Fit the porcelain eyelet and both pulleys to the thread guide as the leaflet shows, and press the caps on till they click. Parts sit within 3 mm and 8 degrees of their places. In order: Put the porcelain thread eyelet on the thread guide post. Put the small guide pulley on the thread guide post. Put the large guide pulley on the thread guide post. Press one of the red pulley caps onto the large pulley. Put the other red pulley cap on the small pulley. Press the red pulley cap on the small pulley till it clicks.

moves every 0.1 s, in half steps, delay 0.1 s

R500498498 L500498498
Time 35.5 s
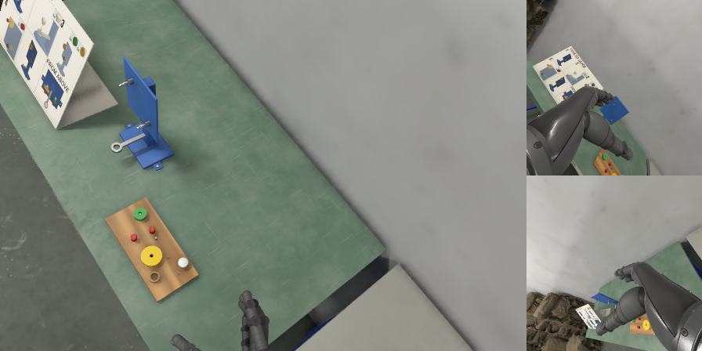C558 R515656282442503582581514557096t515488623i521606624m504606625r487607622l472604602e533729223 L378670363600508500500501400096t515512623i521394624m504394625r487393622l472396602e309743333

R499492496 L499492496
R496478493e498480482 L497478495e494482493
R496462491502500500500e495464470 L496460493502500500500e493464487
R496446491e491450463 L496444491e490450484
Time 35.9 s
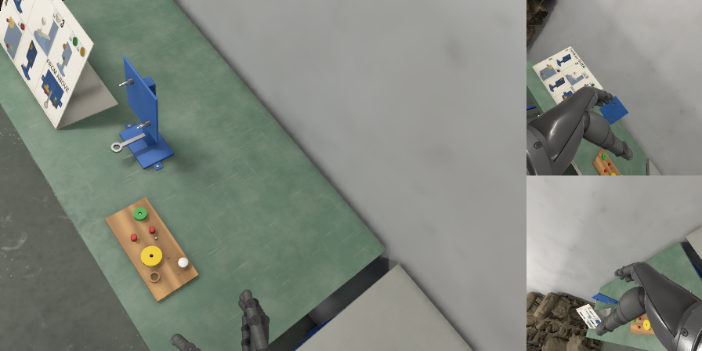C558 R514651281442503582581513557096t515488623i521606624m504606625r487607622l472604602e533725220 L378665362600508500500501400096t515512623i521394624m504394625r487393622l472396602e308739332

R496440493e491442471 L498438492e488440484
R500434498e493434477 L500434498e484432483
R502440500e492440481 L500442502e489438486
R502448501e492448483 L500450502e493446487
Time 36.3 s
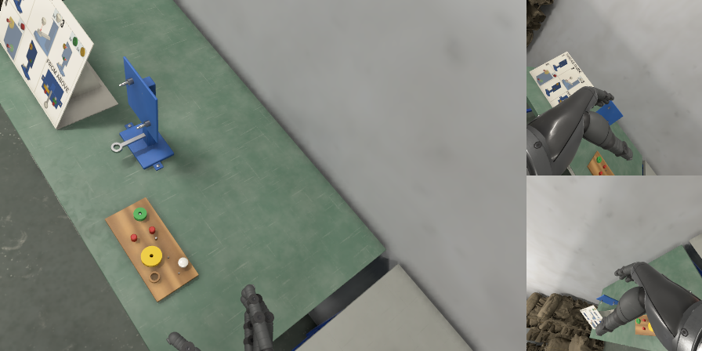C558 R514639280442503582581513557096t515488623i521606624m504606625r487607622l472604602e531714215 L378653362600508500500501400096t515512623i521394624m504394625r487393622l472396602e306726329

R502454501e492452483 L502452501e495452489
R502450501e492450483 L502450501e493448489
R504454501e492452483 L502452501e496450491
R503458503e494454483 L502456501e498454492
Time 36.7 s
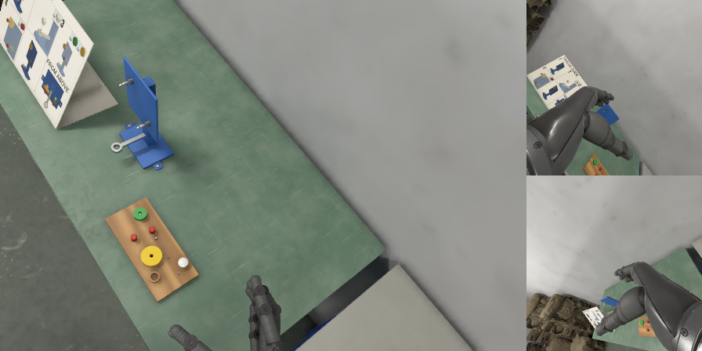C558 R514632281442503582581513557096t515488623i521606624m504606625r487607622l472604602e530705212 L378645362600508500500501400096t515512623i521394624m504394625r487393622l472396602e305717327

R503466503e494462483 L502464501e501462494
R503480503498500500500e496474484 L505480503498500500500e501478494
hold
hold
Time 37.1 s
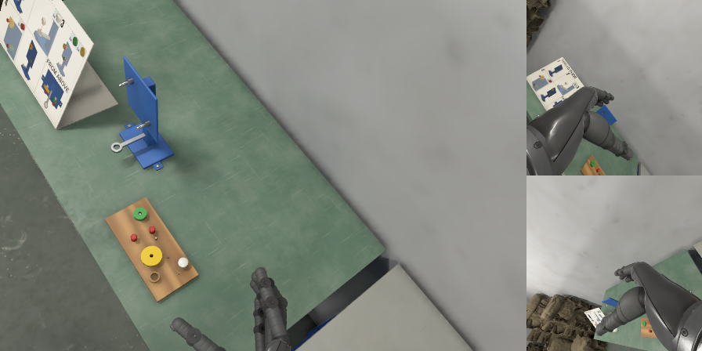C558 R515627281442503582581514557096t515488623i521606624m504606625r487607622l472604602e529699209 L378641363600508500500501400096t515512623i521394624m504394625r487393622l472396602e305712326

R502500500
hold
hold
R500496498 B500501500
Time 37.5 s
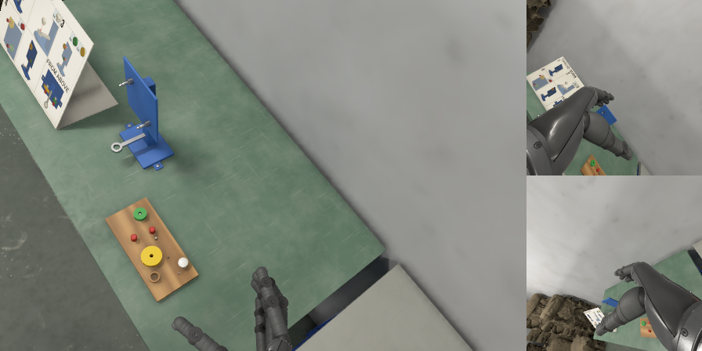C558 R515628282442503582581514557096t515488623i521606624m504606625r487607622l472604602e529699209 L378641363600508500500500400096t515512623i521394624m504394625r487393622l472396602e305712326

B502507500
B506518500
B511532500
B515544500
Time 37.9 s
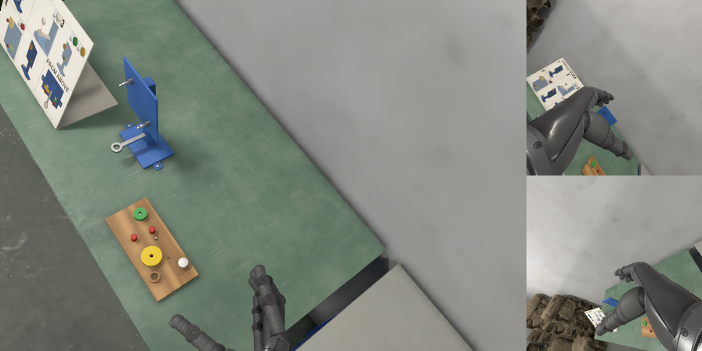C558 R512627285442502582581514557096t515488623i521606624m504606625r487607622l472604602e525699215 L376640366600508500500501400096t515512623i521394624m504394625r487393622l472396602e301712331

B518553500
B520559500
B520561500
B520559500
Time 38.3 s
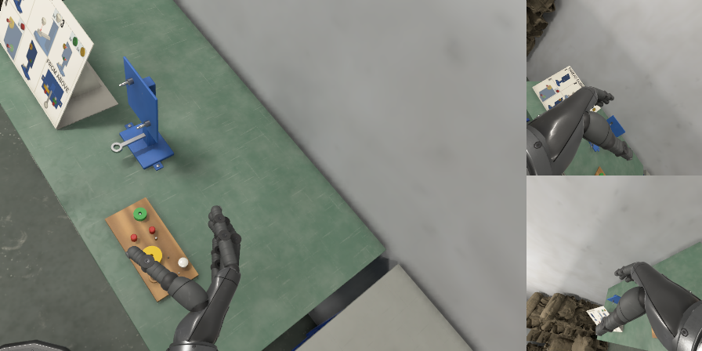C558 R495627307442503582581514557096t515488623i521606624m504606625r487607622l472604602e510699234 L359641388600508500500500400096t515512623i521394624m504394625r487393622l472396602e286712351

B518555500
B516547500
B512537500
B508524500
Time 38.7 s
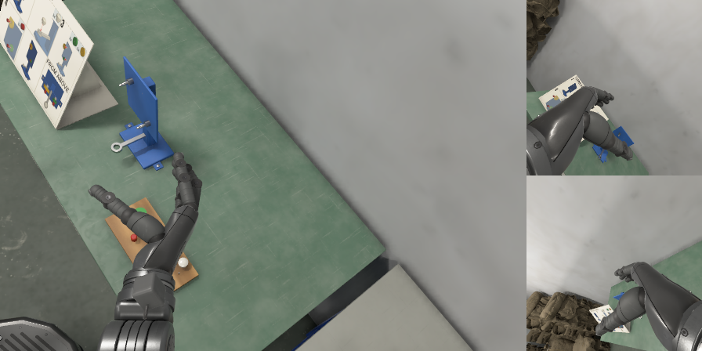C558 R482627325442504582581514557096t515488623i521606624m504606625r487607622l472604602e497699251 L346642407600508500500500400096t515512623i521394624m504394625r487393622l472396602e274711367

hold
hold
hold
hold
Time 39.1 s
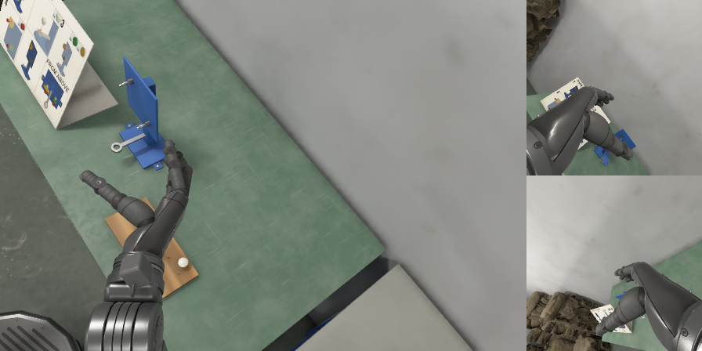C558 R483627324442503582581514557096t515488623i521606624m504606625r487607622l472604602e496700252 L346641405600508500500501400096t515512623i521394624m504394625r487393622l472396602e272711370

hold
hold
hold
hold
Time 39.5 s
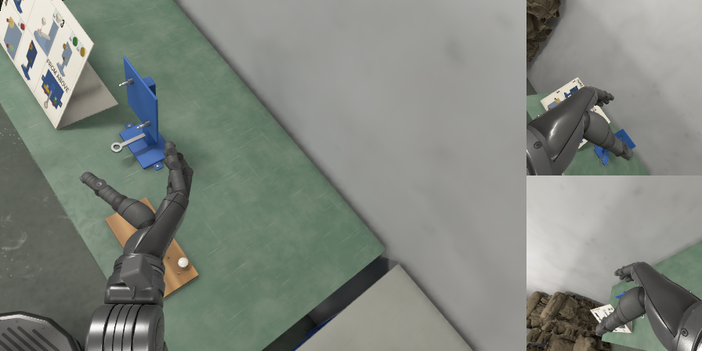C558 R481627325442503582581514557096t515488623i521606624m504606625r487607622l472604602e496699253 L345641407600508500500500400096t515512623i521394624m504394625r487393622l472396602e272712370

hold
hold
Ri499500500m500493500r500499500
Ri497500500m500467494r500480501l501492504
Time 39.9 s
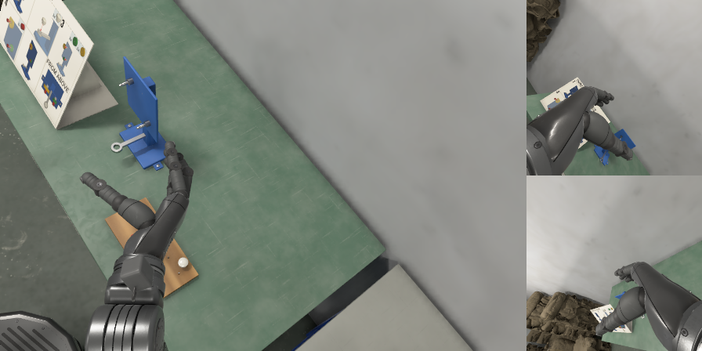C558 R482627325442503582581514557096t515488623i521606624m504605625r487607622l472604602e496699253 L346641406600508500500501400096t515512623i521394624m504394625r487393622l472396602e272712370

Ri495500500m501444473r501448487l503463506
Ri495500500m502448456r502436457l507439486
Rm502470459r502456447l507444457
Rm501491477r502484459l505472452
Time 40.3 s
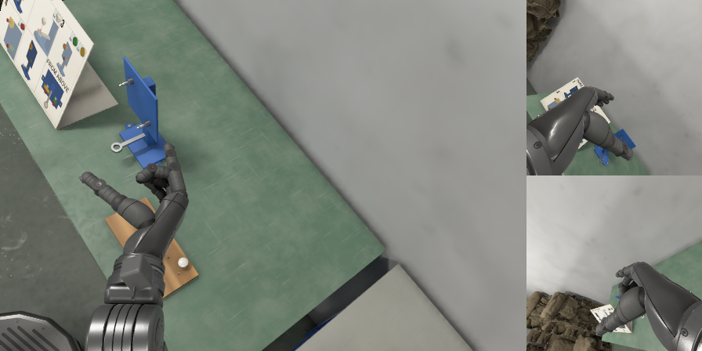C558 R482627325442503582581514557072t515488623i515605624m506545582r489540577l480539579e496699253 L345641406600508500500501400096t515512623i521394624m504394625r487393622l472396602e272712370

Rm501498493r501498485l501496470
Rm500499495r500500498l500500493
Rr500500498l500500498
Rr500500498l500500498
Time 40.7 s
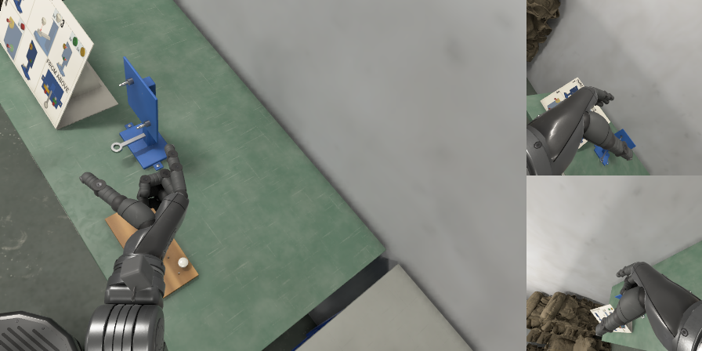C558 R482627325442503582581514557072t515488623i515605624m506543576r490540569l479538562e496699253 L345641406600508500500501400096t515512623i521394624m504394625r487393622l472396602e272712370

Rl500500498
R500502500500500498500t500503501i500492502r500500498l500500499
R502516501500496490500t500508502i500486502
R507532503499492480500t500511501i500484501
R511548504500488471500t500512501i500488500
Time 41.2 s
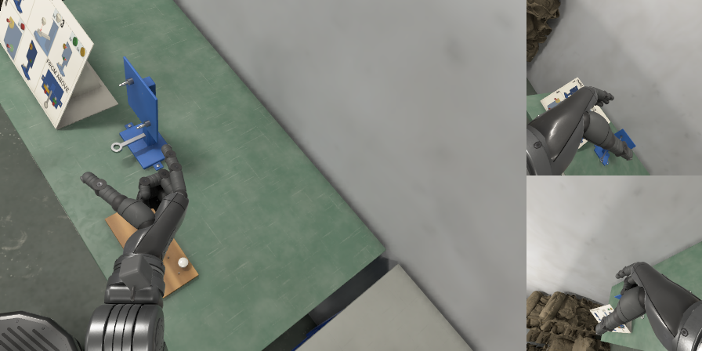C558 R482629325441506581581511558062t515492624i515595626m506543575r490540566l479539560e496701252 L345641406600508500500501400096t515512623i521394624m504394625r487393622l472396602e272712370

R511556504500486465500t500510500i500490500
R511564504499484461500t500510500i500488500
R512564506499484459500t500510500i500488500
R512566506497484460500t500510500i500496500
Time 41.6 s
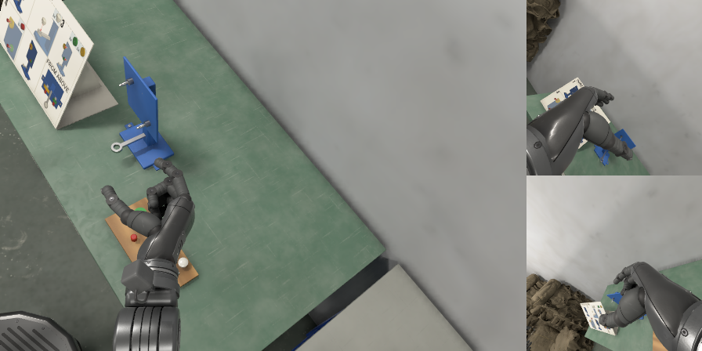C558 R484642326437523574574491566038t515507625i515578626m506543575r490540566l479539560e494710249 L346641406600508500500500400096t515512623i521394624m504394625r487393622l472396602e272712370

R512564506499484459500t500509500i500497500
R510566506499484459500t500498500
R510564506499484459500t500504499i501490498m500500498r500501499l500500499
R510566506497484460500t500500499i500499500m500501500r500501500l501500500
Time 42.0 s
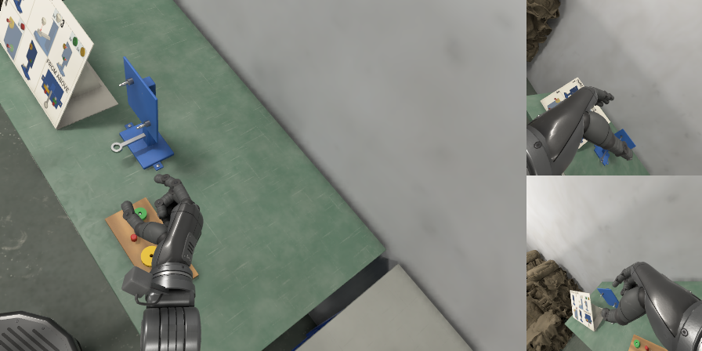C558 R486656327438540567562473574032t515512625i515574625m506543574r490540566l478539559e493716247 L346641406600508500500501400096t515512623i521394624m504394625r487393622l472396602e272712370

R509566504499484459500t500505500
R509566504499484459500t500503500i500501501m500500501
R508566506499484459500t501512499i501489498m500500498r500500498l500500498
R508564506497484460500t500502500i499500500m500499500r500499500l499500500
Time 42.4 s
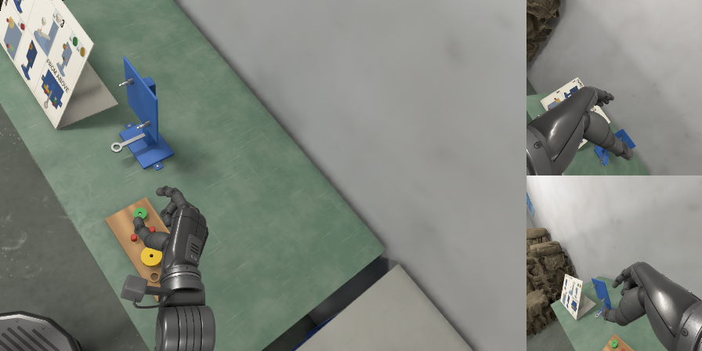C558 R488667327443555561547461579027t515517624i516573626m506544574r490541566l479539560e491722246 L346641406600508500500501400096t515512623i521394624m504394625r487393622l472396602e272712370

R508564506499484459500t499500500
R507566504499486459500i499507501m500500501r500500501l500500501
R507568504499484459500
R507566504499484459500i500501500
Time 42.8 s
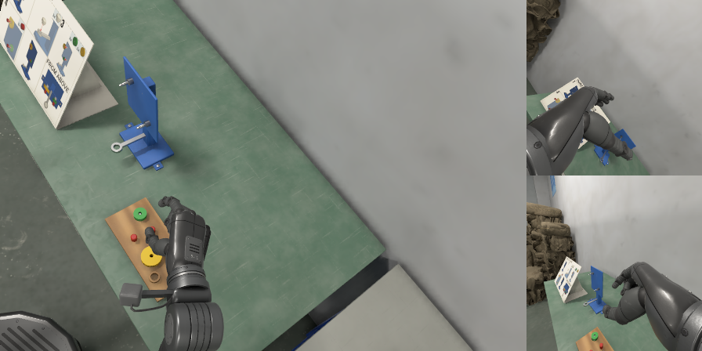C558 R490682329456571555525451584025t515519624i515574626m506543574r490540566l478539559e489726244 L346641406600508500500501400096t515512623i521394624m504394625r487393622l472396602e272712370

R507566504499484459500
R507566504499486459500
R505566505497484460500
R505566505497484460500
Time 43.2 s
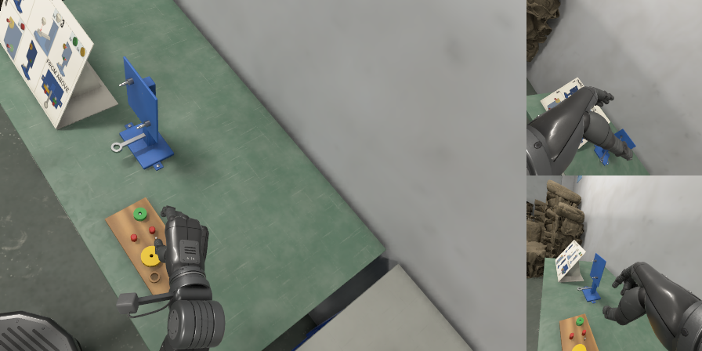C558 R491694329469580550505448586026t515518624i515575626m506543574r490540566l479539559e487730243 L346641406600508500500500400096t515512623i521394624m504394625r487393622l472396602e272712370

R505568505499484459500e486524493
R507568503499484459500e486526491
R507568503499484459500
R505568505499484459500
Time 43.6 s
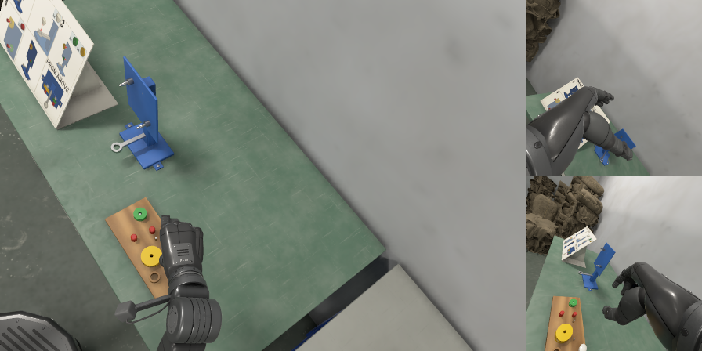C558 R493707330486587547483451586026t515518624i515575626m506543574r490540566l479539559e484735241 L345641406600508500500501400096t515512623i521394624m504394625r487393622l472396602e272712370

R505570505499484459500
R505568503499484459500
R507570503499484459500
R505568505499486459500
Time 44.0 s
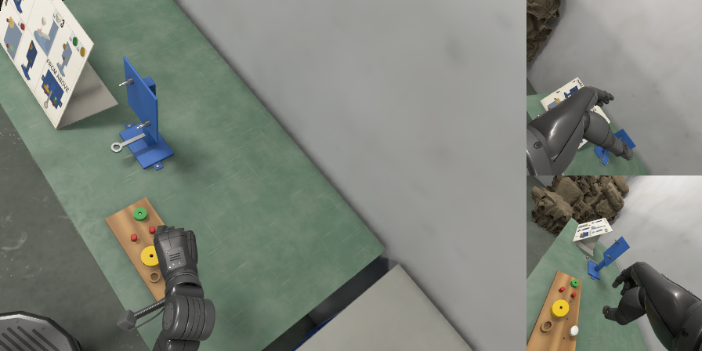C558 R495722331507589545459461583026t515518624i515575626m506543574r490540566l479539559e481739237 L345641406600508500500501400096t515512623i521394624m504394625r487393622l472396602e272712370

R505570505499484459500
R505570503499484459500
R507570503497484460500
R507572503497484460500
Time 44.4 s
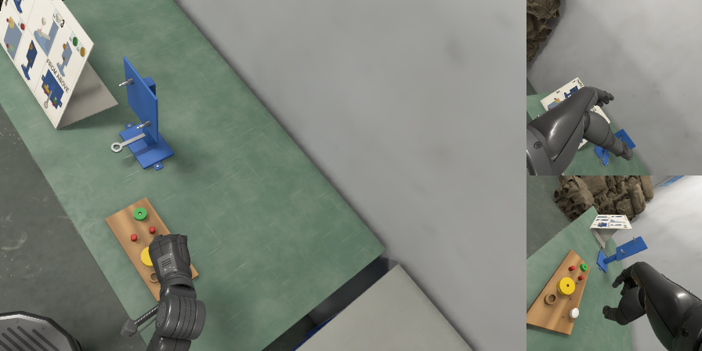C558 R496734332524586546444473579026t515518624i515575626m506543574r490540566l479539559e478742233 L345641406600508500500501400096t515512623i521394624m504394625r487393622l472396602e272712370

R507570503499486461500
R507568503500486463500
R505562503500486465500
R504550501500488471500
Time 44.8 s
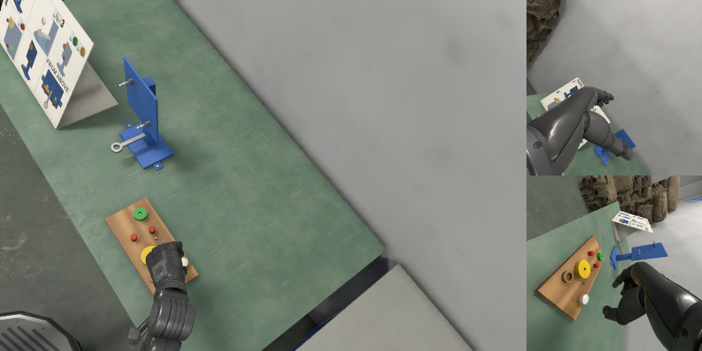C558 R498747332541578548432491573026t515518624i515575626m506543574r490540566l479539559e475745229 L345641406600508500500501400096t515512623i521394624m504394625r487393622l472396602e272712370

R504536501499492478500e486512491
R504518499
R502506500
hold
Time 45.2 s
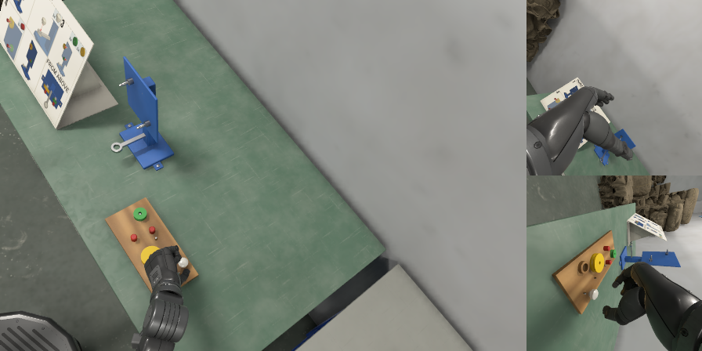C558 R499753333548572550428500569026t515518624i515575626m506543574r490540566l479539559e473747228 L345641406600508500500501400096t515512623i521394624m504394625r487393622l472396602e272712370

hold
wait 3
R502498501
hold
hold
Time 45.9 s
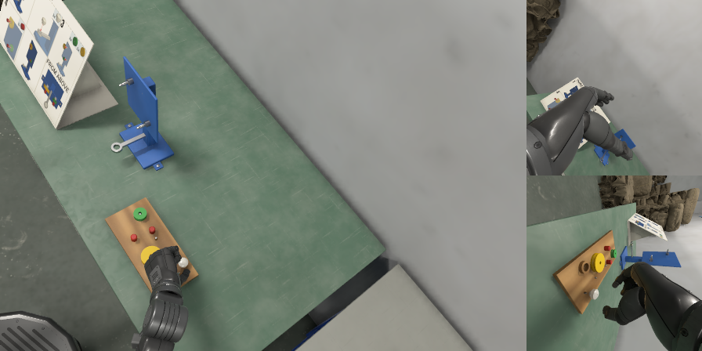C558 R499753333548573550428500570026t515518624i515575626m506543574r490540566l479539559e473747228 L345641406600508500500501400096t515512623i521394624m504394625r487393622l472396602e272712370

hold
R506514509
R510528518
R514542524
R513544522
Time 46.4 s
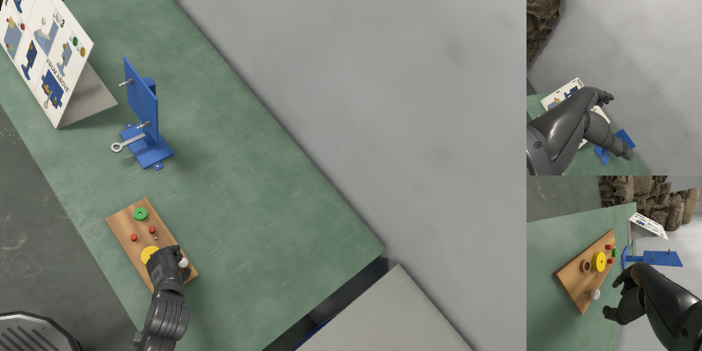C558 R500756335548573550428500570026t515518624i515575626m506543574r490540566l479539559e472748230 L345641406600508500500501400096t515512623i521394624m504394625r487393622l472396602e272712370

R509540514
R504534509
R502526501
R502518500
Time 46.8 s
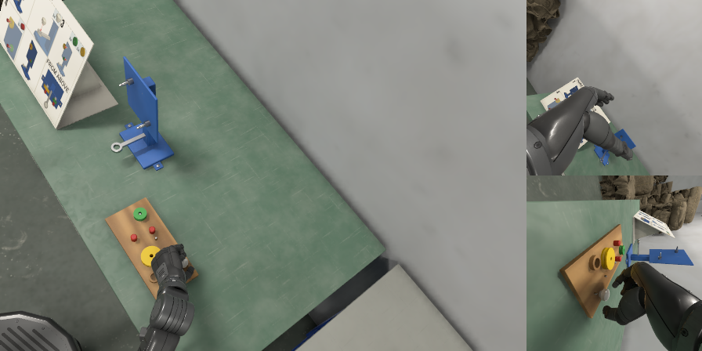C558 R502764338548573550428500570026t515518624i515575626m506543574r490540566l479539559e470750232 L345641406600508500500500400096t515512623i521394624m504394625r487393622l472396602e272712370

R500510500
R500504500
hold
hold
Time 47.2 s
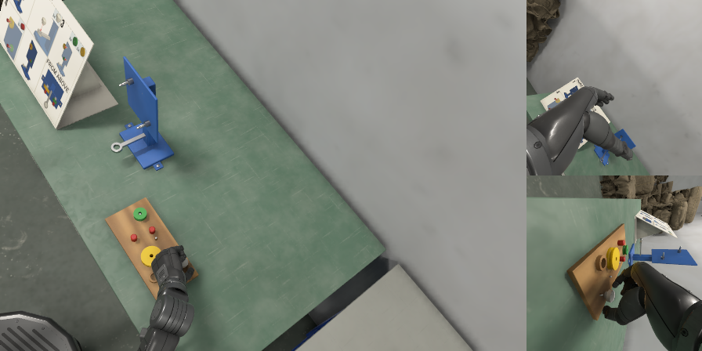C558 R502766338548573550428500570026t515518624i515575626m506543574r490540566l479539559e470751231 L345641406600508500500501400096t515512623i521394624m504394625r487393622l472396602e272712370

hold
Rt500505500i500494500
hold
Rt500505500
Rt500504500i500494500
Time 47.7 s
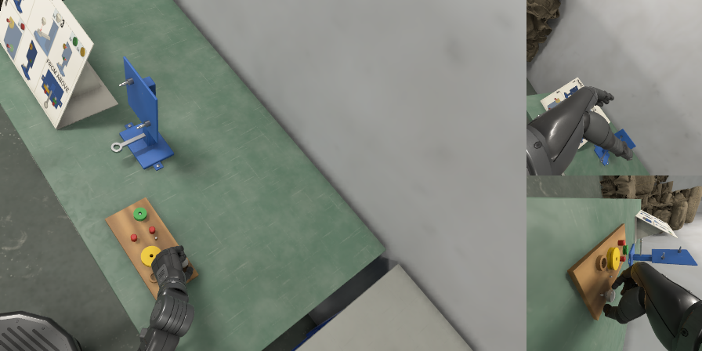C558 R502766338548573550428500570019t515523624i515569626m506543574r490540566l479539559e470751231 L345641406600508500500501400096t515512623i521394624m504394625r487393622l472396602e272712370

Rt500504500i500494500
Rt500504500i500494500
Rt500504500i500494500
Rt500504500
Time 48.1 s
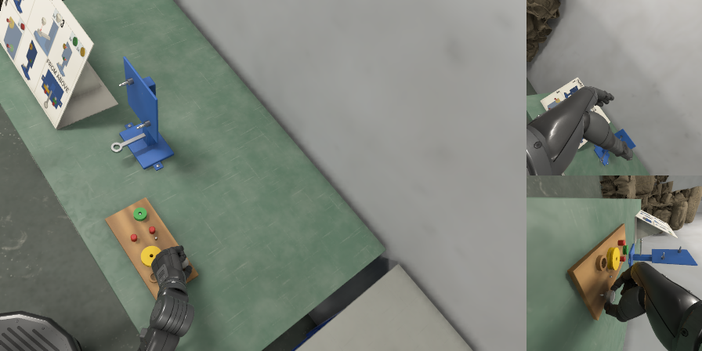C558 R502766338548573550428500570012t515527625i515564626m506543574r490540566l479539559e470751231 L345641406600508500500501400096t515512623i521394624m504394625r487393622l472396602e272712370

R500494500t501504499i501494498
R500488500t501510497i502489496m500500497r500500497l500501498
R502476500t501514496i502485495l501500497
R502466500t501515496i502487496m500500497r500500497l501501497
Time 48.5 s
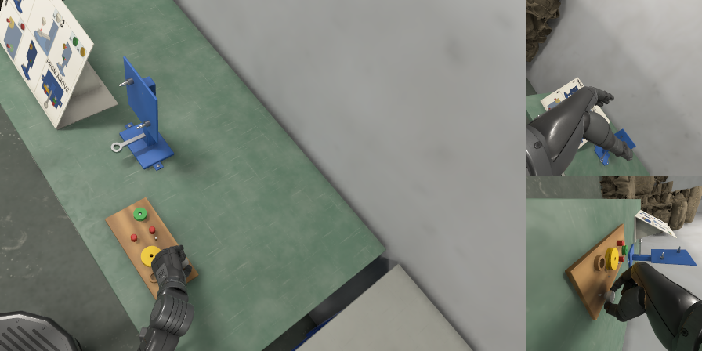C558 R502764338548573550428500570011t515527624i515562625m506544572r490540564l478539558e471750231 L345641406600508500500500400096t515512623i521394624m504394625r487393622l472396602e272712370

R502464500t501515496i502486496m500500497r500500497l501501498
R500472500m500500497r500500497l501501498
R500482498m500500497r500500497l500500498
hold
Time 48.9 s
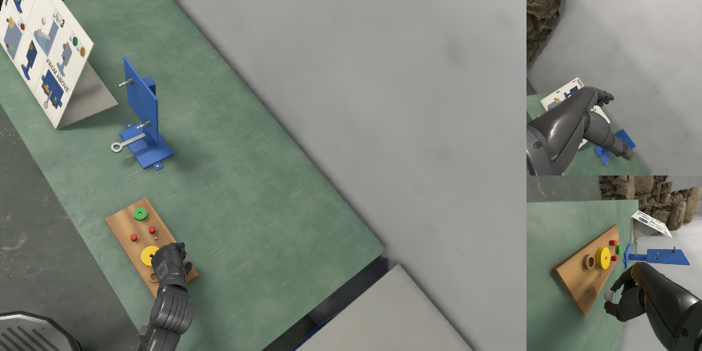C558 R502759338548573549428500570010t515527624i515562626m506544569r490540561l479540555e473748232 L345641406600508500500501400096t515512623i521394624m504394625r487393622l472396602e272712370

R502496500m500500497r500500497l500500498
hold
hold
R491490514m500500497r500501498l500501498
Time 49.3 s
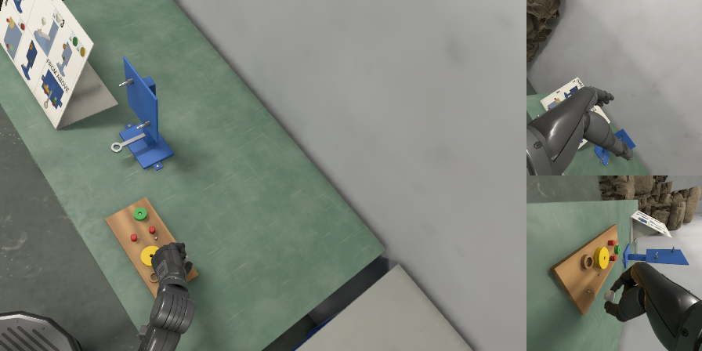C558 R502758338548573549428500570010t515527624i515562626m507544566r491540558l479540553e473748232 L345641406600508500500501400096t515512623i521394624m504394625r487393622l472396602e272712370

R479482532
R460472557e499510558
R446470576m500501498r499501499l500501499e495512577
R436470589502500501500e491512593
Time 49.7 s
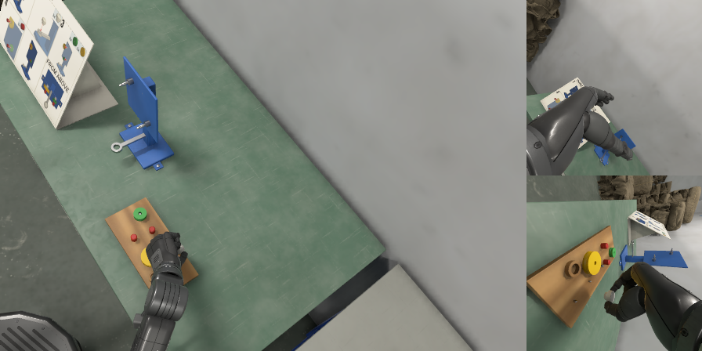C558 R494754349548573550428500570011t515527624i515562626m507544563r490541556l478542551e473749242 L345641406600508500500501400096t515512623i521394624m504394625r487393622l472396602e272712370

R434472595
R432476596r500502499
R432478596
R431482594
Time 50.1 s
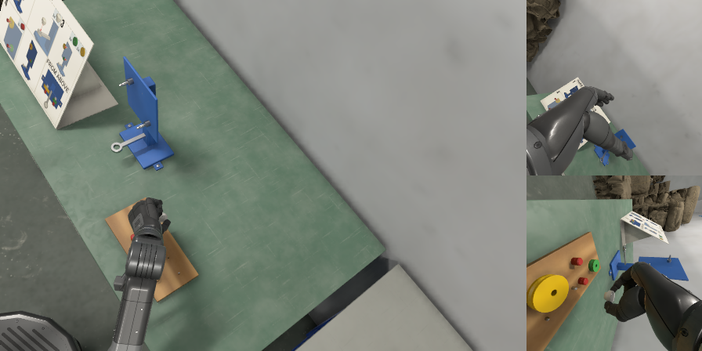C558 R483750366547573550428499570011t515527624i515562626m507545562r490543556l478542551e470750260 L345641407600508500500500400096t515512623i521394624m504394625r487393622l472396602e272712370

R432486596502500500500
R428488599e458494594
R430490596504500501500e453492591
R430494596e454486585
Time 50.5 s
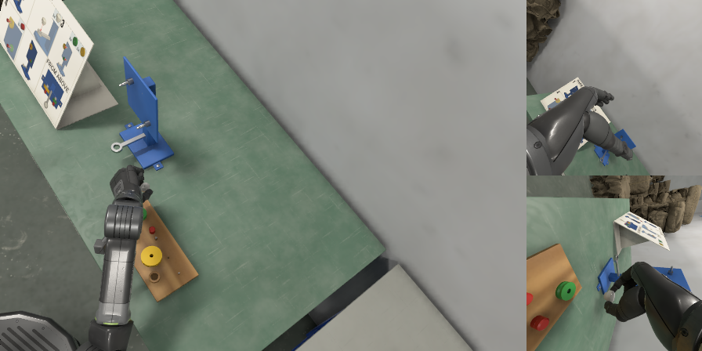C558 R470748385547572550428498570011t515527624i515562626m507545562r490543556l478542551e464748278 L345641407600508500500500400096t515512623i521394624m504394625r487393622l472396602e272711370

R432498596e474470576
R430502596e492452570
R433508593e499444566
R444512579502498501500e486456557
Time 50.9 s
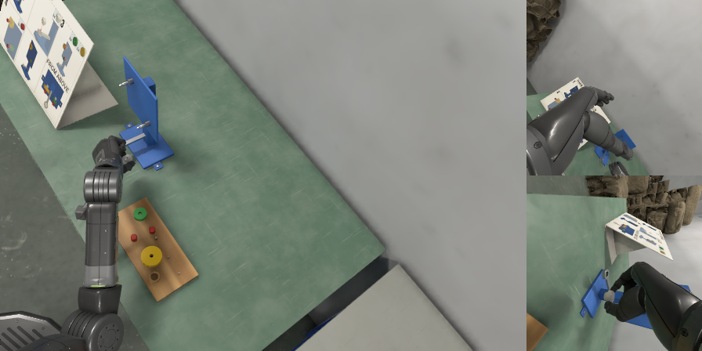C558 R457748404547572551429498570011t515527624i515562626m507545562r490543556l478542551e460741292 L345641407600508500500500400096t515512623i521394624m504394625r487393622l472396602e272711370

R457514561
R472512537
R484508520504500501500
R495504505
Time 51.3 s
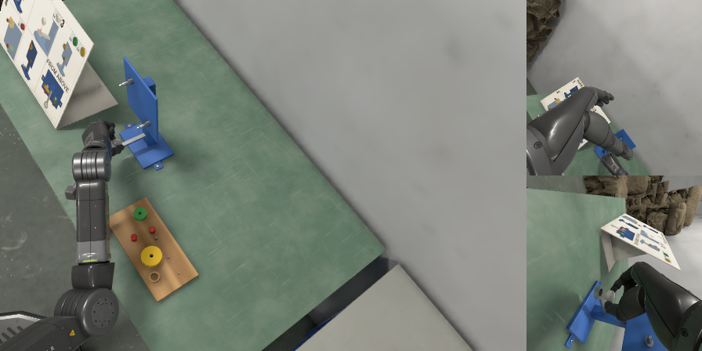C558 R450751413547572552428497569011t515527624i515562626m507545562r490543556l478542551e456737299 L345641407600508500500500400096t515512623i521394624m504394625r487393622l472396602e272711370

hold
hold
hold
hold
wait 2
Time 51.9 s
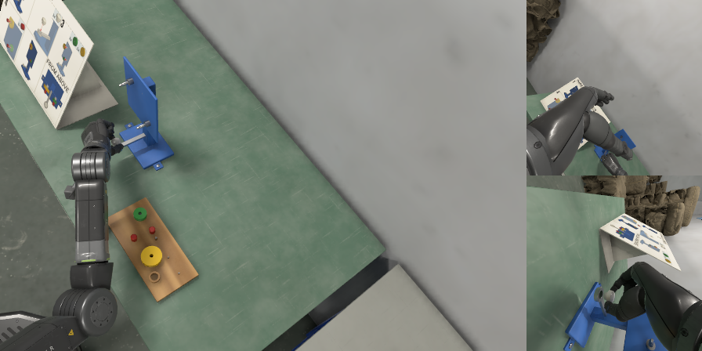C558 R450751413546571553428496569011t515527624i515562626m507545562r490543556l478542551e456737299 L345641407600508500500500400096t515512623i521394624m504394625r487393622l472396602e272711370

R501498496
hold
hold
R499496496
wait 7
R501500498
R500502498
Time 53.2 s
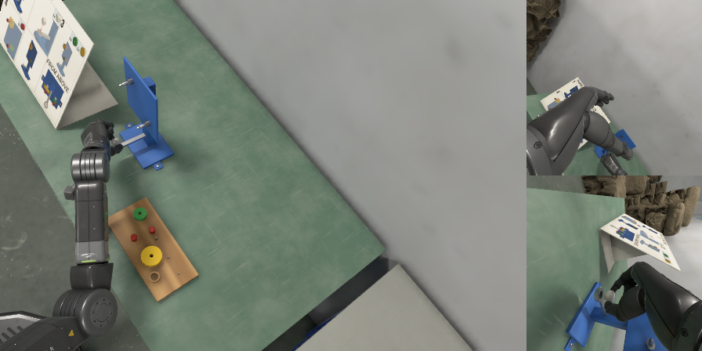C558 R450751413546571553428496569011t515527624i515562626m507545562r490543556l478542551e456738299 L345641407600508500500500400096t515512623i521394624m504394625r487393622l472396602e272711370

R500508498
R500510498500500502500
R501510498
R501508498
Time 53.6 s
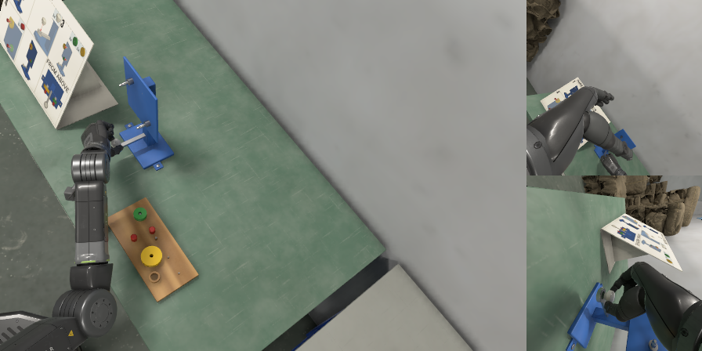C558 R450753413546572553428495569011t515527624i515562626m507545562r490543556l478542551e456738299 L345641407600508500500500400096t515512623i521394624m504394625r487393622l472396602e272711370

hold
R499504496
hold
hold
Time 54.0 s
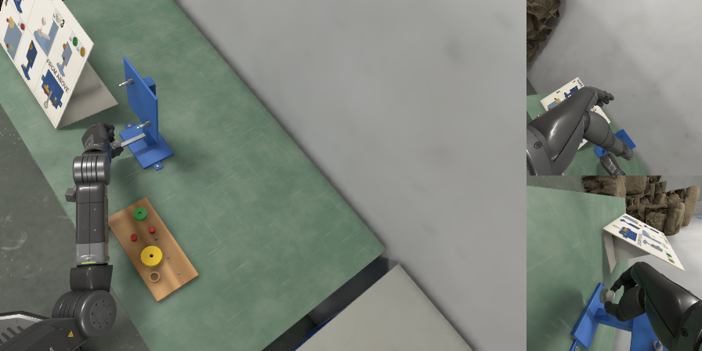C558 R450754413546572553428495569011t515527624i515562626m507545562r490543556l478542551e455739298 L345641407600508500500500400096t515512623i521394624m504394625r487393622l472396602e272711370

R501498498
hold
hold
R500500498
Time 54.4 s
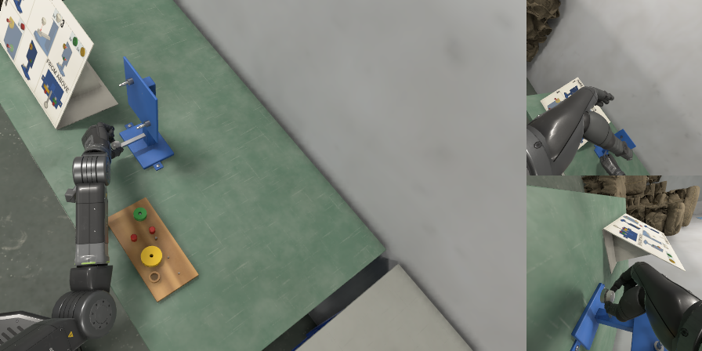C558 R450754413546572553428495569011t515527624i515562626m507545562r490543556l478542551e455739298 L345641407600508500500500400096t515512623i521394624m504394625r487393622l472396602e272711370

R500502498
R500506498
R501504498
hold
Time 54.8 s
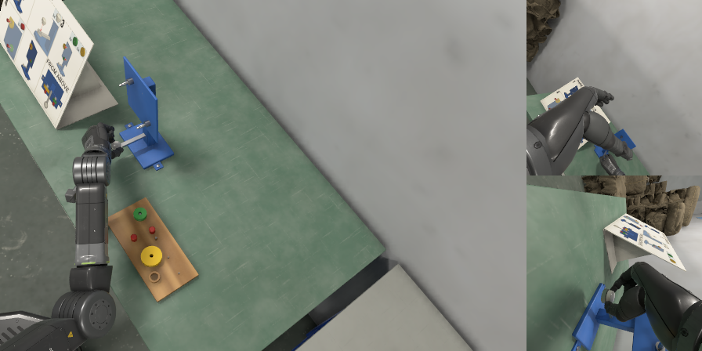C558 R450755413546572553428495569011t515527624i515562626m507545562r490543556l478542551e455739298 L345641407600508500500500400096t515512623i521394624m504394625r487393622l472396602e272711370

hold
Rt500507499i501493498
Rt501500500i500499500
Rt500499500i500501500
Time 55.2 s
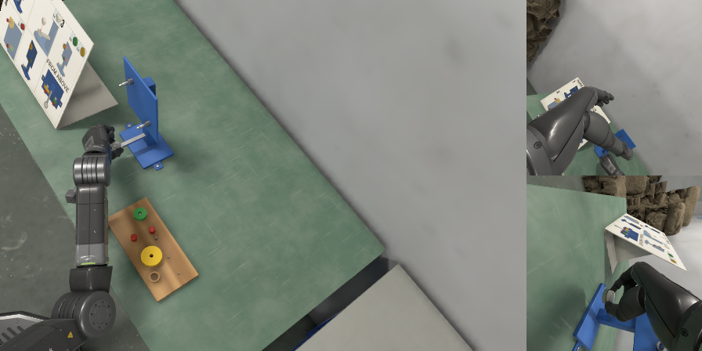C558 R450755413546572553428495569012t514527624i515562626m507545562r490543556l478542551e455739298 L345641407600508500500500400096t515512623i521394624m504394625r487393622l472396602e272711370

Rt501499500i500502500
Rt501498500i500502500
Rt501498500i500503500
Rt501491500i500511500m500499504r500498504l500498503
Rt500487500i500517499l500499503
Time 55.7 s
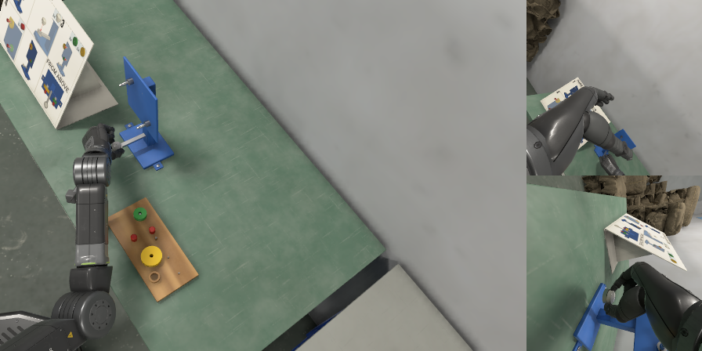C558 R450756413546572553428495569018t515523624i515567626m507545563r490543556l478542551e455739298 L345641407600508500500500400096t515512623i521394624m504394625r487393622l472396602e272711370

Rt500490500i500513500m500499509r500498507l501498506
Rt500496500i500506500m500499507r500500504l500500504
Rm500500506r500500503l500500503
Rm500500504r500500502l500500502
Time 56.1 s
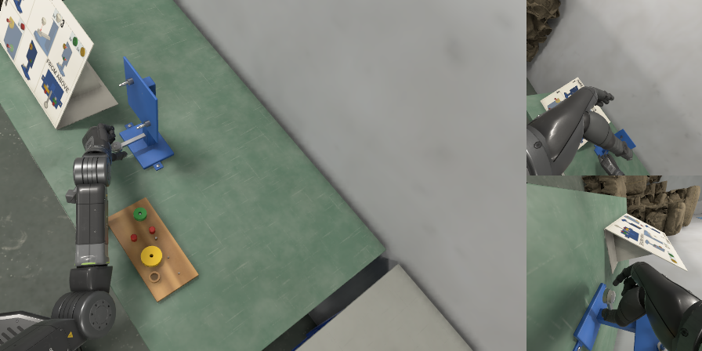C558 R450756413546572553428495569033t515513624i515580626m507543571r490541562l478540557e455739298 L345641407600508500500500400096t515512623i521394624m504394625r487393622l472396602e272711370

R502490491r500500502
R506478482500498500500r500500502
R518470463500490500500r500500502l500500501
R531466437500480498500
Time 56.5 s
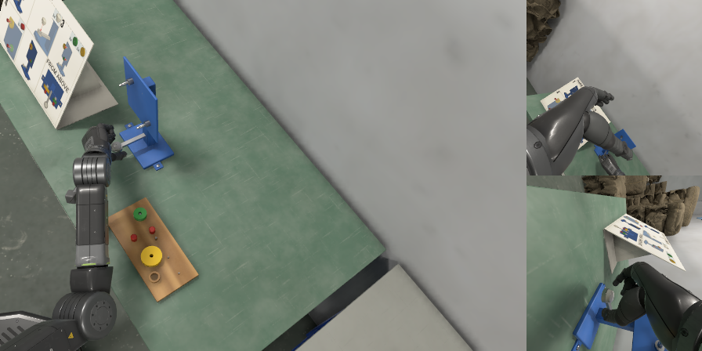C558 R450754411545572553428495569032t515514624i515579626m507543574r490541564l478540558e458739296 L345641407600508500500500400096t515512623i521394624m504394625r487393622l472396602e272711370

R544474416500470498500r500499501
R548484405498466499500l501499501
R549496400498464499500
R547504401498464499500
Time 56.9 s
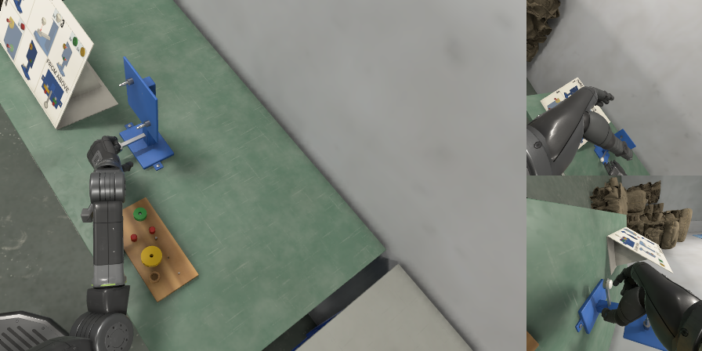C558 R457749396536571560416497554032t515514624i515579626m507543574r490540566l478539559e470739282 L346641406600508500500501400096t515512623i521394624m504394625r487393622l472396602e272711370

R547514401498462499500
R549518402498462499500 L500498498
R548524407498462499500
R544524414500464498500
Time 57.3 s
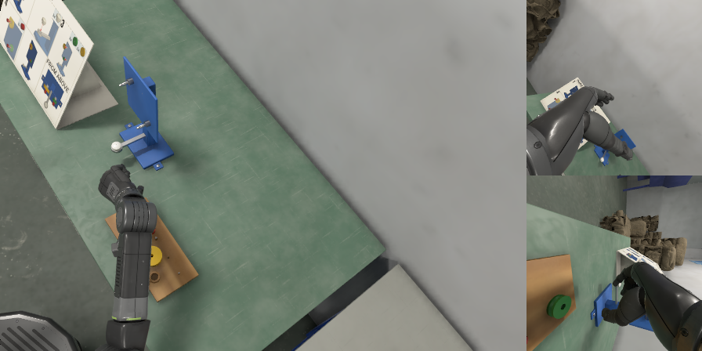C558 R466753376520571567404499530032t515514624i515579626m507543574r490540566l479539560e478739266 L345641407600508500500500400096t515512623i521394624m504394625r487393622l472396602e272712370

R535522430500466498500
R526518451498468500500
R518510471498476500500
R510508483498486500500
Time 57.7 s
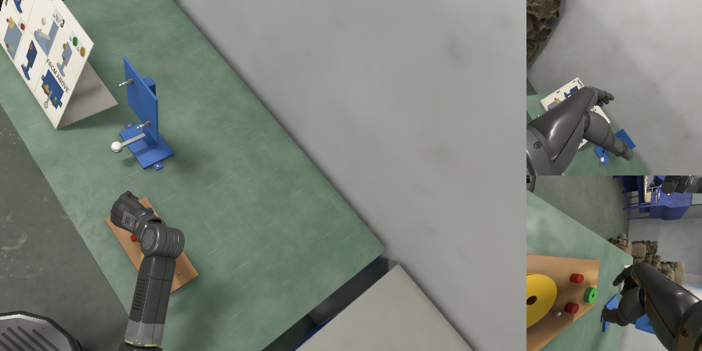C558 R471756366506572570400499510032t515514624i515579626m507543574r490540566l479539560e480738260 L345641406600508500500500400096t515512623i521394624m504394625r487393622l472396602e272712370

hold
R503500495500498500500
hold
R501498498
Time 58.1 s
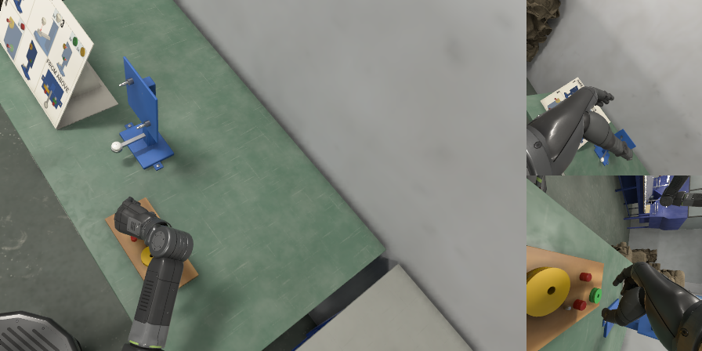C558 R471757365505572570400500507032t515514624i515579626m507543574r490540566l479539560e480738260 L345641407600508500500500400096t515512623i521394624m504394625r487393622l472396602e272712370

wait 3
R501510506
R501522514
R500532518
R501534514
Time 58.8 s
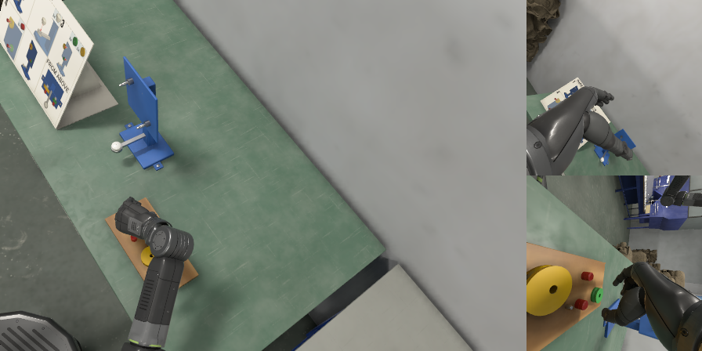C558 R471760367505572570400500507032t515514624i515579626m507543574r490540566l479539560e479739262 L345641407600508500500500400096t515512623i521394624m504394625r487393622l472396602e272712370

R502532508
R501528504
R502520500
R501514498
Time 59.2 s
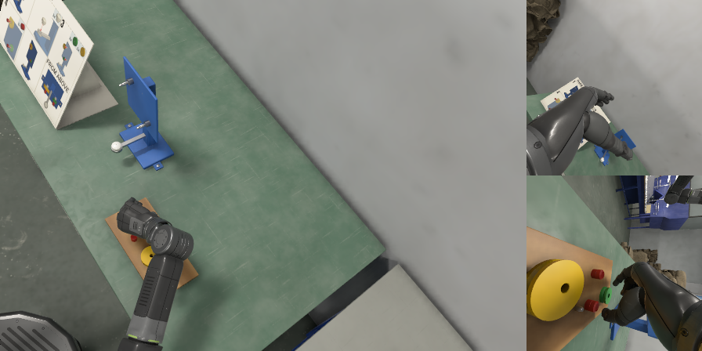C558 R472766369505572570400500507032t515514624i515579626m507543574r490540566l479539560e478741263 L345641407600508500500500400096t515512623i521394624m504394625r487393622l472396602e272712370

R501506498
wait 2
Rt500503500i500497500
Rt500505500i500495500
Rt500505500i500495500
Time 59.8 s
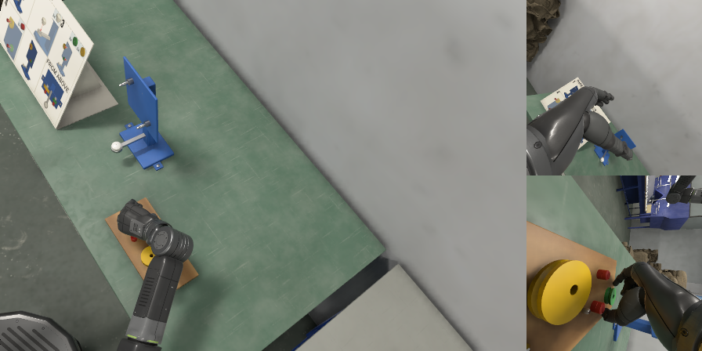C558 R472767369505572570400500507029t515516624i515577626m507543574r490540566l479539560e477741263 L345641407600508500500500400096t515512623i521394624m504394625r487393622l472396602e272712370

Rt500505500i500494500
Rt500504500i500494500
Rt500504500i500494500
Rt500504500i500494500
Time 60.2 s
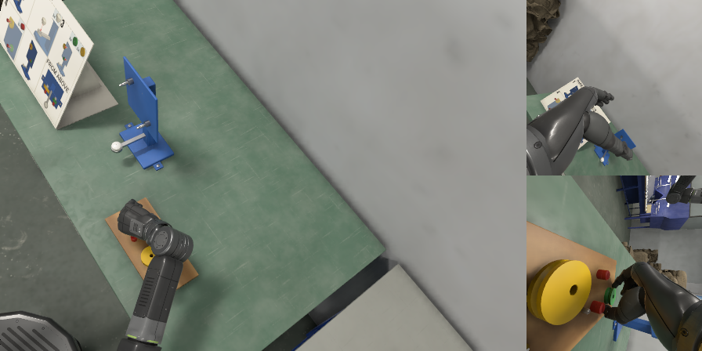C558 R472767369505572570400500507022t515521625i515571626m507543574r490540566l479539560e477741263 L345641407600508500500500400096t515512623i521394624m504394625r487393622l472396602e272712370

Rt500504500i500494500
Rt500505500i500498500
Rt500504499i501494498
Rt500509498i501489497m500500497r500500498l500500498
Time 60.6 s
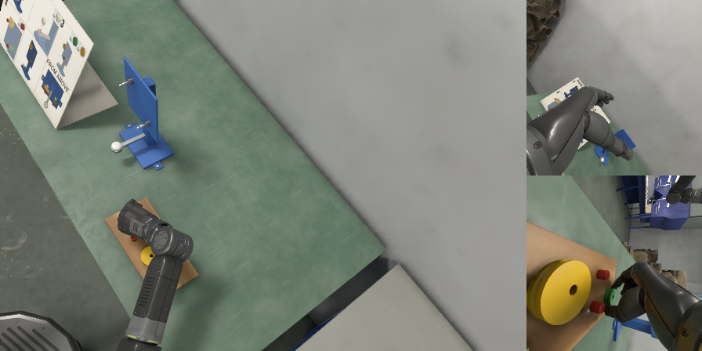C558 R472767369505572570400500507018t515523625i515568626m507543574r490540566l479539560e477741263 L345641407600508500500500400096t515512623i521394624m504394625r487393622l472396602e272712370

Rt501513496i502484495r500500497
Rt501514497m500500497l501500497
R501492498t501514497i502484496m500500497r500500497l501501497
R501482498m500500497r500500497
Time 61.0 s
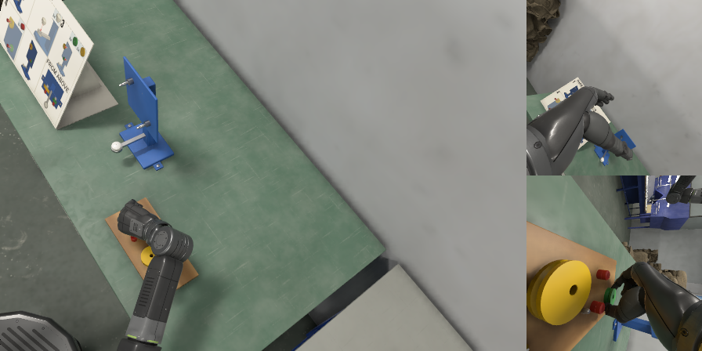C558 R472767369505572570400500507016t516524624i515567625m507543571r490540563l479539557e477741263 L345641407600508500500500400096t515512623i521394624m504394625r487393622l472396602e272712370

R501468498m500500497l500500498
R501462498m500500497r500500497l500500498
R501468498
R501476498m500500497r500501497l500501498
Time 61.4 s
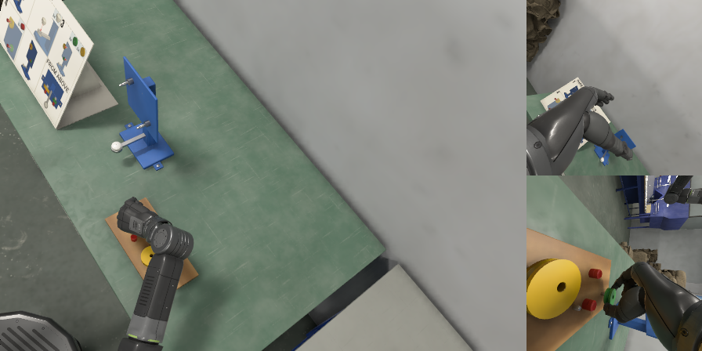C558 R472761369505572570400500507016t516524624i515566626m507544567r490540559l479540554e479739263 L345641407600508500500500400096t515512623i521394624m504394625r487393622l472396602e272712370

hold
Rm500500497l500501498
Rm500501498r499501498
hold
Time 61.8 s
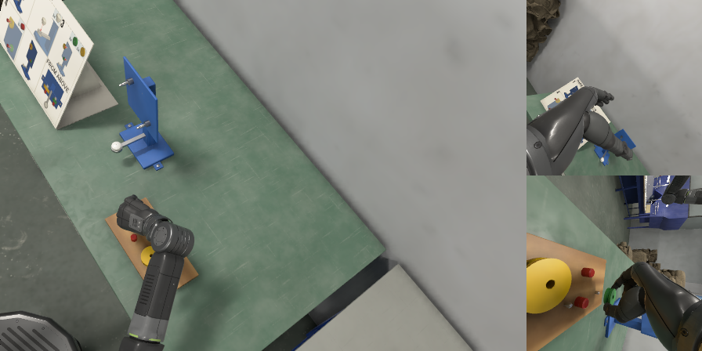C558 R472760369505572570400500507017t516524624i515566626m507544564r490541556l478541551e479739263 L345641407600508500500500400096t515512623i521394624m504394625r487393622l472396602e272712370

hold
Rt500515497m500501499r500502499l500501499
hold
R500498500
hold
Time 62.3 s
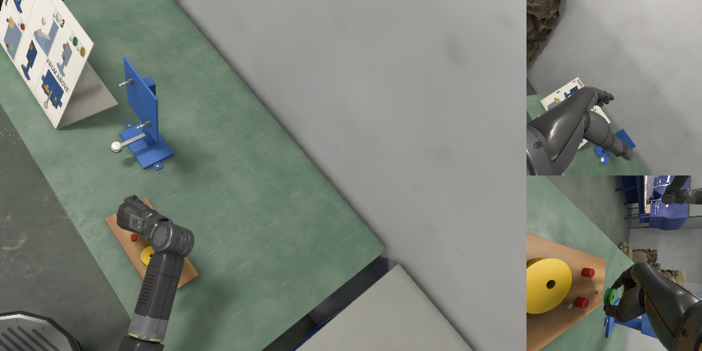C558 R472760369505572570400500507017t515524625i515566626m507545563r490543556l478542551e479739263 L345641407600508500500500400096t515512623i521394624m504394625r487393622l472396602e272712370

hold
hold
R498492500503494487500
R495482505508490473500
R491470512512486464500
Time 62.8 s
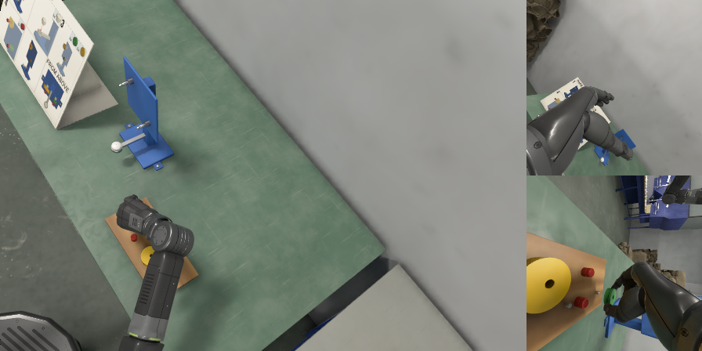C558 R471759369507571570400504505017t515524625i515566626m507545563r490543556l478542551e480738264 L345641407600508500500500400096t515512623i521394624m504394625r487393622l472396602e272712370

R486462520512486462500
R479458525511486460500
R478460528511486460500
R476464530513486460500
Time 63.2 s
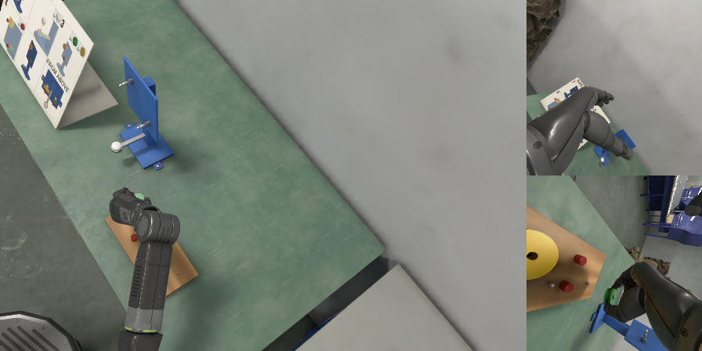C558 R468751374518561577405532497017t515524625i515566626m507545563r490543556l478542551e481734268 L345641407600508500500500400096t515512623i521394624m504394625r487393622l472396602e272712370

R477464532513484460500
R473464535513484460500
R475466535514486462500
R475470535514486462500
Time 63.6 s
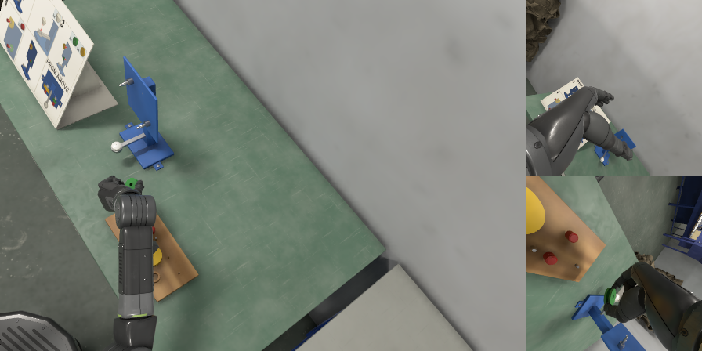C558 R464745381524550583416554492017t515524625i515566626m507545563r490543556l478542551e480731275 L345641407600508500500500400096t515512623i521394624m504394625r487393622l472396602e272712370

R476470536513486460500
R478472538511486460500
R479472542511486460500
R483474543512486462500
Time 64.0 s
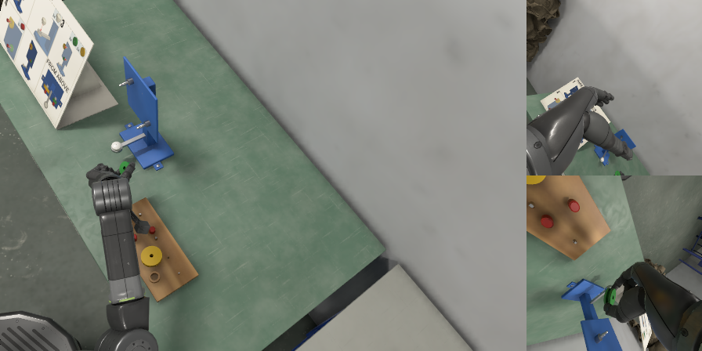C558 R460739388527537589434574490017t515524625i515566626m507545563r490543556l478542551e479727282 L345641407600508500500500400096t515512623i521394624m504394625r487393622l472396602e272712370

R485476542514484462500
R490478545514484462500
R496480546513486460500
R505480548513486460500
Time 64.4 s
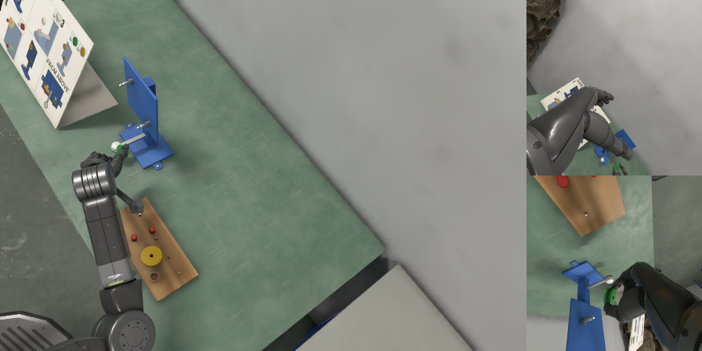C558 R457734399525521595459591491017t515524625i515566626m507545563r490543556l478542551e476723288 L345641407600508500500500400096t515512623i521394624m504394625r487393622l472396602e272711370

R515484546513486460500
R521492538513486460500
R522496526511486460500
R519500512510486465500
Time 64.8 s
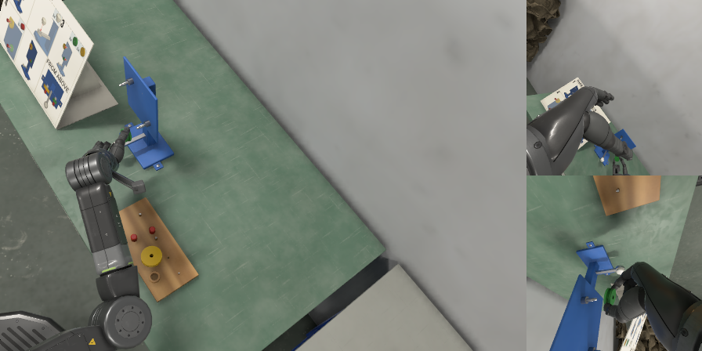C558 R460732407520507598485599496017t515524625i515566626m507545563r490543556l478542551e475721292 L345641407600508500500500400096t515512623i521394624m504394625r487393622l472396602e272711370

R513498505510488471500
R506500501508492480500
hold
hold
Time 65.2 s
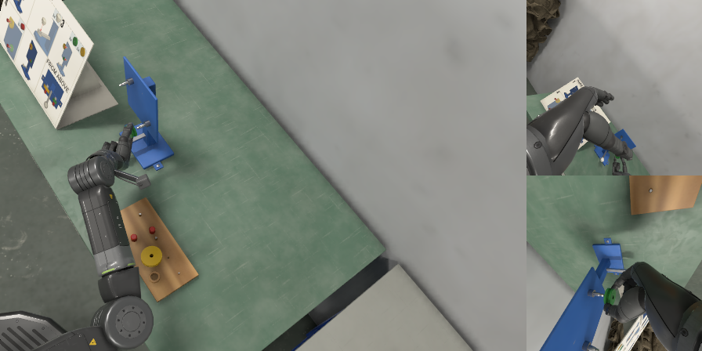C558 R462732408515500599500600500017t515524625i515566626m507545563r490543556l478542551e476721290 L345641407600508500500500400096t515512623i521394624m504394625r487393622l472396602e272711370

hold
hold
hold
hold
hold
R501496496
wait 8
R504498499
R504498501
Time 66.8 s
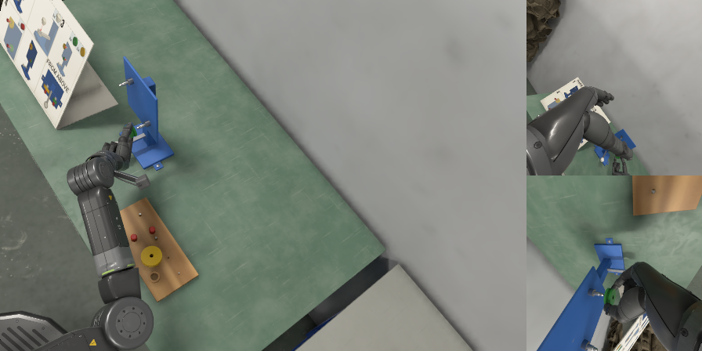C558 R462732408515500599500600500017t515524625i515566626m507545563r490543556l478542551e477721290 L345641407600508500500500400096t515512623i521394624m504394625r487393622l472396602e272711370

R509498504
R510498508
R514498509
R514498507
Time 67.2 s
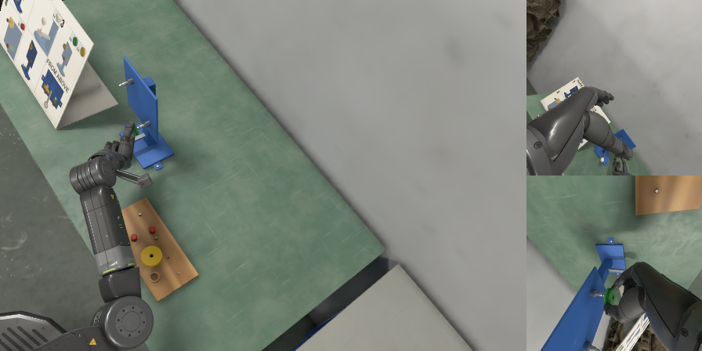C558 R464732410515500599500600500017t515524625i515566626m507545563r490543556l478542551e476720291 L345641407600508500500500400096t515512623i521394624m504394625r487393622l472396602e272711370

R513498505
R511496504
R507496503
R506496501
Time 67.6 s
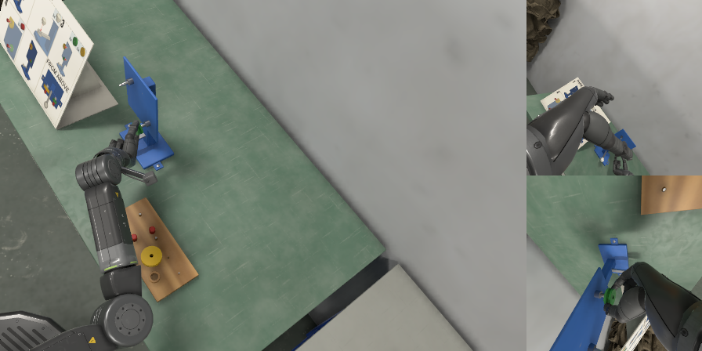C558 R466732411515500599500600500017t515524625i515566626m507545563r490543556l478542551e476720292 L345641407600508500500500400096t515512623i521394624m504394625r487393622l472396602e272711370

R504498499
hold
hold
R504498501
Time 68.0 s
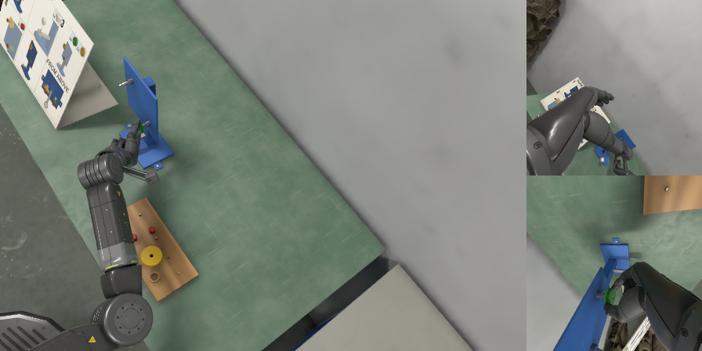C558 R466732411515500599500600500017t515524625i515566626m507545563r490543556l478542551e476719292 L345641407600508500500500400096t515512623i521394624m504394625r487393622l472396602e272711370

R510498506
R512498507
R512498506
R507498503
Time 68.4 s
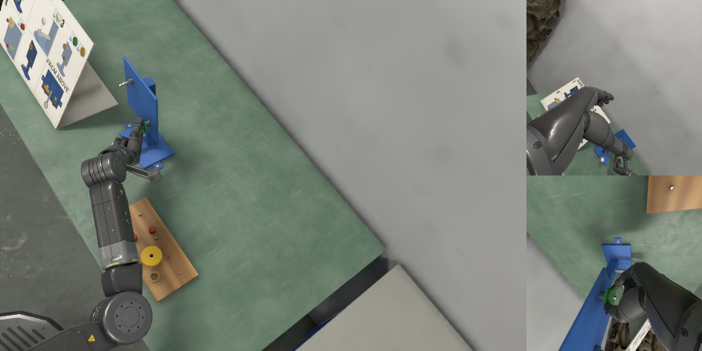C558 R468732413515500599500600500017t515524625i515566626m507545563r490543556l478542551e476719292 L345641407600508500500500400096t515512623i521394624m504394625r487393622l472396602e272711370

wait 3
Rt501511497i502489497
Rt500504499i500496499
Rt500499500i500501500
Rt500499500i500501500
Rt500498500i500502500
Rt500498500i500502500
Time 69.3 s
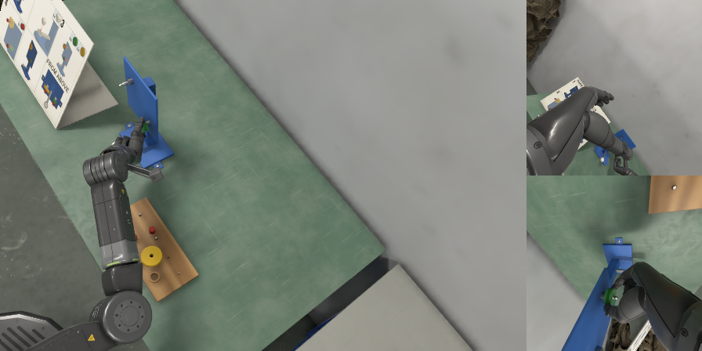C558 R468732413515500599500600500020t514522624i515568626m507545563r490543556l478542551e476719293 L345641407600508500500500400096t515512623i521394624m504394625r487393622l472396602e272711370

Rt500495500i500507500m500499502r500499501l500499501
Rt500490500i500511500m500499505r500499502
Rt500486500i500515500m499499506r500498506l501498505
Rt500487500i500514500m499500506r500499504l501499504
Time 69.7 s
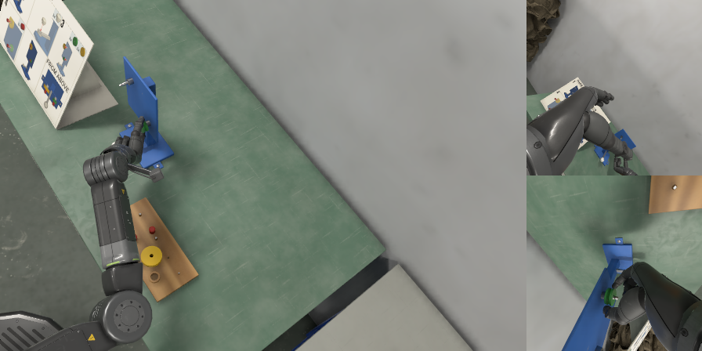C558 R468732413515500599500600500034t514513625i515579626m507544567r490542558l478541552e476719293 L345641407600508500500500400096t515512623i521394624m504394625r487393622l472396602e272711370

Rt501492500m499500506r500499503l501499506
Rm500500505r500498503l500499504
Rr500498503l500499504
R493498489r500499503l500500502
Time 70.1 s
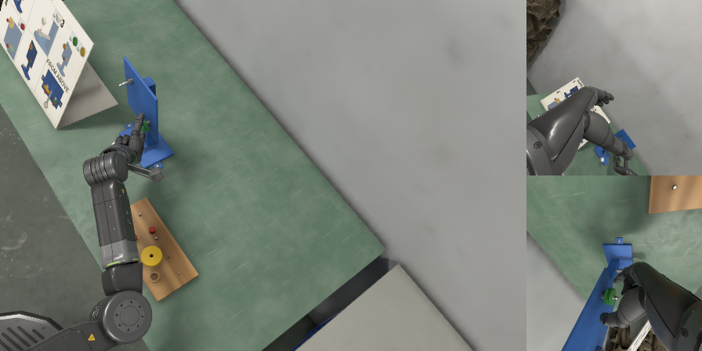C558 R468732413515500599500600500046t515505625i514588626m506544573r490540562l478539558e476719293 L345641407600508500500500400096t515512623i521394624m504394625r487393622l472396602e272711370

R485498479499502502500m500500501r500500502
R476500460498506511500
R473500447497512521500r500501501
R479504435495516532500r500501501
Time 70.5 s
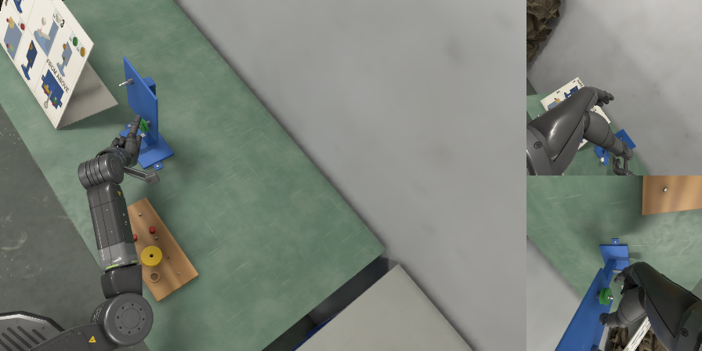C558 R465733407518502598494600499046t515505624i514588626m506544574r490539565l478539559e477721289 L345641407600508500500500400096t515512623i521394624m504394625r487393622l472396602e272711370

R484506430494518536500r500501501
R495508427494518538500
R500508430494518538500
R507510431493520539500
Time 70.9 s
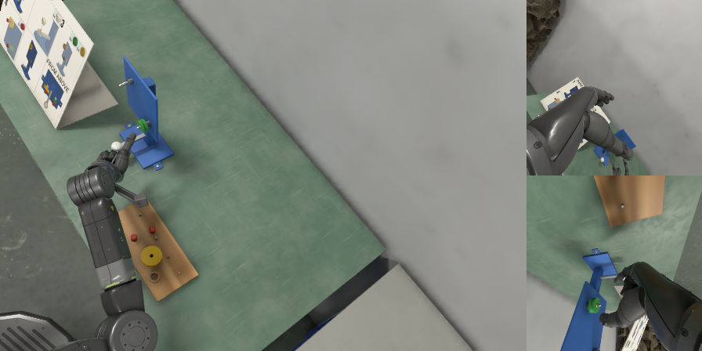C558 R463734394528511595469595498046t515505624i514588626m506544574r490540566l478539559e480725281 L345641407600508500500500400096t515512623i521394624m504394625r487393622l472396602e272711370

R510512430493520539500
R515512431493520539500
R517512430495520540500
R519514432494520538500e512520444
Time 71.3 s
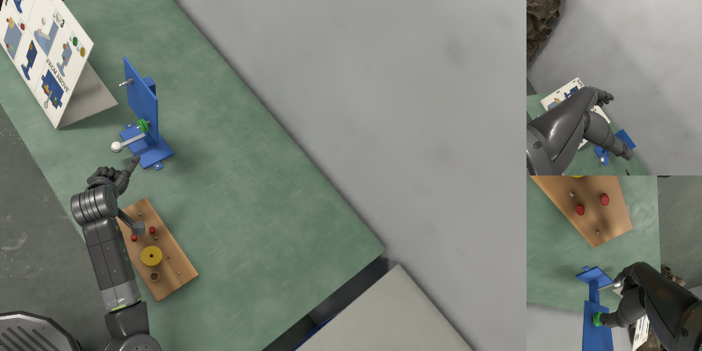C558 R465737383535522591449586499046t515505624i514588626m506544574r490540566l478539559e483728271 L345641407600508500500500400096t515512623i521394624m504394625r487393622l472396602e272712370

R522514433494518538500e509518442
R522514435493518539500
R522514435493518539500
R524518435493520539500
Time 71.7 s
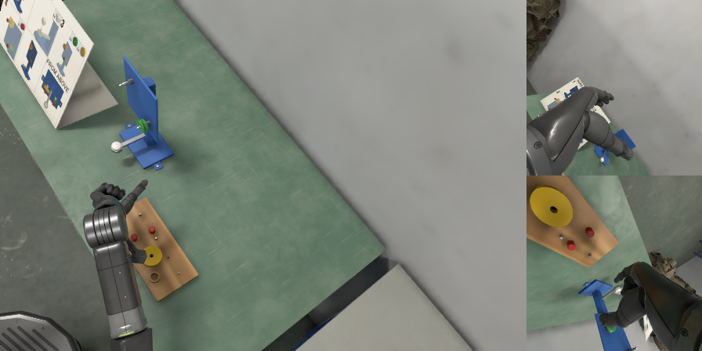C558 R468740370539535585429570503046t515505624i514588626m506544574r490540566l478539559e485731260 L345641407600508500500500400096t515512623i521394624m504394625r487393622l472396602e272712370

R526518436494520538500
R529518438494520538500
R527518438494518538500
R529522438493518539500
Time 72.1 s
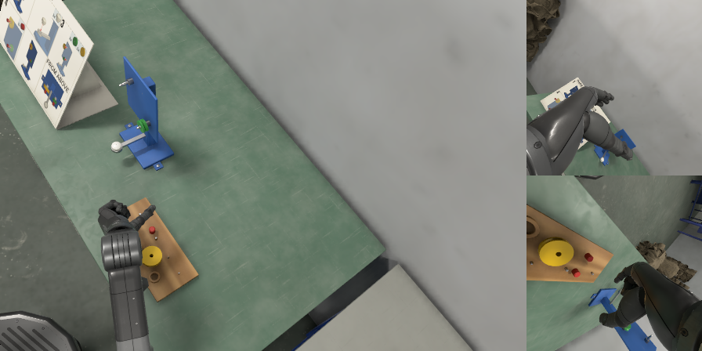C558 R474745356538550578413548512046t515505624i515588626m506544574r490540566l478539559e486731247 L345641407600508500500500400096t515512623i521394624m504394625r487393622l472396602e272712370

R527524440493518539500
R530526442493520539500
R528528442494520538500
R525530449494520538500
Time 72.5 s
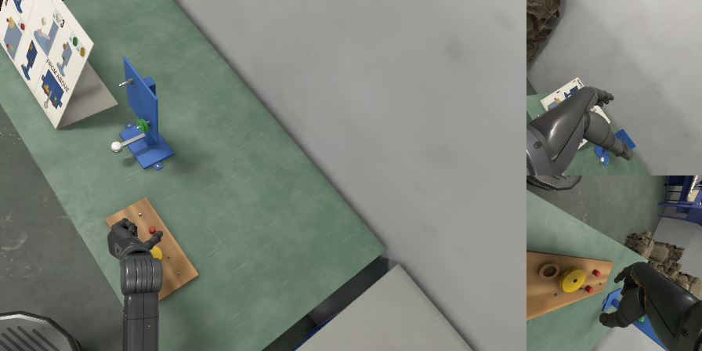C558 R478750346534561572406528521046t515505624i515588626m506544574r490540566l478539559e486730234 L345641406600508500500500400096t515512623i521394624m504394625r487393622l472396602e272712370

R521530456494518538500
R516526470494518534500
R510518481494514528500
R506512490496510519500
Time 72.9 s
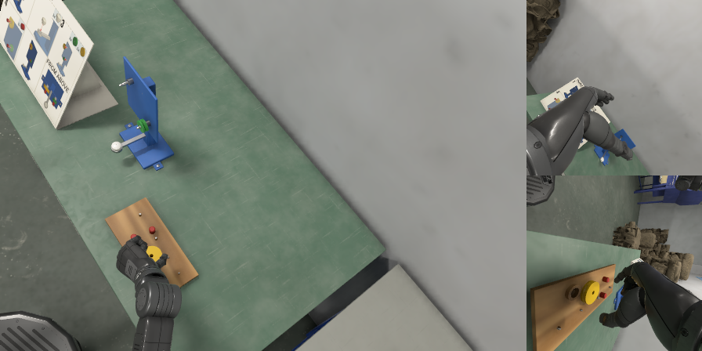C558 R481756338526571565406504533046t515505624i515588626m506544574r490540566l478539559e485730226 L345641406600508500500501400096t515512623i521394624m504394625r487393622l472396602e272712370

R503506495498504511500
R501502498499502504500
hold
hold
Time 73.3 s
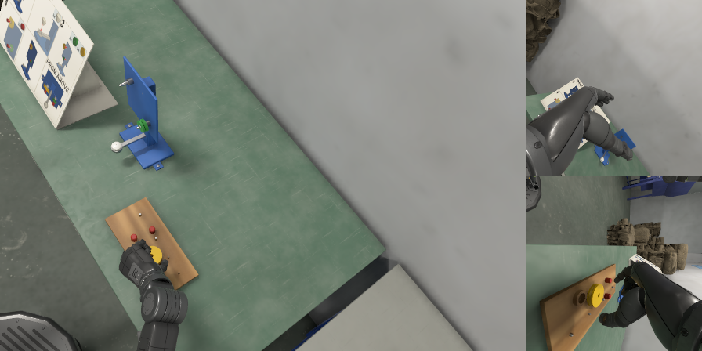C558 R481757337523573564406500535046t515505624i515588626m506544574r490540566l478539559e484730226 L345641406600508500500501400096t515512623i521394624m504394625r487393622l472396602e272712370

hold
hold
R500500500
R500500502
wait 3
R504516507
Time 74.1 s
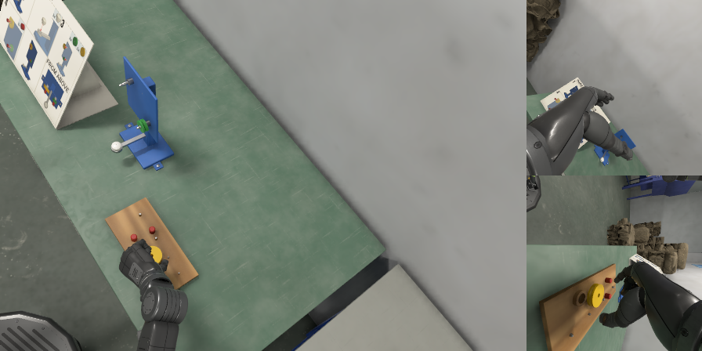C558 R481757338524573564406500535046t515505624i515588626m506544574r490540566l478539559e484730226 L345641406600508500500501400096t515512623i521394624m504394625r487393622l472396602e272712370

R506532515
R506544517
R505542513
R503534505
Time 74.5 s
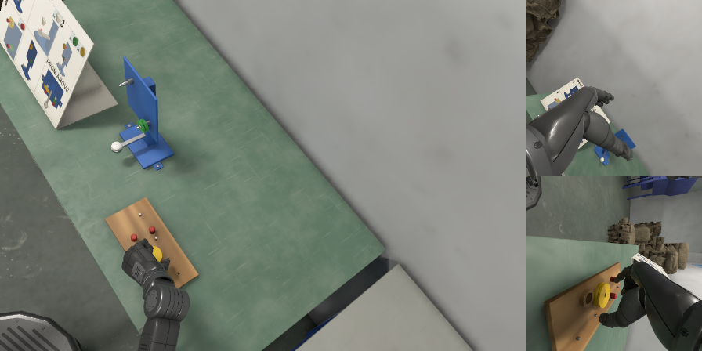C558 R482764340523573564406500535046t515505624i515588626m506544574r490540566l478539559e483734229 L345641406600508500500500400096t515512623i521394624m504394625r487393622l472396602e272712370

R502524501
R500512500
hold
hold
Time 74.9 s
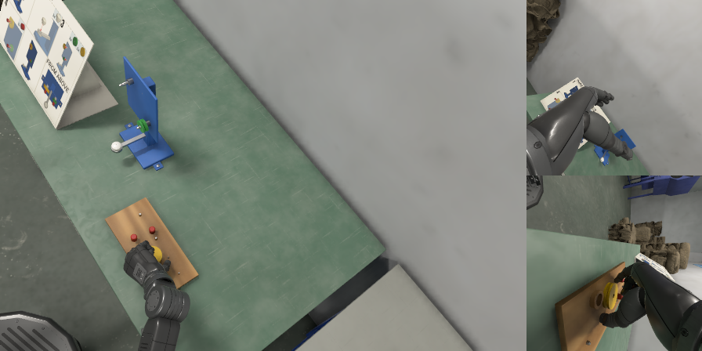C558 R482767341524573564406500535047t515505624i515588626m506544574r490540566l478539559e482735229 L345641406600508500500501400096t515512623i521394624m504394625r487393622l472396602e272712370

hold
Rt500502500
Rt500505500i500498500
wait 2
Rt501504500i501497500
R502492500t501504500
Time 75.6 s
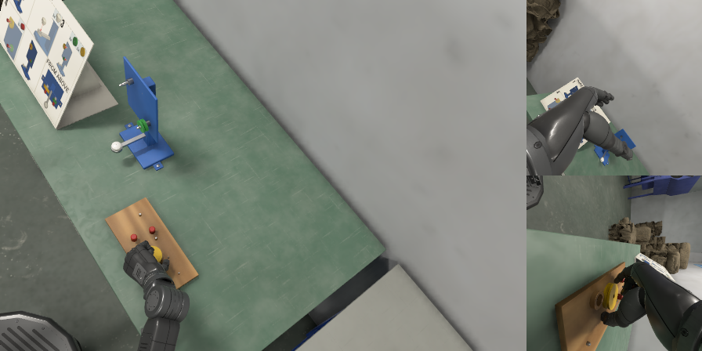C558 R482767341524573564406500535042t514509624i515586626m506544574r490540566l478539559e482736229 L345641406600508500500501400096t515512623i521394624m504394625r487393622l472396602e272712370

R502484500
R502470500t501504500i500497500
R500464498t500503500i500496500
R500466498t500503500
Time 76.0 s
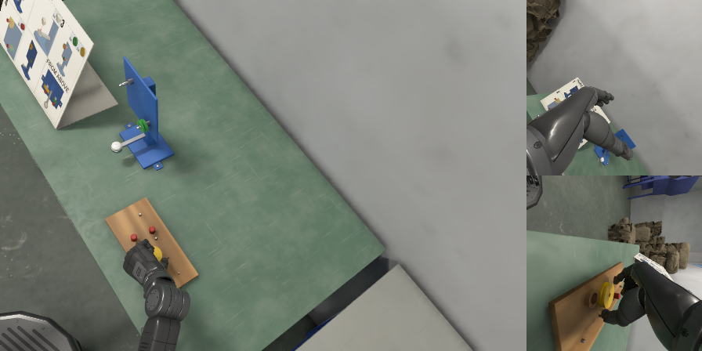C558 R482763341524573564406500535035t515513624i515583626m506544574r490540566l478539559e483734229 L345641406600508500500500400096t515512623i521394624m504394625r487393622l472396602e272712370

R500476500t500503500i500496500
R502486500t500503500i500495500
Rt500503500
R502498500t500504500i500495500
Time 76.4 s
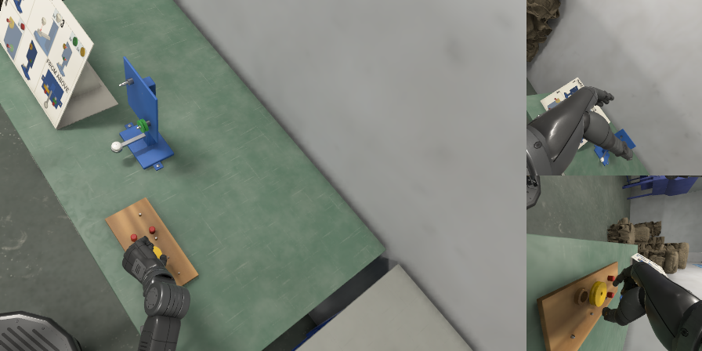C558 R482760341524573564406500535029t515517624i515577626m506544574r490540566l478539559e484733229 L345641406600508500500501400096t515512623i521394624m504394625r487393622l472396602e272712370

Rt500504500i500494500
Rt500504500i500494500
Rt500504500i500494500
Rt500504500i500493500
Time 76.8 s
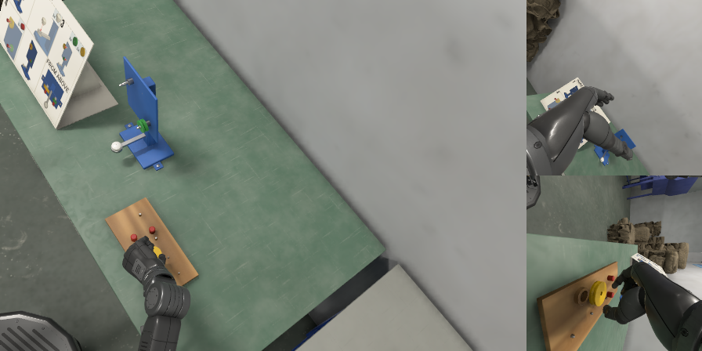C558 R482760341524573564406500535021t515521624i515570626m506544574r490540566l478539559e484733229 L345641406600508500500501400096t515512623i521394624m504394625r487393622l472396602e272712370

Rt500504500i500493500
Rt500504500i500493500
Rt500504500i500493500
Rt500504500i500493500
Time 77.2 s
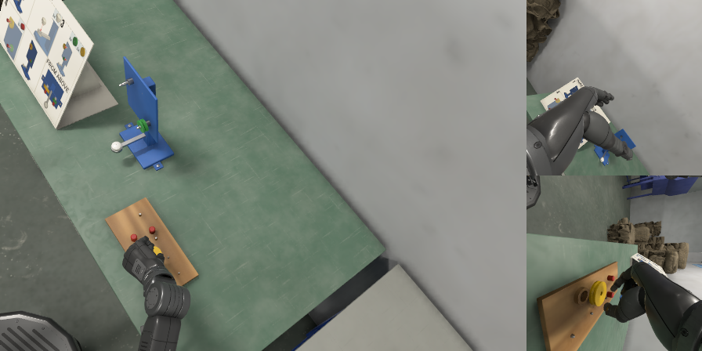C558 R482760341524573564406500535013t515525624i516563626m506544574r490540566l478539559e484733229 L345641406600508500500501400096t515512623i521394624m504394625r487393622l472396602e272712370

Rt500505500i501493500
Rt500505500i501493500
Rt500505500i501493499
Rt500505500i501494499
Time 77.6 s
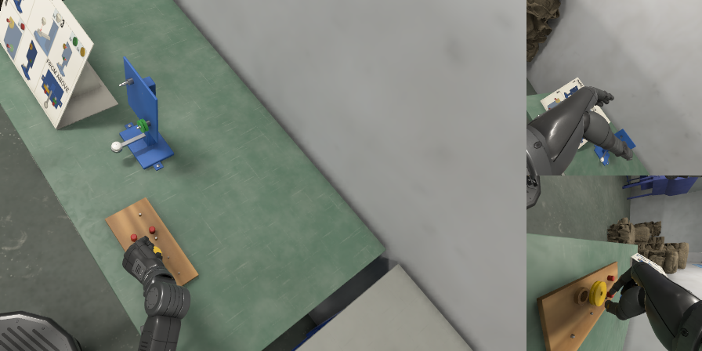C558 R482760341524573564406500535003t515531624i516555626m506544574r490540566l478539559e484733229 L345641406600508500500501400096t515512623i521394624m504394625r487393622l472396602e272712370

Rt499505500i500496499
Rt499502500i499503500
Rt500495500i498513500
R500502500t500488500i498518500
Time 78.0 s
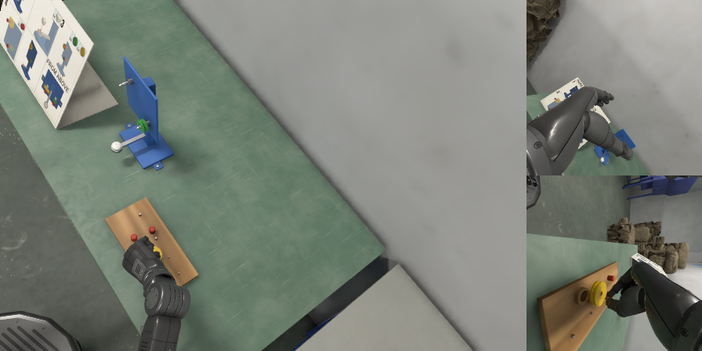C558 R482760341524573564406500535004t515532625i516558625m506544574r490540566l478539559e484733229 L345641406600508500500501400096t515512623i521394624m504394625r487393622l472396602e272712370

Rt501484500i499520500
R500504500t500482500i499521500
R502504500t500481500i500520500
R502506500t500486500i500515500
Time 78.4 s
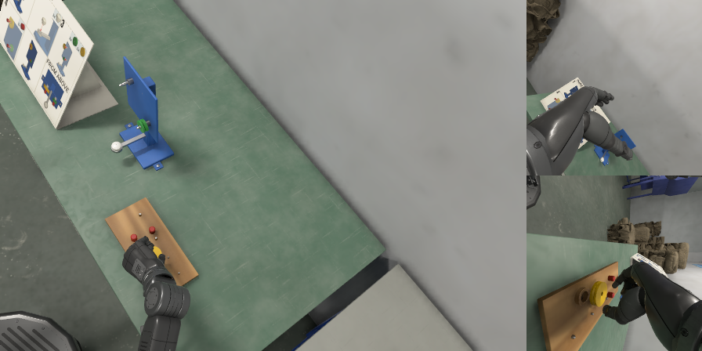C558 R482761341524573564406500535038t515511625i515583626m506544574r490540566l478539559e483733229 L345641406600508500500501400096t515512623i521394624m504394625r487393622l472396602e272712370

R500508500
R500510500
R500518500
R501524498
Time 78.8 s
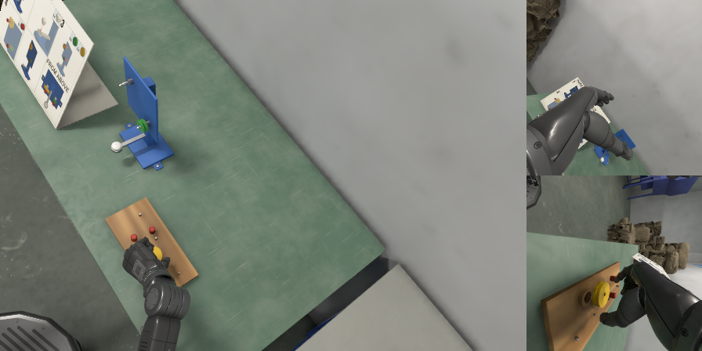C558 R482763341524573564406500535046t515506625i515588626m506544574r490540566l478539559e483734229 L345641406600508500500501400096t515512623i521394624m504394625r487393622l472396602e272712370

R500524498
R500520500
R500512500
hold
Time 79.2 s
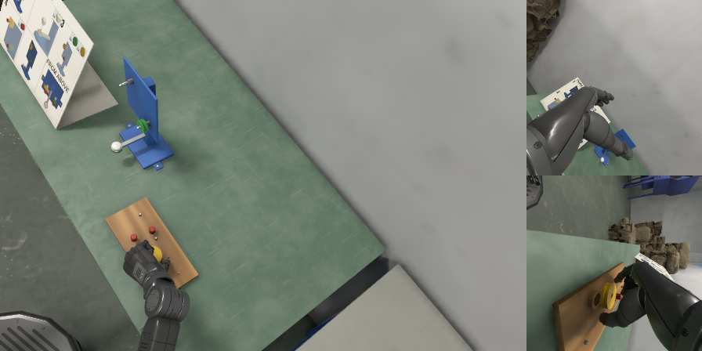C558 R482767341524573564406500535046t515506625i515588626m506544574r490540566l478539559e482736229 L345641406600508500500501400096t515512623i521394624m504394625r487393622l472396602e272712370

hold
Rt500501500i500498500
Rt500504500i500496500
Ri500496500
Ri500496500
Rt500503500i500495500
Rt500503500
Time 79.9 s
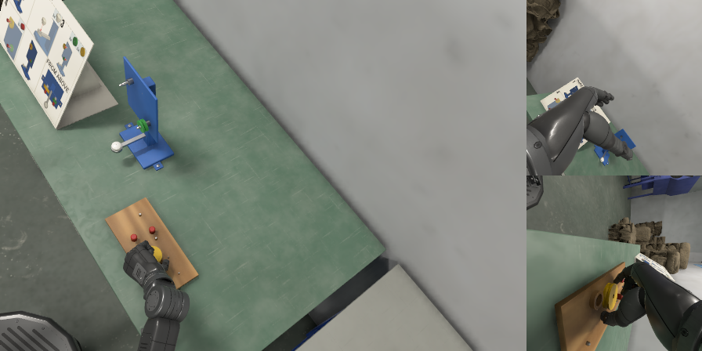C558 R482767341524573564406500535040t515509625i515584626m506544574r490540566l478539559e482736229 L345641406600508500500501400096t515512623i521394624m504394625r487393622l472396602e272712370

Ri500495500
Rt500503500i500495500
Rt500503500i500495500
Rt500504500i500495500
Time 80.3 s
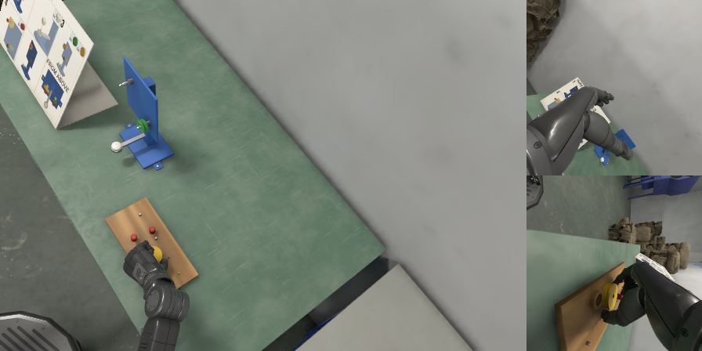C558 R482767341524573564406500535034t515512625i515578626m506544574r490540566l478539559e482736229 L345641406600508500500501400096t515512623i521394624m504394625r487393622l472396602e272712370

Rt501504500i500495500
Ri500496499
Rt501509499i501491498m500500497r500500498l501500498
Rt501515498i502486497r500500497
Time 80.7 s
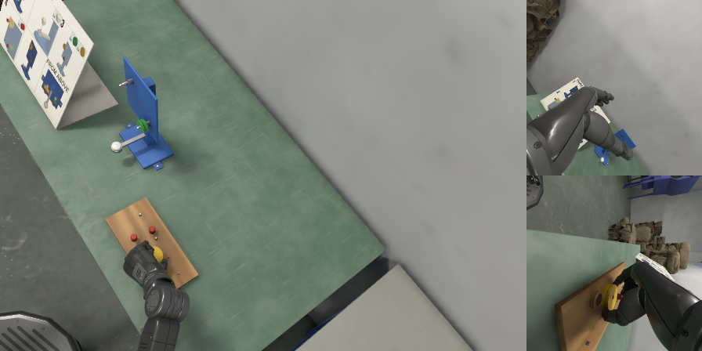C558 R482767341524573564406500535031t515513625i515575625m506544574r490540565l479540559e482736229 L345641406600508500500501400096t515512623i521394624m504394625r487393622l472396602e272712370

Rm500500497l501500497
Rt501515498i501485498m500500497r500500497
Rm500500497r500500497l500500498
Rm500500497l500500498
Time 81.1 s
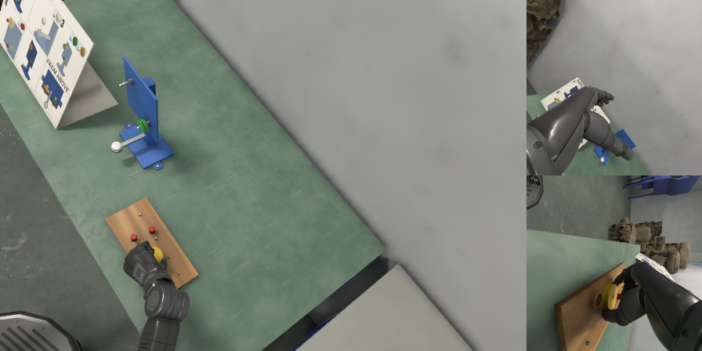C558 R482767341524573564406500535030t515515624i515575625m506544570r490540562l479540556e482736229 L345641406600508500500501400096t515512623i521394624m504394625r487393622l472396602e272712370

Rm500500497r500500497l500500498
hold
R500496500i502485497m500500497r500501497l500501498
R500488500
R502478500t500515498m500500497l500501498
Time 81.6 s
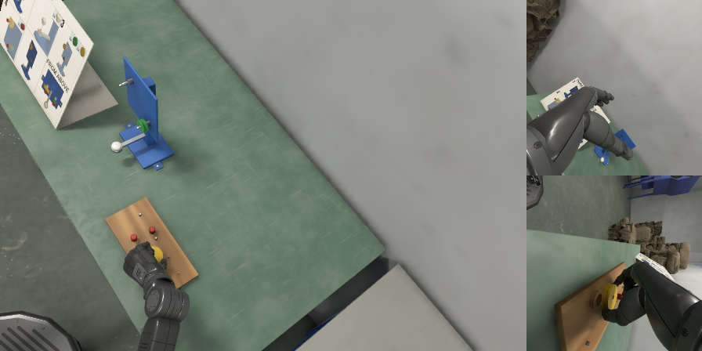C558 R482767341524573564406500535030t515515624i515575626m506544566r491540558l479540553e482735229 L345641406600508500500501400096t515512623i521394624m504394625r487393622l472396602e272712370

R502466500m500501498r499501498l500501498
R500464500
R500470500
R502482500m500500499r500502499
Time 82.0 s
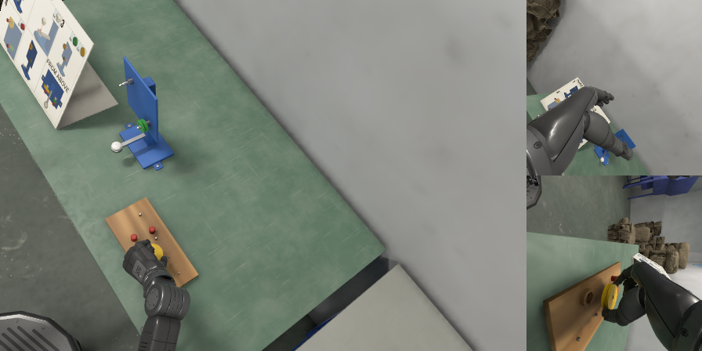C558 R482761341524573564406500535030t515515624i515575626m506545563r490541556l478541551e483733229 L345641406600508500500501400096t515512623i521394624m504394625r487393622l472396602e272712370

hold
hold
R500498498
hold
R500498500501498498500
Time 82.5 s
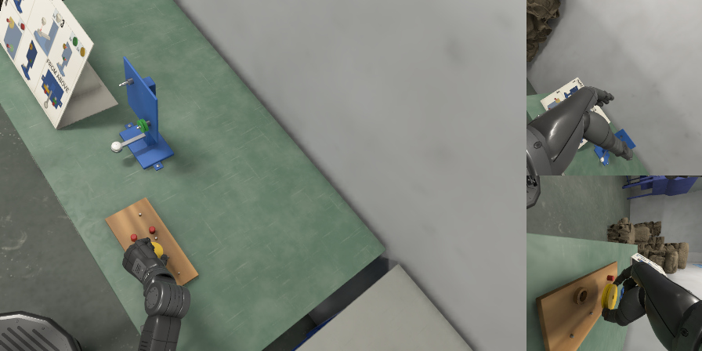C558 R482760341524573564406500535030t515515624i515575626m506545562r490543556l478541551e484733229 L345641406600508500500500400096t515512623i521394624m504394625r487393622l472396602e272712370

R496488509502494489500
R490476519503488477500
R478460536505484468500
R471452550506482464500
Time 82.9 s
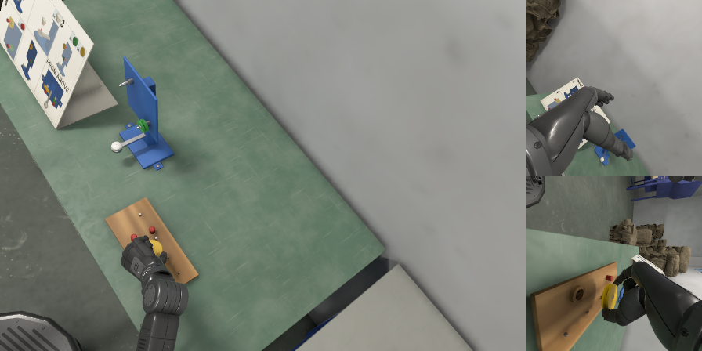C558 R481756344528569567405511529030t515515624i515575626m506545562r490543556l478541551e485732233 L345641406600508500500501400096t515512623i521394624m504394625r487393622l472396602e272712370

R461444562507482461500
R460442567507482461500
R456446568506482462500
R457448570506482462500
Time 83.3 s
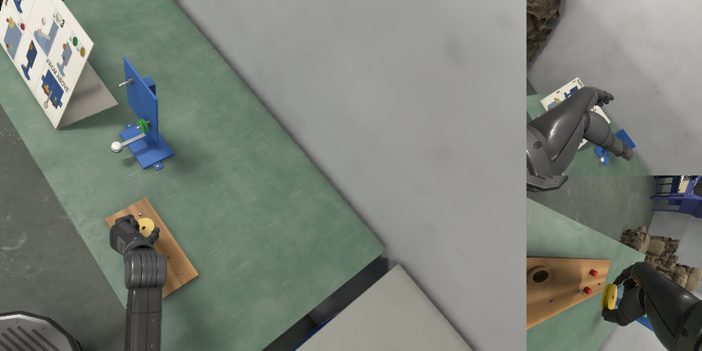C558 R475746355535559572407531520030t515515624i515575626m506545562r490543556l478541551e486732248 L345641406600508500500500400096t515512623i521394624m504394625r487393622l472396602e272712370

R455450570506480462500
R457450570507480461500
R457452572507480461500
R457454572507482461500
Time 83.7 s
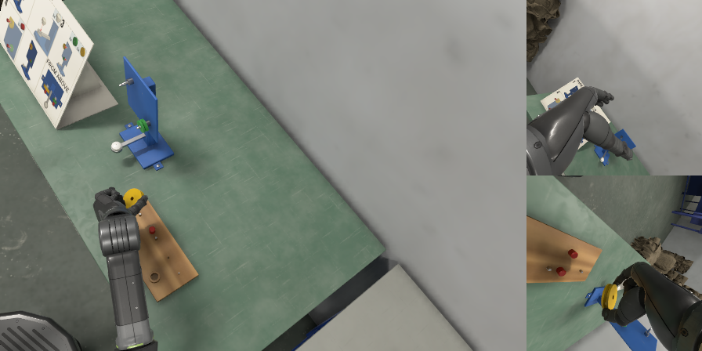C558 R466736371539545580418556509030t515515624i515575626m506545562r490543556l478541551e485728265 L345641407600508500500500400096t515512623i521394624m504394625r487393622l472396602e272712370

R458454574506482462500
R459456571506482462500
R459456573506482464500
R461458573508482463500
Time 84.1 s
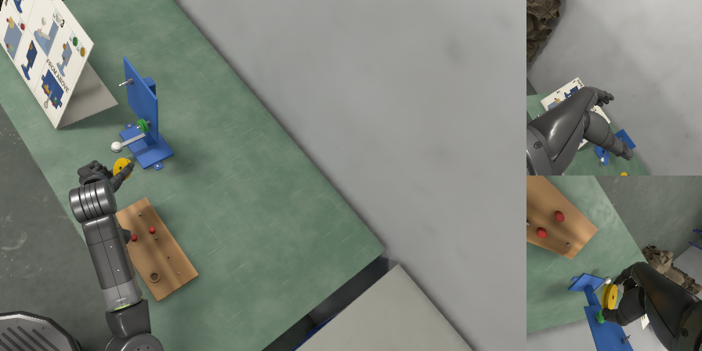C558 R458728384540534585431573503030t515515624i515575626m506545562r490543556l478541551e481722282 L345641407600508500500500400096t515512623i521394624m504394625r487393622l472396602e272712370

R464458576508480463500
R465458578507480461500
R467458578506482462500
R469458579507482461500
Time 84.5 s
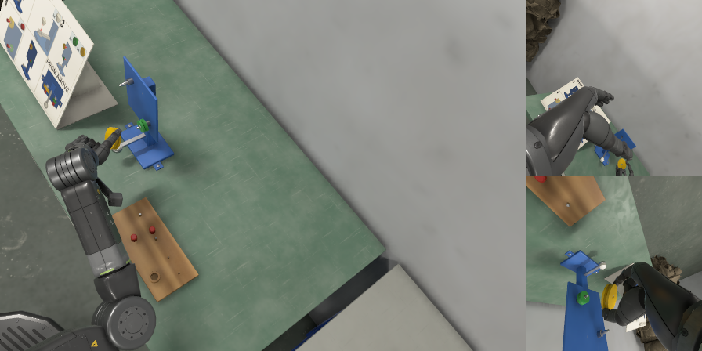C558 R451720399535521591451587499030t515515624i515575626m506545562r490543556l478541551e475714296 L345641407600508500500500400096t515512623i521394624m504394625r487393622l472396602e272711370

R480460581507482461500
R488464583508480463500
R501470574506480462500
R512480559506482462500
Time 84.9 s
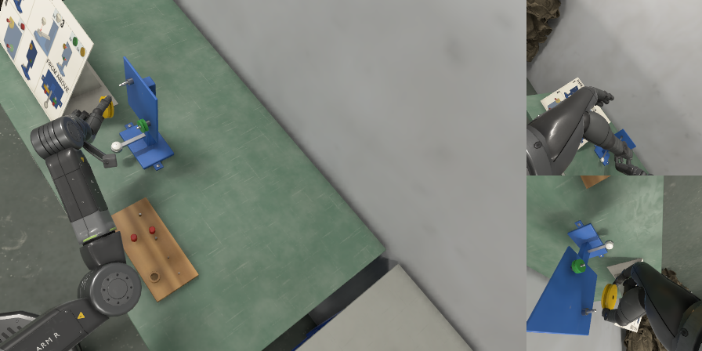C558 R447713416528509596475597498030t515515624i515575626m506545562r490543556l478541551e467706306 L345641407600508500500500400096t515512623i521394624m504394625r487393622l472396602e272711370

R518488535506484466500
R516496517506486472500
R513498503504490481500
R506498499502494489500
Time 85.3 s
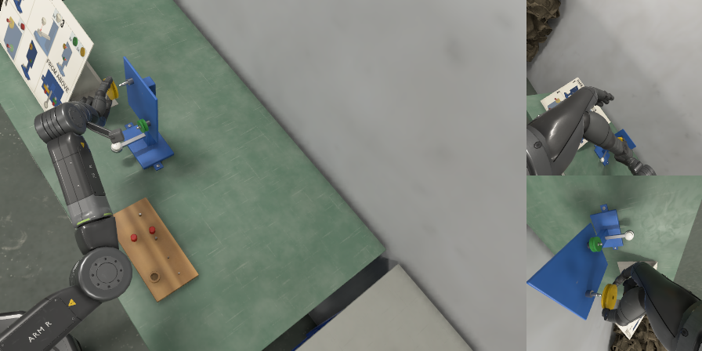C558 R450711423519501598497600499030t515515624i515575626m506545562r490543556l478541551e466703308 L345641407600508500500500400096t515512623i521394624m504394625r487393622l472396602e272711370

R501498498
hold
hold
hold
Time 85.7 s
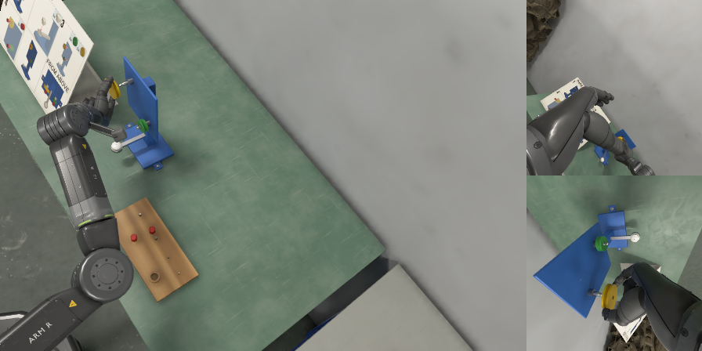C558 R450711423517500599500600500030t515515624i515575626m506545562r490543556l478541551e466703308 L345641407600508500500500400096t515512623i521394624m504394625r487393622l472396602e272711370

hold
hold
hold
R501496494
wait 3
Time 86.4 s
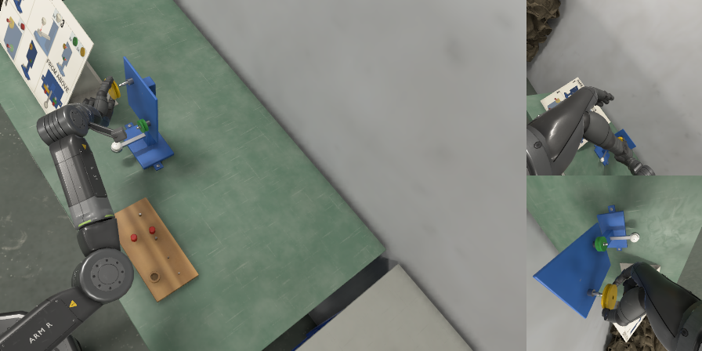C558 R450711423517501599500600500030t515515624i515575626m506545562r490543556l478541551e467703307 L345641407600508500500500400096t515512623i521394624m504394625r487393622l472396602e272711370

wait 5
R501498498
R504498501
R509498504
R512498507
R514498509
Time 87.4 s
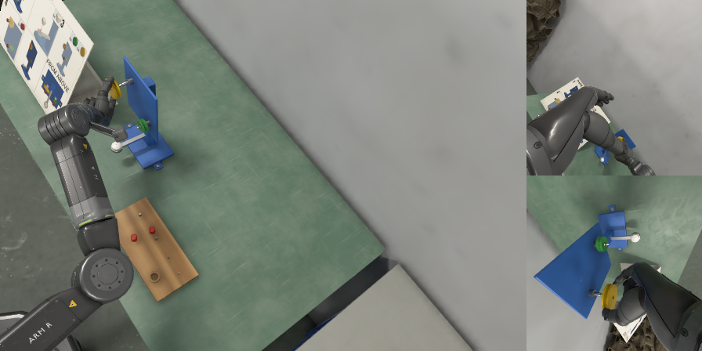C558 R451711424517501599500600500030t515515624i515575626m506545562r490543556l478541551e466703308 L345641407600508500500500400096t515512623i521394624m504394625r487393622l472396602e272711370

R516498509
R514496507
R511496504
R507496503
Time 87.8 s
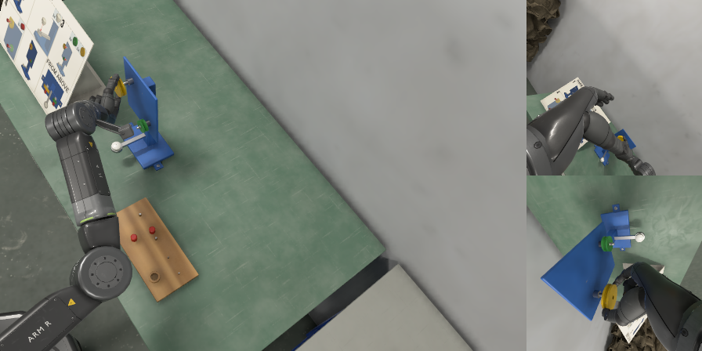C558 R454711426517501599499600500030t515515624i515575626m506545562r490543556l478541551e466702308 L345641407600508500500500400096t515512623i521394624m504394625r487393622l472396602e272711370

R506498501
hold
hold
hold
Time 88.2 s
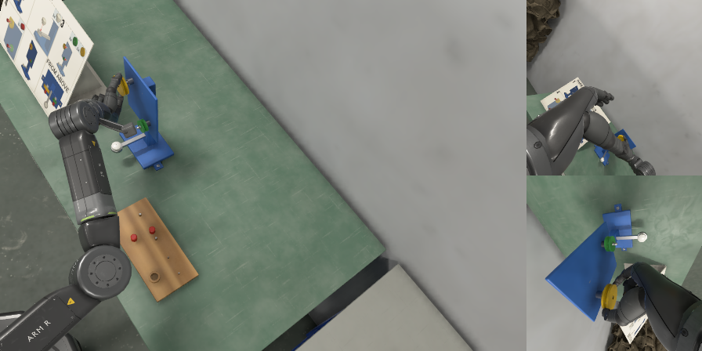C558 R454711426517501599500600500030t515515624i515575626m506545562r490543556l478541551e465702309 L345641407600508500500500400096t515512623i521394624m504394625r487393622l472396602e272711370

R506496501
R512496506
R514496507
R512498506
hold
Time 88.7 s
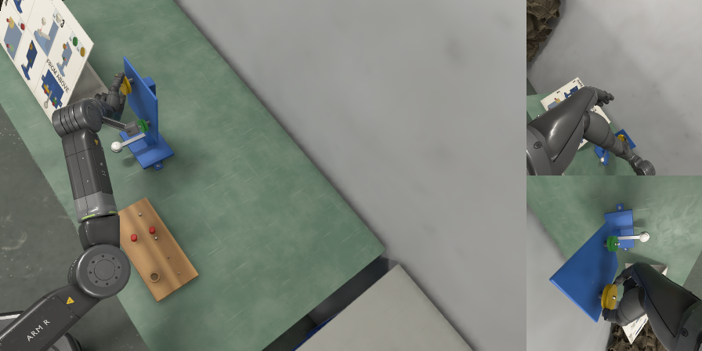C558 R457711428517501599500600500030t514515624i515575626m506545562r490543556l478541551e465702309 L345641407600508500500500400096t515512623i521394624m504394625r487393622l472396602e272711370

hold
R501496498
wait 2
Rt501507499i501492499
Rt501500500i500499500
Rt500499500i500501500
Rt500499500i500502500
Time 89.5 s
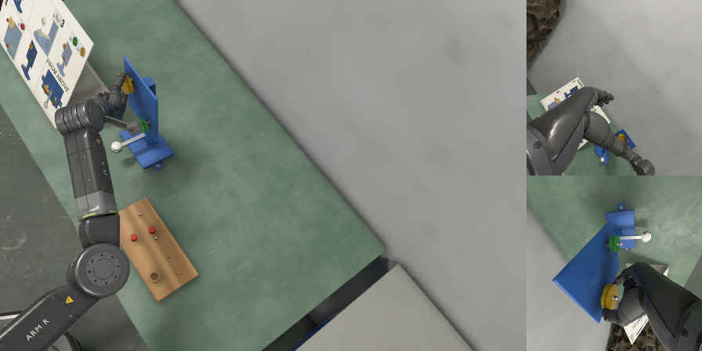C558 R457711428517501599499600500032t515513624i515576626m506545562r490543556l478541551e465702309 L345641407600508500500500400096t515512623i521394624m504394625r487393622l472396602e272711370

Rt500498500i500502500
Rt500497500i500502500
Rt500492500i500509500m500499504r500498504l500500502
Rt500494500i500509500m500499506l500499503
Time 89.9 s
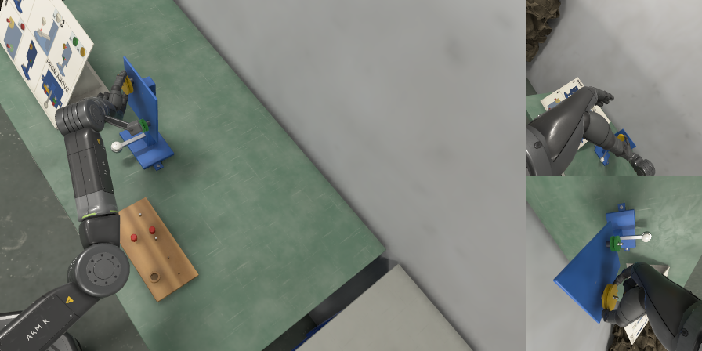C558 R457711428517501599500600500036t514511624i515578626m506545562r490543556l478541551e464702309 L345641407600508500500500400096t515512623i521394624m504394625r487393622l472396602e272711370

Rt500497500m500501507r500498507l501498506
Rm500500506
R496498491t501500500m500500505l500500503
R488500482m500499504r500500502l500500502
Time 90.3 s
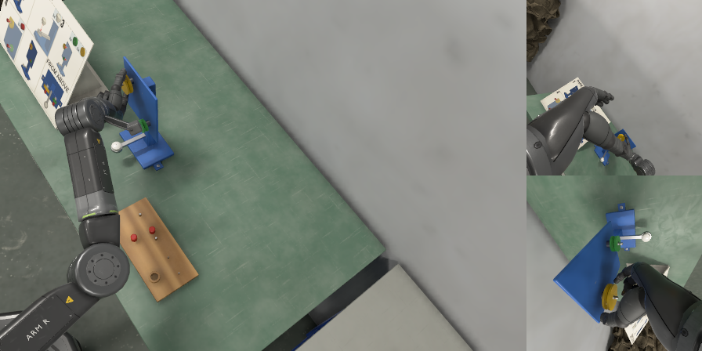C558 R457711428517500599500600500044t514507624i515587626m506544571r490541563l479539557e465702309 L345641407600508500500500400096t515512623i521394624m504394625r487393622l472396602e272711370

R478502466499502506500r500500502l500500502
R472506449497508515500m500500502r500500502
R476512434496512526500m500500501r500500502
R483518426494516534500
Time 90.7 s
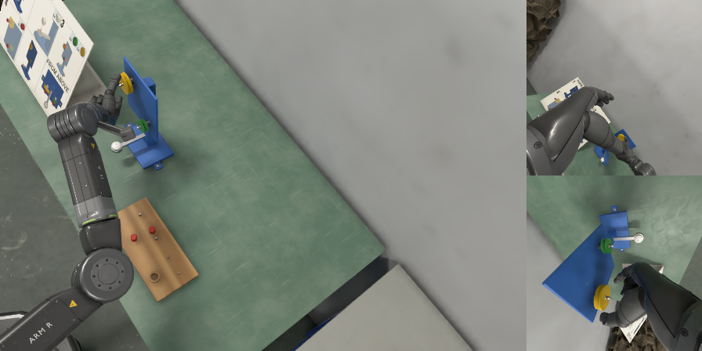C558 R452712420521503598491600498044t515506624i515587626m506544574r490541565l478540559e468705305 L345641407600508500500500400096t515512623i521394624m504394625r487393622l472396602e272711370

R492520422493516539500
R498524422493518539500
R505526423493518539500
R509528424493518539500l500499501
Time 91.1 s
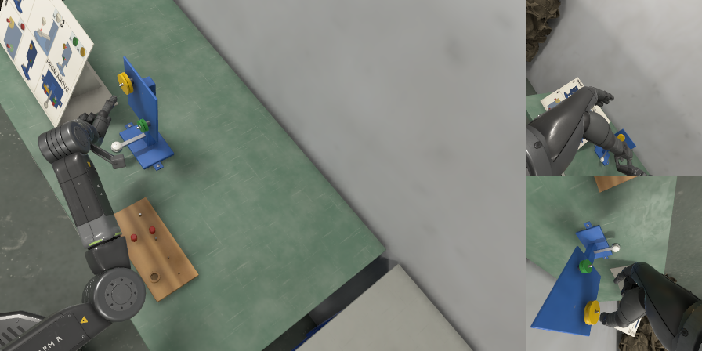C558 R451718406530514594467594497044t515506624i515587626m506544574r490541566l478540559e474711298 L345641407600508500500500400096t515512623i521394624m504394625r487393622l472396602e272711370

R513528425493516539500
R516528427493516539500
R518528428493518539500
R518530428491518539500
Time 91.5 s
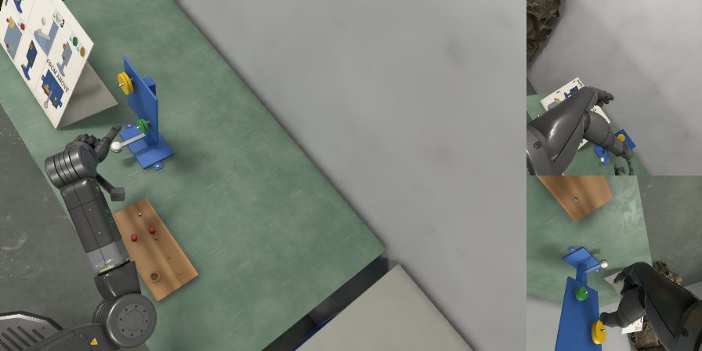C558 R454724392535526590444583497044t515506624i515587626m506544574r490541566l478539560e480718288 L345641407600508500500500400096t515512623i521394624m504394625r487393622l472396602e272711370

R521532430491518539500
R523532431493516539500
R523532433493518539500
R523532433492518537500
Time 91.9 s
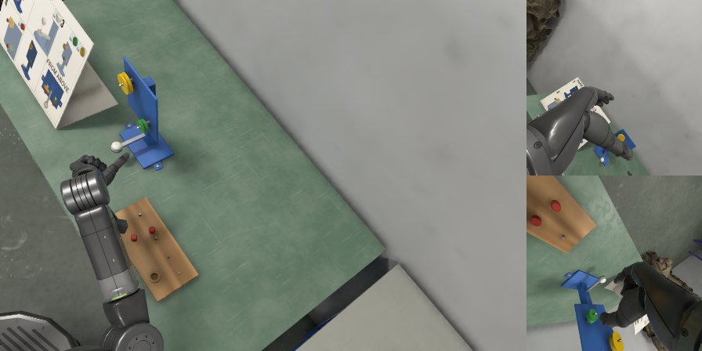C558 R457730380536538585427568500044t515506624i515587626m506544574r490541566l478539560e484724275 L345641407600508500500500400096t515512623i521394624m504394625r487393622l472396602e272712370

R525532433492518537500
R527536432493516539500
R528536434493516539500
R526538436493516539500
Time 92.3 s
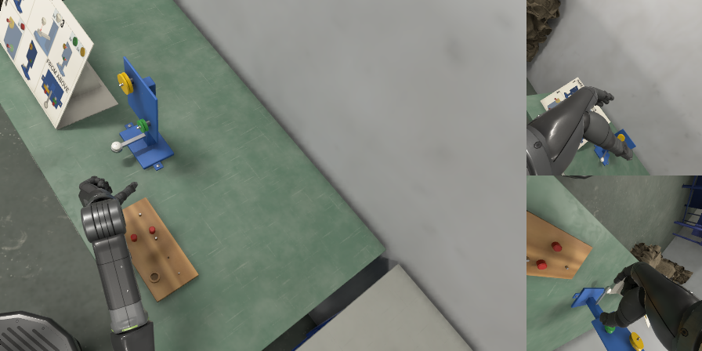C558 R462738366534553578411545508044t515506624i515587626m506544574r490541566l478539560e486729261 L345641407600508500500500400096t515512623i521394624m504394625r487393622l472396602e272712370

R527540438493518539500
R527542438493518539500
R526544443492518537500
R523542449492516537500
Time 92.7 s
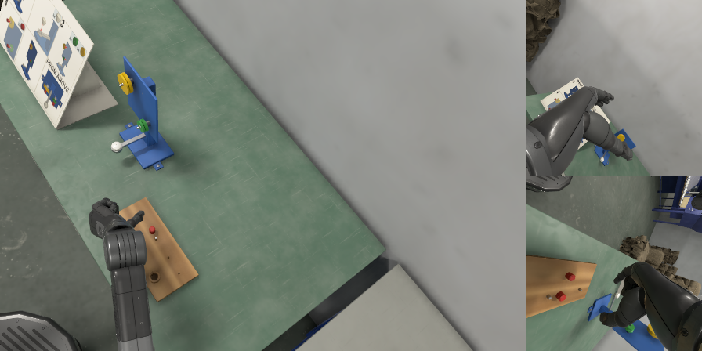C558 R466745355528563572404525516044t515506624i515587626m506544574r490541566l478539560e486732246 L345641407600508500500500400096t515512623i521394624m504394625r487393622l472396602e272712370

R518538461492516537500e488518449
R512528473493514532500
R507518484495512524500
R504510491497506513500
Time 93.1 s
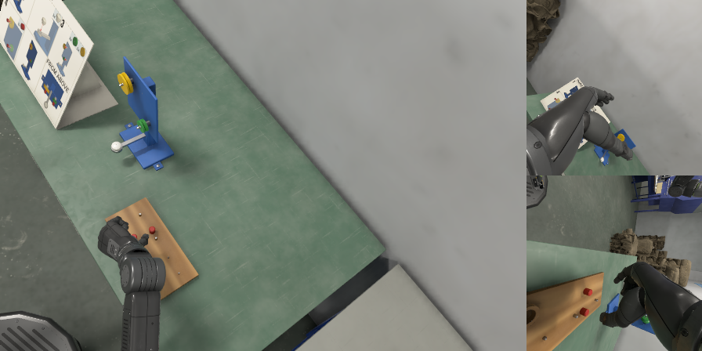C558 R469752348520572567403504525044t515506624i515587626m506544574r490541566l478539560e484734239 L345641406600508500500501400096t515512623i521394624m504394625r487393622l472396602e272712370

R501504496499502506500
hold
R502500500
hold
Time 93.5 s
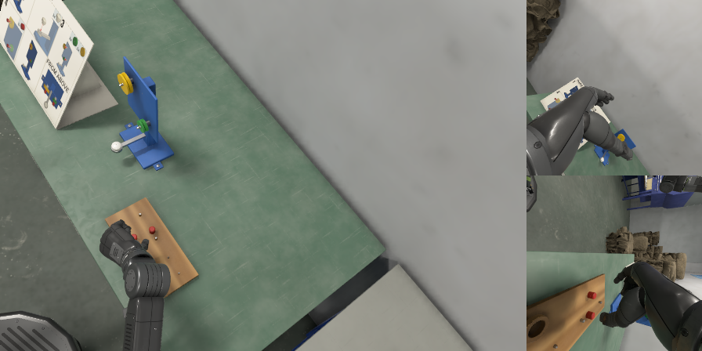C558 R469753348518573566404500526044t515506624i515587626m506544574r490541566l478539560e484735238 L345641406600508500500500400096t515512623i521394624m504394625r487393622l472396602e272712370

hold
R500498500
hold
hold
hold
R500500500
R500500502
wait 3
R503506503t500502500i500498500
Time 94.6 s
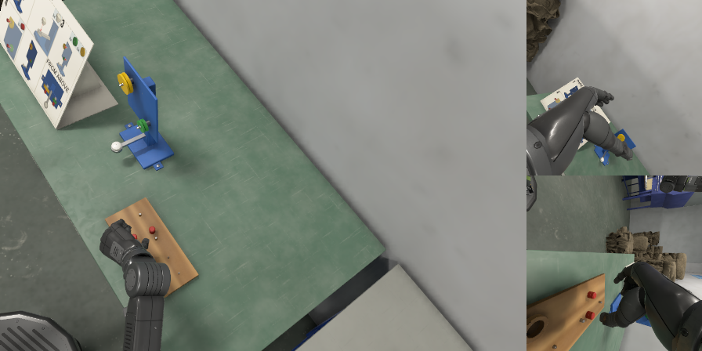C558 R469753348518573566404500526044t515506624i515587626m506544574r490541566l478539560e484735238 L345641406600508500500500400096t515512623i521394624m504394625r487393622l472396602e272712370

R504516507t500508500i500493500
R505524513t500511500i500489500
R506528515t500511500i500489500
R506530515t500510500i500490500
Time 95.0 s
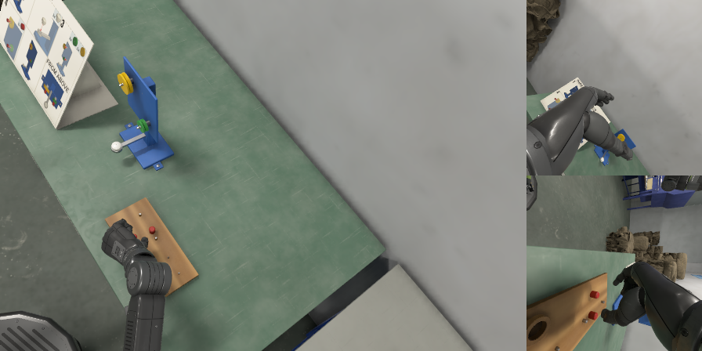C558 R469757350518573566404500526030t515516624i515577626m506544574r490541566l478539560e483737240 L345641406600508500500500400096t515512623i521394624m504394625r487393622l472396602e272712370

R503530512t500507500
R504532507t500500499i500496499
R503532503t500505499i501490498m500500498r500500498l501501498
R502528501t500502500i500499500m500500501r500499500l501500500
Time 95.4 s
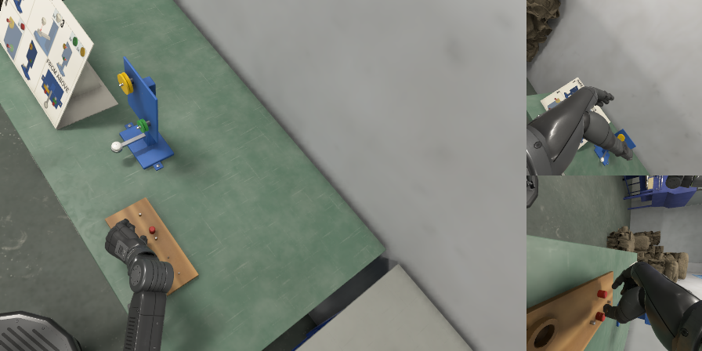C558 R470763352518573566404500526021t515521624i515569625m506544574r490541566l478539560e481739241 L345641406600508500500500400096t515512623i521394624m504394625r487393622l472396602e272712370

R500520500t500504500i500496500m500500499l501500499
Rt499499501i499504501m500500501r500500501l500500501
Rt500499500
R501500498t500499500
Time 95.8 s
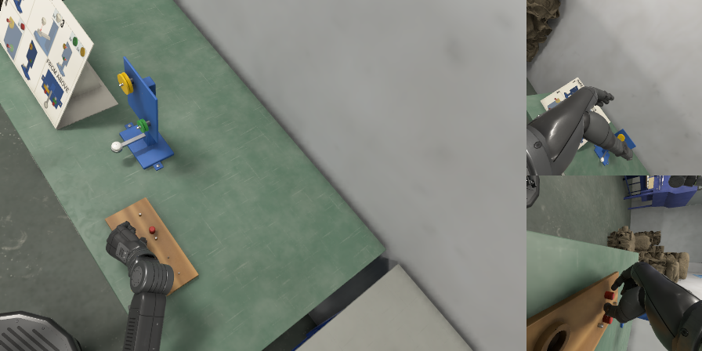C558 R470766352518573566404500526019t515523624i515570626m506544574r490540566l479539560e480740241 L345641406600508500500500400096t515512623i521394624m504394625r487393622l472396602e272712370

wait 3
Rt500503500i500496500
Rt500505500i500494500
hold
Rt500504500i501494500
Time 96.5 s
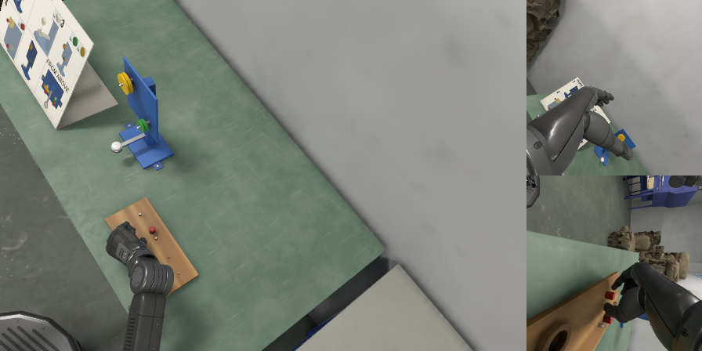C558 R470766352518573566404500526013t515527624i515565626m506544574r490540566l479539560e480740241 L345641406600508500500500400096t515512623i521394624m504394625r487393622l472396602e272712370

Rt500504500i501494500
Ri501494500
Rt500504500i500494500
Rt500504500i500494500
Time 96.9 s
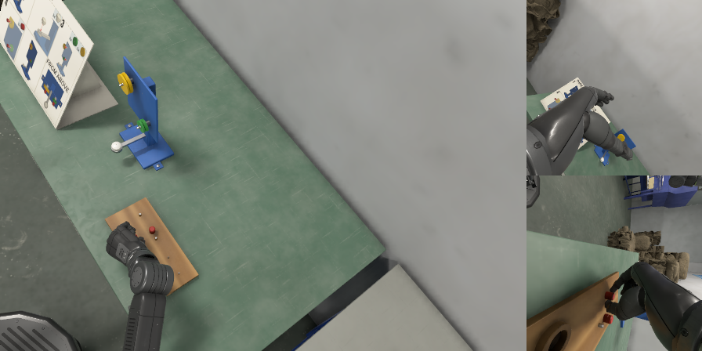C558 R470766352518573566404500526007t515530624i516560626m506544574r490540566l479539560e480740241 L345641406600508500500500400096t515512623i521394624m504394625r487393622l472396602e272712370

Rt500501500i500497499
Rt500506498i501493497m500500499r500500499l500500499
Rt501511496i502489495m500500497r500500497l501500497
Rt501514496i502488496
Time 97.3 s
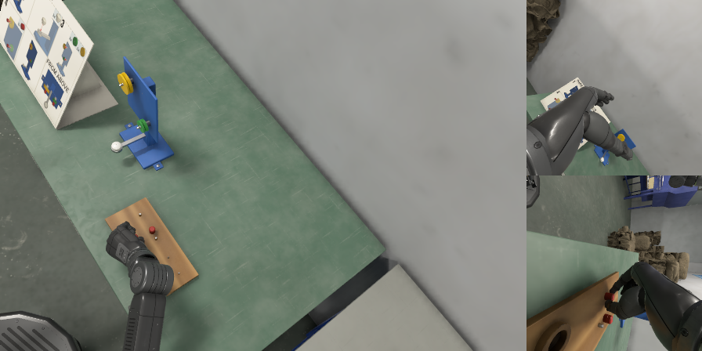C558 R470766352518573566404500526005t515531624i516557625m506544573r490540565l479539559e480740241 L345641406600508500500500400096t515512623i521394624m504394625r487393622l472396602e272712370

Ri502488496m500500497r500500497
Rm500500497r500500497l501500497
R500494500m500500497
R500486500m500500497r500500497
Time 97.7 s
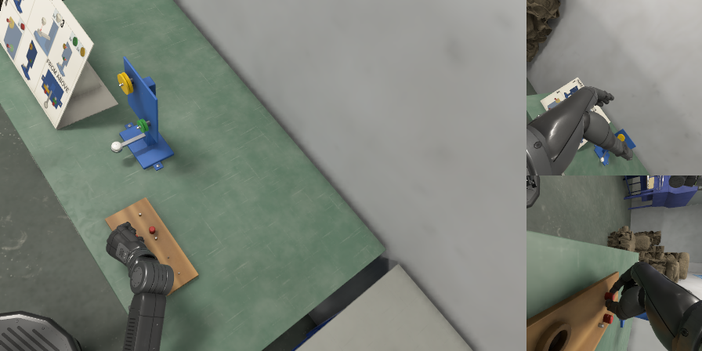C558 R470766352518573566404500526004t515532624i516557625m506544570r490540562l479539556e480740241 L345641406600508500500500400096t515512623i521394624m504394625r487393622l472396602e272712370

R500476500m500500497r500500497l500500498
R502466500
R502464500m500500497r500501497l500500498
R501472498
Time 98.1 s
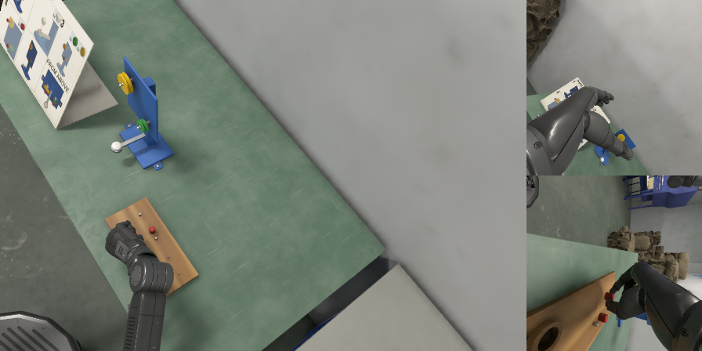C558 R470761352518573566404500526004t515532624i516557625m506544566r491540558l479539553e482738242 L345641406600508500500500400096t515512623i521394624m504394625r487393622l472396602e272712370

R501482498
Rm500501498r499501499l500501499
hold
R500500500
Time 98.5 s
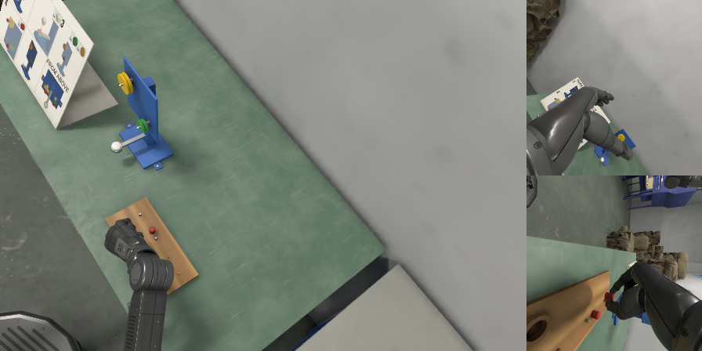C558 R470759352518573566404500526005t515532624i516557625m507545564r490541557l479540552e482738242 L345641406600508500500500400096t515512623i521394624m504394625r487393622l472396602e272712370

Rm500500499r500501499l500501499
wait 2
R497486507501494487500
R491474516504488474500
R483456535508484463500
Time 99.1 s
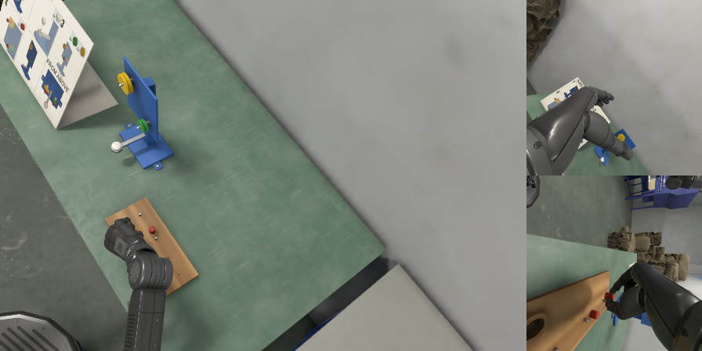C558 R469756354522570568403510522005t515532624i516557625m507545563r490542556l478541551e483737244 L345641406600508500500500400096t515512623i521394624m504394625r487393622l472396602e272712370

R476448547509482461500
R470438556509480461500
R465440562509480461500
R463442564509480461500
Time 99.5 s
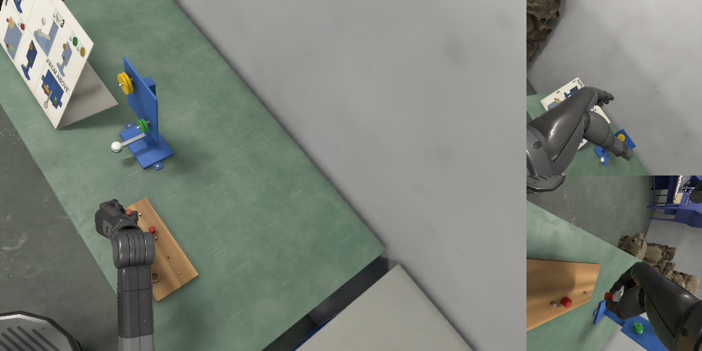C558 R465746364529560574406531512005t515532624i516557625m507545563r490542556l478541551e484733257 L345641407600508500500500400096t515512623i521394624m504394625r487393622l472396602e272712370

R463444564509480459500
R466444565507480459500
R466446565507482461500
R466448567509482461500
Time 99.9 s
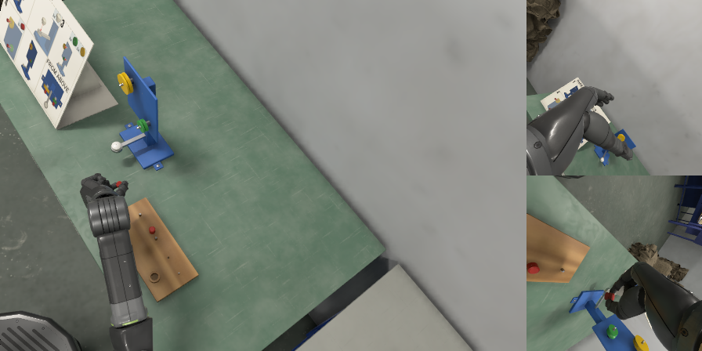C558 R458735377533548581416554503005t515532624i516557625m507545563r490542556l478541551e483727273 L345641407600508500500500400096t515512623i521394624m504394625r487393622l472396602e272712370

R466450567509482461500
R467452569509480461500
R467452571509480461500
R470452573509480459500
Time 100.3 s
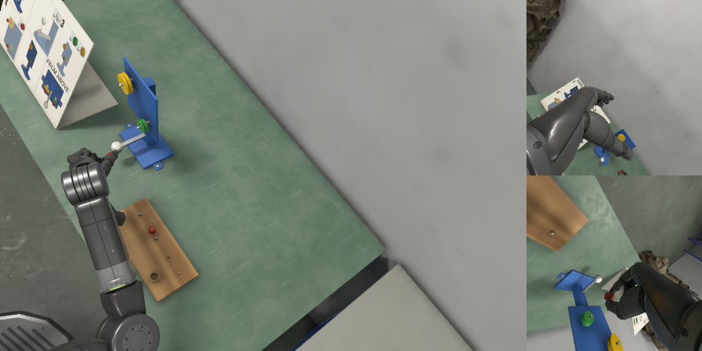C558 R452726391533534588433574497005t515532624i516557625m507545563r490542556l478541551e478720288 L345641407600508500500500400096t515512623i521394624m504394625r487393622l472396602e272712370

R472452572509480459500
R476454573509480461500
R481456576509480461500
R489460578509482461500
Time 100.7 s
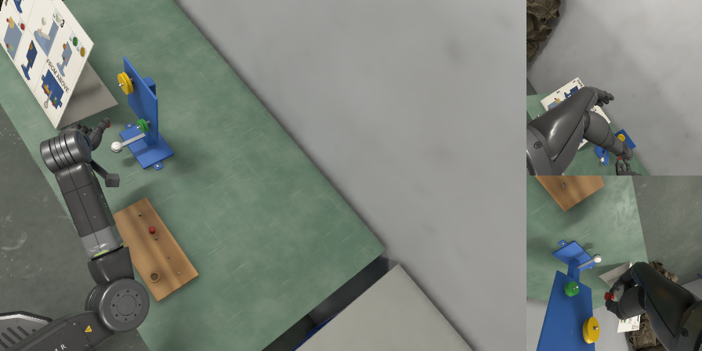C558 R447716408528520594458591493005t515532624i516557625m507545563r490542556l478541551e472710300 L345641407600508500500500400096t515512623i521394624m504394625r487393622l472396602e272711370

R497462577509482461500
R510472568509480461500
R520480553509480461500
R521492530508482465500
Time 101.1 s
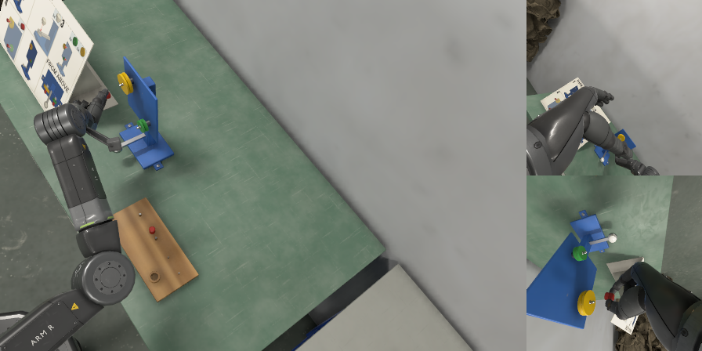C558 R448711421520508598484599495005t515532624i516557625m507545563r490542556l478541551e466703308 L345641407600508500500500400096t515512623i521394624m504394625r487393622l472396602e272711370

R517496512507486470500
R511498502506490480500t503513496r500501500l500501500
R504498499504494489500
hold
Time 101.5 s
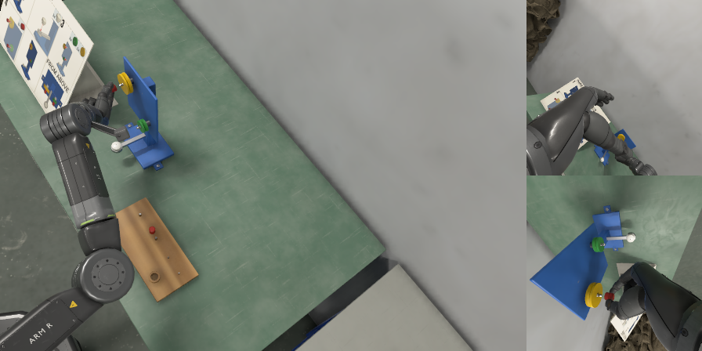C558 R450711423515503599496600497004t516532624i516557625m507545563r490543556l478542551e467703307 L345641407600508500500501400096t515512623i521394624m504394625r487393622l472396602e272711370

hold
hold
R501498496
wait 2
Rt500512496
hold
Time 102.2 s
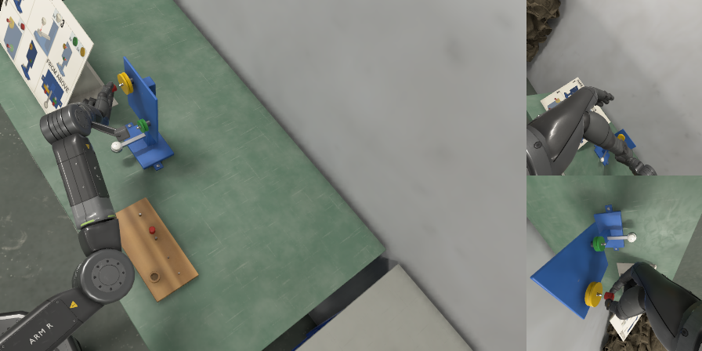C558 R449711422514503599496600497004t516532624i516557625m507545563r490543556l478542551e467703307 L345641407600508500500500400096t515512623i521394624m504394625r487393622l472396602e272711370

hold
hold
R502498500501500498500
R504498501505500495500
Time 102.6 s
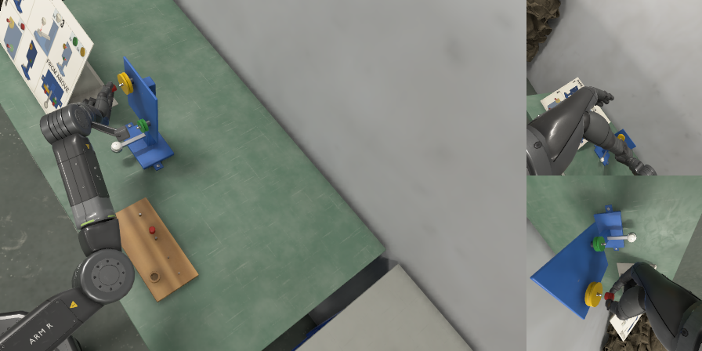C558 R449711423514503599496600497004t515532624i516557625m507545563r490543556l478542551e467703307 L345641407600508500500500400096t515512623i521394624m504394625r487393622l472396602e272711370

R507500503504500493500
R509500502505500495500
R511498504
R509498504
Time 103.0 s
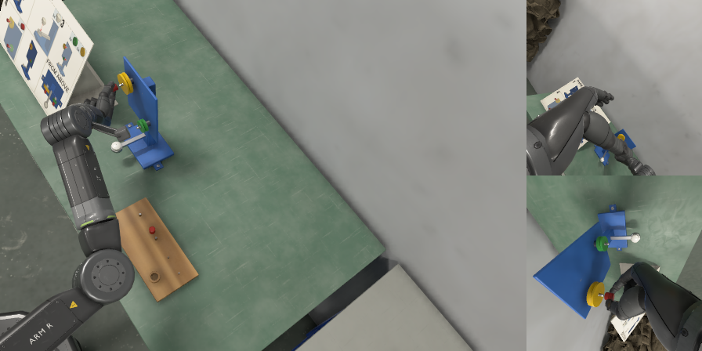C558 R451711424514500599500600500004t515532624i516557625m507545563r490543556l478542551e467703307 L345641407600508500500500400096t515512623i521394624m504394625r487393622l472396602e272711370

R509496502
R504496501
hold
hold
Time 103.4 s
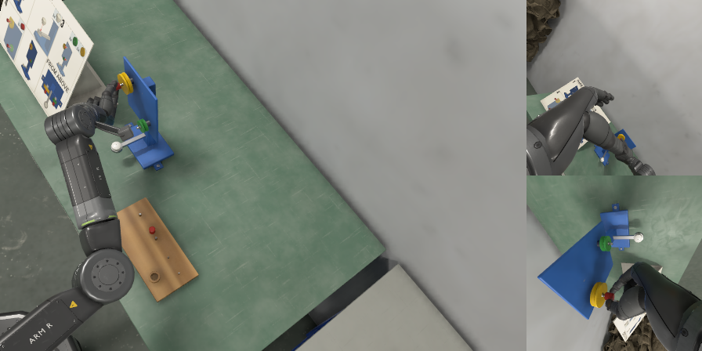C558 R452711425514500599500600500004t515532624i516557625m507545563r490543556l478542551e467703307 L345641407600508500500500400096t515512623i521394624m504394625r487393622l472396602e272711370

hold
hold
hold
R501496494
hold
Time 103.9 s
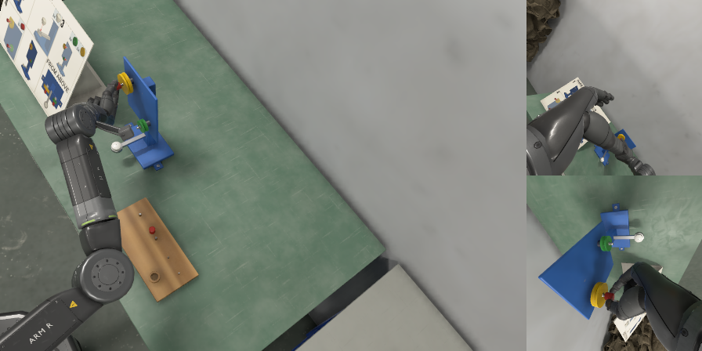C558 R452711425514500599500600500004t515532624i516557625m507545563r490543556l478542551e467703307 L345641407600508500500500400096t515512623i521394624m504394625r487393622l472396602e272711370

hold
hold
R504496499t502516495i503484494
R507496503t502517494i503482493
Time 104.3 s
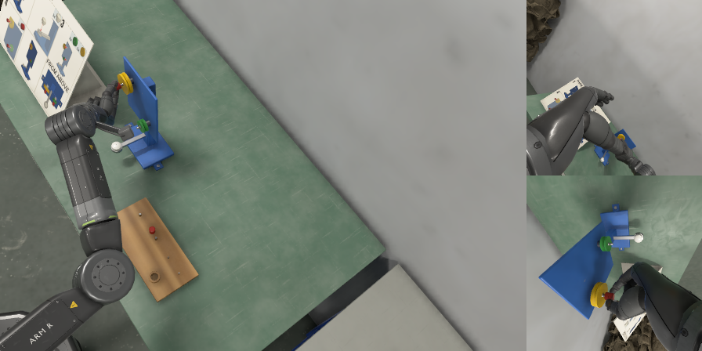C558 R452711424514500599500600500004t515532624i516557626m507545563r490543556l478542551e467703307 L345641407600508500500500400096t515512623i521394624m504394625r487393622l472396602e272711370

R512496506t503518494
R514498507
R514498507
R514498507
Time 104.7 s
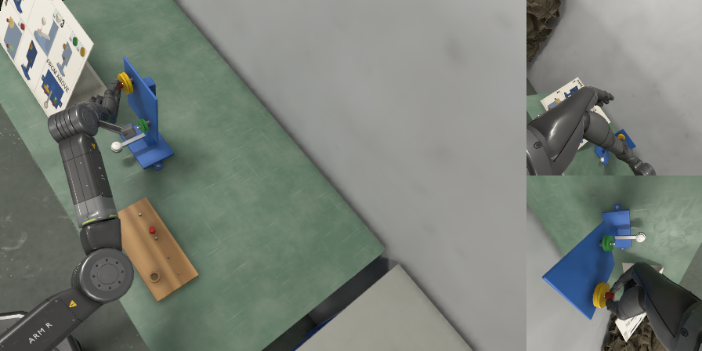C558 R453711426514500599500600500004t514533624i516557626m507545563r490543556l478542551e466703308 L345641406600508500500500400096t515512623i521394624m504394625r487393622l472396602e272711370

hold
hold
R506498501
R503498497
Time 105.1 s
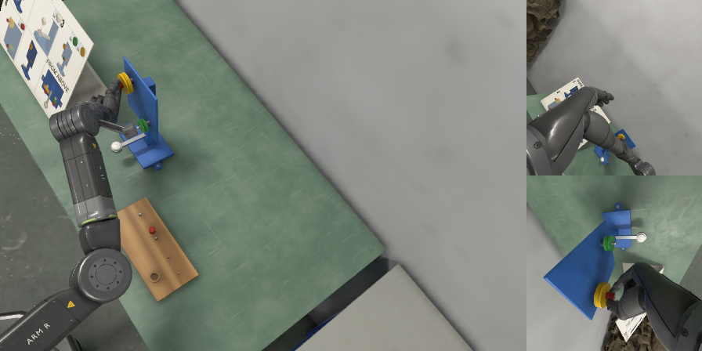C558 R453711426514500599500600500004t514533623i516558626m507545563r490543556l478542551e466703308 L345641406600508500500501400096t515512623i521394624m504394625r487393622l472396602e272711370

R499498496
R499498494
R499498494
hold
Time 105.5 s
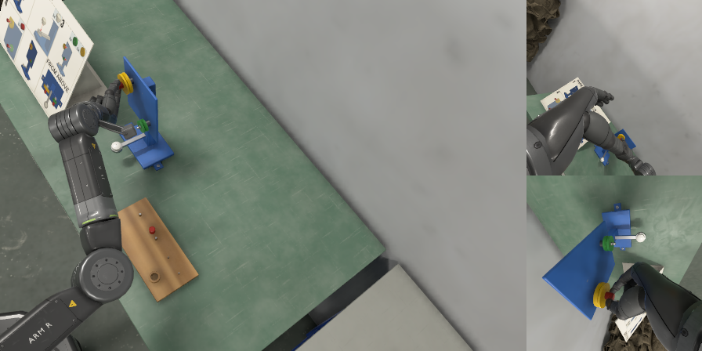C558 R453711425514500599500600500004t516532624i516557626m507545563r490543556l478542551e467703307 L345641407600508500500500400096t515512623i521394624m504394625r487393622l472396602e272711370

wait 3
R499496494
R496496493
hold
hold
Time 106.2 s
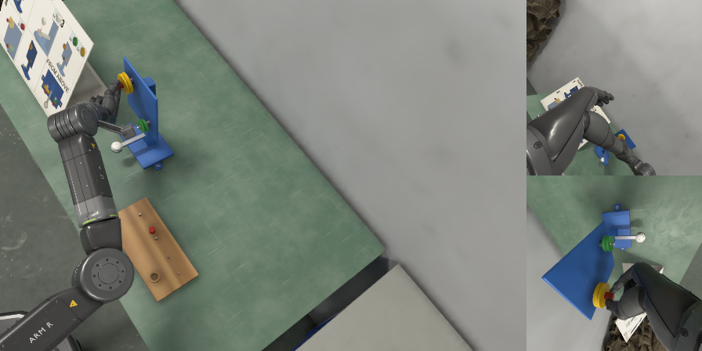C558 R453711425515500599500600500004t516532624i516557626m507545563r490543556l478542551e467703307 L345641407600508500500500400096t515512623i521394624m504394625r487393622l472396602e272711370

hold
Rt500509498i501491497
Rt499500500i500499500
Rt500499500i500501500
Rt500499500i500501500
Rt500498499i500502499
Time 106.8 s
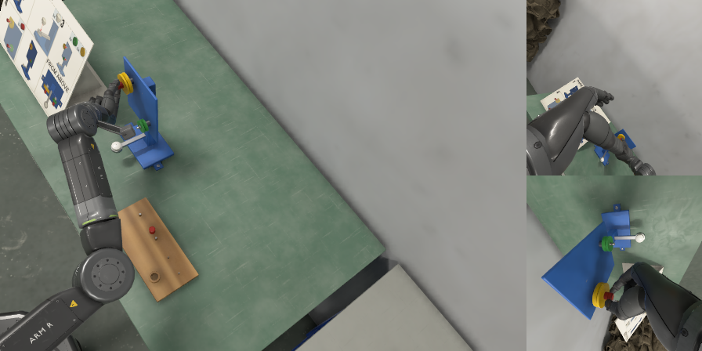C558 R453711425514500599500600500007t516530624i516560626m507545563r490543556l478542551e467703307 L345641407600508500500500400096t515512623i521394624m504394625r487393622l472396602e272711370

R499498496t500497500
Rt500492500i499511499m500498503r500500503l500499503
Ri499511500m500498505r500499504
Rt499496500i499509500m500499508r500496505l501498506
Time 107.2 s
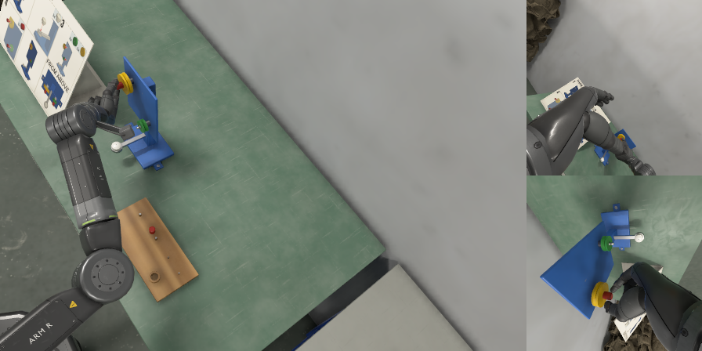C558 R452711425514500599500600500018t516524624i515570625m507543567r490542559l478541553e467703307 L345641407600508500500500400096t515512623i521394624m504394625r487393622l472396602e272711370

Ri500503500r500498505l500499503
R496498493m500500503r500500504l500500503
R488500482i500499500m500500502r500501503l500500502
R479504464497502507500m500500502r500500502
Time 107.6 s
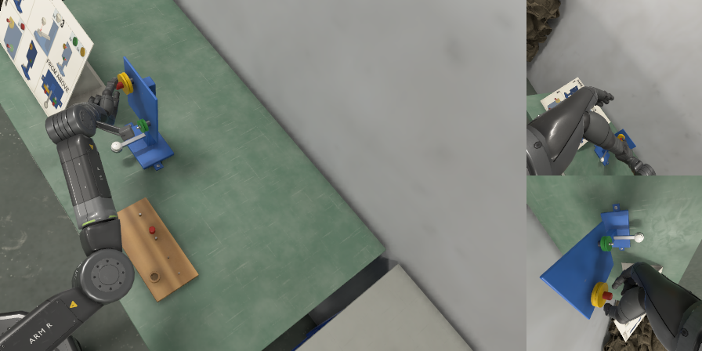C558 R451711423514500599500600500019t515523624i515571625m507543571r490541564l478540557e467703307 L345641407600508500500500400096t515512623i521394624m504394625r487393622l472396602e272711370

R479510443493506516500r500500502
R486516429492510527500m500500502r500500502l501500501
R496522423490514535500
R511528422489514540500
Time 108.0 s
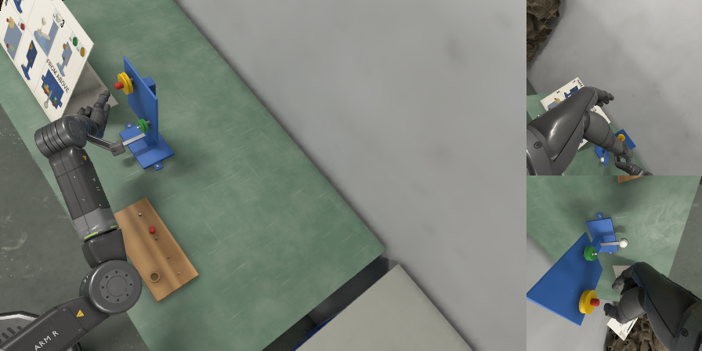C558 R448715412519507598485599496018t515523624i515571625m507543573r490541566l479540559e472707301 L345641407600508500500500400096t515512623i521394624m504394625r487393622l472396602e272711370

R521530423487516540500l500499501
R526532426487514540500
R531532429487516540500
R533534431487514542500
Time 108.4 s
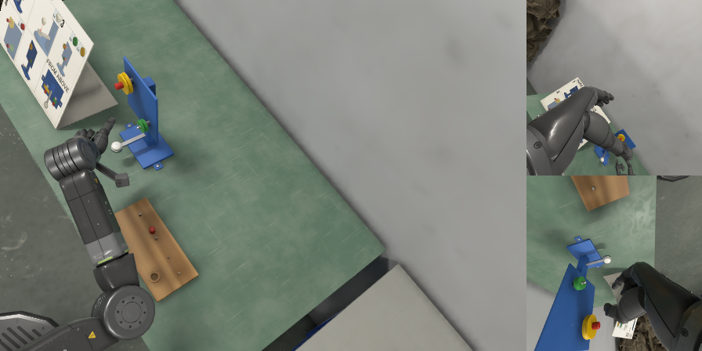C558 R453721398525521595459591491018t515523624i515570625m507543574r490541566l479539559e479713291 L345641407600508500500500400096t515512623i521394624m504394625r487393622l472396602e272711370

R536534432487514540500
R538536434487514540500
R540536435487516540500
R541538437487516540500
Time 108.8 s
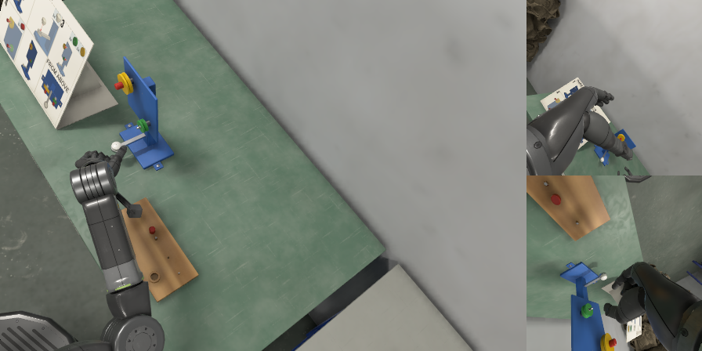C558 R460729385527536590436576489018t515523624i515570625m507543574r490541566l479539559e484719280 L345641407600508500500500400096t515512623i521394624m504394625r487393622l472396602e272712370

R541536439487514540500
R543538439487514540500
R545540438487514540500
R544542441489516540500
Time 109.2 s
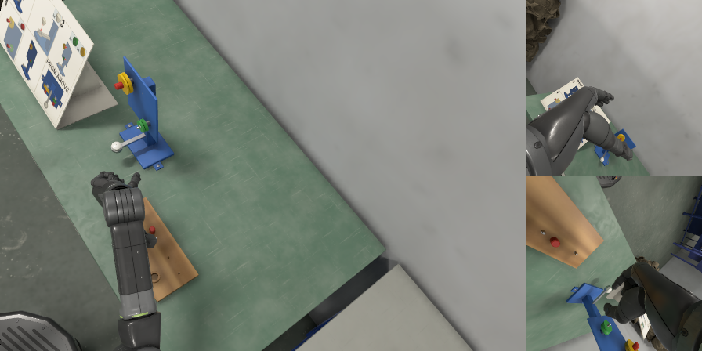C558 R468738372523551583416553491018t515523624i515570625m507543574r490541566l479539559e487723268 L345641407600508500500500400096t515512623i521394624m504394625r487393622l472396602e272712370

R544544443487516540500
R545544444487514540500
R545546444487514540500
R541548447489514540500
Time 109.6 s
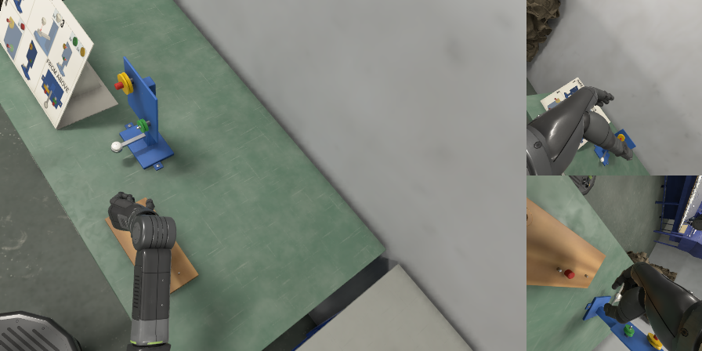C558 R476747361516563576404528497018t515523624i515570625m507543574r490541566l479539560e487727256 L345641407600508500500500400096t515512623i521394624m504394625r487393622l472396602e272712370

R536548453489516540500
R529540465488514538500
R519530477487512534500
R509518488491508525500
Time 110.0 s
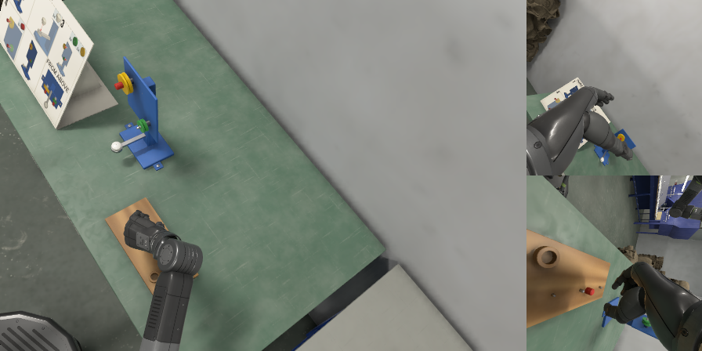C558 R480755355506571570400504504018t515523624i515570625m507543574r490541566l479539559e486731250 L345641406600508500500500400096t515512623i521394624m504394625r487393622l472396602e272712370

R504510493495506513500
R501506496497504507500
hold
hold
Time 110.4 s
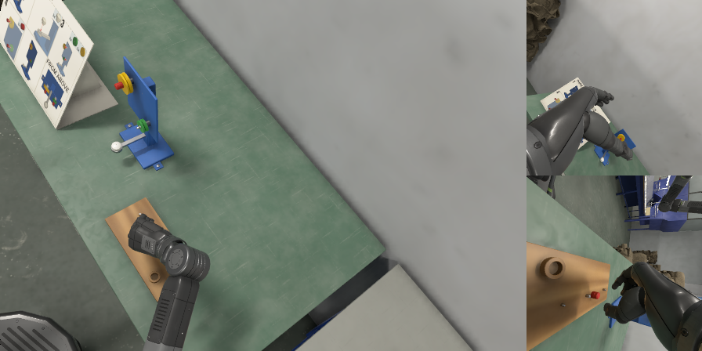C558 R481756354504572569400500506018t515523624i515570625m507543574r490541566l479539560e486732250 L345641407600508500500500400096t515512623i521394624m504394625r487393622l472396602e272712370

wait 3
R502498500
hold
hold
R500500500
hold
hold
R501510506
R501522514
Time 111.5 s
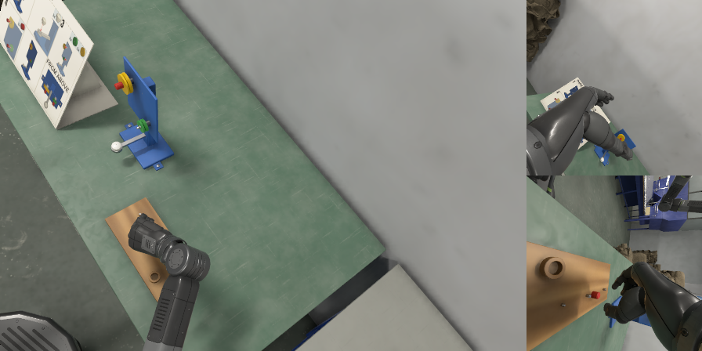C558 R481756355504572569400500506018t515523624i515570625m507543574r490541566l479539559e486732250 L345641407600508500500500400096t515512623i521394624m504394625r487393622l472396602e272712370

R500532518
R500534516
R500532508
R500528502
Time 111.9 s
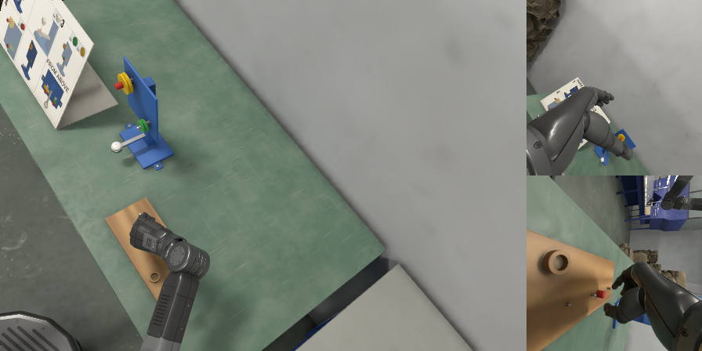C558 R481762358504572569400500506018t515523624i515570625m507543574r490541566l479539560e484734253 L345641407600508500500500400096t515512623i521394624m504394625r487393622l472396602e272712370

R501520498
R501514498
R500508500
hold
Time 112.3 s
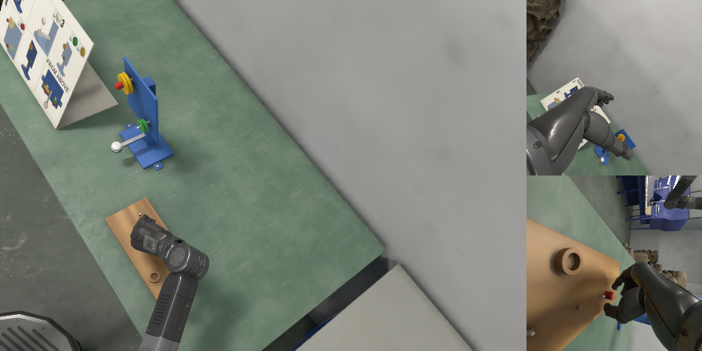C558 R481766358504572569400500506018t515523624i515570625m507543574r490541566l479539559e483736253 L345641406600508500500500400096t515512623i521394624m504394625r487393622l472396602e272712370

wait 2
Rt500501500i500498500
Rt500504500i500495500
R501498498
Ri500495500
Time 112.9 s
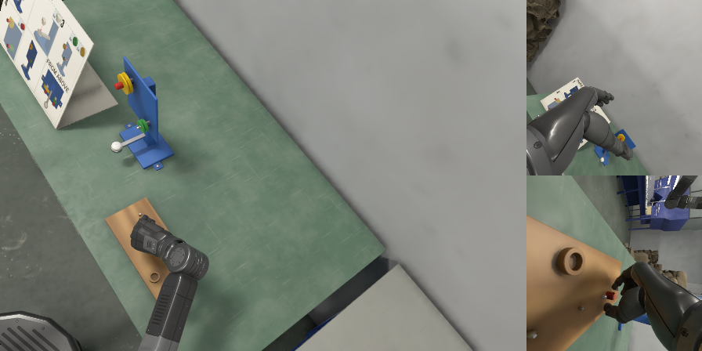C558 R481767358504572569400500506015t515525624i515568625m507543574r490541566l479539559e483736254 L345641407600508500500500400096t515512623i521394624m504394625r487393622l472396602e272712370

Rt500503500i500495500
Ri501495500
Rt500503500i501495500
Rt500503500i501495500
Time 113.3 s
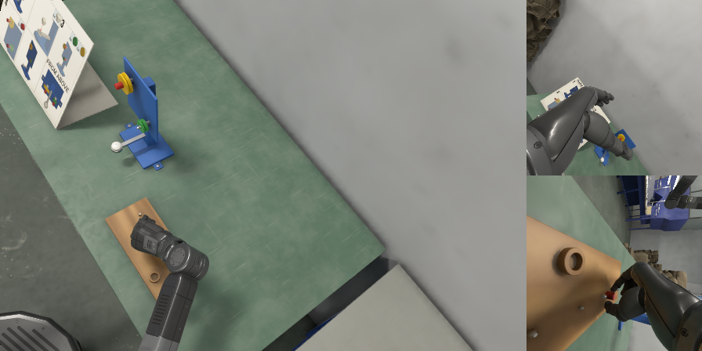C558 R481767358504572569400500506008t515529624i516561625m507543574r490541566l479539559e483736254 L345641407600508500500500400096t515512623i521394624m504394625r487393622l472396602e272712370

Rt500503500i500495500
Rt500503500i500495500
Rt500501500i500498499
Rt500506498i501493497m500501499r500500498l500500499
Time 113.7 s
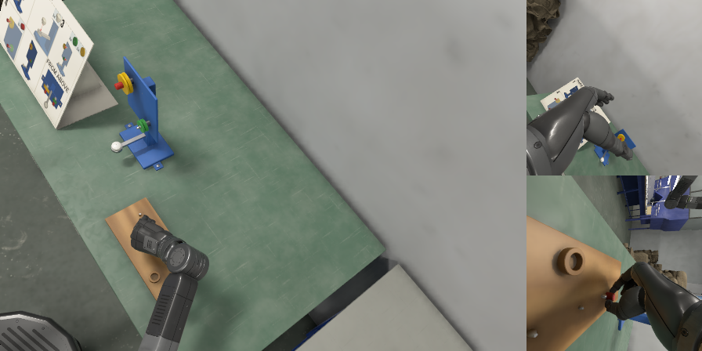C558 R481767358504572569400500506006t515530624i516558626m507543574r490541566l479539559e483736254 L345641407600508500500500400096t515512623i521394624m504394625r487393622l472396602e272712370

Rt501511497i502489496m500500497r500500497l501500497
Rt501513496i502489496
Ri502489496m500500497r500500497
Rt502513496i502489496m500500497r500500497l501500497
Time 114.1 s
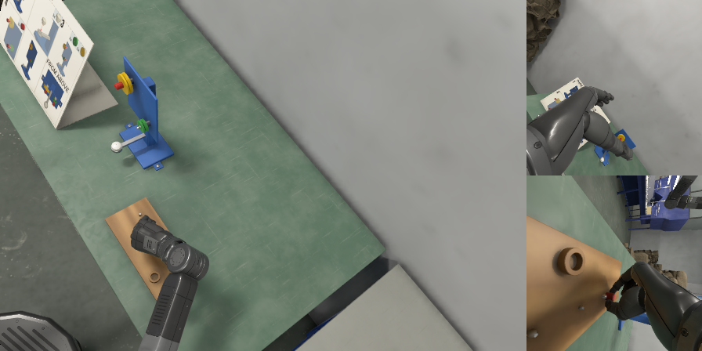C558 R481767358504572569400500506004t515531624i516557625m507543571r490541563l479539557e483736254 L345641407600508500500500400096t515512623i521394624m504394625r487393622l472396602e272712370

R500494498m500500497
R500486498m500500497r500500497
R501476498m500500497r499500497l500500498
R502466500
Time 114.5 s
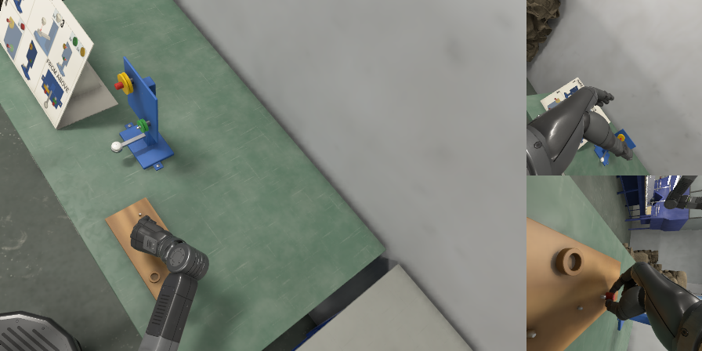C558 R481765358504572569400500506004t515531624i516557625m507544568r491540560l480539554e484735253 L345641407600508500500500400096t515512623i521394624m504394625r487393622l472396602e272712370

R500464500m500500497r500501497l500501498
R500470498
R501482498
R501492498m500501498r499501499l500501499
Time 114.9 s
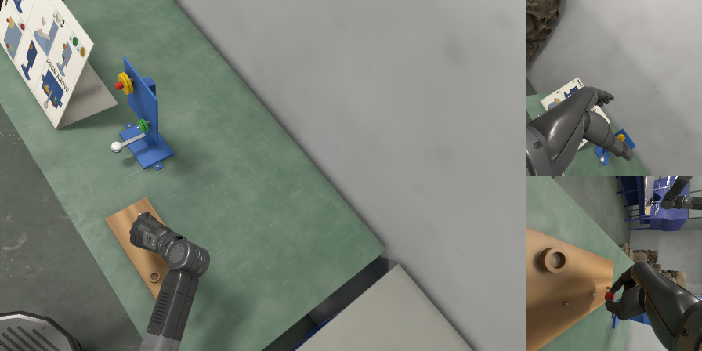C558 R481760358504572569400500506004t515532624i516557625m507544565r491541557l479540552e485733254 L345641407600508500500500400096t515512623i521394624m504394625r487393622l472396602e272712370

hold
hold
R497490505506494488500r500501499l500501499
R492480510509490475500
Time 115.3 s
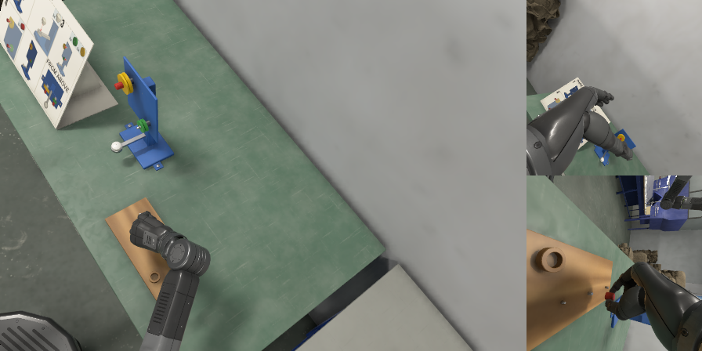C558 R481759359505572569400501506004t515532624i516557625m507545563r490542556l478541551e485733254 L345641407600508500500500400096t515512623i521394624m504394625r487393622l472396602e272712370

R482468521512486464500
R476462528512486462500
R471458535512484462500
R468460540512484462500
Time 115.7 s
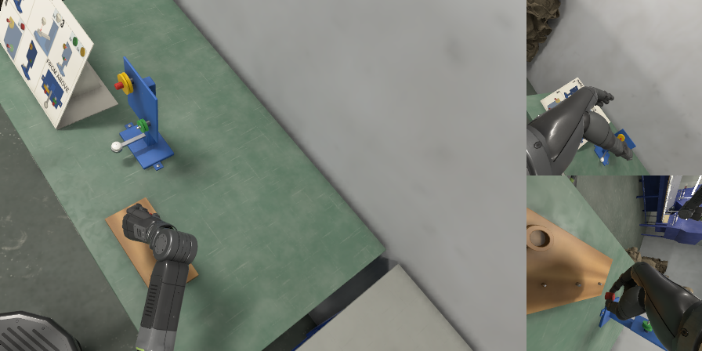C558 R477752364514564575403525497004t515532624i516557625m507545563r490542556l478542551e486730258 L345641406600508500500500400096t515512623i521394624m504394625r487393622l472396602e272712370

R467464543512484462500
R463466544514486462500e501480539
R463468544514486462500
R463468545514486462500
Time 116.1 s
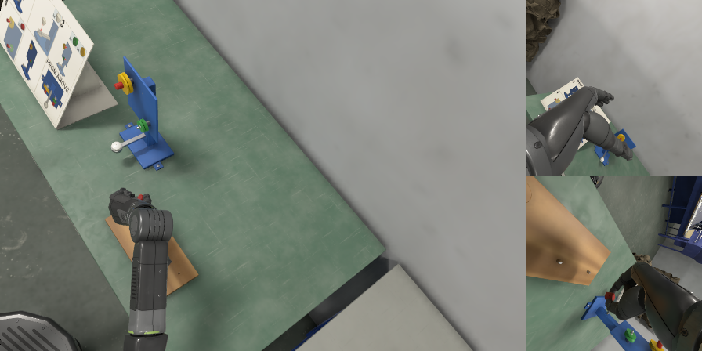C558 R470745374522552583415552490004t515532624i516557625m507545563r490542556l478542551e486727265 L345641407600508500500500400096t515512623i521394624m504394625r487393622l472396602e272712370

R465470545512484462500
R466472547512484462500
R466474549514484462500
R467476551514486462500
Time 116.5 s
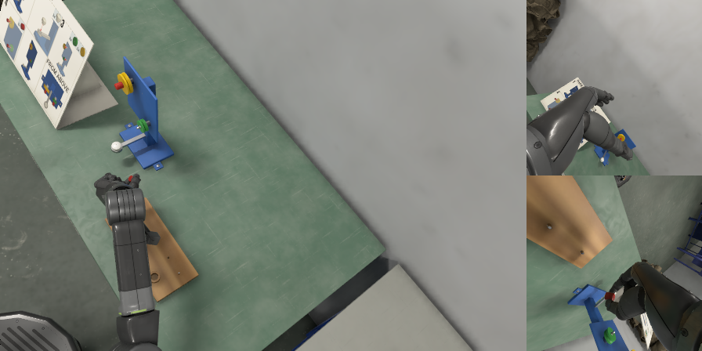C558 R464740383525541588429570487004t515532624i516557625m507545563r490542556l478542551e484724275 L345641407600508500500500400096t515512623i521394624m504394625r487393622l472396602e272712370

R471476550514486462500
R475478551512486462500
R480478554512484462500
R483478557514484462500
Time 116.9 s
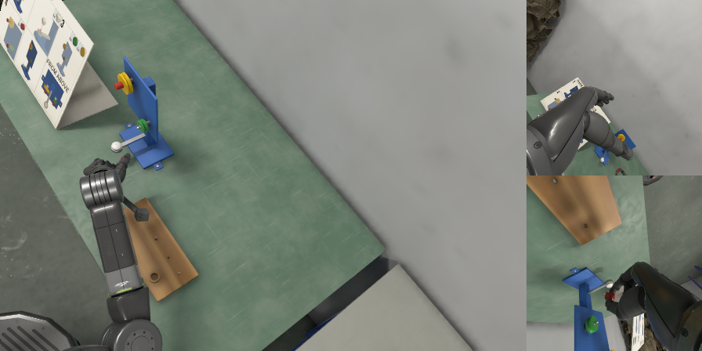C558 R459735395524526594453588488004t515532624i516557625m507545563r490542556l478542551e480721284 L345641407600508500500500400096t515512623i521394624m504394625r487393622l472396602e272712370

R491482558514484462500
R501486557514486462500
R513490548512486462500
R521494536512486464500
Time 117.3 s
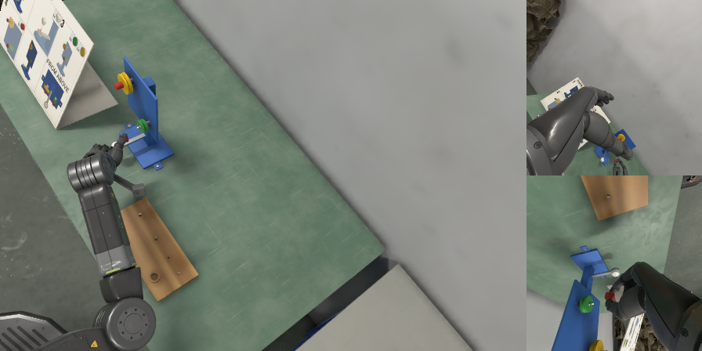C558 R458732405520514597475596491004t515532624i516557625m507545563r490542556l478542551e477718291 L345641407600508500500500400096t515512623i521394624m504394625r487393622l472396602e272711370

R519498520511486467500
R514498509510488471500
R506498501508492480500
hold
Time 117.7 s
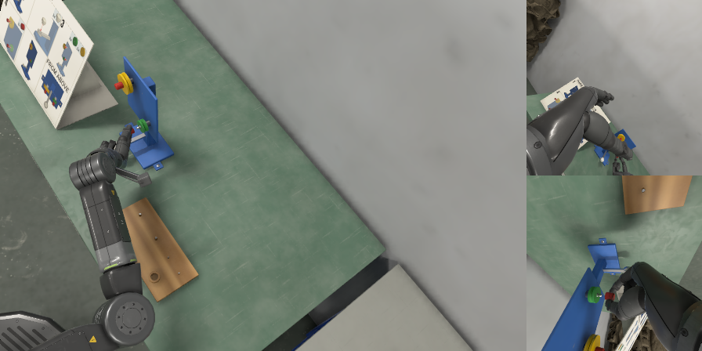C558 R461732408514505599494600496004t515532624i516557625m507545563r490542556l478542551e477717291 L345641407600508500500500400096t515512623i521394624m504394625r487393622l472396602e272711370

hold
R501498498502500500500
hold
hold
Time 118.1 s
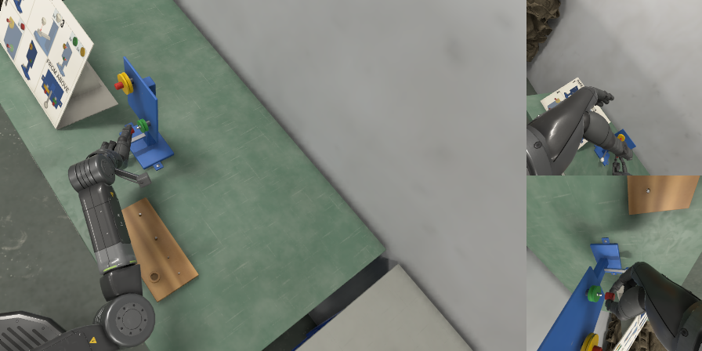C558 R461732408514503599496600497004t515532624i516557625m507545563r490542556l478542551e477718291 L345641407600508500500500400096t515512623i521394624m504394625r487393622l472396602e272711370

hold
Rt503513496r500501500
hold
R501496496
hold
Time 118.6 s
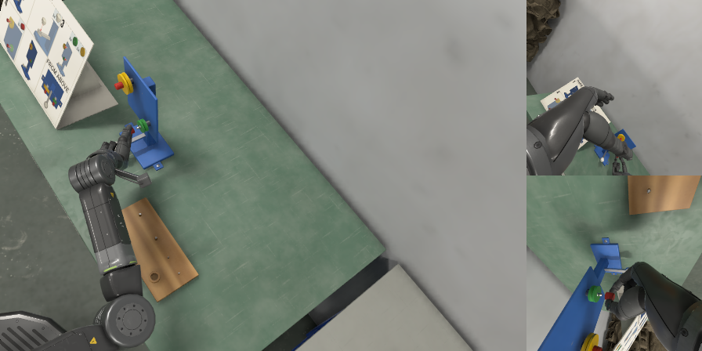C558 R461732408514503599496600497004t516532624i516557625m507545563r490543556l478542551e478718291 L345641407600508500500500400096t515512623i521394624m504394625r487393622l472396602e272711370

hold
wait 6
R501498498501498498500
R504498501501498496500
R507500503501498496500
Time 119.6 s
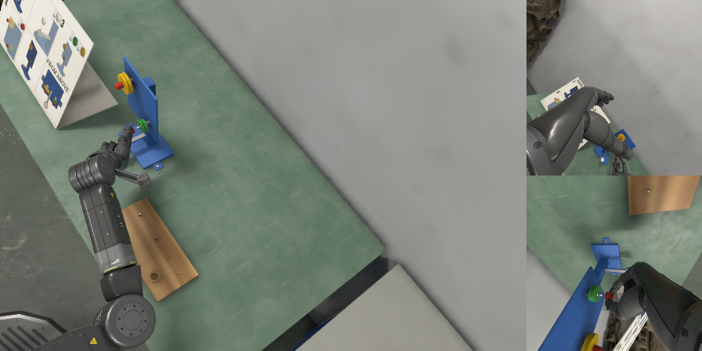C558 R461732408513503599497600498004t516532624i516557625m507545563r490543556l478542551e478718290 L345641407600508500500500400096t515512623i521394624m504394625r487393622l472396602e272711370

R510500506501500498500
R509500504
R509498504502500500500
R507496503
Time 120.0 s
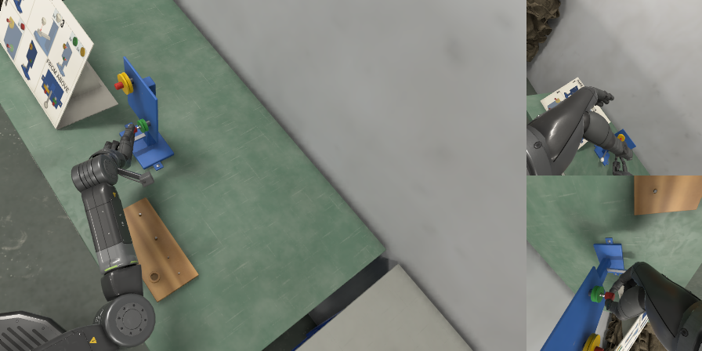C558 R463732409513502599498600498004t516532624i516557625m507545563r490543556l478542551e477717291 L345641407600508500500500400096t515512623i521394624m504394625r487393622l472396602e272711370

hold
R504498499
R501498498t501512497
hold
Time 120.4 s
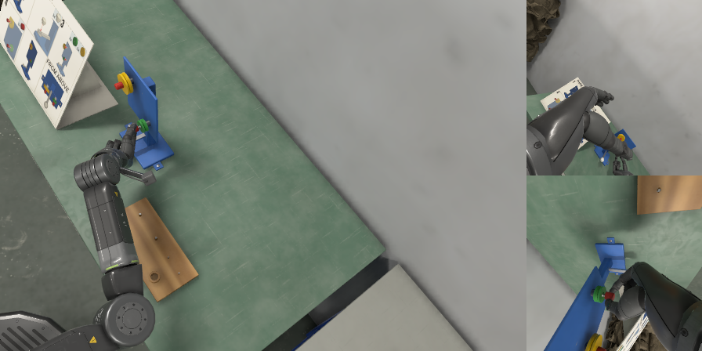C558 R464732410513502599498600499004t516532624i516557625m507545563r490543556l478542551e477717291 L345641407600508500500500400096t515512623i521394624m504394625r487393622l472396602e272711370

hold
R504498501t501517494i502485494
R509498504t502518494i503484494
R512498507i503483494
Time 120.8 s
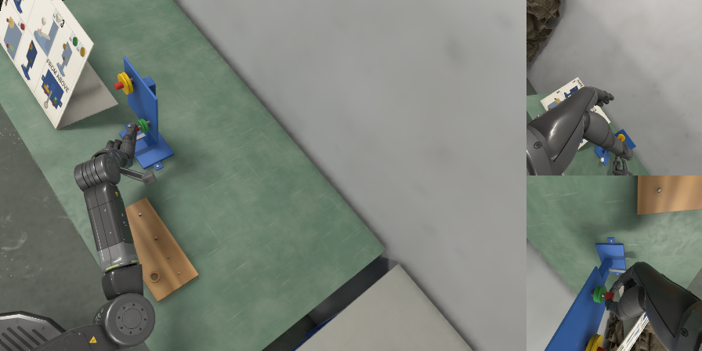C558 R464732410513502599498600499004t516532624i516557625m507545563r490543556l478542551e477717291 L345641407600508500500500400096t515512623i521394624m504394625r487393622l472396602e272711370

R512496507
R514498507
R514498507
hold
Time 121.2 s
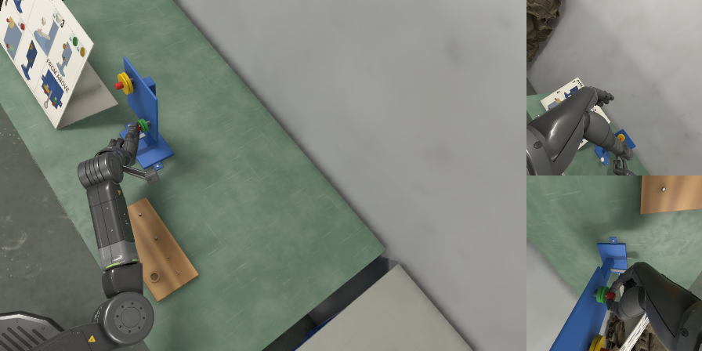C558 R465732411512502599498600499003t513533623i518557626m507545563r490543556l478542551e477717292 L345641406600508500500501400096t515512623i521394624m504394625r487393622l472396602e272711370

hold
R509498502t506517495i501482493
R504498499
R499498496
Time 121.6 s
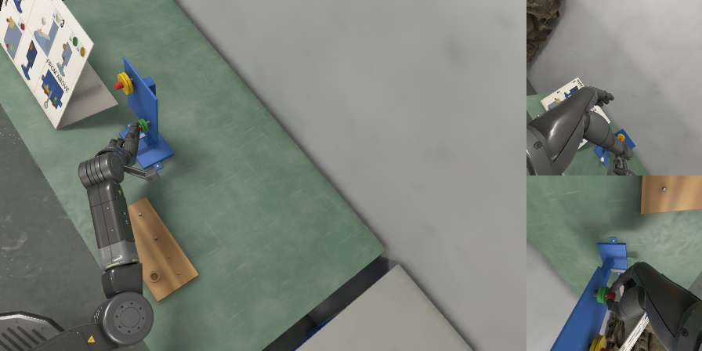C558 R465732411512502599498600499003t513533623i516558626m507545563r490543556l478542551e477717292 L345641406600508500500501400096t515512623i521394624m504394625r487393622l472396602e272711370

R497500495
hold
hold
hold
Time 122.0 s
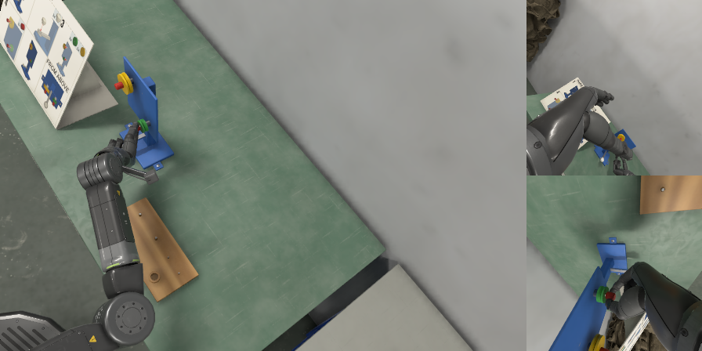C558 R465732411513501599498600499004t516532624i516557626m507545563r490543556l478542551e477717291 L345641407600508500500500400096t515512623i521394624m504394625r487393622l472396602e272711370

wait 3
R500500498
hold
hold
R499500496
R497500495
hold
hold
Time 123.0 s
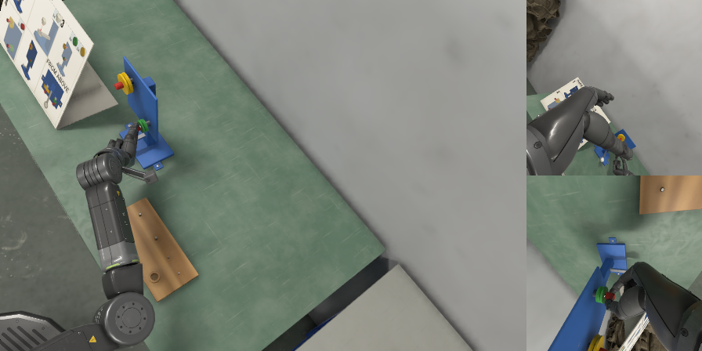C558 R464732411513501599498600499004t517532624i516557626m507545563r490543556l478542551e477717291 L345641407600508500500500400096t515512623i521394624m504394625r487393622l472396602e272712370

hold
R494498493t502517494i503486494
R491498490t501516495
R489498486t501515495i502487495
R489498486i501488495
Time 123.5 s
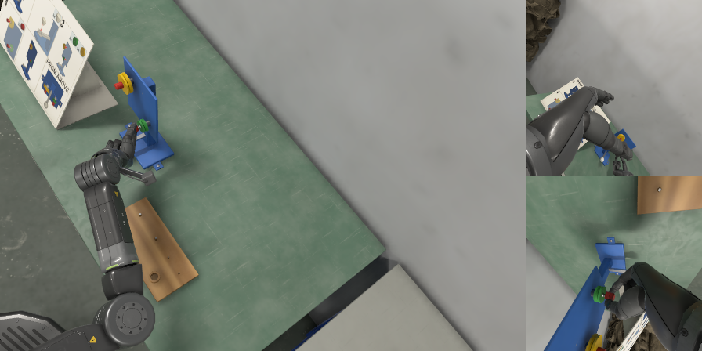C558 R463732409513502599498600499004t516532624i517557625m507545563r490543556l478542551e477717291 L345641407600508500500500400096t515512623i521394624m504394625r487393622l472396602e272712370

R491496490t502514496
R494496493t502513496
R497498495
R499498496i502488496
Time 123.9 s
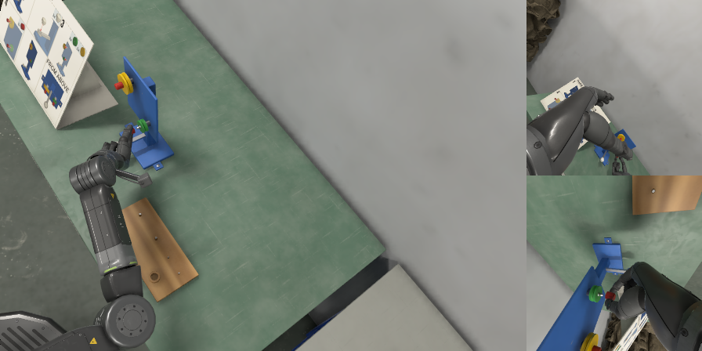C558 R461732408513502599498600499004t516532624i516557625m507545563r490543556l478542551e478718290 L345641407600508500500500400096t515512623i521394624m504394625r487393622l472396602e272711370

hold
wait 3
R501496498
Rt500512496
R501496498
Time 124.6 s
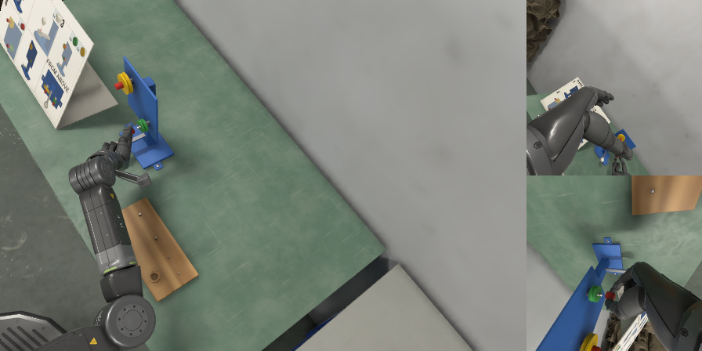C558 R461732408513502599498600499004t516532624i516558626m507545563r490543556l478542551e478718290 L345641407600508500500500400096t515512623i521394624m504394625r487393622l472396602e272711370

R501496498
hold
hold
hold
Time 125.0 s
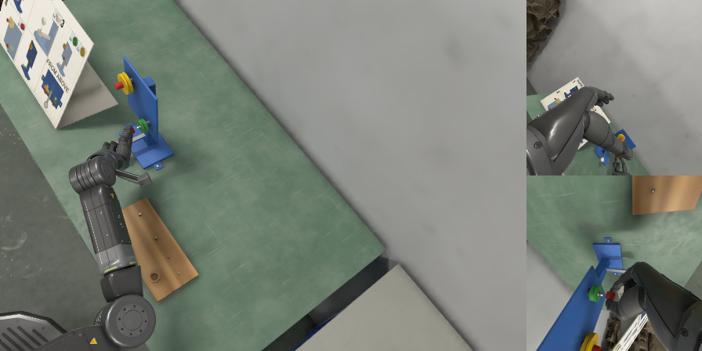C558 R461732408513502599498600499004t515532624i516558626m507545563r490543556l478542551e478718290 L345641407600508500500500400096t515512623i521394624m504394625r487393622l472396602e272711370

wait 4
R501498498503500495500
R504498499506500492500
R507500503508500490500
R509500504506500492500
R511500504
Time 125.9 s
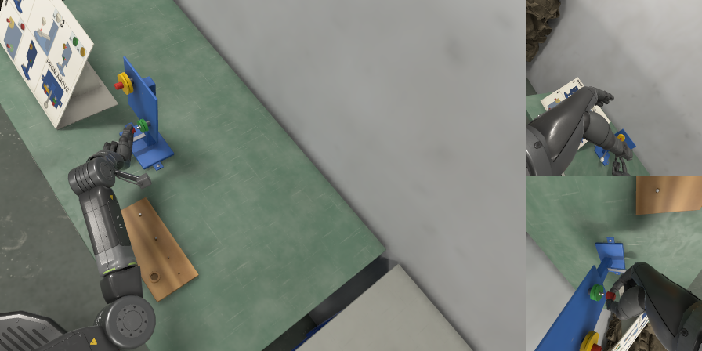C558 R462732409513497599503600502004t515532624i516558626m507545563r490543556l478542551e478719290 L345641407600508500500500400096t515512623i521394624m504394625r487393622l472396602e272711370

R511498504
R509496502
R504496501
hold
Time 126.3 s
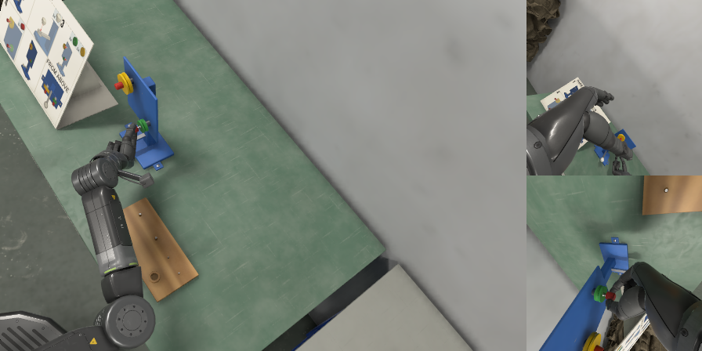C558 R464732410513497599504600503004t515532624i516558626m507545563r490543556l478542551e478718290 L345641407600508500500500400096t515512623i521394624m504394625r487393622l472396602e272711370

hold
hold
R506498501t502518494i503481492l500500501
R509498504t503522492i504477490
R514498507t503523492i505476490
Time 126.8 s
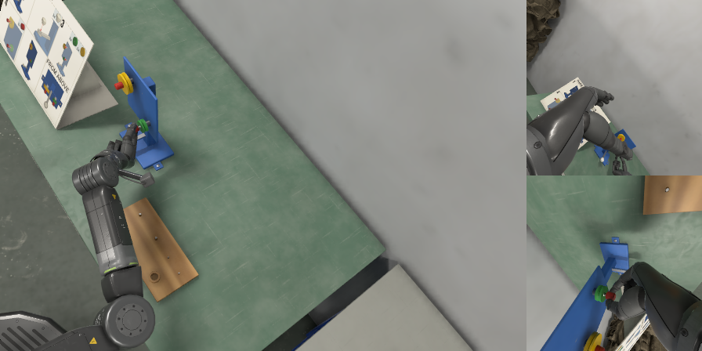C558 R465732411513497599504600503004t515533624i516557625m507545563r490543556l478542551e477718290 L345641407600508500500500400096t515512623i521394624m504394625r487393622l472396602e272711370

R514496509
R516496509502500500500i504477490
R517496510
hold
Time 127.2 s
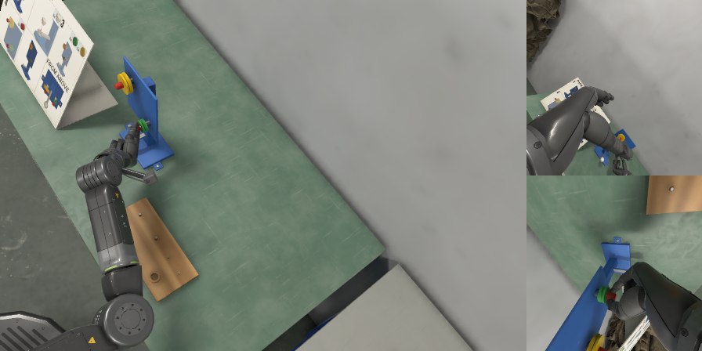C558 R465732411512496599504600503003t513533624i516557626m507545563r490543556l478542551e477718291 L345641406600508500500501400096t515512623i521394624m504394625r487393622l472396602e272711370

hold
R512496506
R507496503t506523491
R504496499
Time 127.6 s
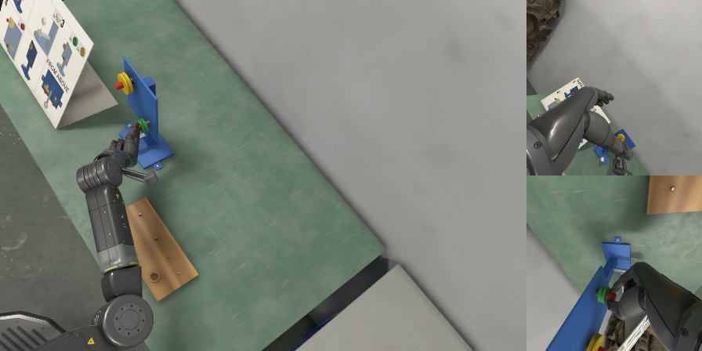C558 R465732411512496599504600503003t513533624i516557626m507545563r490543556l478542551e477718291 L345641406600508500500501400096t515512623i521394624m504394625r487393622l472396602e272711370

R501496498
R501496498
hold
hold
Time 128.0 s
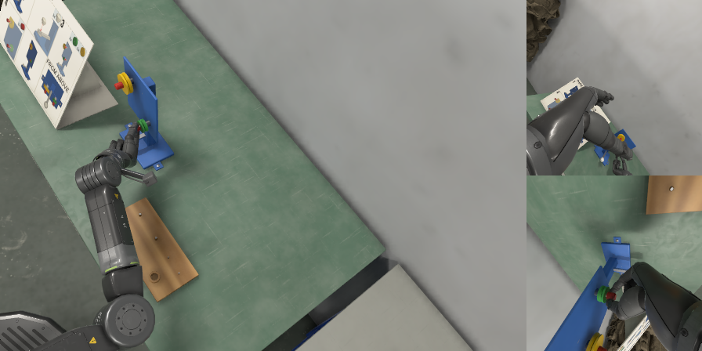C558 R465732411512496599504600503003t515533624i516557626m507545563r490543556l478542551e477718290 L345641407600508500500500400096t515512623i521394624m504394625r487393622l472396602e272711370

R501498498
R499498496
hold
R499498496
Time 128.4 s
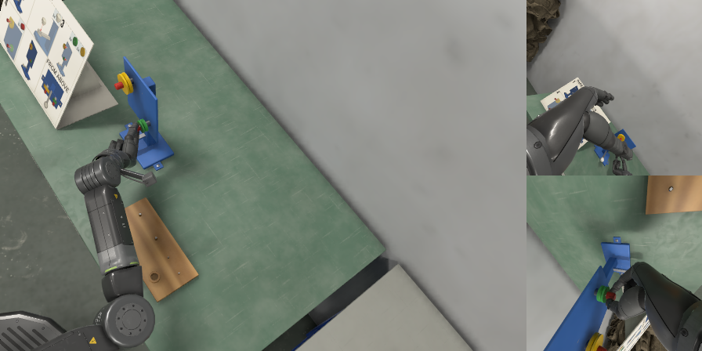C558 R465732411513496599504600503003t515533624i516557626m507545563r490543556l478542551e478718290 L345641407600508500500500400096t515512623i521394624m504394625r487393622l472396602e272711370

hold
hold
hold
R499496496
R497496495
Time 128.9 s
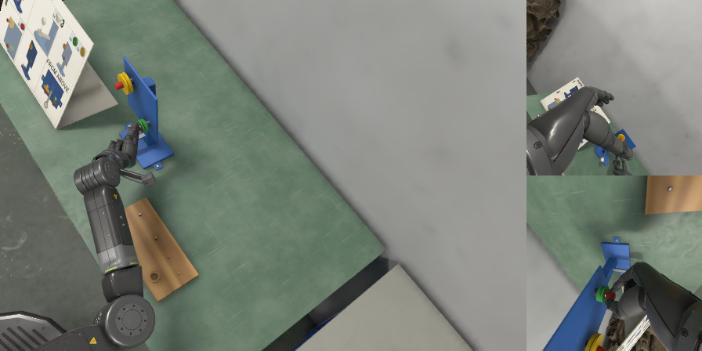C558 R465732411513496599504600503003t516533624i516557626m507545563r490543556l478542551e477718290 L345641407600508500500500400096t515512623i521394624m504394625r487393622l472396602e272711370

hold
R499498496
hold
hold
R499498494t503519493i504479491
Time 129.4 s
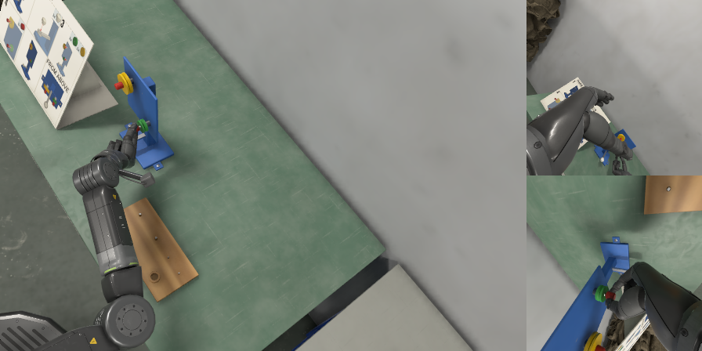C558 R464732410513496599504600503003t516533624i516557626m507545563r490543556l478542551e478718290 L345641407600508500500500400096t515512623i521394624m504394625r487393622l472396602e272711370

R494498493t502517494i503481492
R491498490t502515495i503483493
R491498490t502514496i503484494
R491498490i503485494
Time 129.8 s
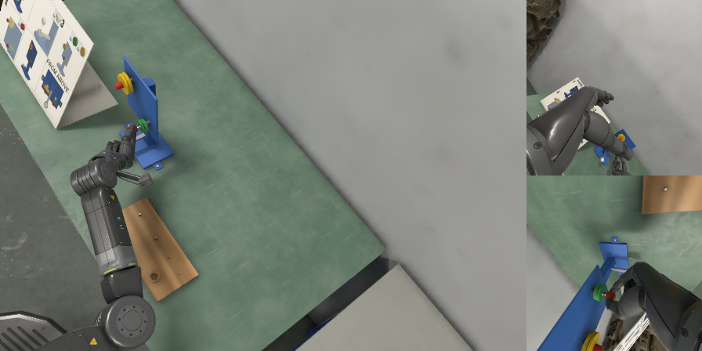C558 R463732409513496599504600504004t516532624i516557626m507545563r490543556l478542551e478719290 L345641407600508500500500400096t515512623i521394624m504394625r487393622l472396602e272711370

R494498491t502514496
Ri502486495
Rt502514496i502487495
hold
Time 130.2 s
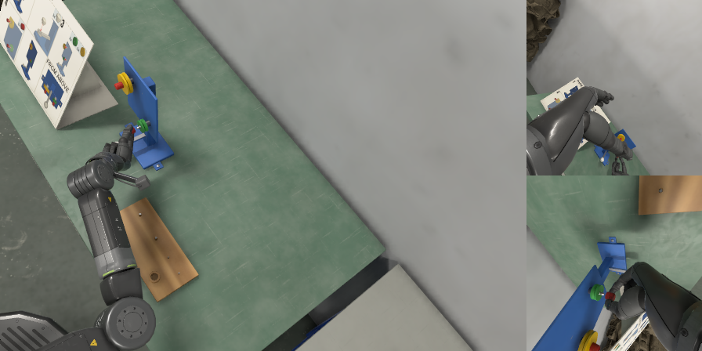C558 R462732408513496599504600503004t516532624i516557626m507545563r490543556l478542551e478719289 L345641407600508500500500400096t515512623i521394624m504394625r487393622l472396602e272711370

Rt501513496
hold
Ri501488495
hold
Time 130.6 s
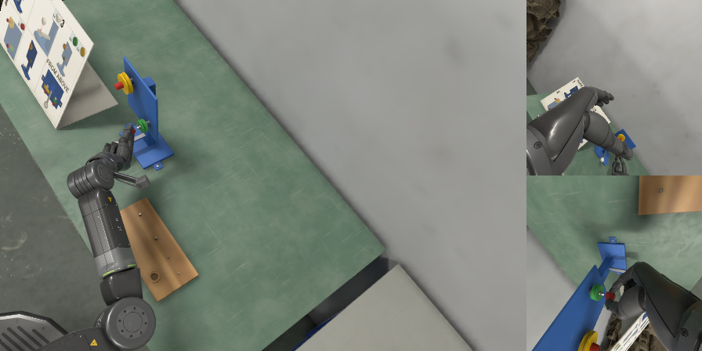C558 R462732408513496599504600503004t515532624i516557625m507545563r490543556l478542551e478719289 L345641407600508500500500400096t515512623i521394624m504394625r487393622l472396602e272711370

hold
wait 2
R502498500500498500500
R504498501
R507498503500498500500
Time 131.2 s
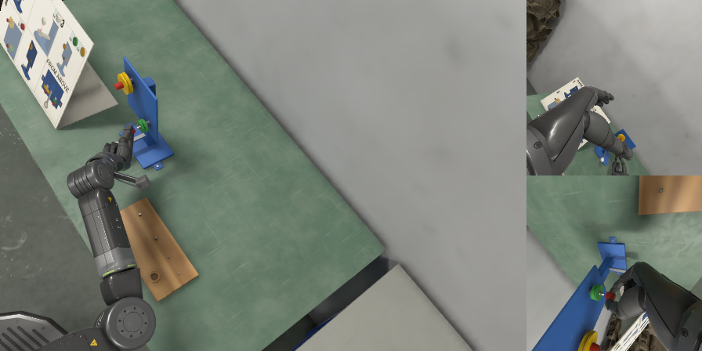C558 R462732409512496599504600503004t515532624i516557625m507545563r490543556l478542551e478719289 L345641407600508500500500400096t515512623i521394624m504394625r487393622l472396602e272711370

R509498504
R509498504
R509498504
R507498503
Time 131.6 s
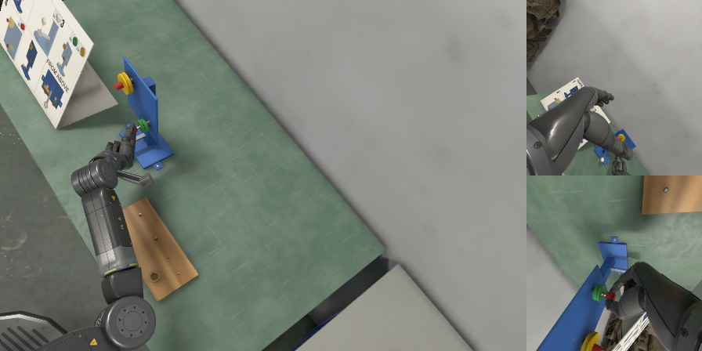C558 R463732410511496599504600503004t515532624i516557625m507545563r490543556l478542551e478718290 L345641407600508500500500400096t515512623i521394624m504394625r487393622l472396602e272711370

R506496501
R504496499
hold
hold
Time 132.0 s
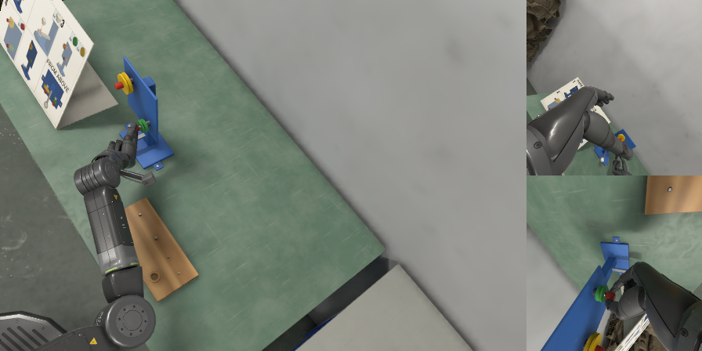C558 R464732411511496599504600503004t515532624i516557625m507545563r490543556l478542551e478718290 L345641407600508500500500400096t515512623i521394624m504394625r487393622l472396602e272711370

hold
R502498500
R504498499
R504498499
R504498499
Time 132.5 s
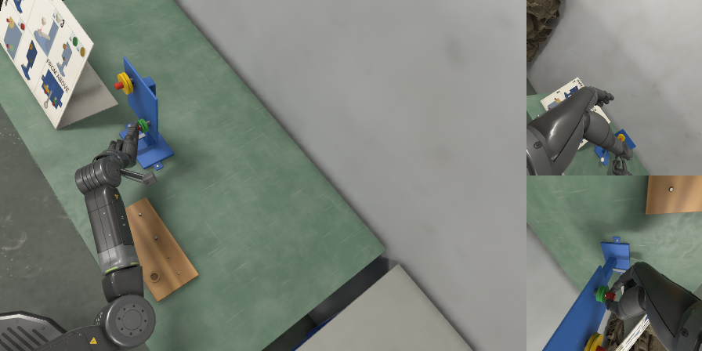C558 R465732411511496599504600503004t515532624i516557625m507545563r490543556l478542551e478718290 L345641407600508500500500400096t515512623i521394624m504394625r487393622l472396602e272711370

hold
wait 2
Rt501506498i501494498
Rt500499500i500499500
Ri500501500
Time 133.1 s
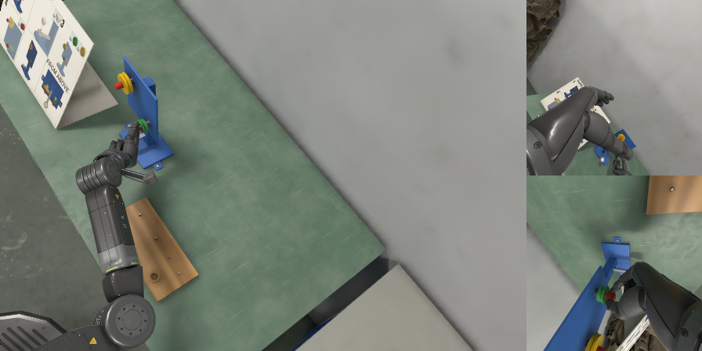C558 R465732411511496599504600503006t515531624i516558626m507545563r490543556l478542551e478718290 L345641407600508500500500400096t515512623i521394624m504394625r487393622l472396602e272711370

Rt500499500i500502500
Rt500498500i500502500
Rt500497500i499503500
Rt500495500i499507500m500499504r500498503l501498502
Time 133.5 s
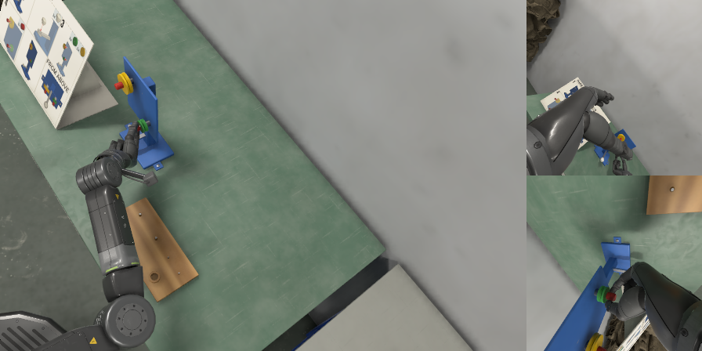C558 R465732411511496599504600503009t515529624i516560625m507545563r490543556l478542551e478718290 L345641407600508500500500400096t515512623i521394624m504394625r487393622l472396602e272711370

Rt500497500r500499503l500499503
Rm499499508r500498506l501498506
Ri500502500
R499496496499500502500l500500503
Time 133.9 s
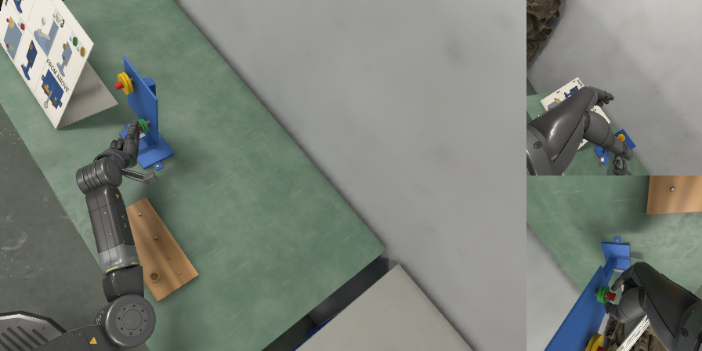C558 R465732411511496599504600503014t515526624i515567625m506543570r490541562l479539557e478718290 L345641407600508500500500400096t515512623i521394624m504394625r487393622l472396602e272711370

R499496494497502505500m500501503r500500502l500500502
R498496492495504505500m500500502r500500502l500500502
R498496492495504505500m500500502
R499496494497504505500m500500502r500500502
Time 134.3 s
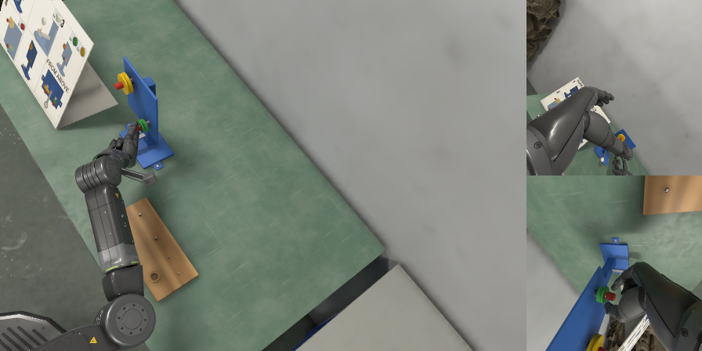C558 R465732410513499599501600500015t515526624i515567626m506543573r490541564l478539559e478717291 L345641407600508500500500400096t515512623i521394624m504394625r487393622l472396602e272711370

R499496496
R499498496r500499501
Rr500499501
hold
hold
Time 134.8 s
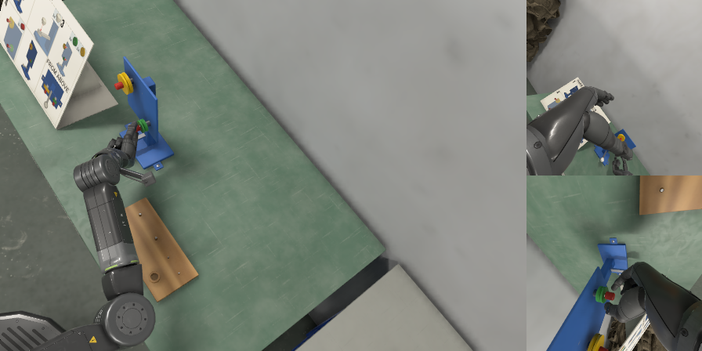C558 R465732410514500599500600500015t515526624i515567625m506543574r490540566l478539559e478717291 L345641407600508500500500400096t515512623i521394624m504394625r487393622l472396602e272711370

hold
Rt500505500i500495500
hold
Ri500494500
Rt500504500i500494500
Rt500503500i500494500
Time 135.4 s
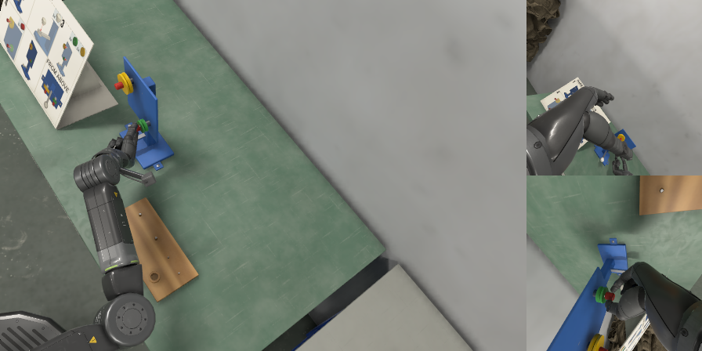C558 R465732410514500599500600500007t515531624i515561626m506543574r490540566l478539559e478717291 L345641407600508500500500400096t515512623i521394624m504394625r487393622l472396602e272711370

Rt501504500i501494500
Rt501501500i501496499
Rt501507498i501492497m500500499r500500499l501500499
Rt501512496i502488495m500500497r500500497l501500497
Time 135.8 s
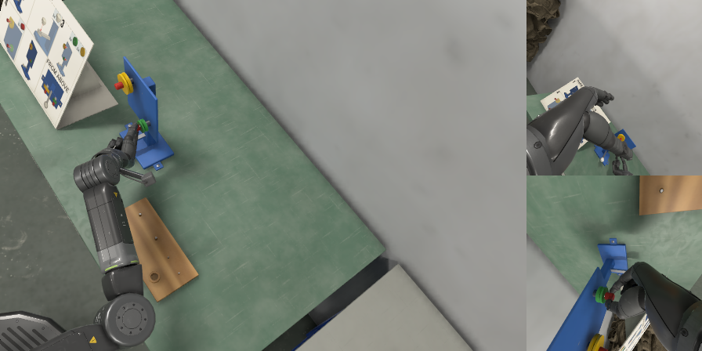C558 R465732410514500599500600500004t515532624i516558626m506544574r490540566l479539559e478717291 L345641407600508500500500400096t515512623i521394624m504394625r487393622l472396602e272711370

Rt501513495i502488495
Rt501514496i502487496m500500497r500500497
Rm500500497r500500497l500500498
Rm500500497l500500498
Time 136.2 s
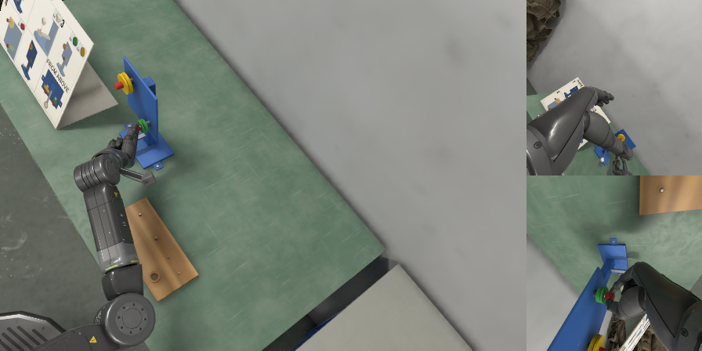C558 R465732410514500599500600500003t515533624i516558626m506544570r490540562l479539556e478717291 L345641407600508500500500400096t515512623i521394624m504394625r487393622l472396602e272711370

Rm500500497r500500497l500501498
hold
Rt502515495i503484494m500500497r500501497l500501498
R504498501t502522492i504477490m500500497l500501498
R509498502499498502500t503523491i505476489m500500497
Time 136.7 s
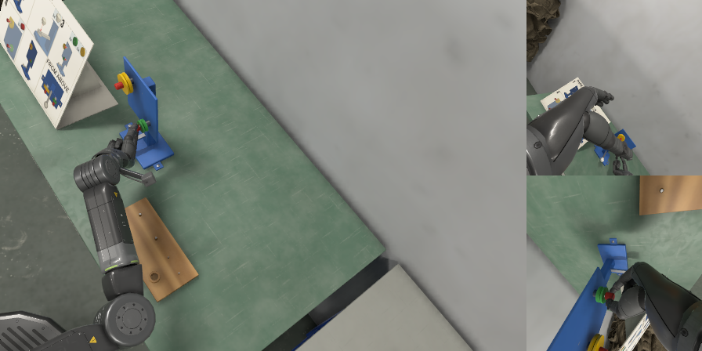C558 R465732410514500599500600500003t514533624i518558626m506544566r490541558l479541553e478717291 L345641407600508500500500400096t515512623i521394624m504394625r487393622l472396602e272711370

R513496505t503524491i504475489m500500497r499501498l500501498
R516496507499496502500t504524491m500501498
R516496509
R516496509t506524491m500501499r500502499
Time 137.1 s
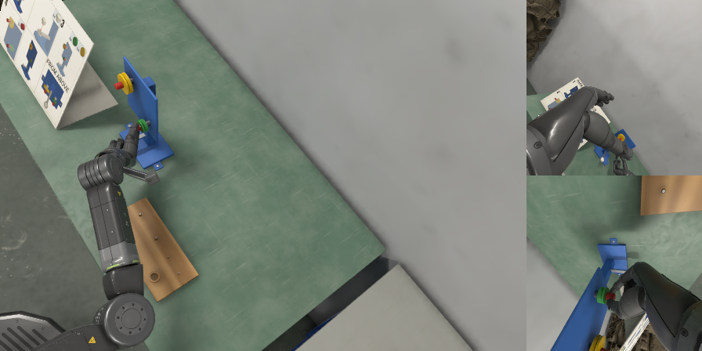C558 R466732411512501599498600499003t512534624i516558626m507545563r490541556l478542551e478716291 L345641406600508500500501400096t515512623i521394624m504394625r487393622l472396602e272711370

R514498509500500500500
R512498506
R507498503
R502498500
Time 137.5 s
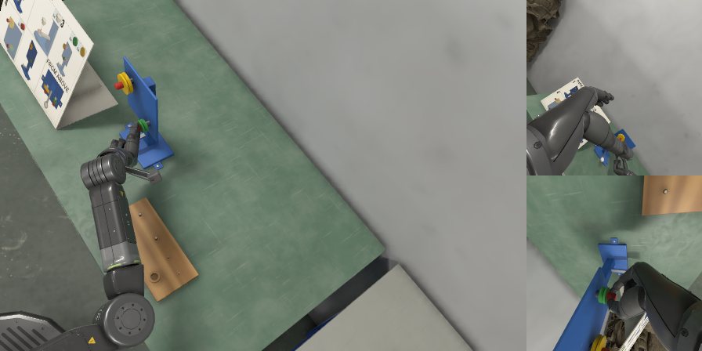C558 R466732411511502599498600499003t512534624i516558626m507545563r490543556l478542551e478716291 L345641406600508500500501400096t515512623i521394624m504394625r487393622l472396602e272711370

R499500496
R497498495
hold
R499498494t507524491i505476489
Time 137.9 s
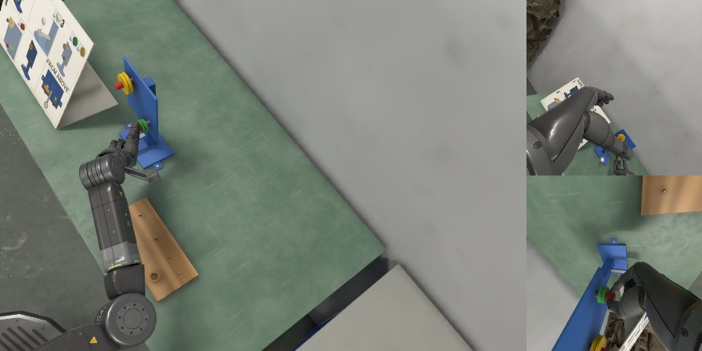C558 R465732410512502599498600499003t513533624i516558626m507545563r490543556l478542551e478716291 L346641407600508500500500400096t515512623i521394624m504394625r487393622l472396602e272711370

hold
R499498496
hold
Rt503513496i502488495
Rt499500500i500500501
Rt500499500i500501500
Rt500498500i500501500
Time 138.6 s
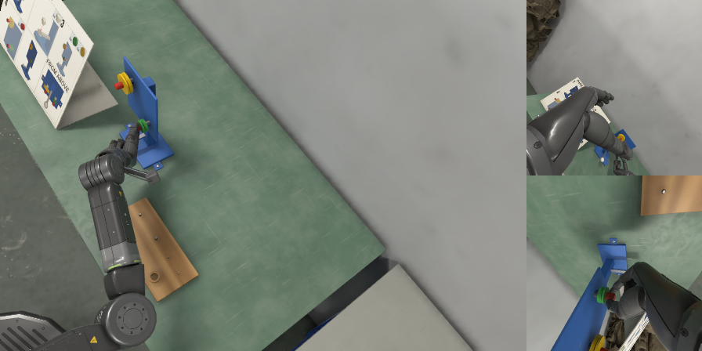C558 R465732410512502599498600499006t513532624i516559627m507545563r490543556l478542551e478716291 L345641407600508500500500400096t515512623i521394624m504394625r487393622l472396602e272711370

Rt501498500i500501499
Rt500498499i499502499
Rt501493500i499510499m500499504r500499504l500499503
Rt501490500i500513499
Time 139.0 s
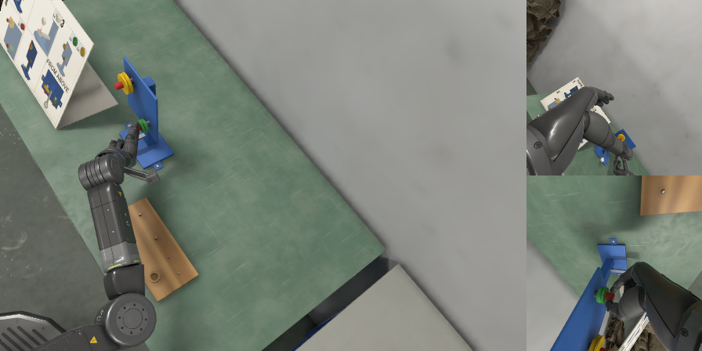C558 R465732410512502599498600499013t514527624i515565625m507544565r490542558l478541552e478716291 L345641407600508500500500400096t515512623i521394624m504394625r487393622l472396602e272712370

Rt501493501i500510500m500499508r500498507l501498506
Rm500500505l500499503
Rm500500506r500500503l500500503
Rm500500504r500500502l500500502
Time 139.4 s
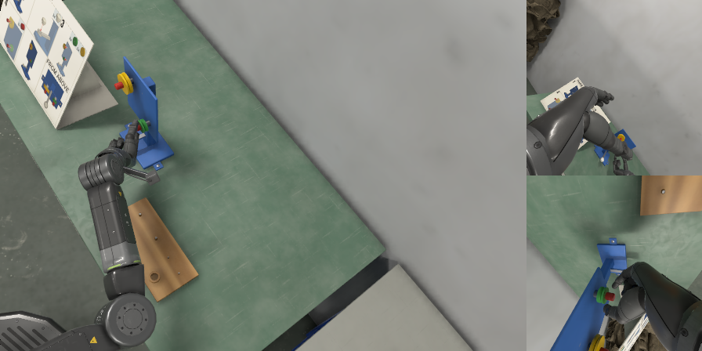C558 R465732410512502599498600499022t515521625i515572625m507544571r490541563l478540556e478716291 L345641407600508500500500400096t515512623i521394624m504394625r487393622l472396602e272712370

R491498490r500500502
R476496477
R451492458r500500502l501500501
R429484441r500499501
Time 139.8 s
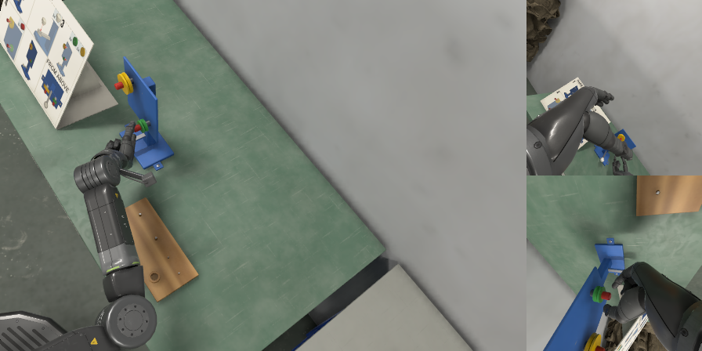C558 R459731405512502599498600499022t515521625i515572625m507544574r490541565l479540559e479717289 L345641407600508500500500400096t515512623i521394624m504394625r487393622l472396602e272711370

R417476433e504514489
R419468433l500499501e499510496
R434468444
R451472458
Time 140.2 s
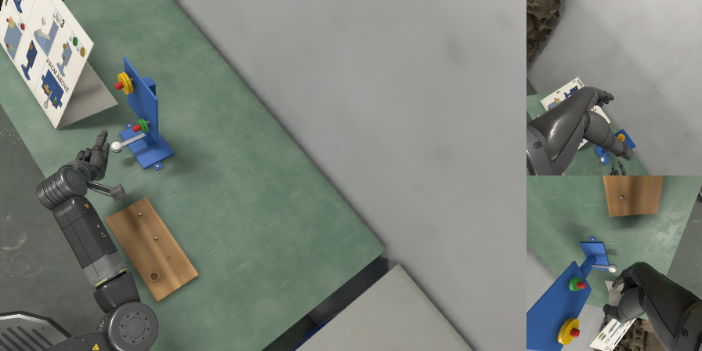C558 R445726394512502599498600499022t515521625i515572625m507544574r490540566l479539560e479719287 L345641407600508500500500400096t515512623i521394624m504394625r487393622l472396602e272711370

R472482476
R485488487
R492492494
hold
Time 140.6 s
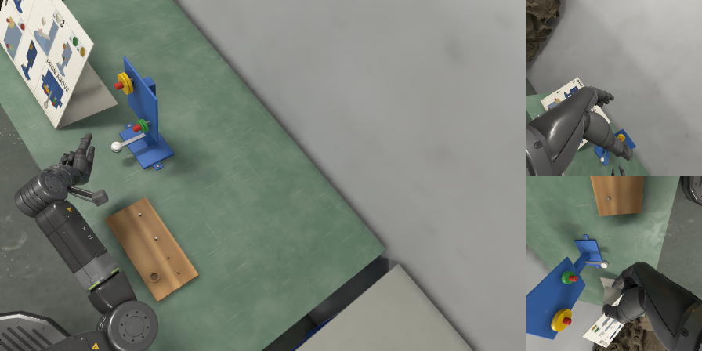C558 R442725392512502599498600499022t515521625i515572625m507544574r490540566l479539560e479718288 L345641407600508500500500400096t515512623i521394624m504394625r487393622l472396602e272711370

hold
hold
hold
hold
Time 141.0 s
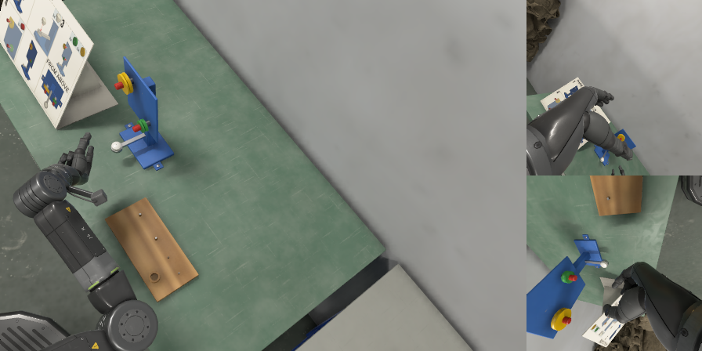C558 R441724392512502599498600499022t515521625i515572625m507544574r490540566l479539560e479718288 L345641407600508500500500400096t515512623i521394624m504394625r487393622l472396602e272711370

hold
hold
hold
hold
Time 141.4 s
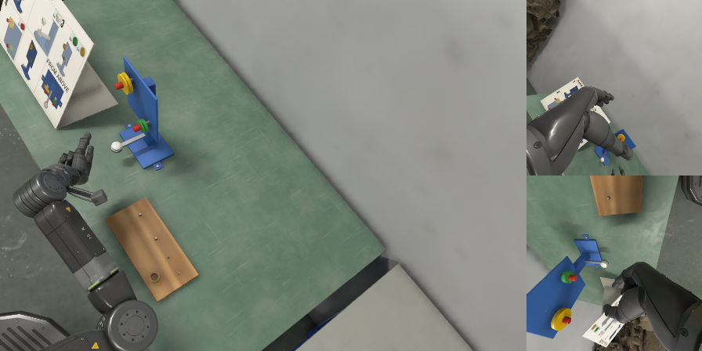C558 R441724392512502599498600499022t515521625i515572625m507544574r490540566l479539560e479718288 L345641407600508500500500400096t515512623i521394624m504394625r487393622l472396602e272711370

done
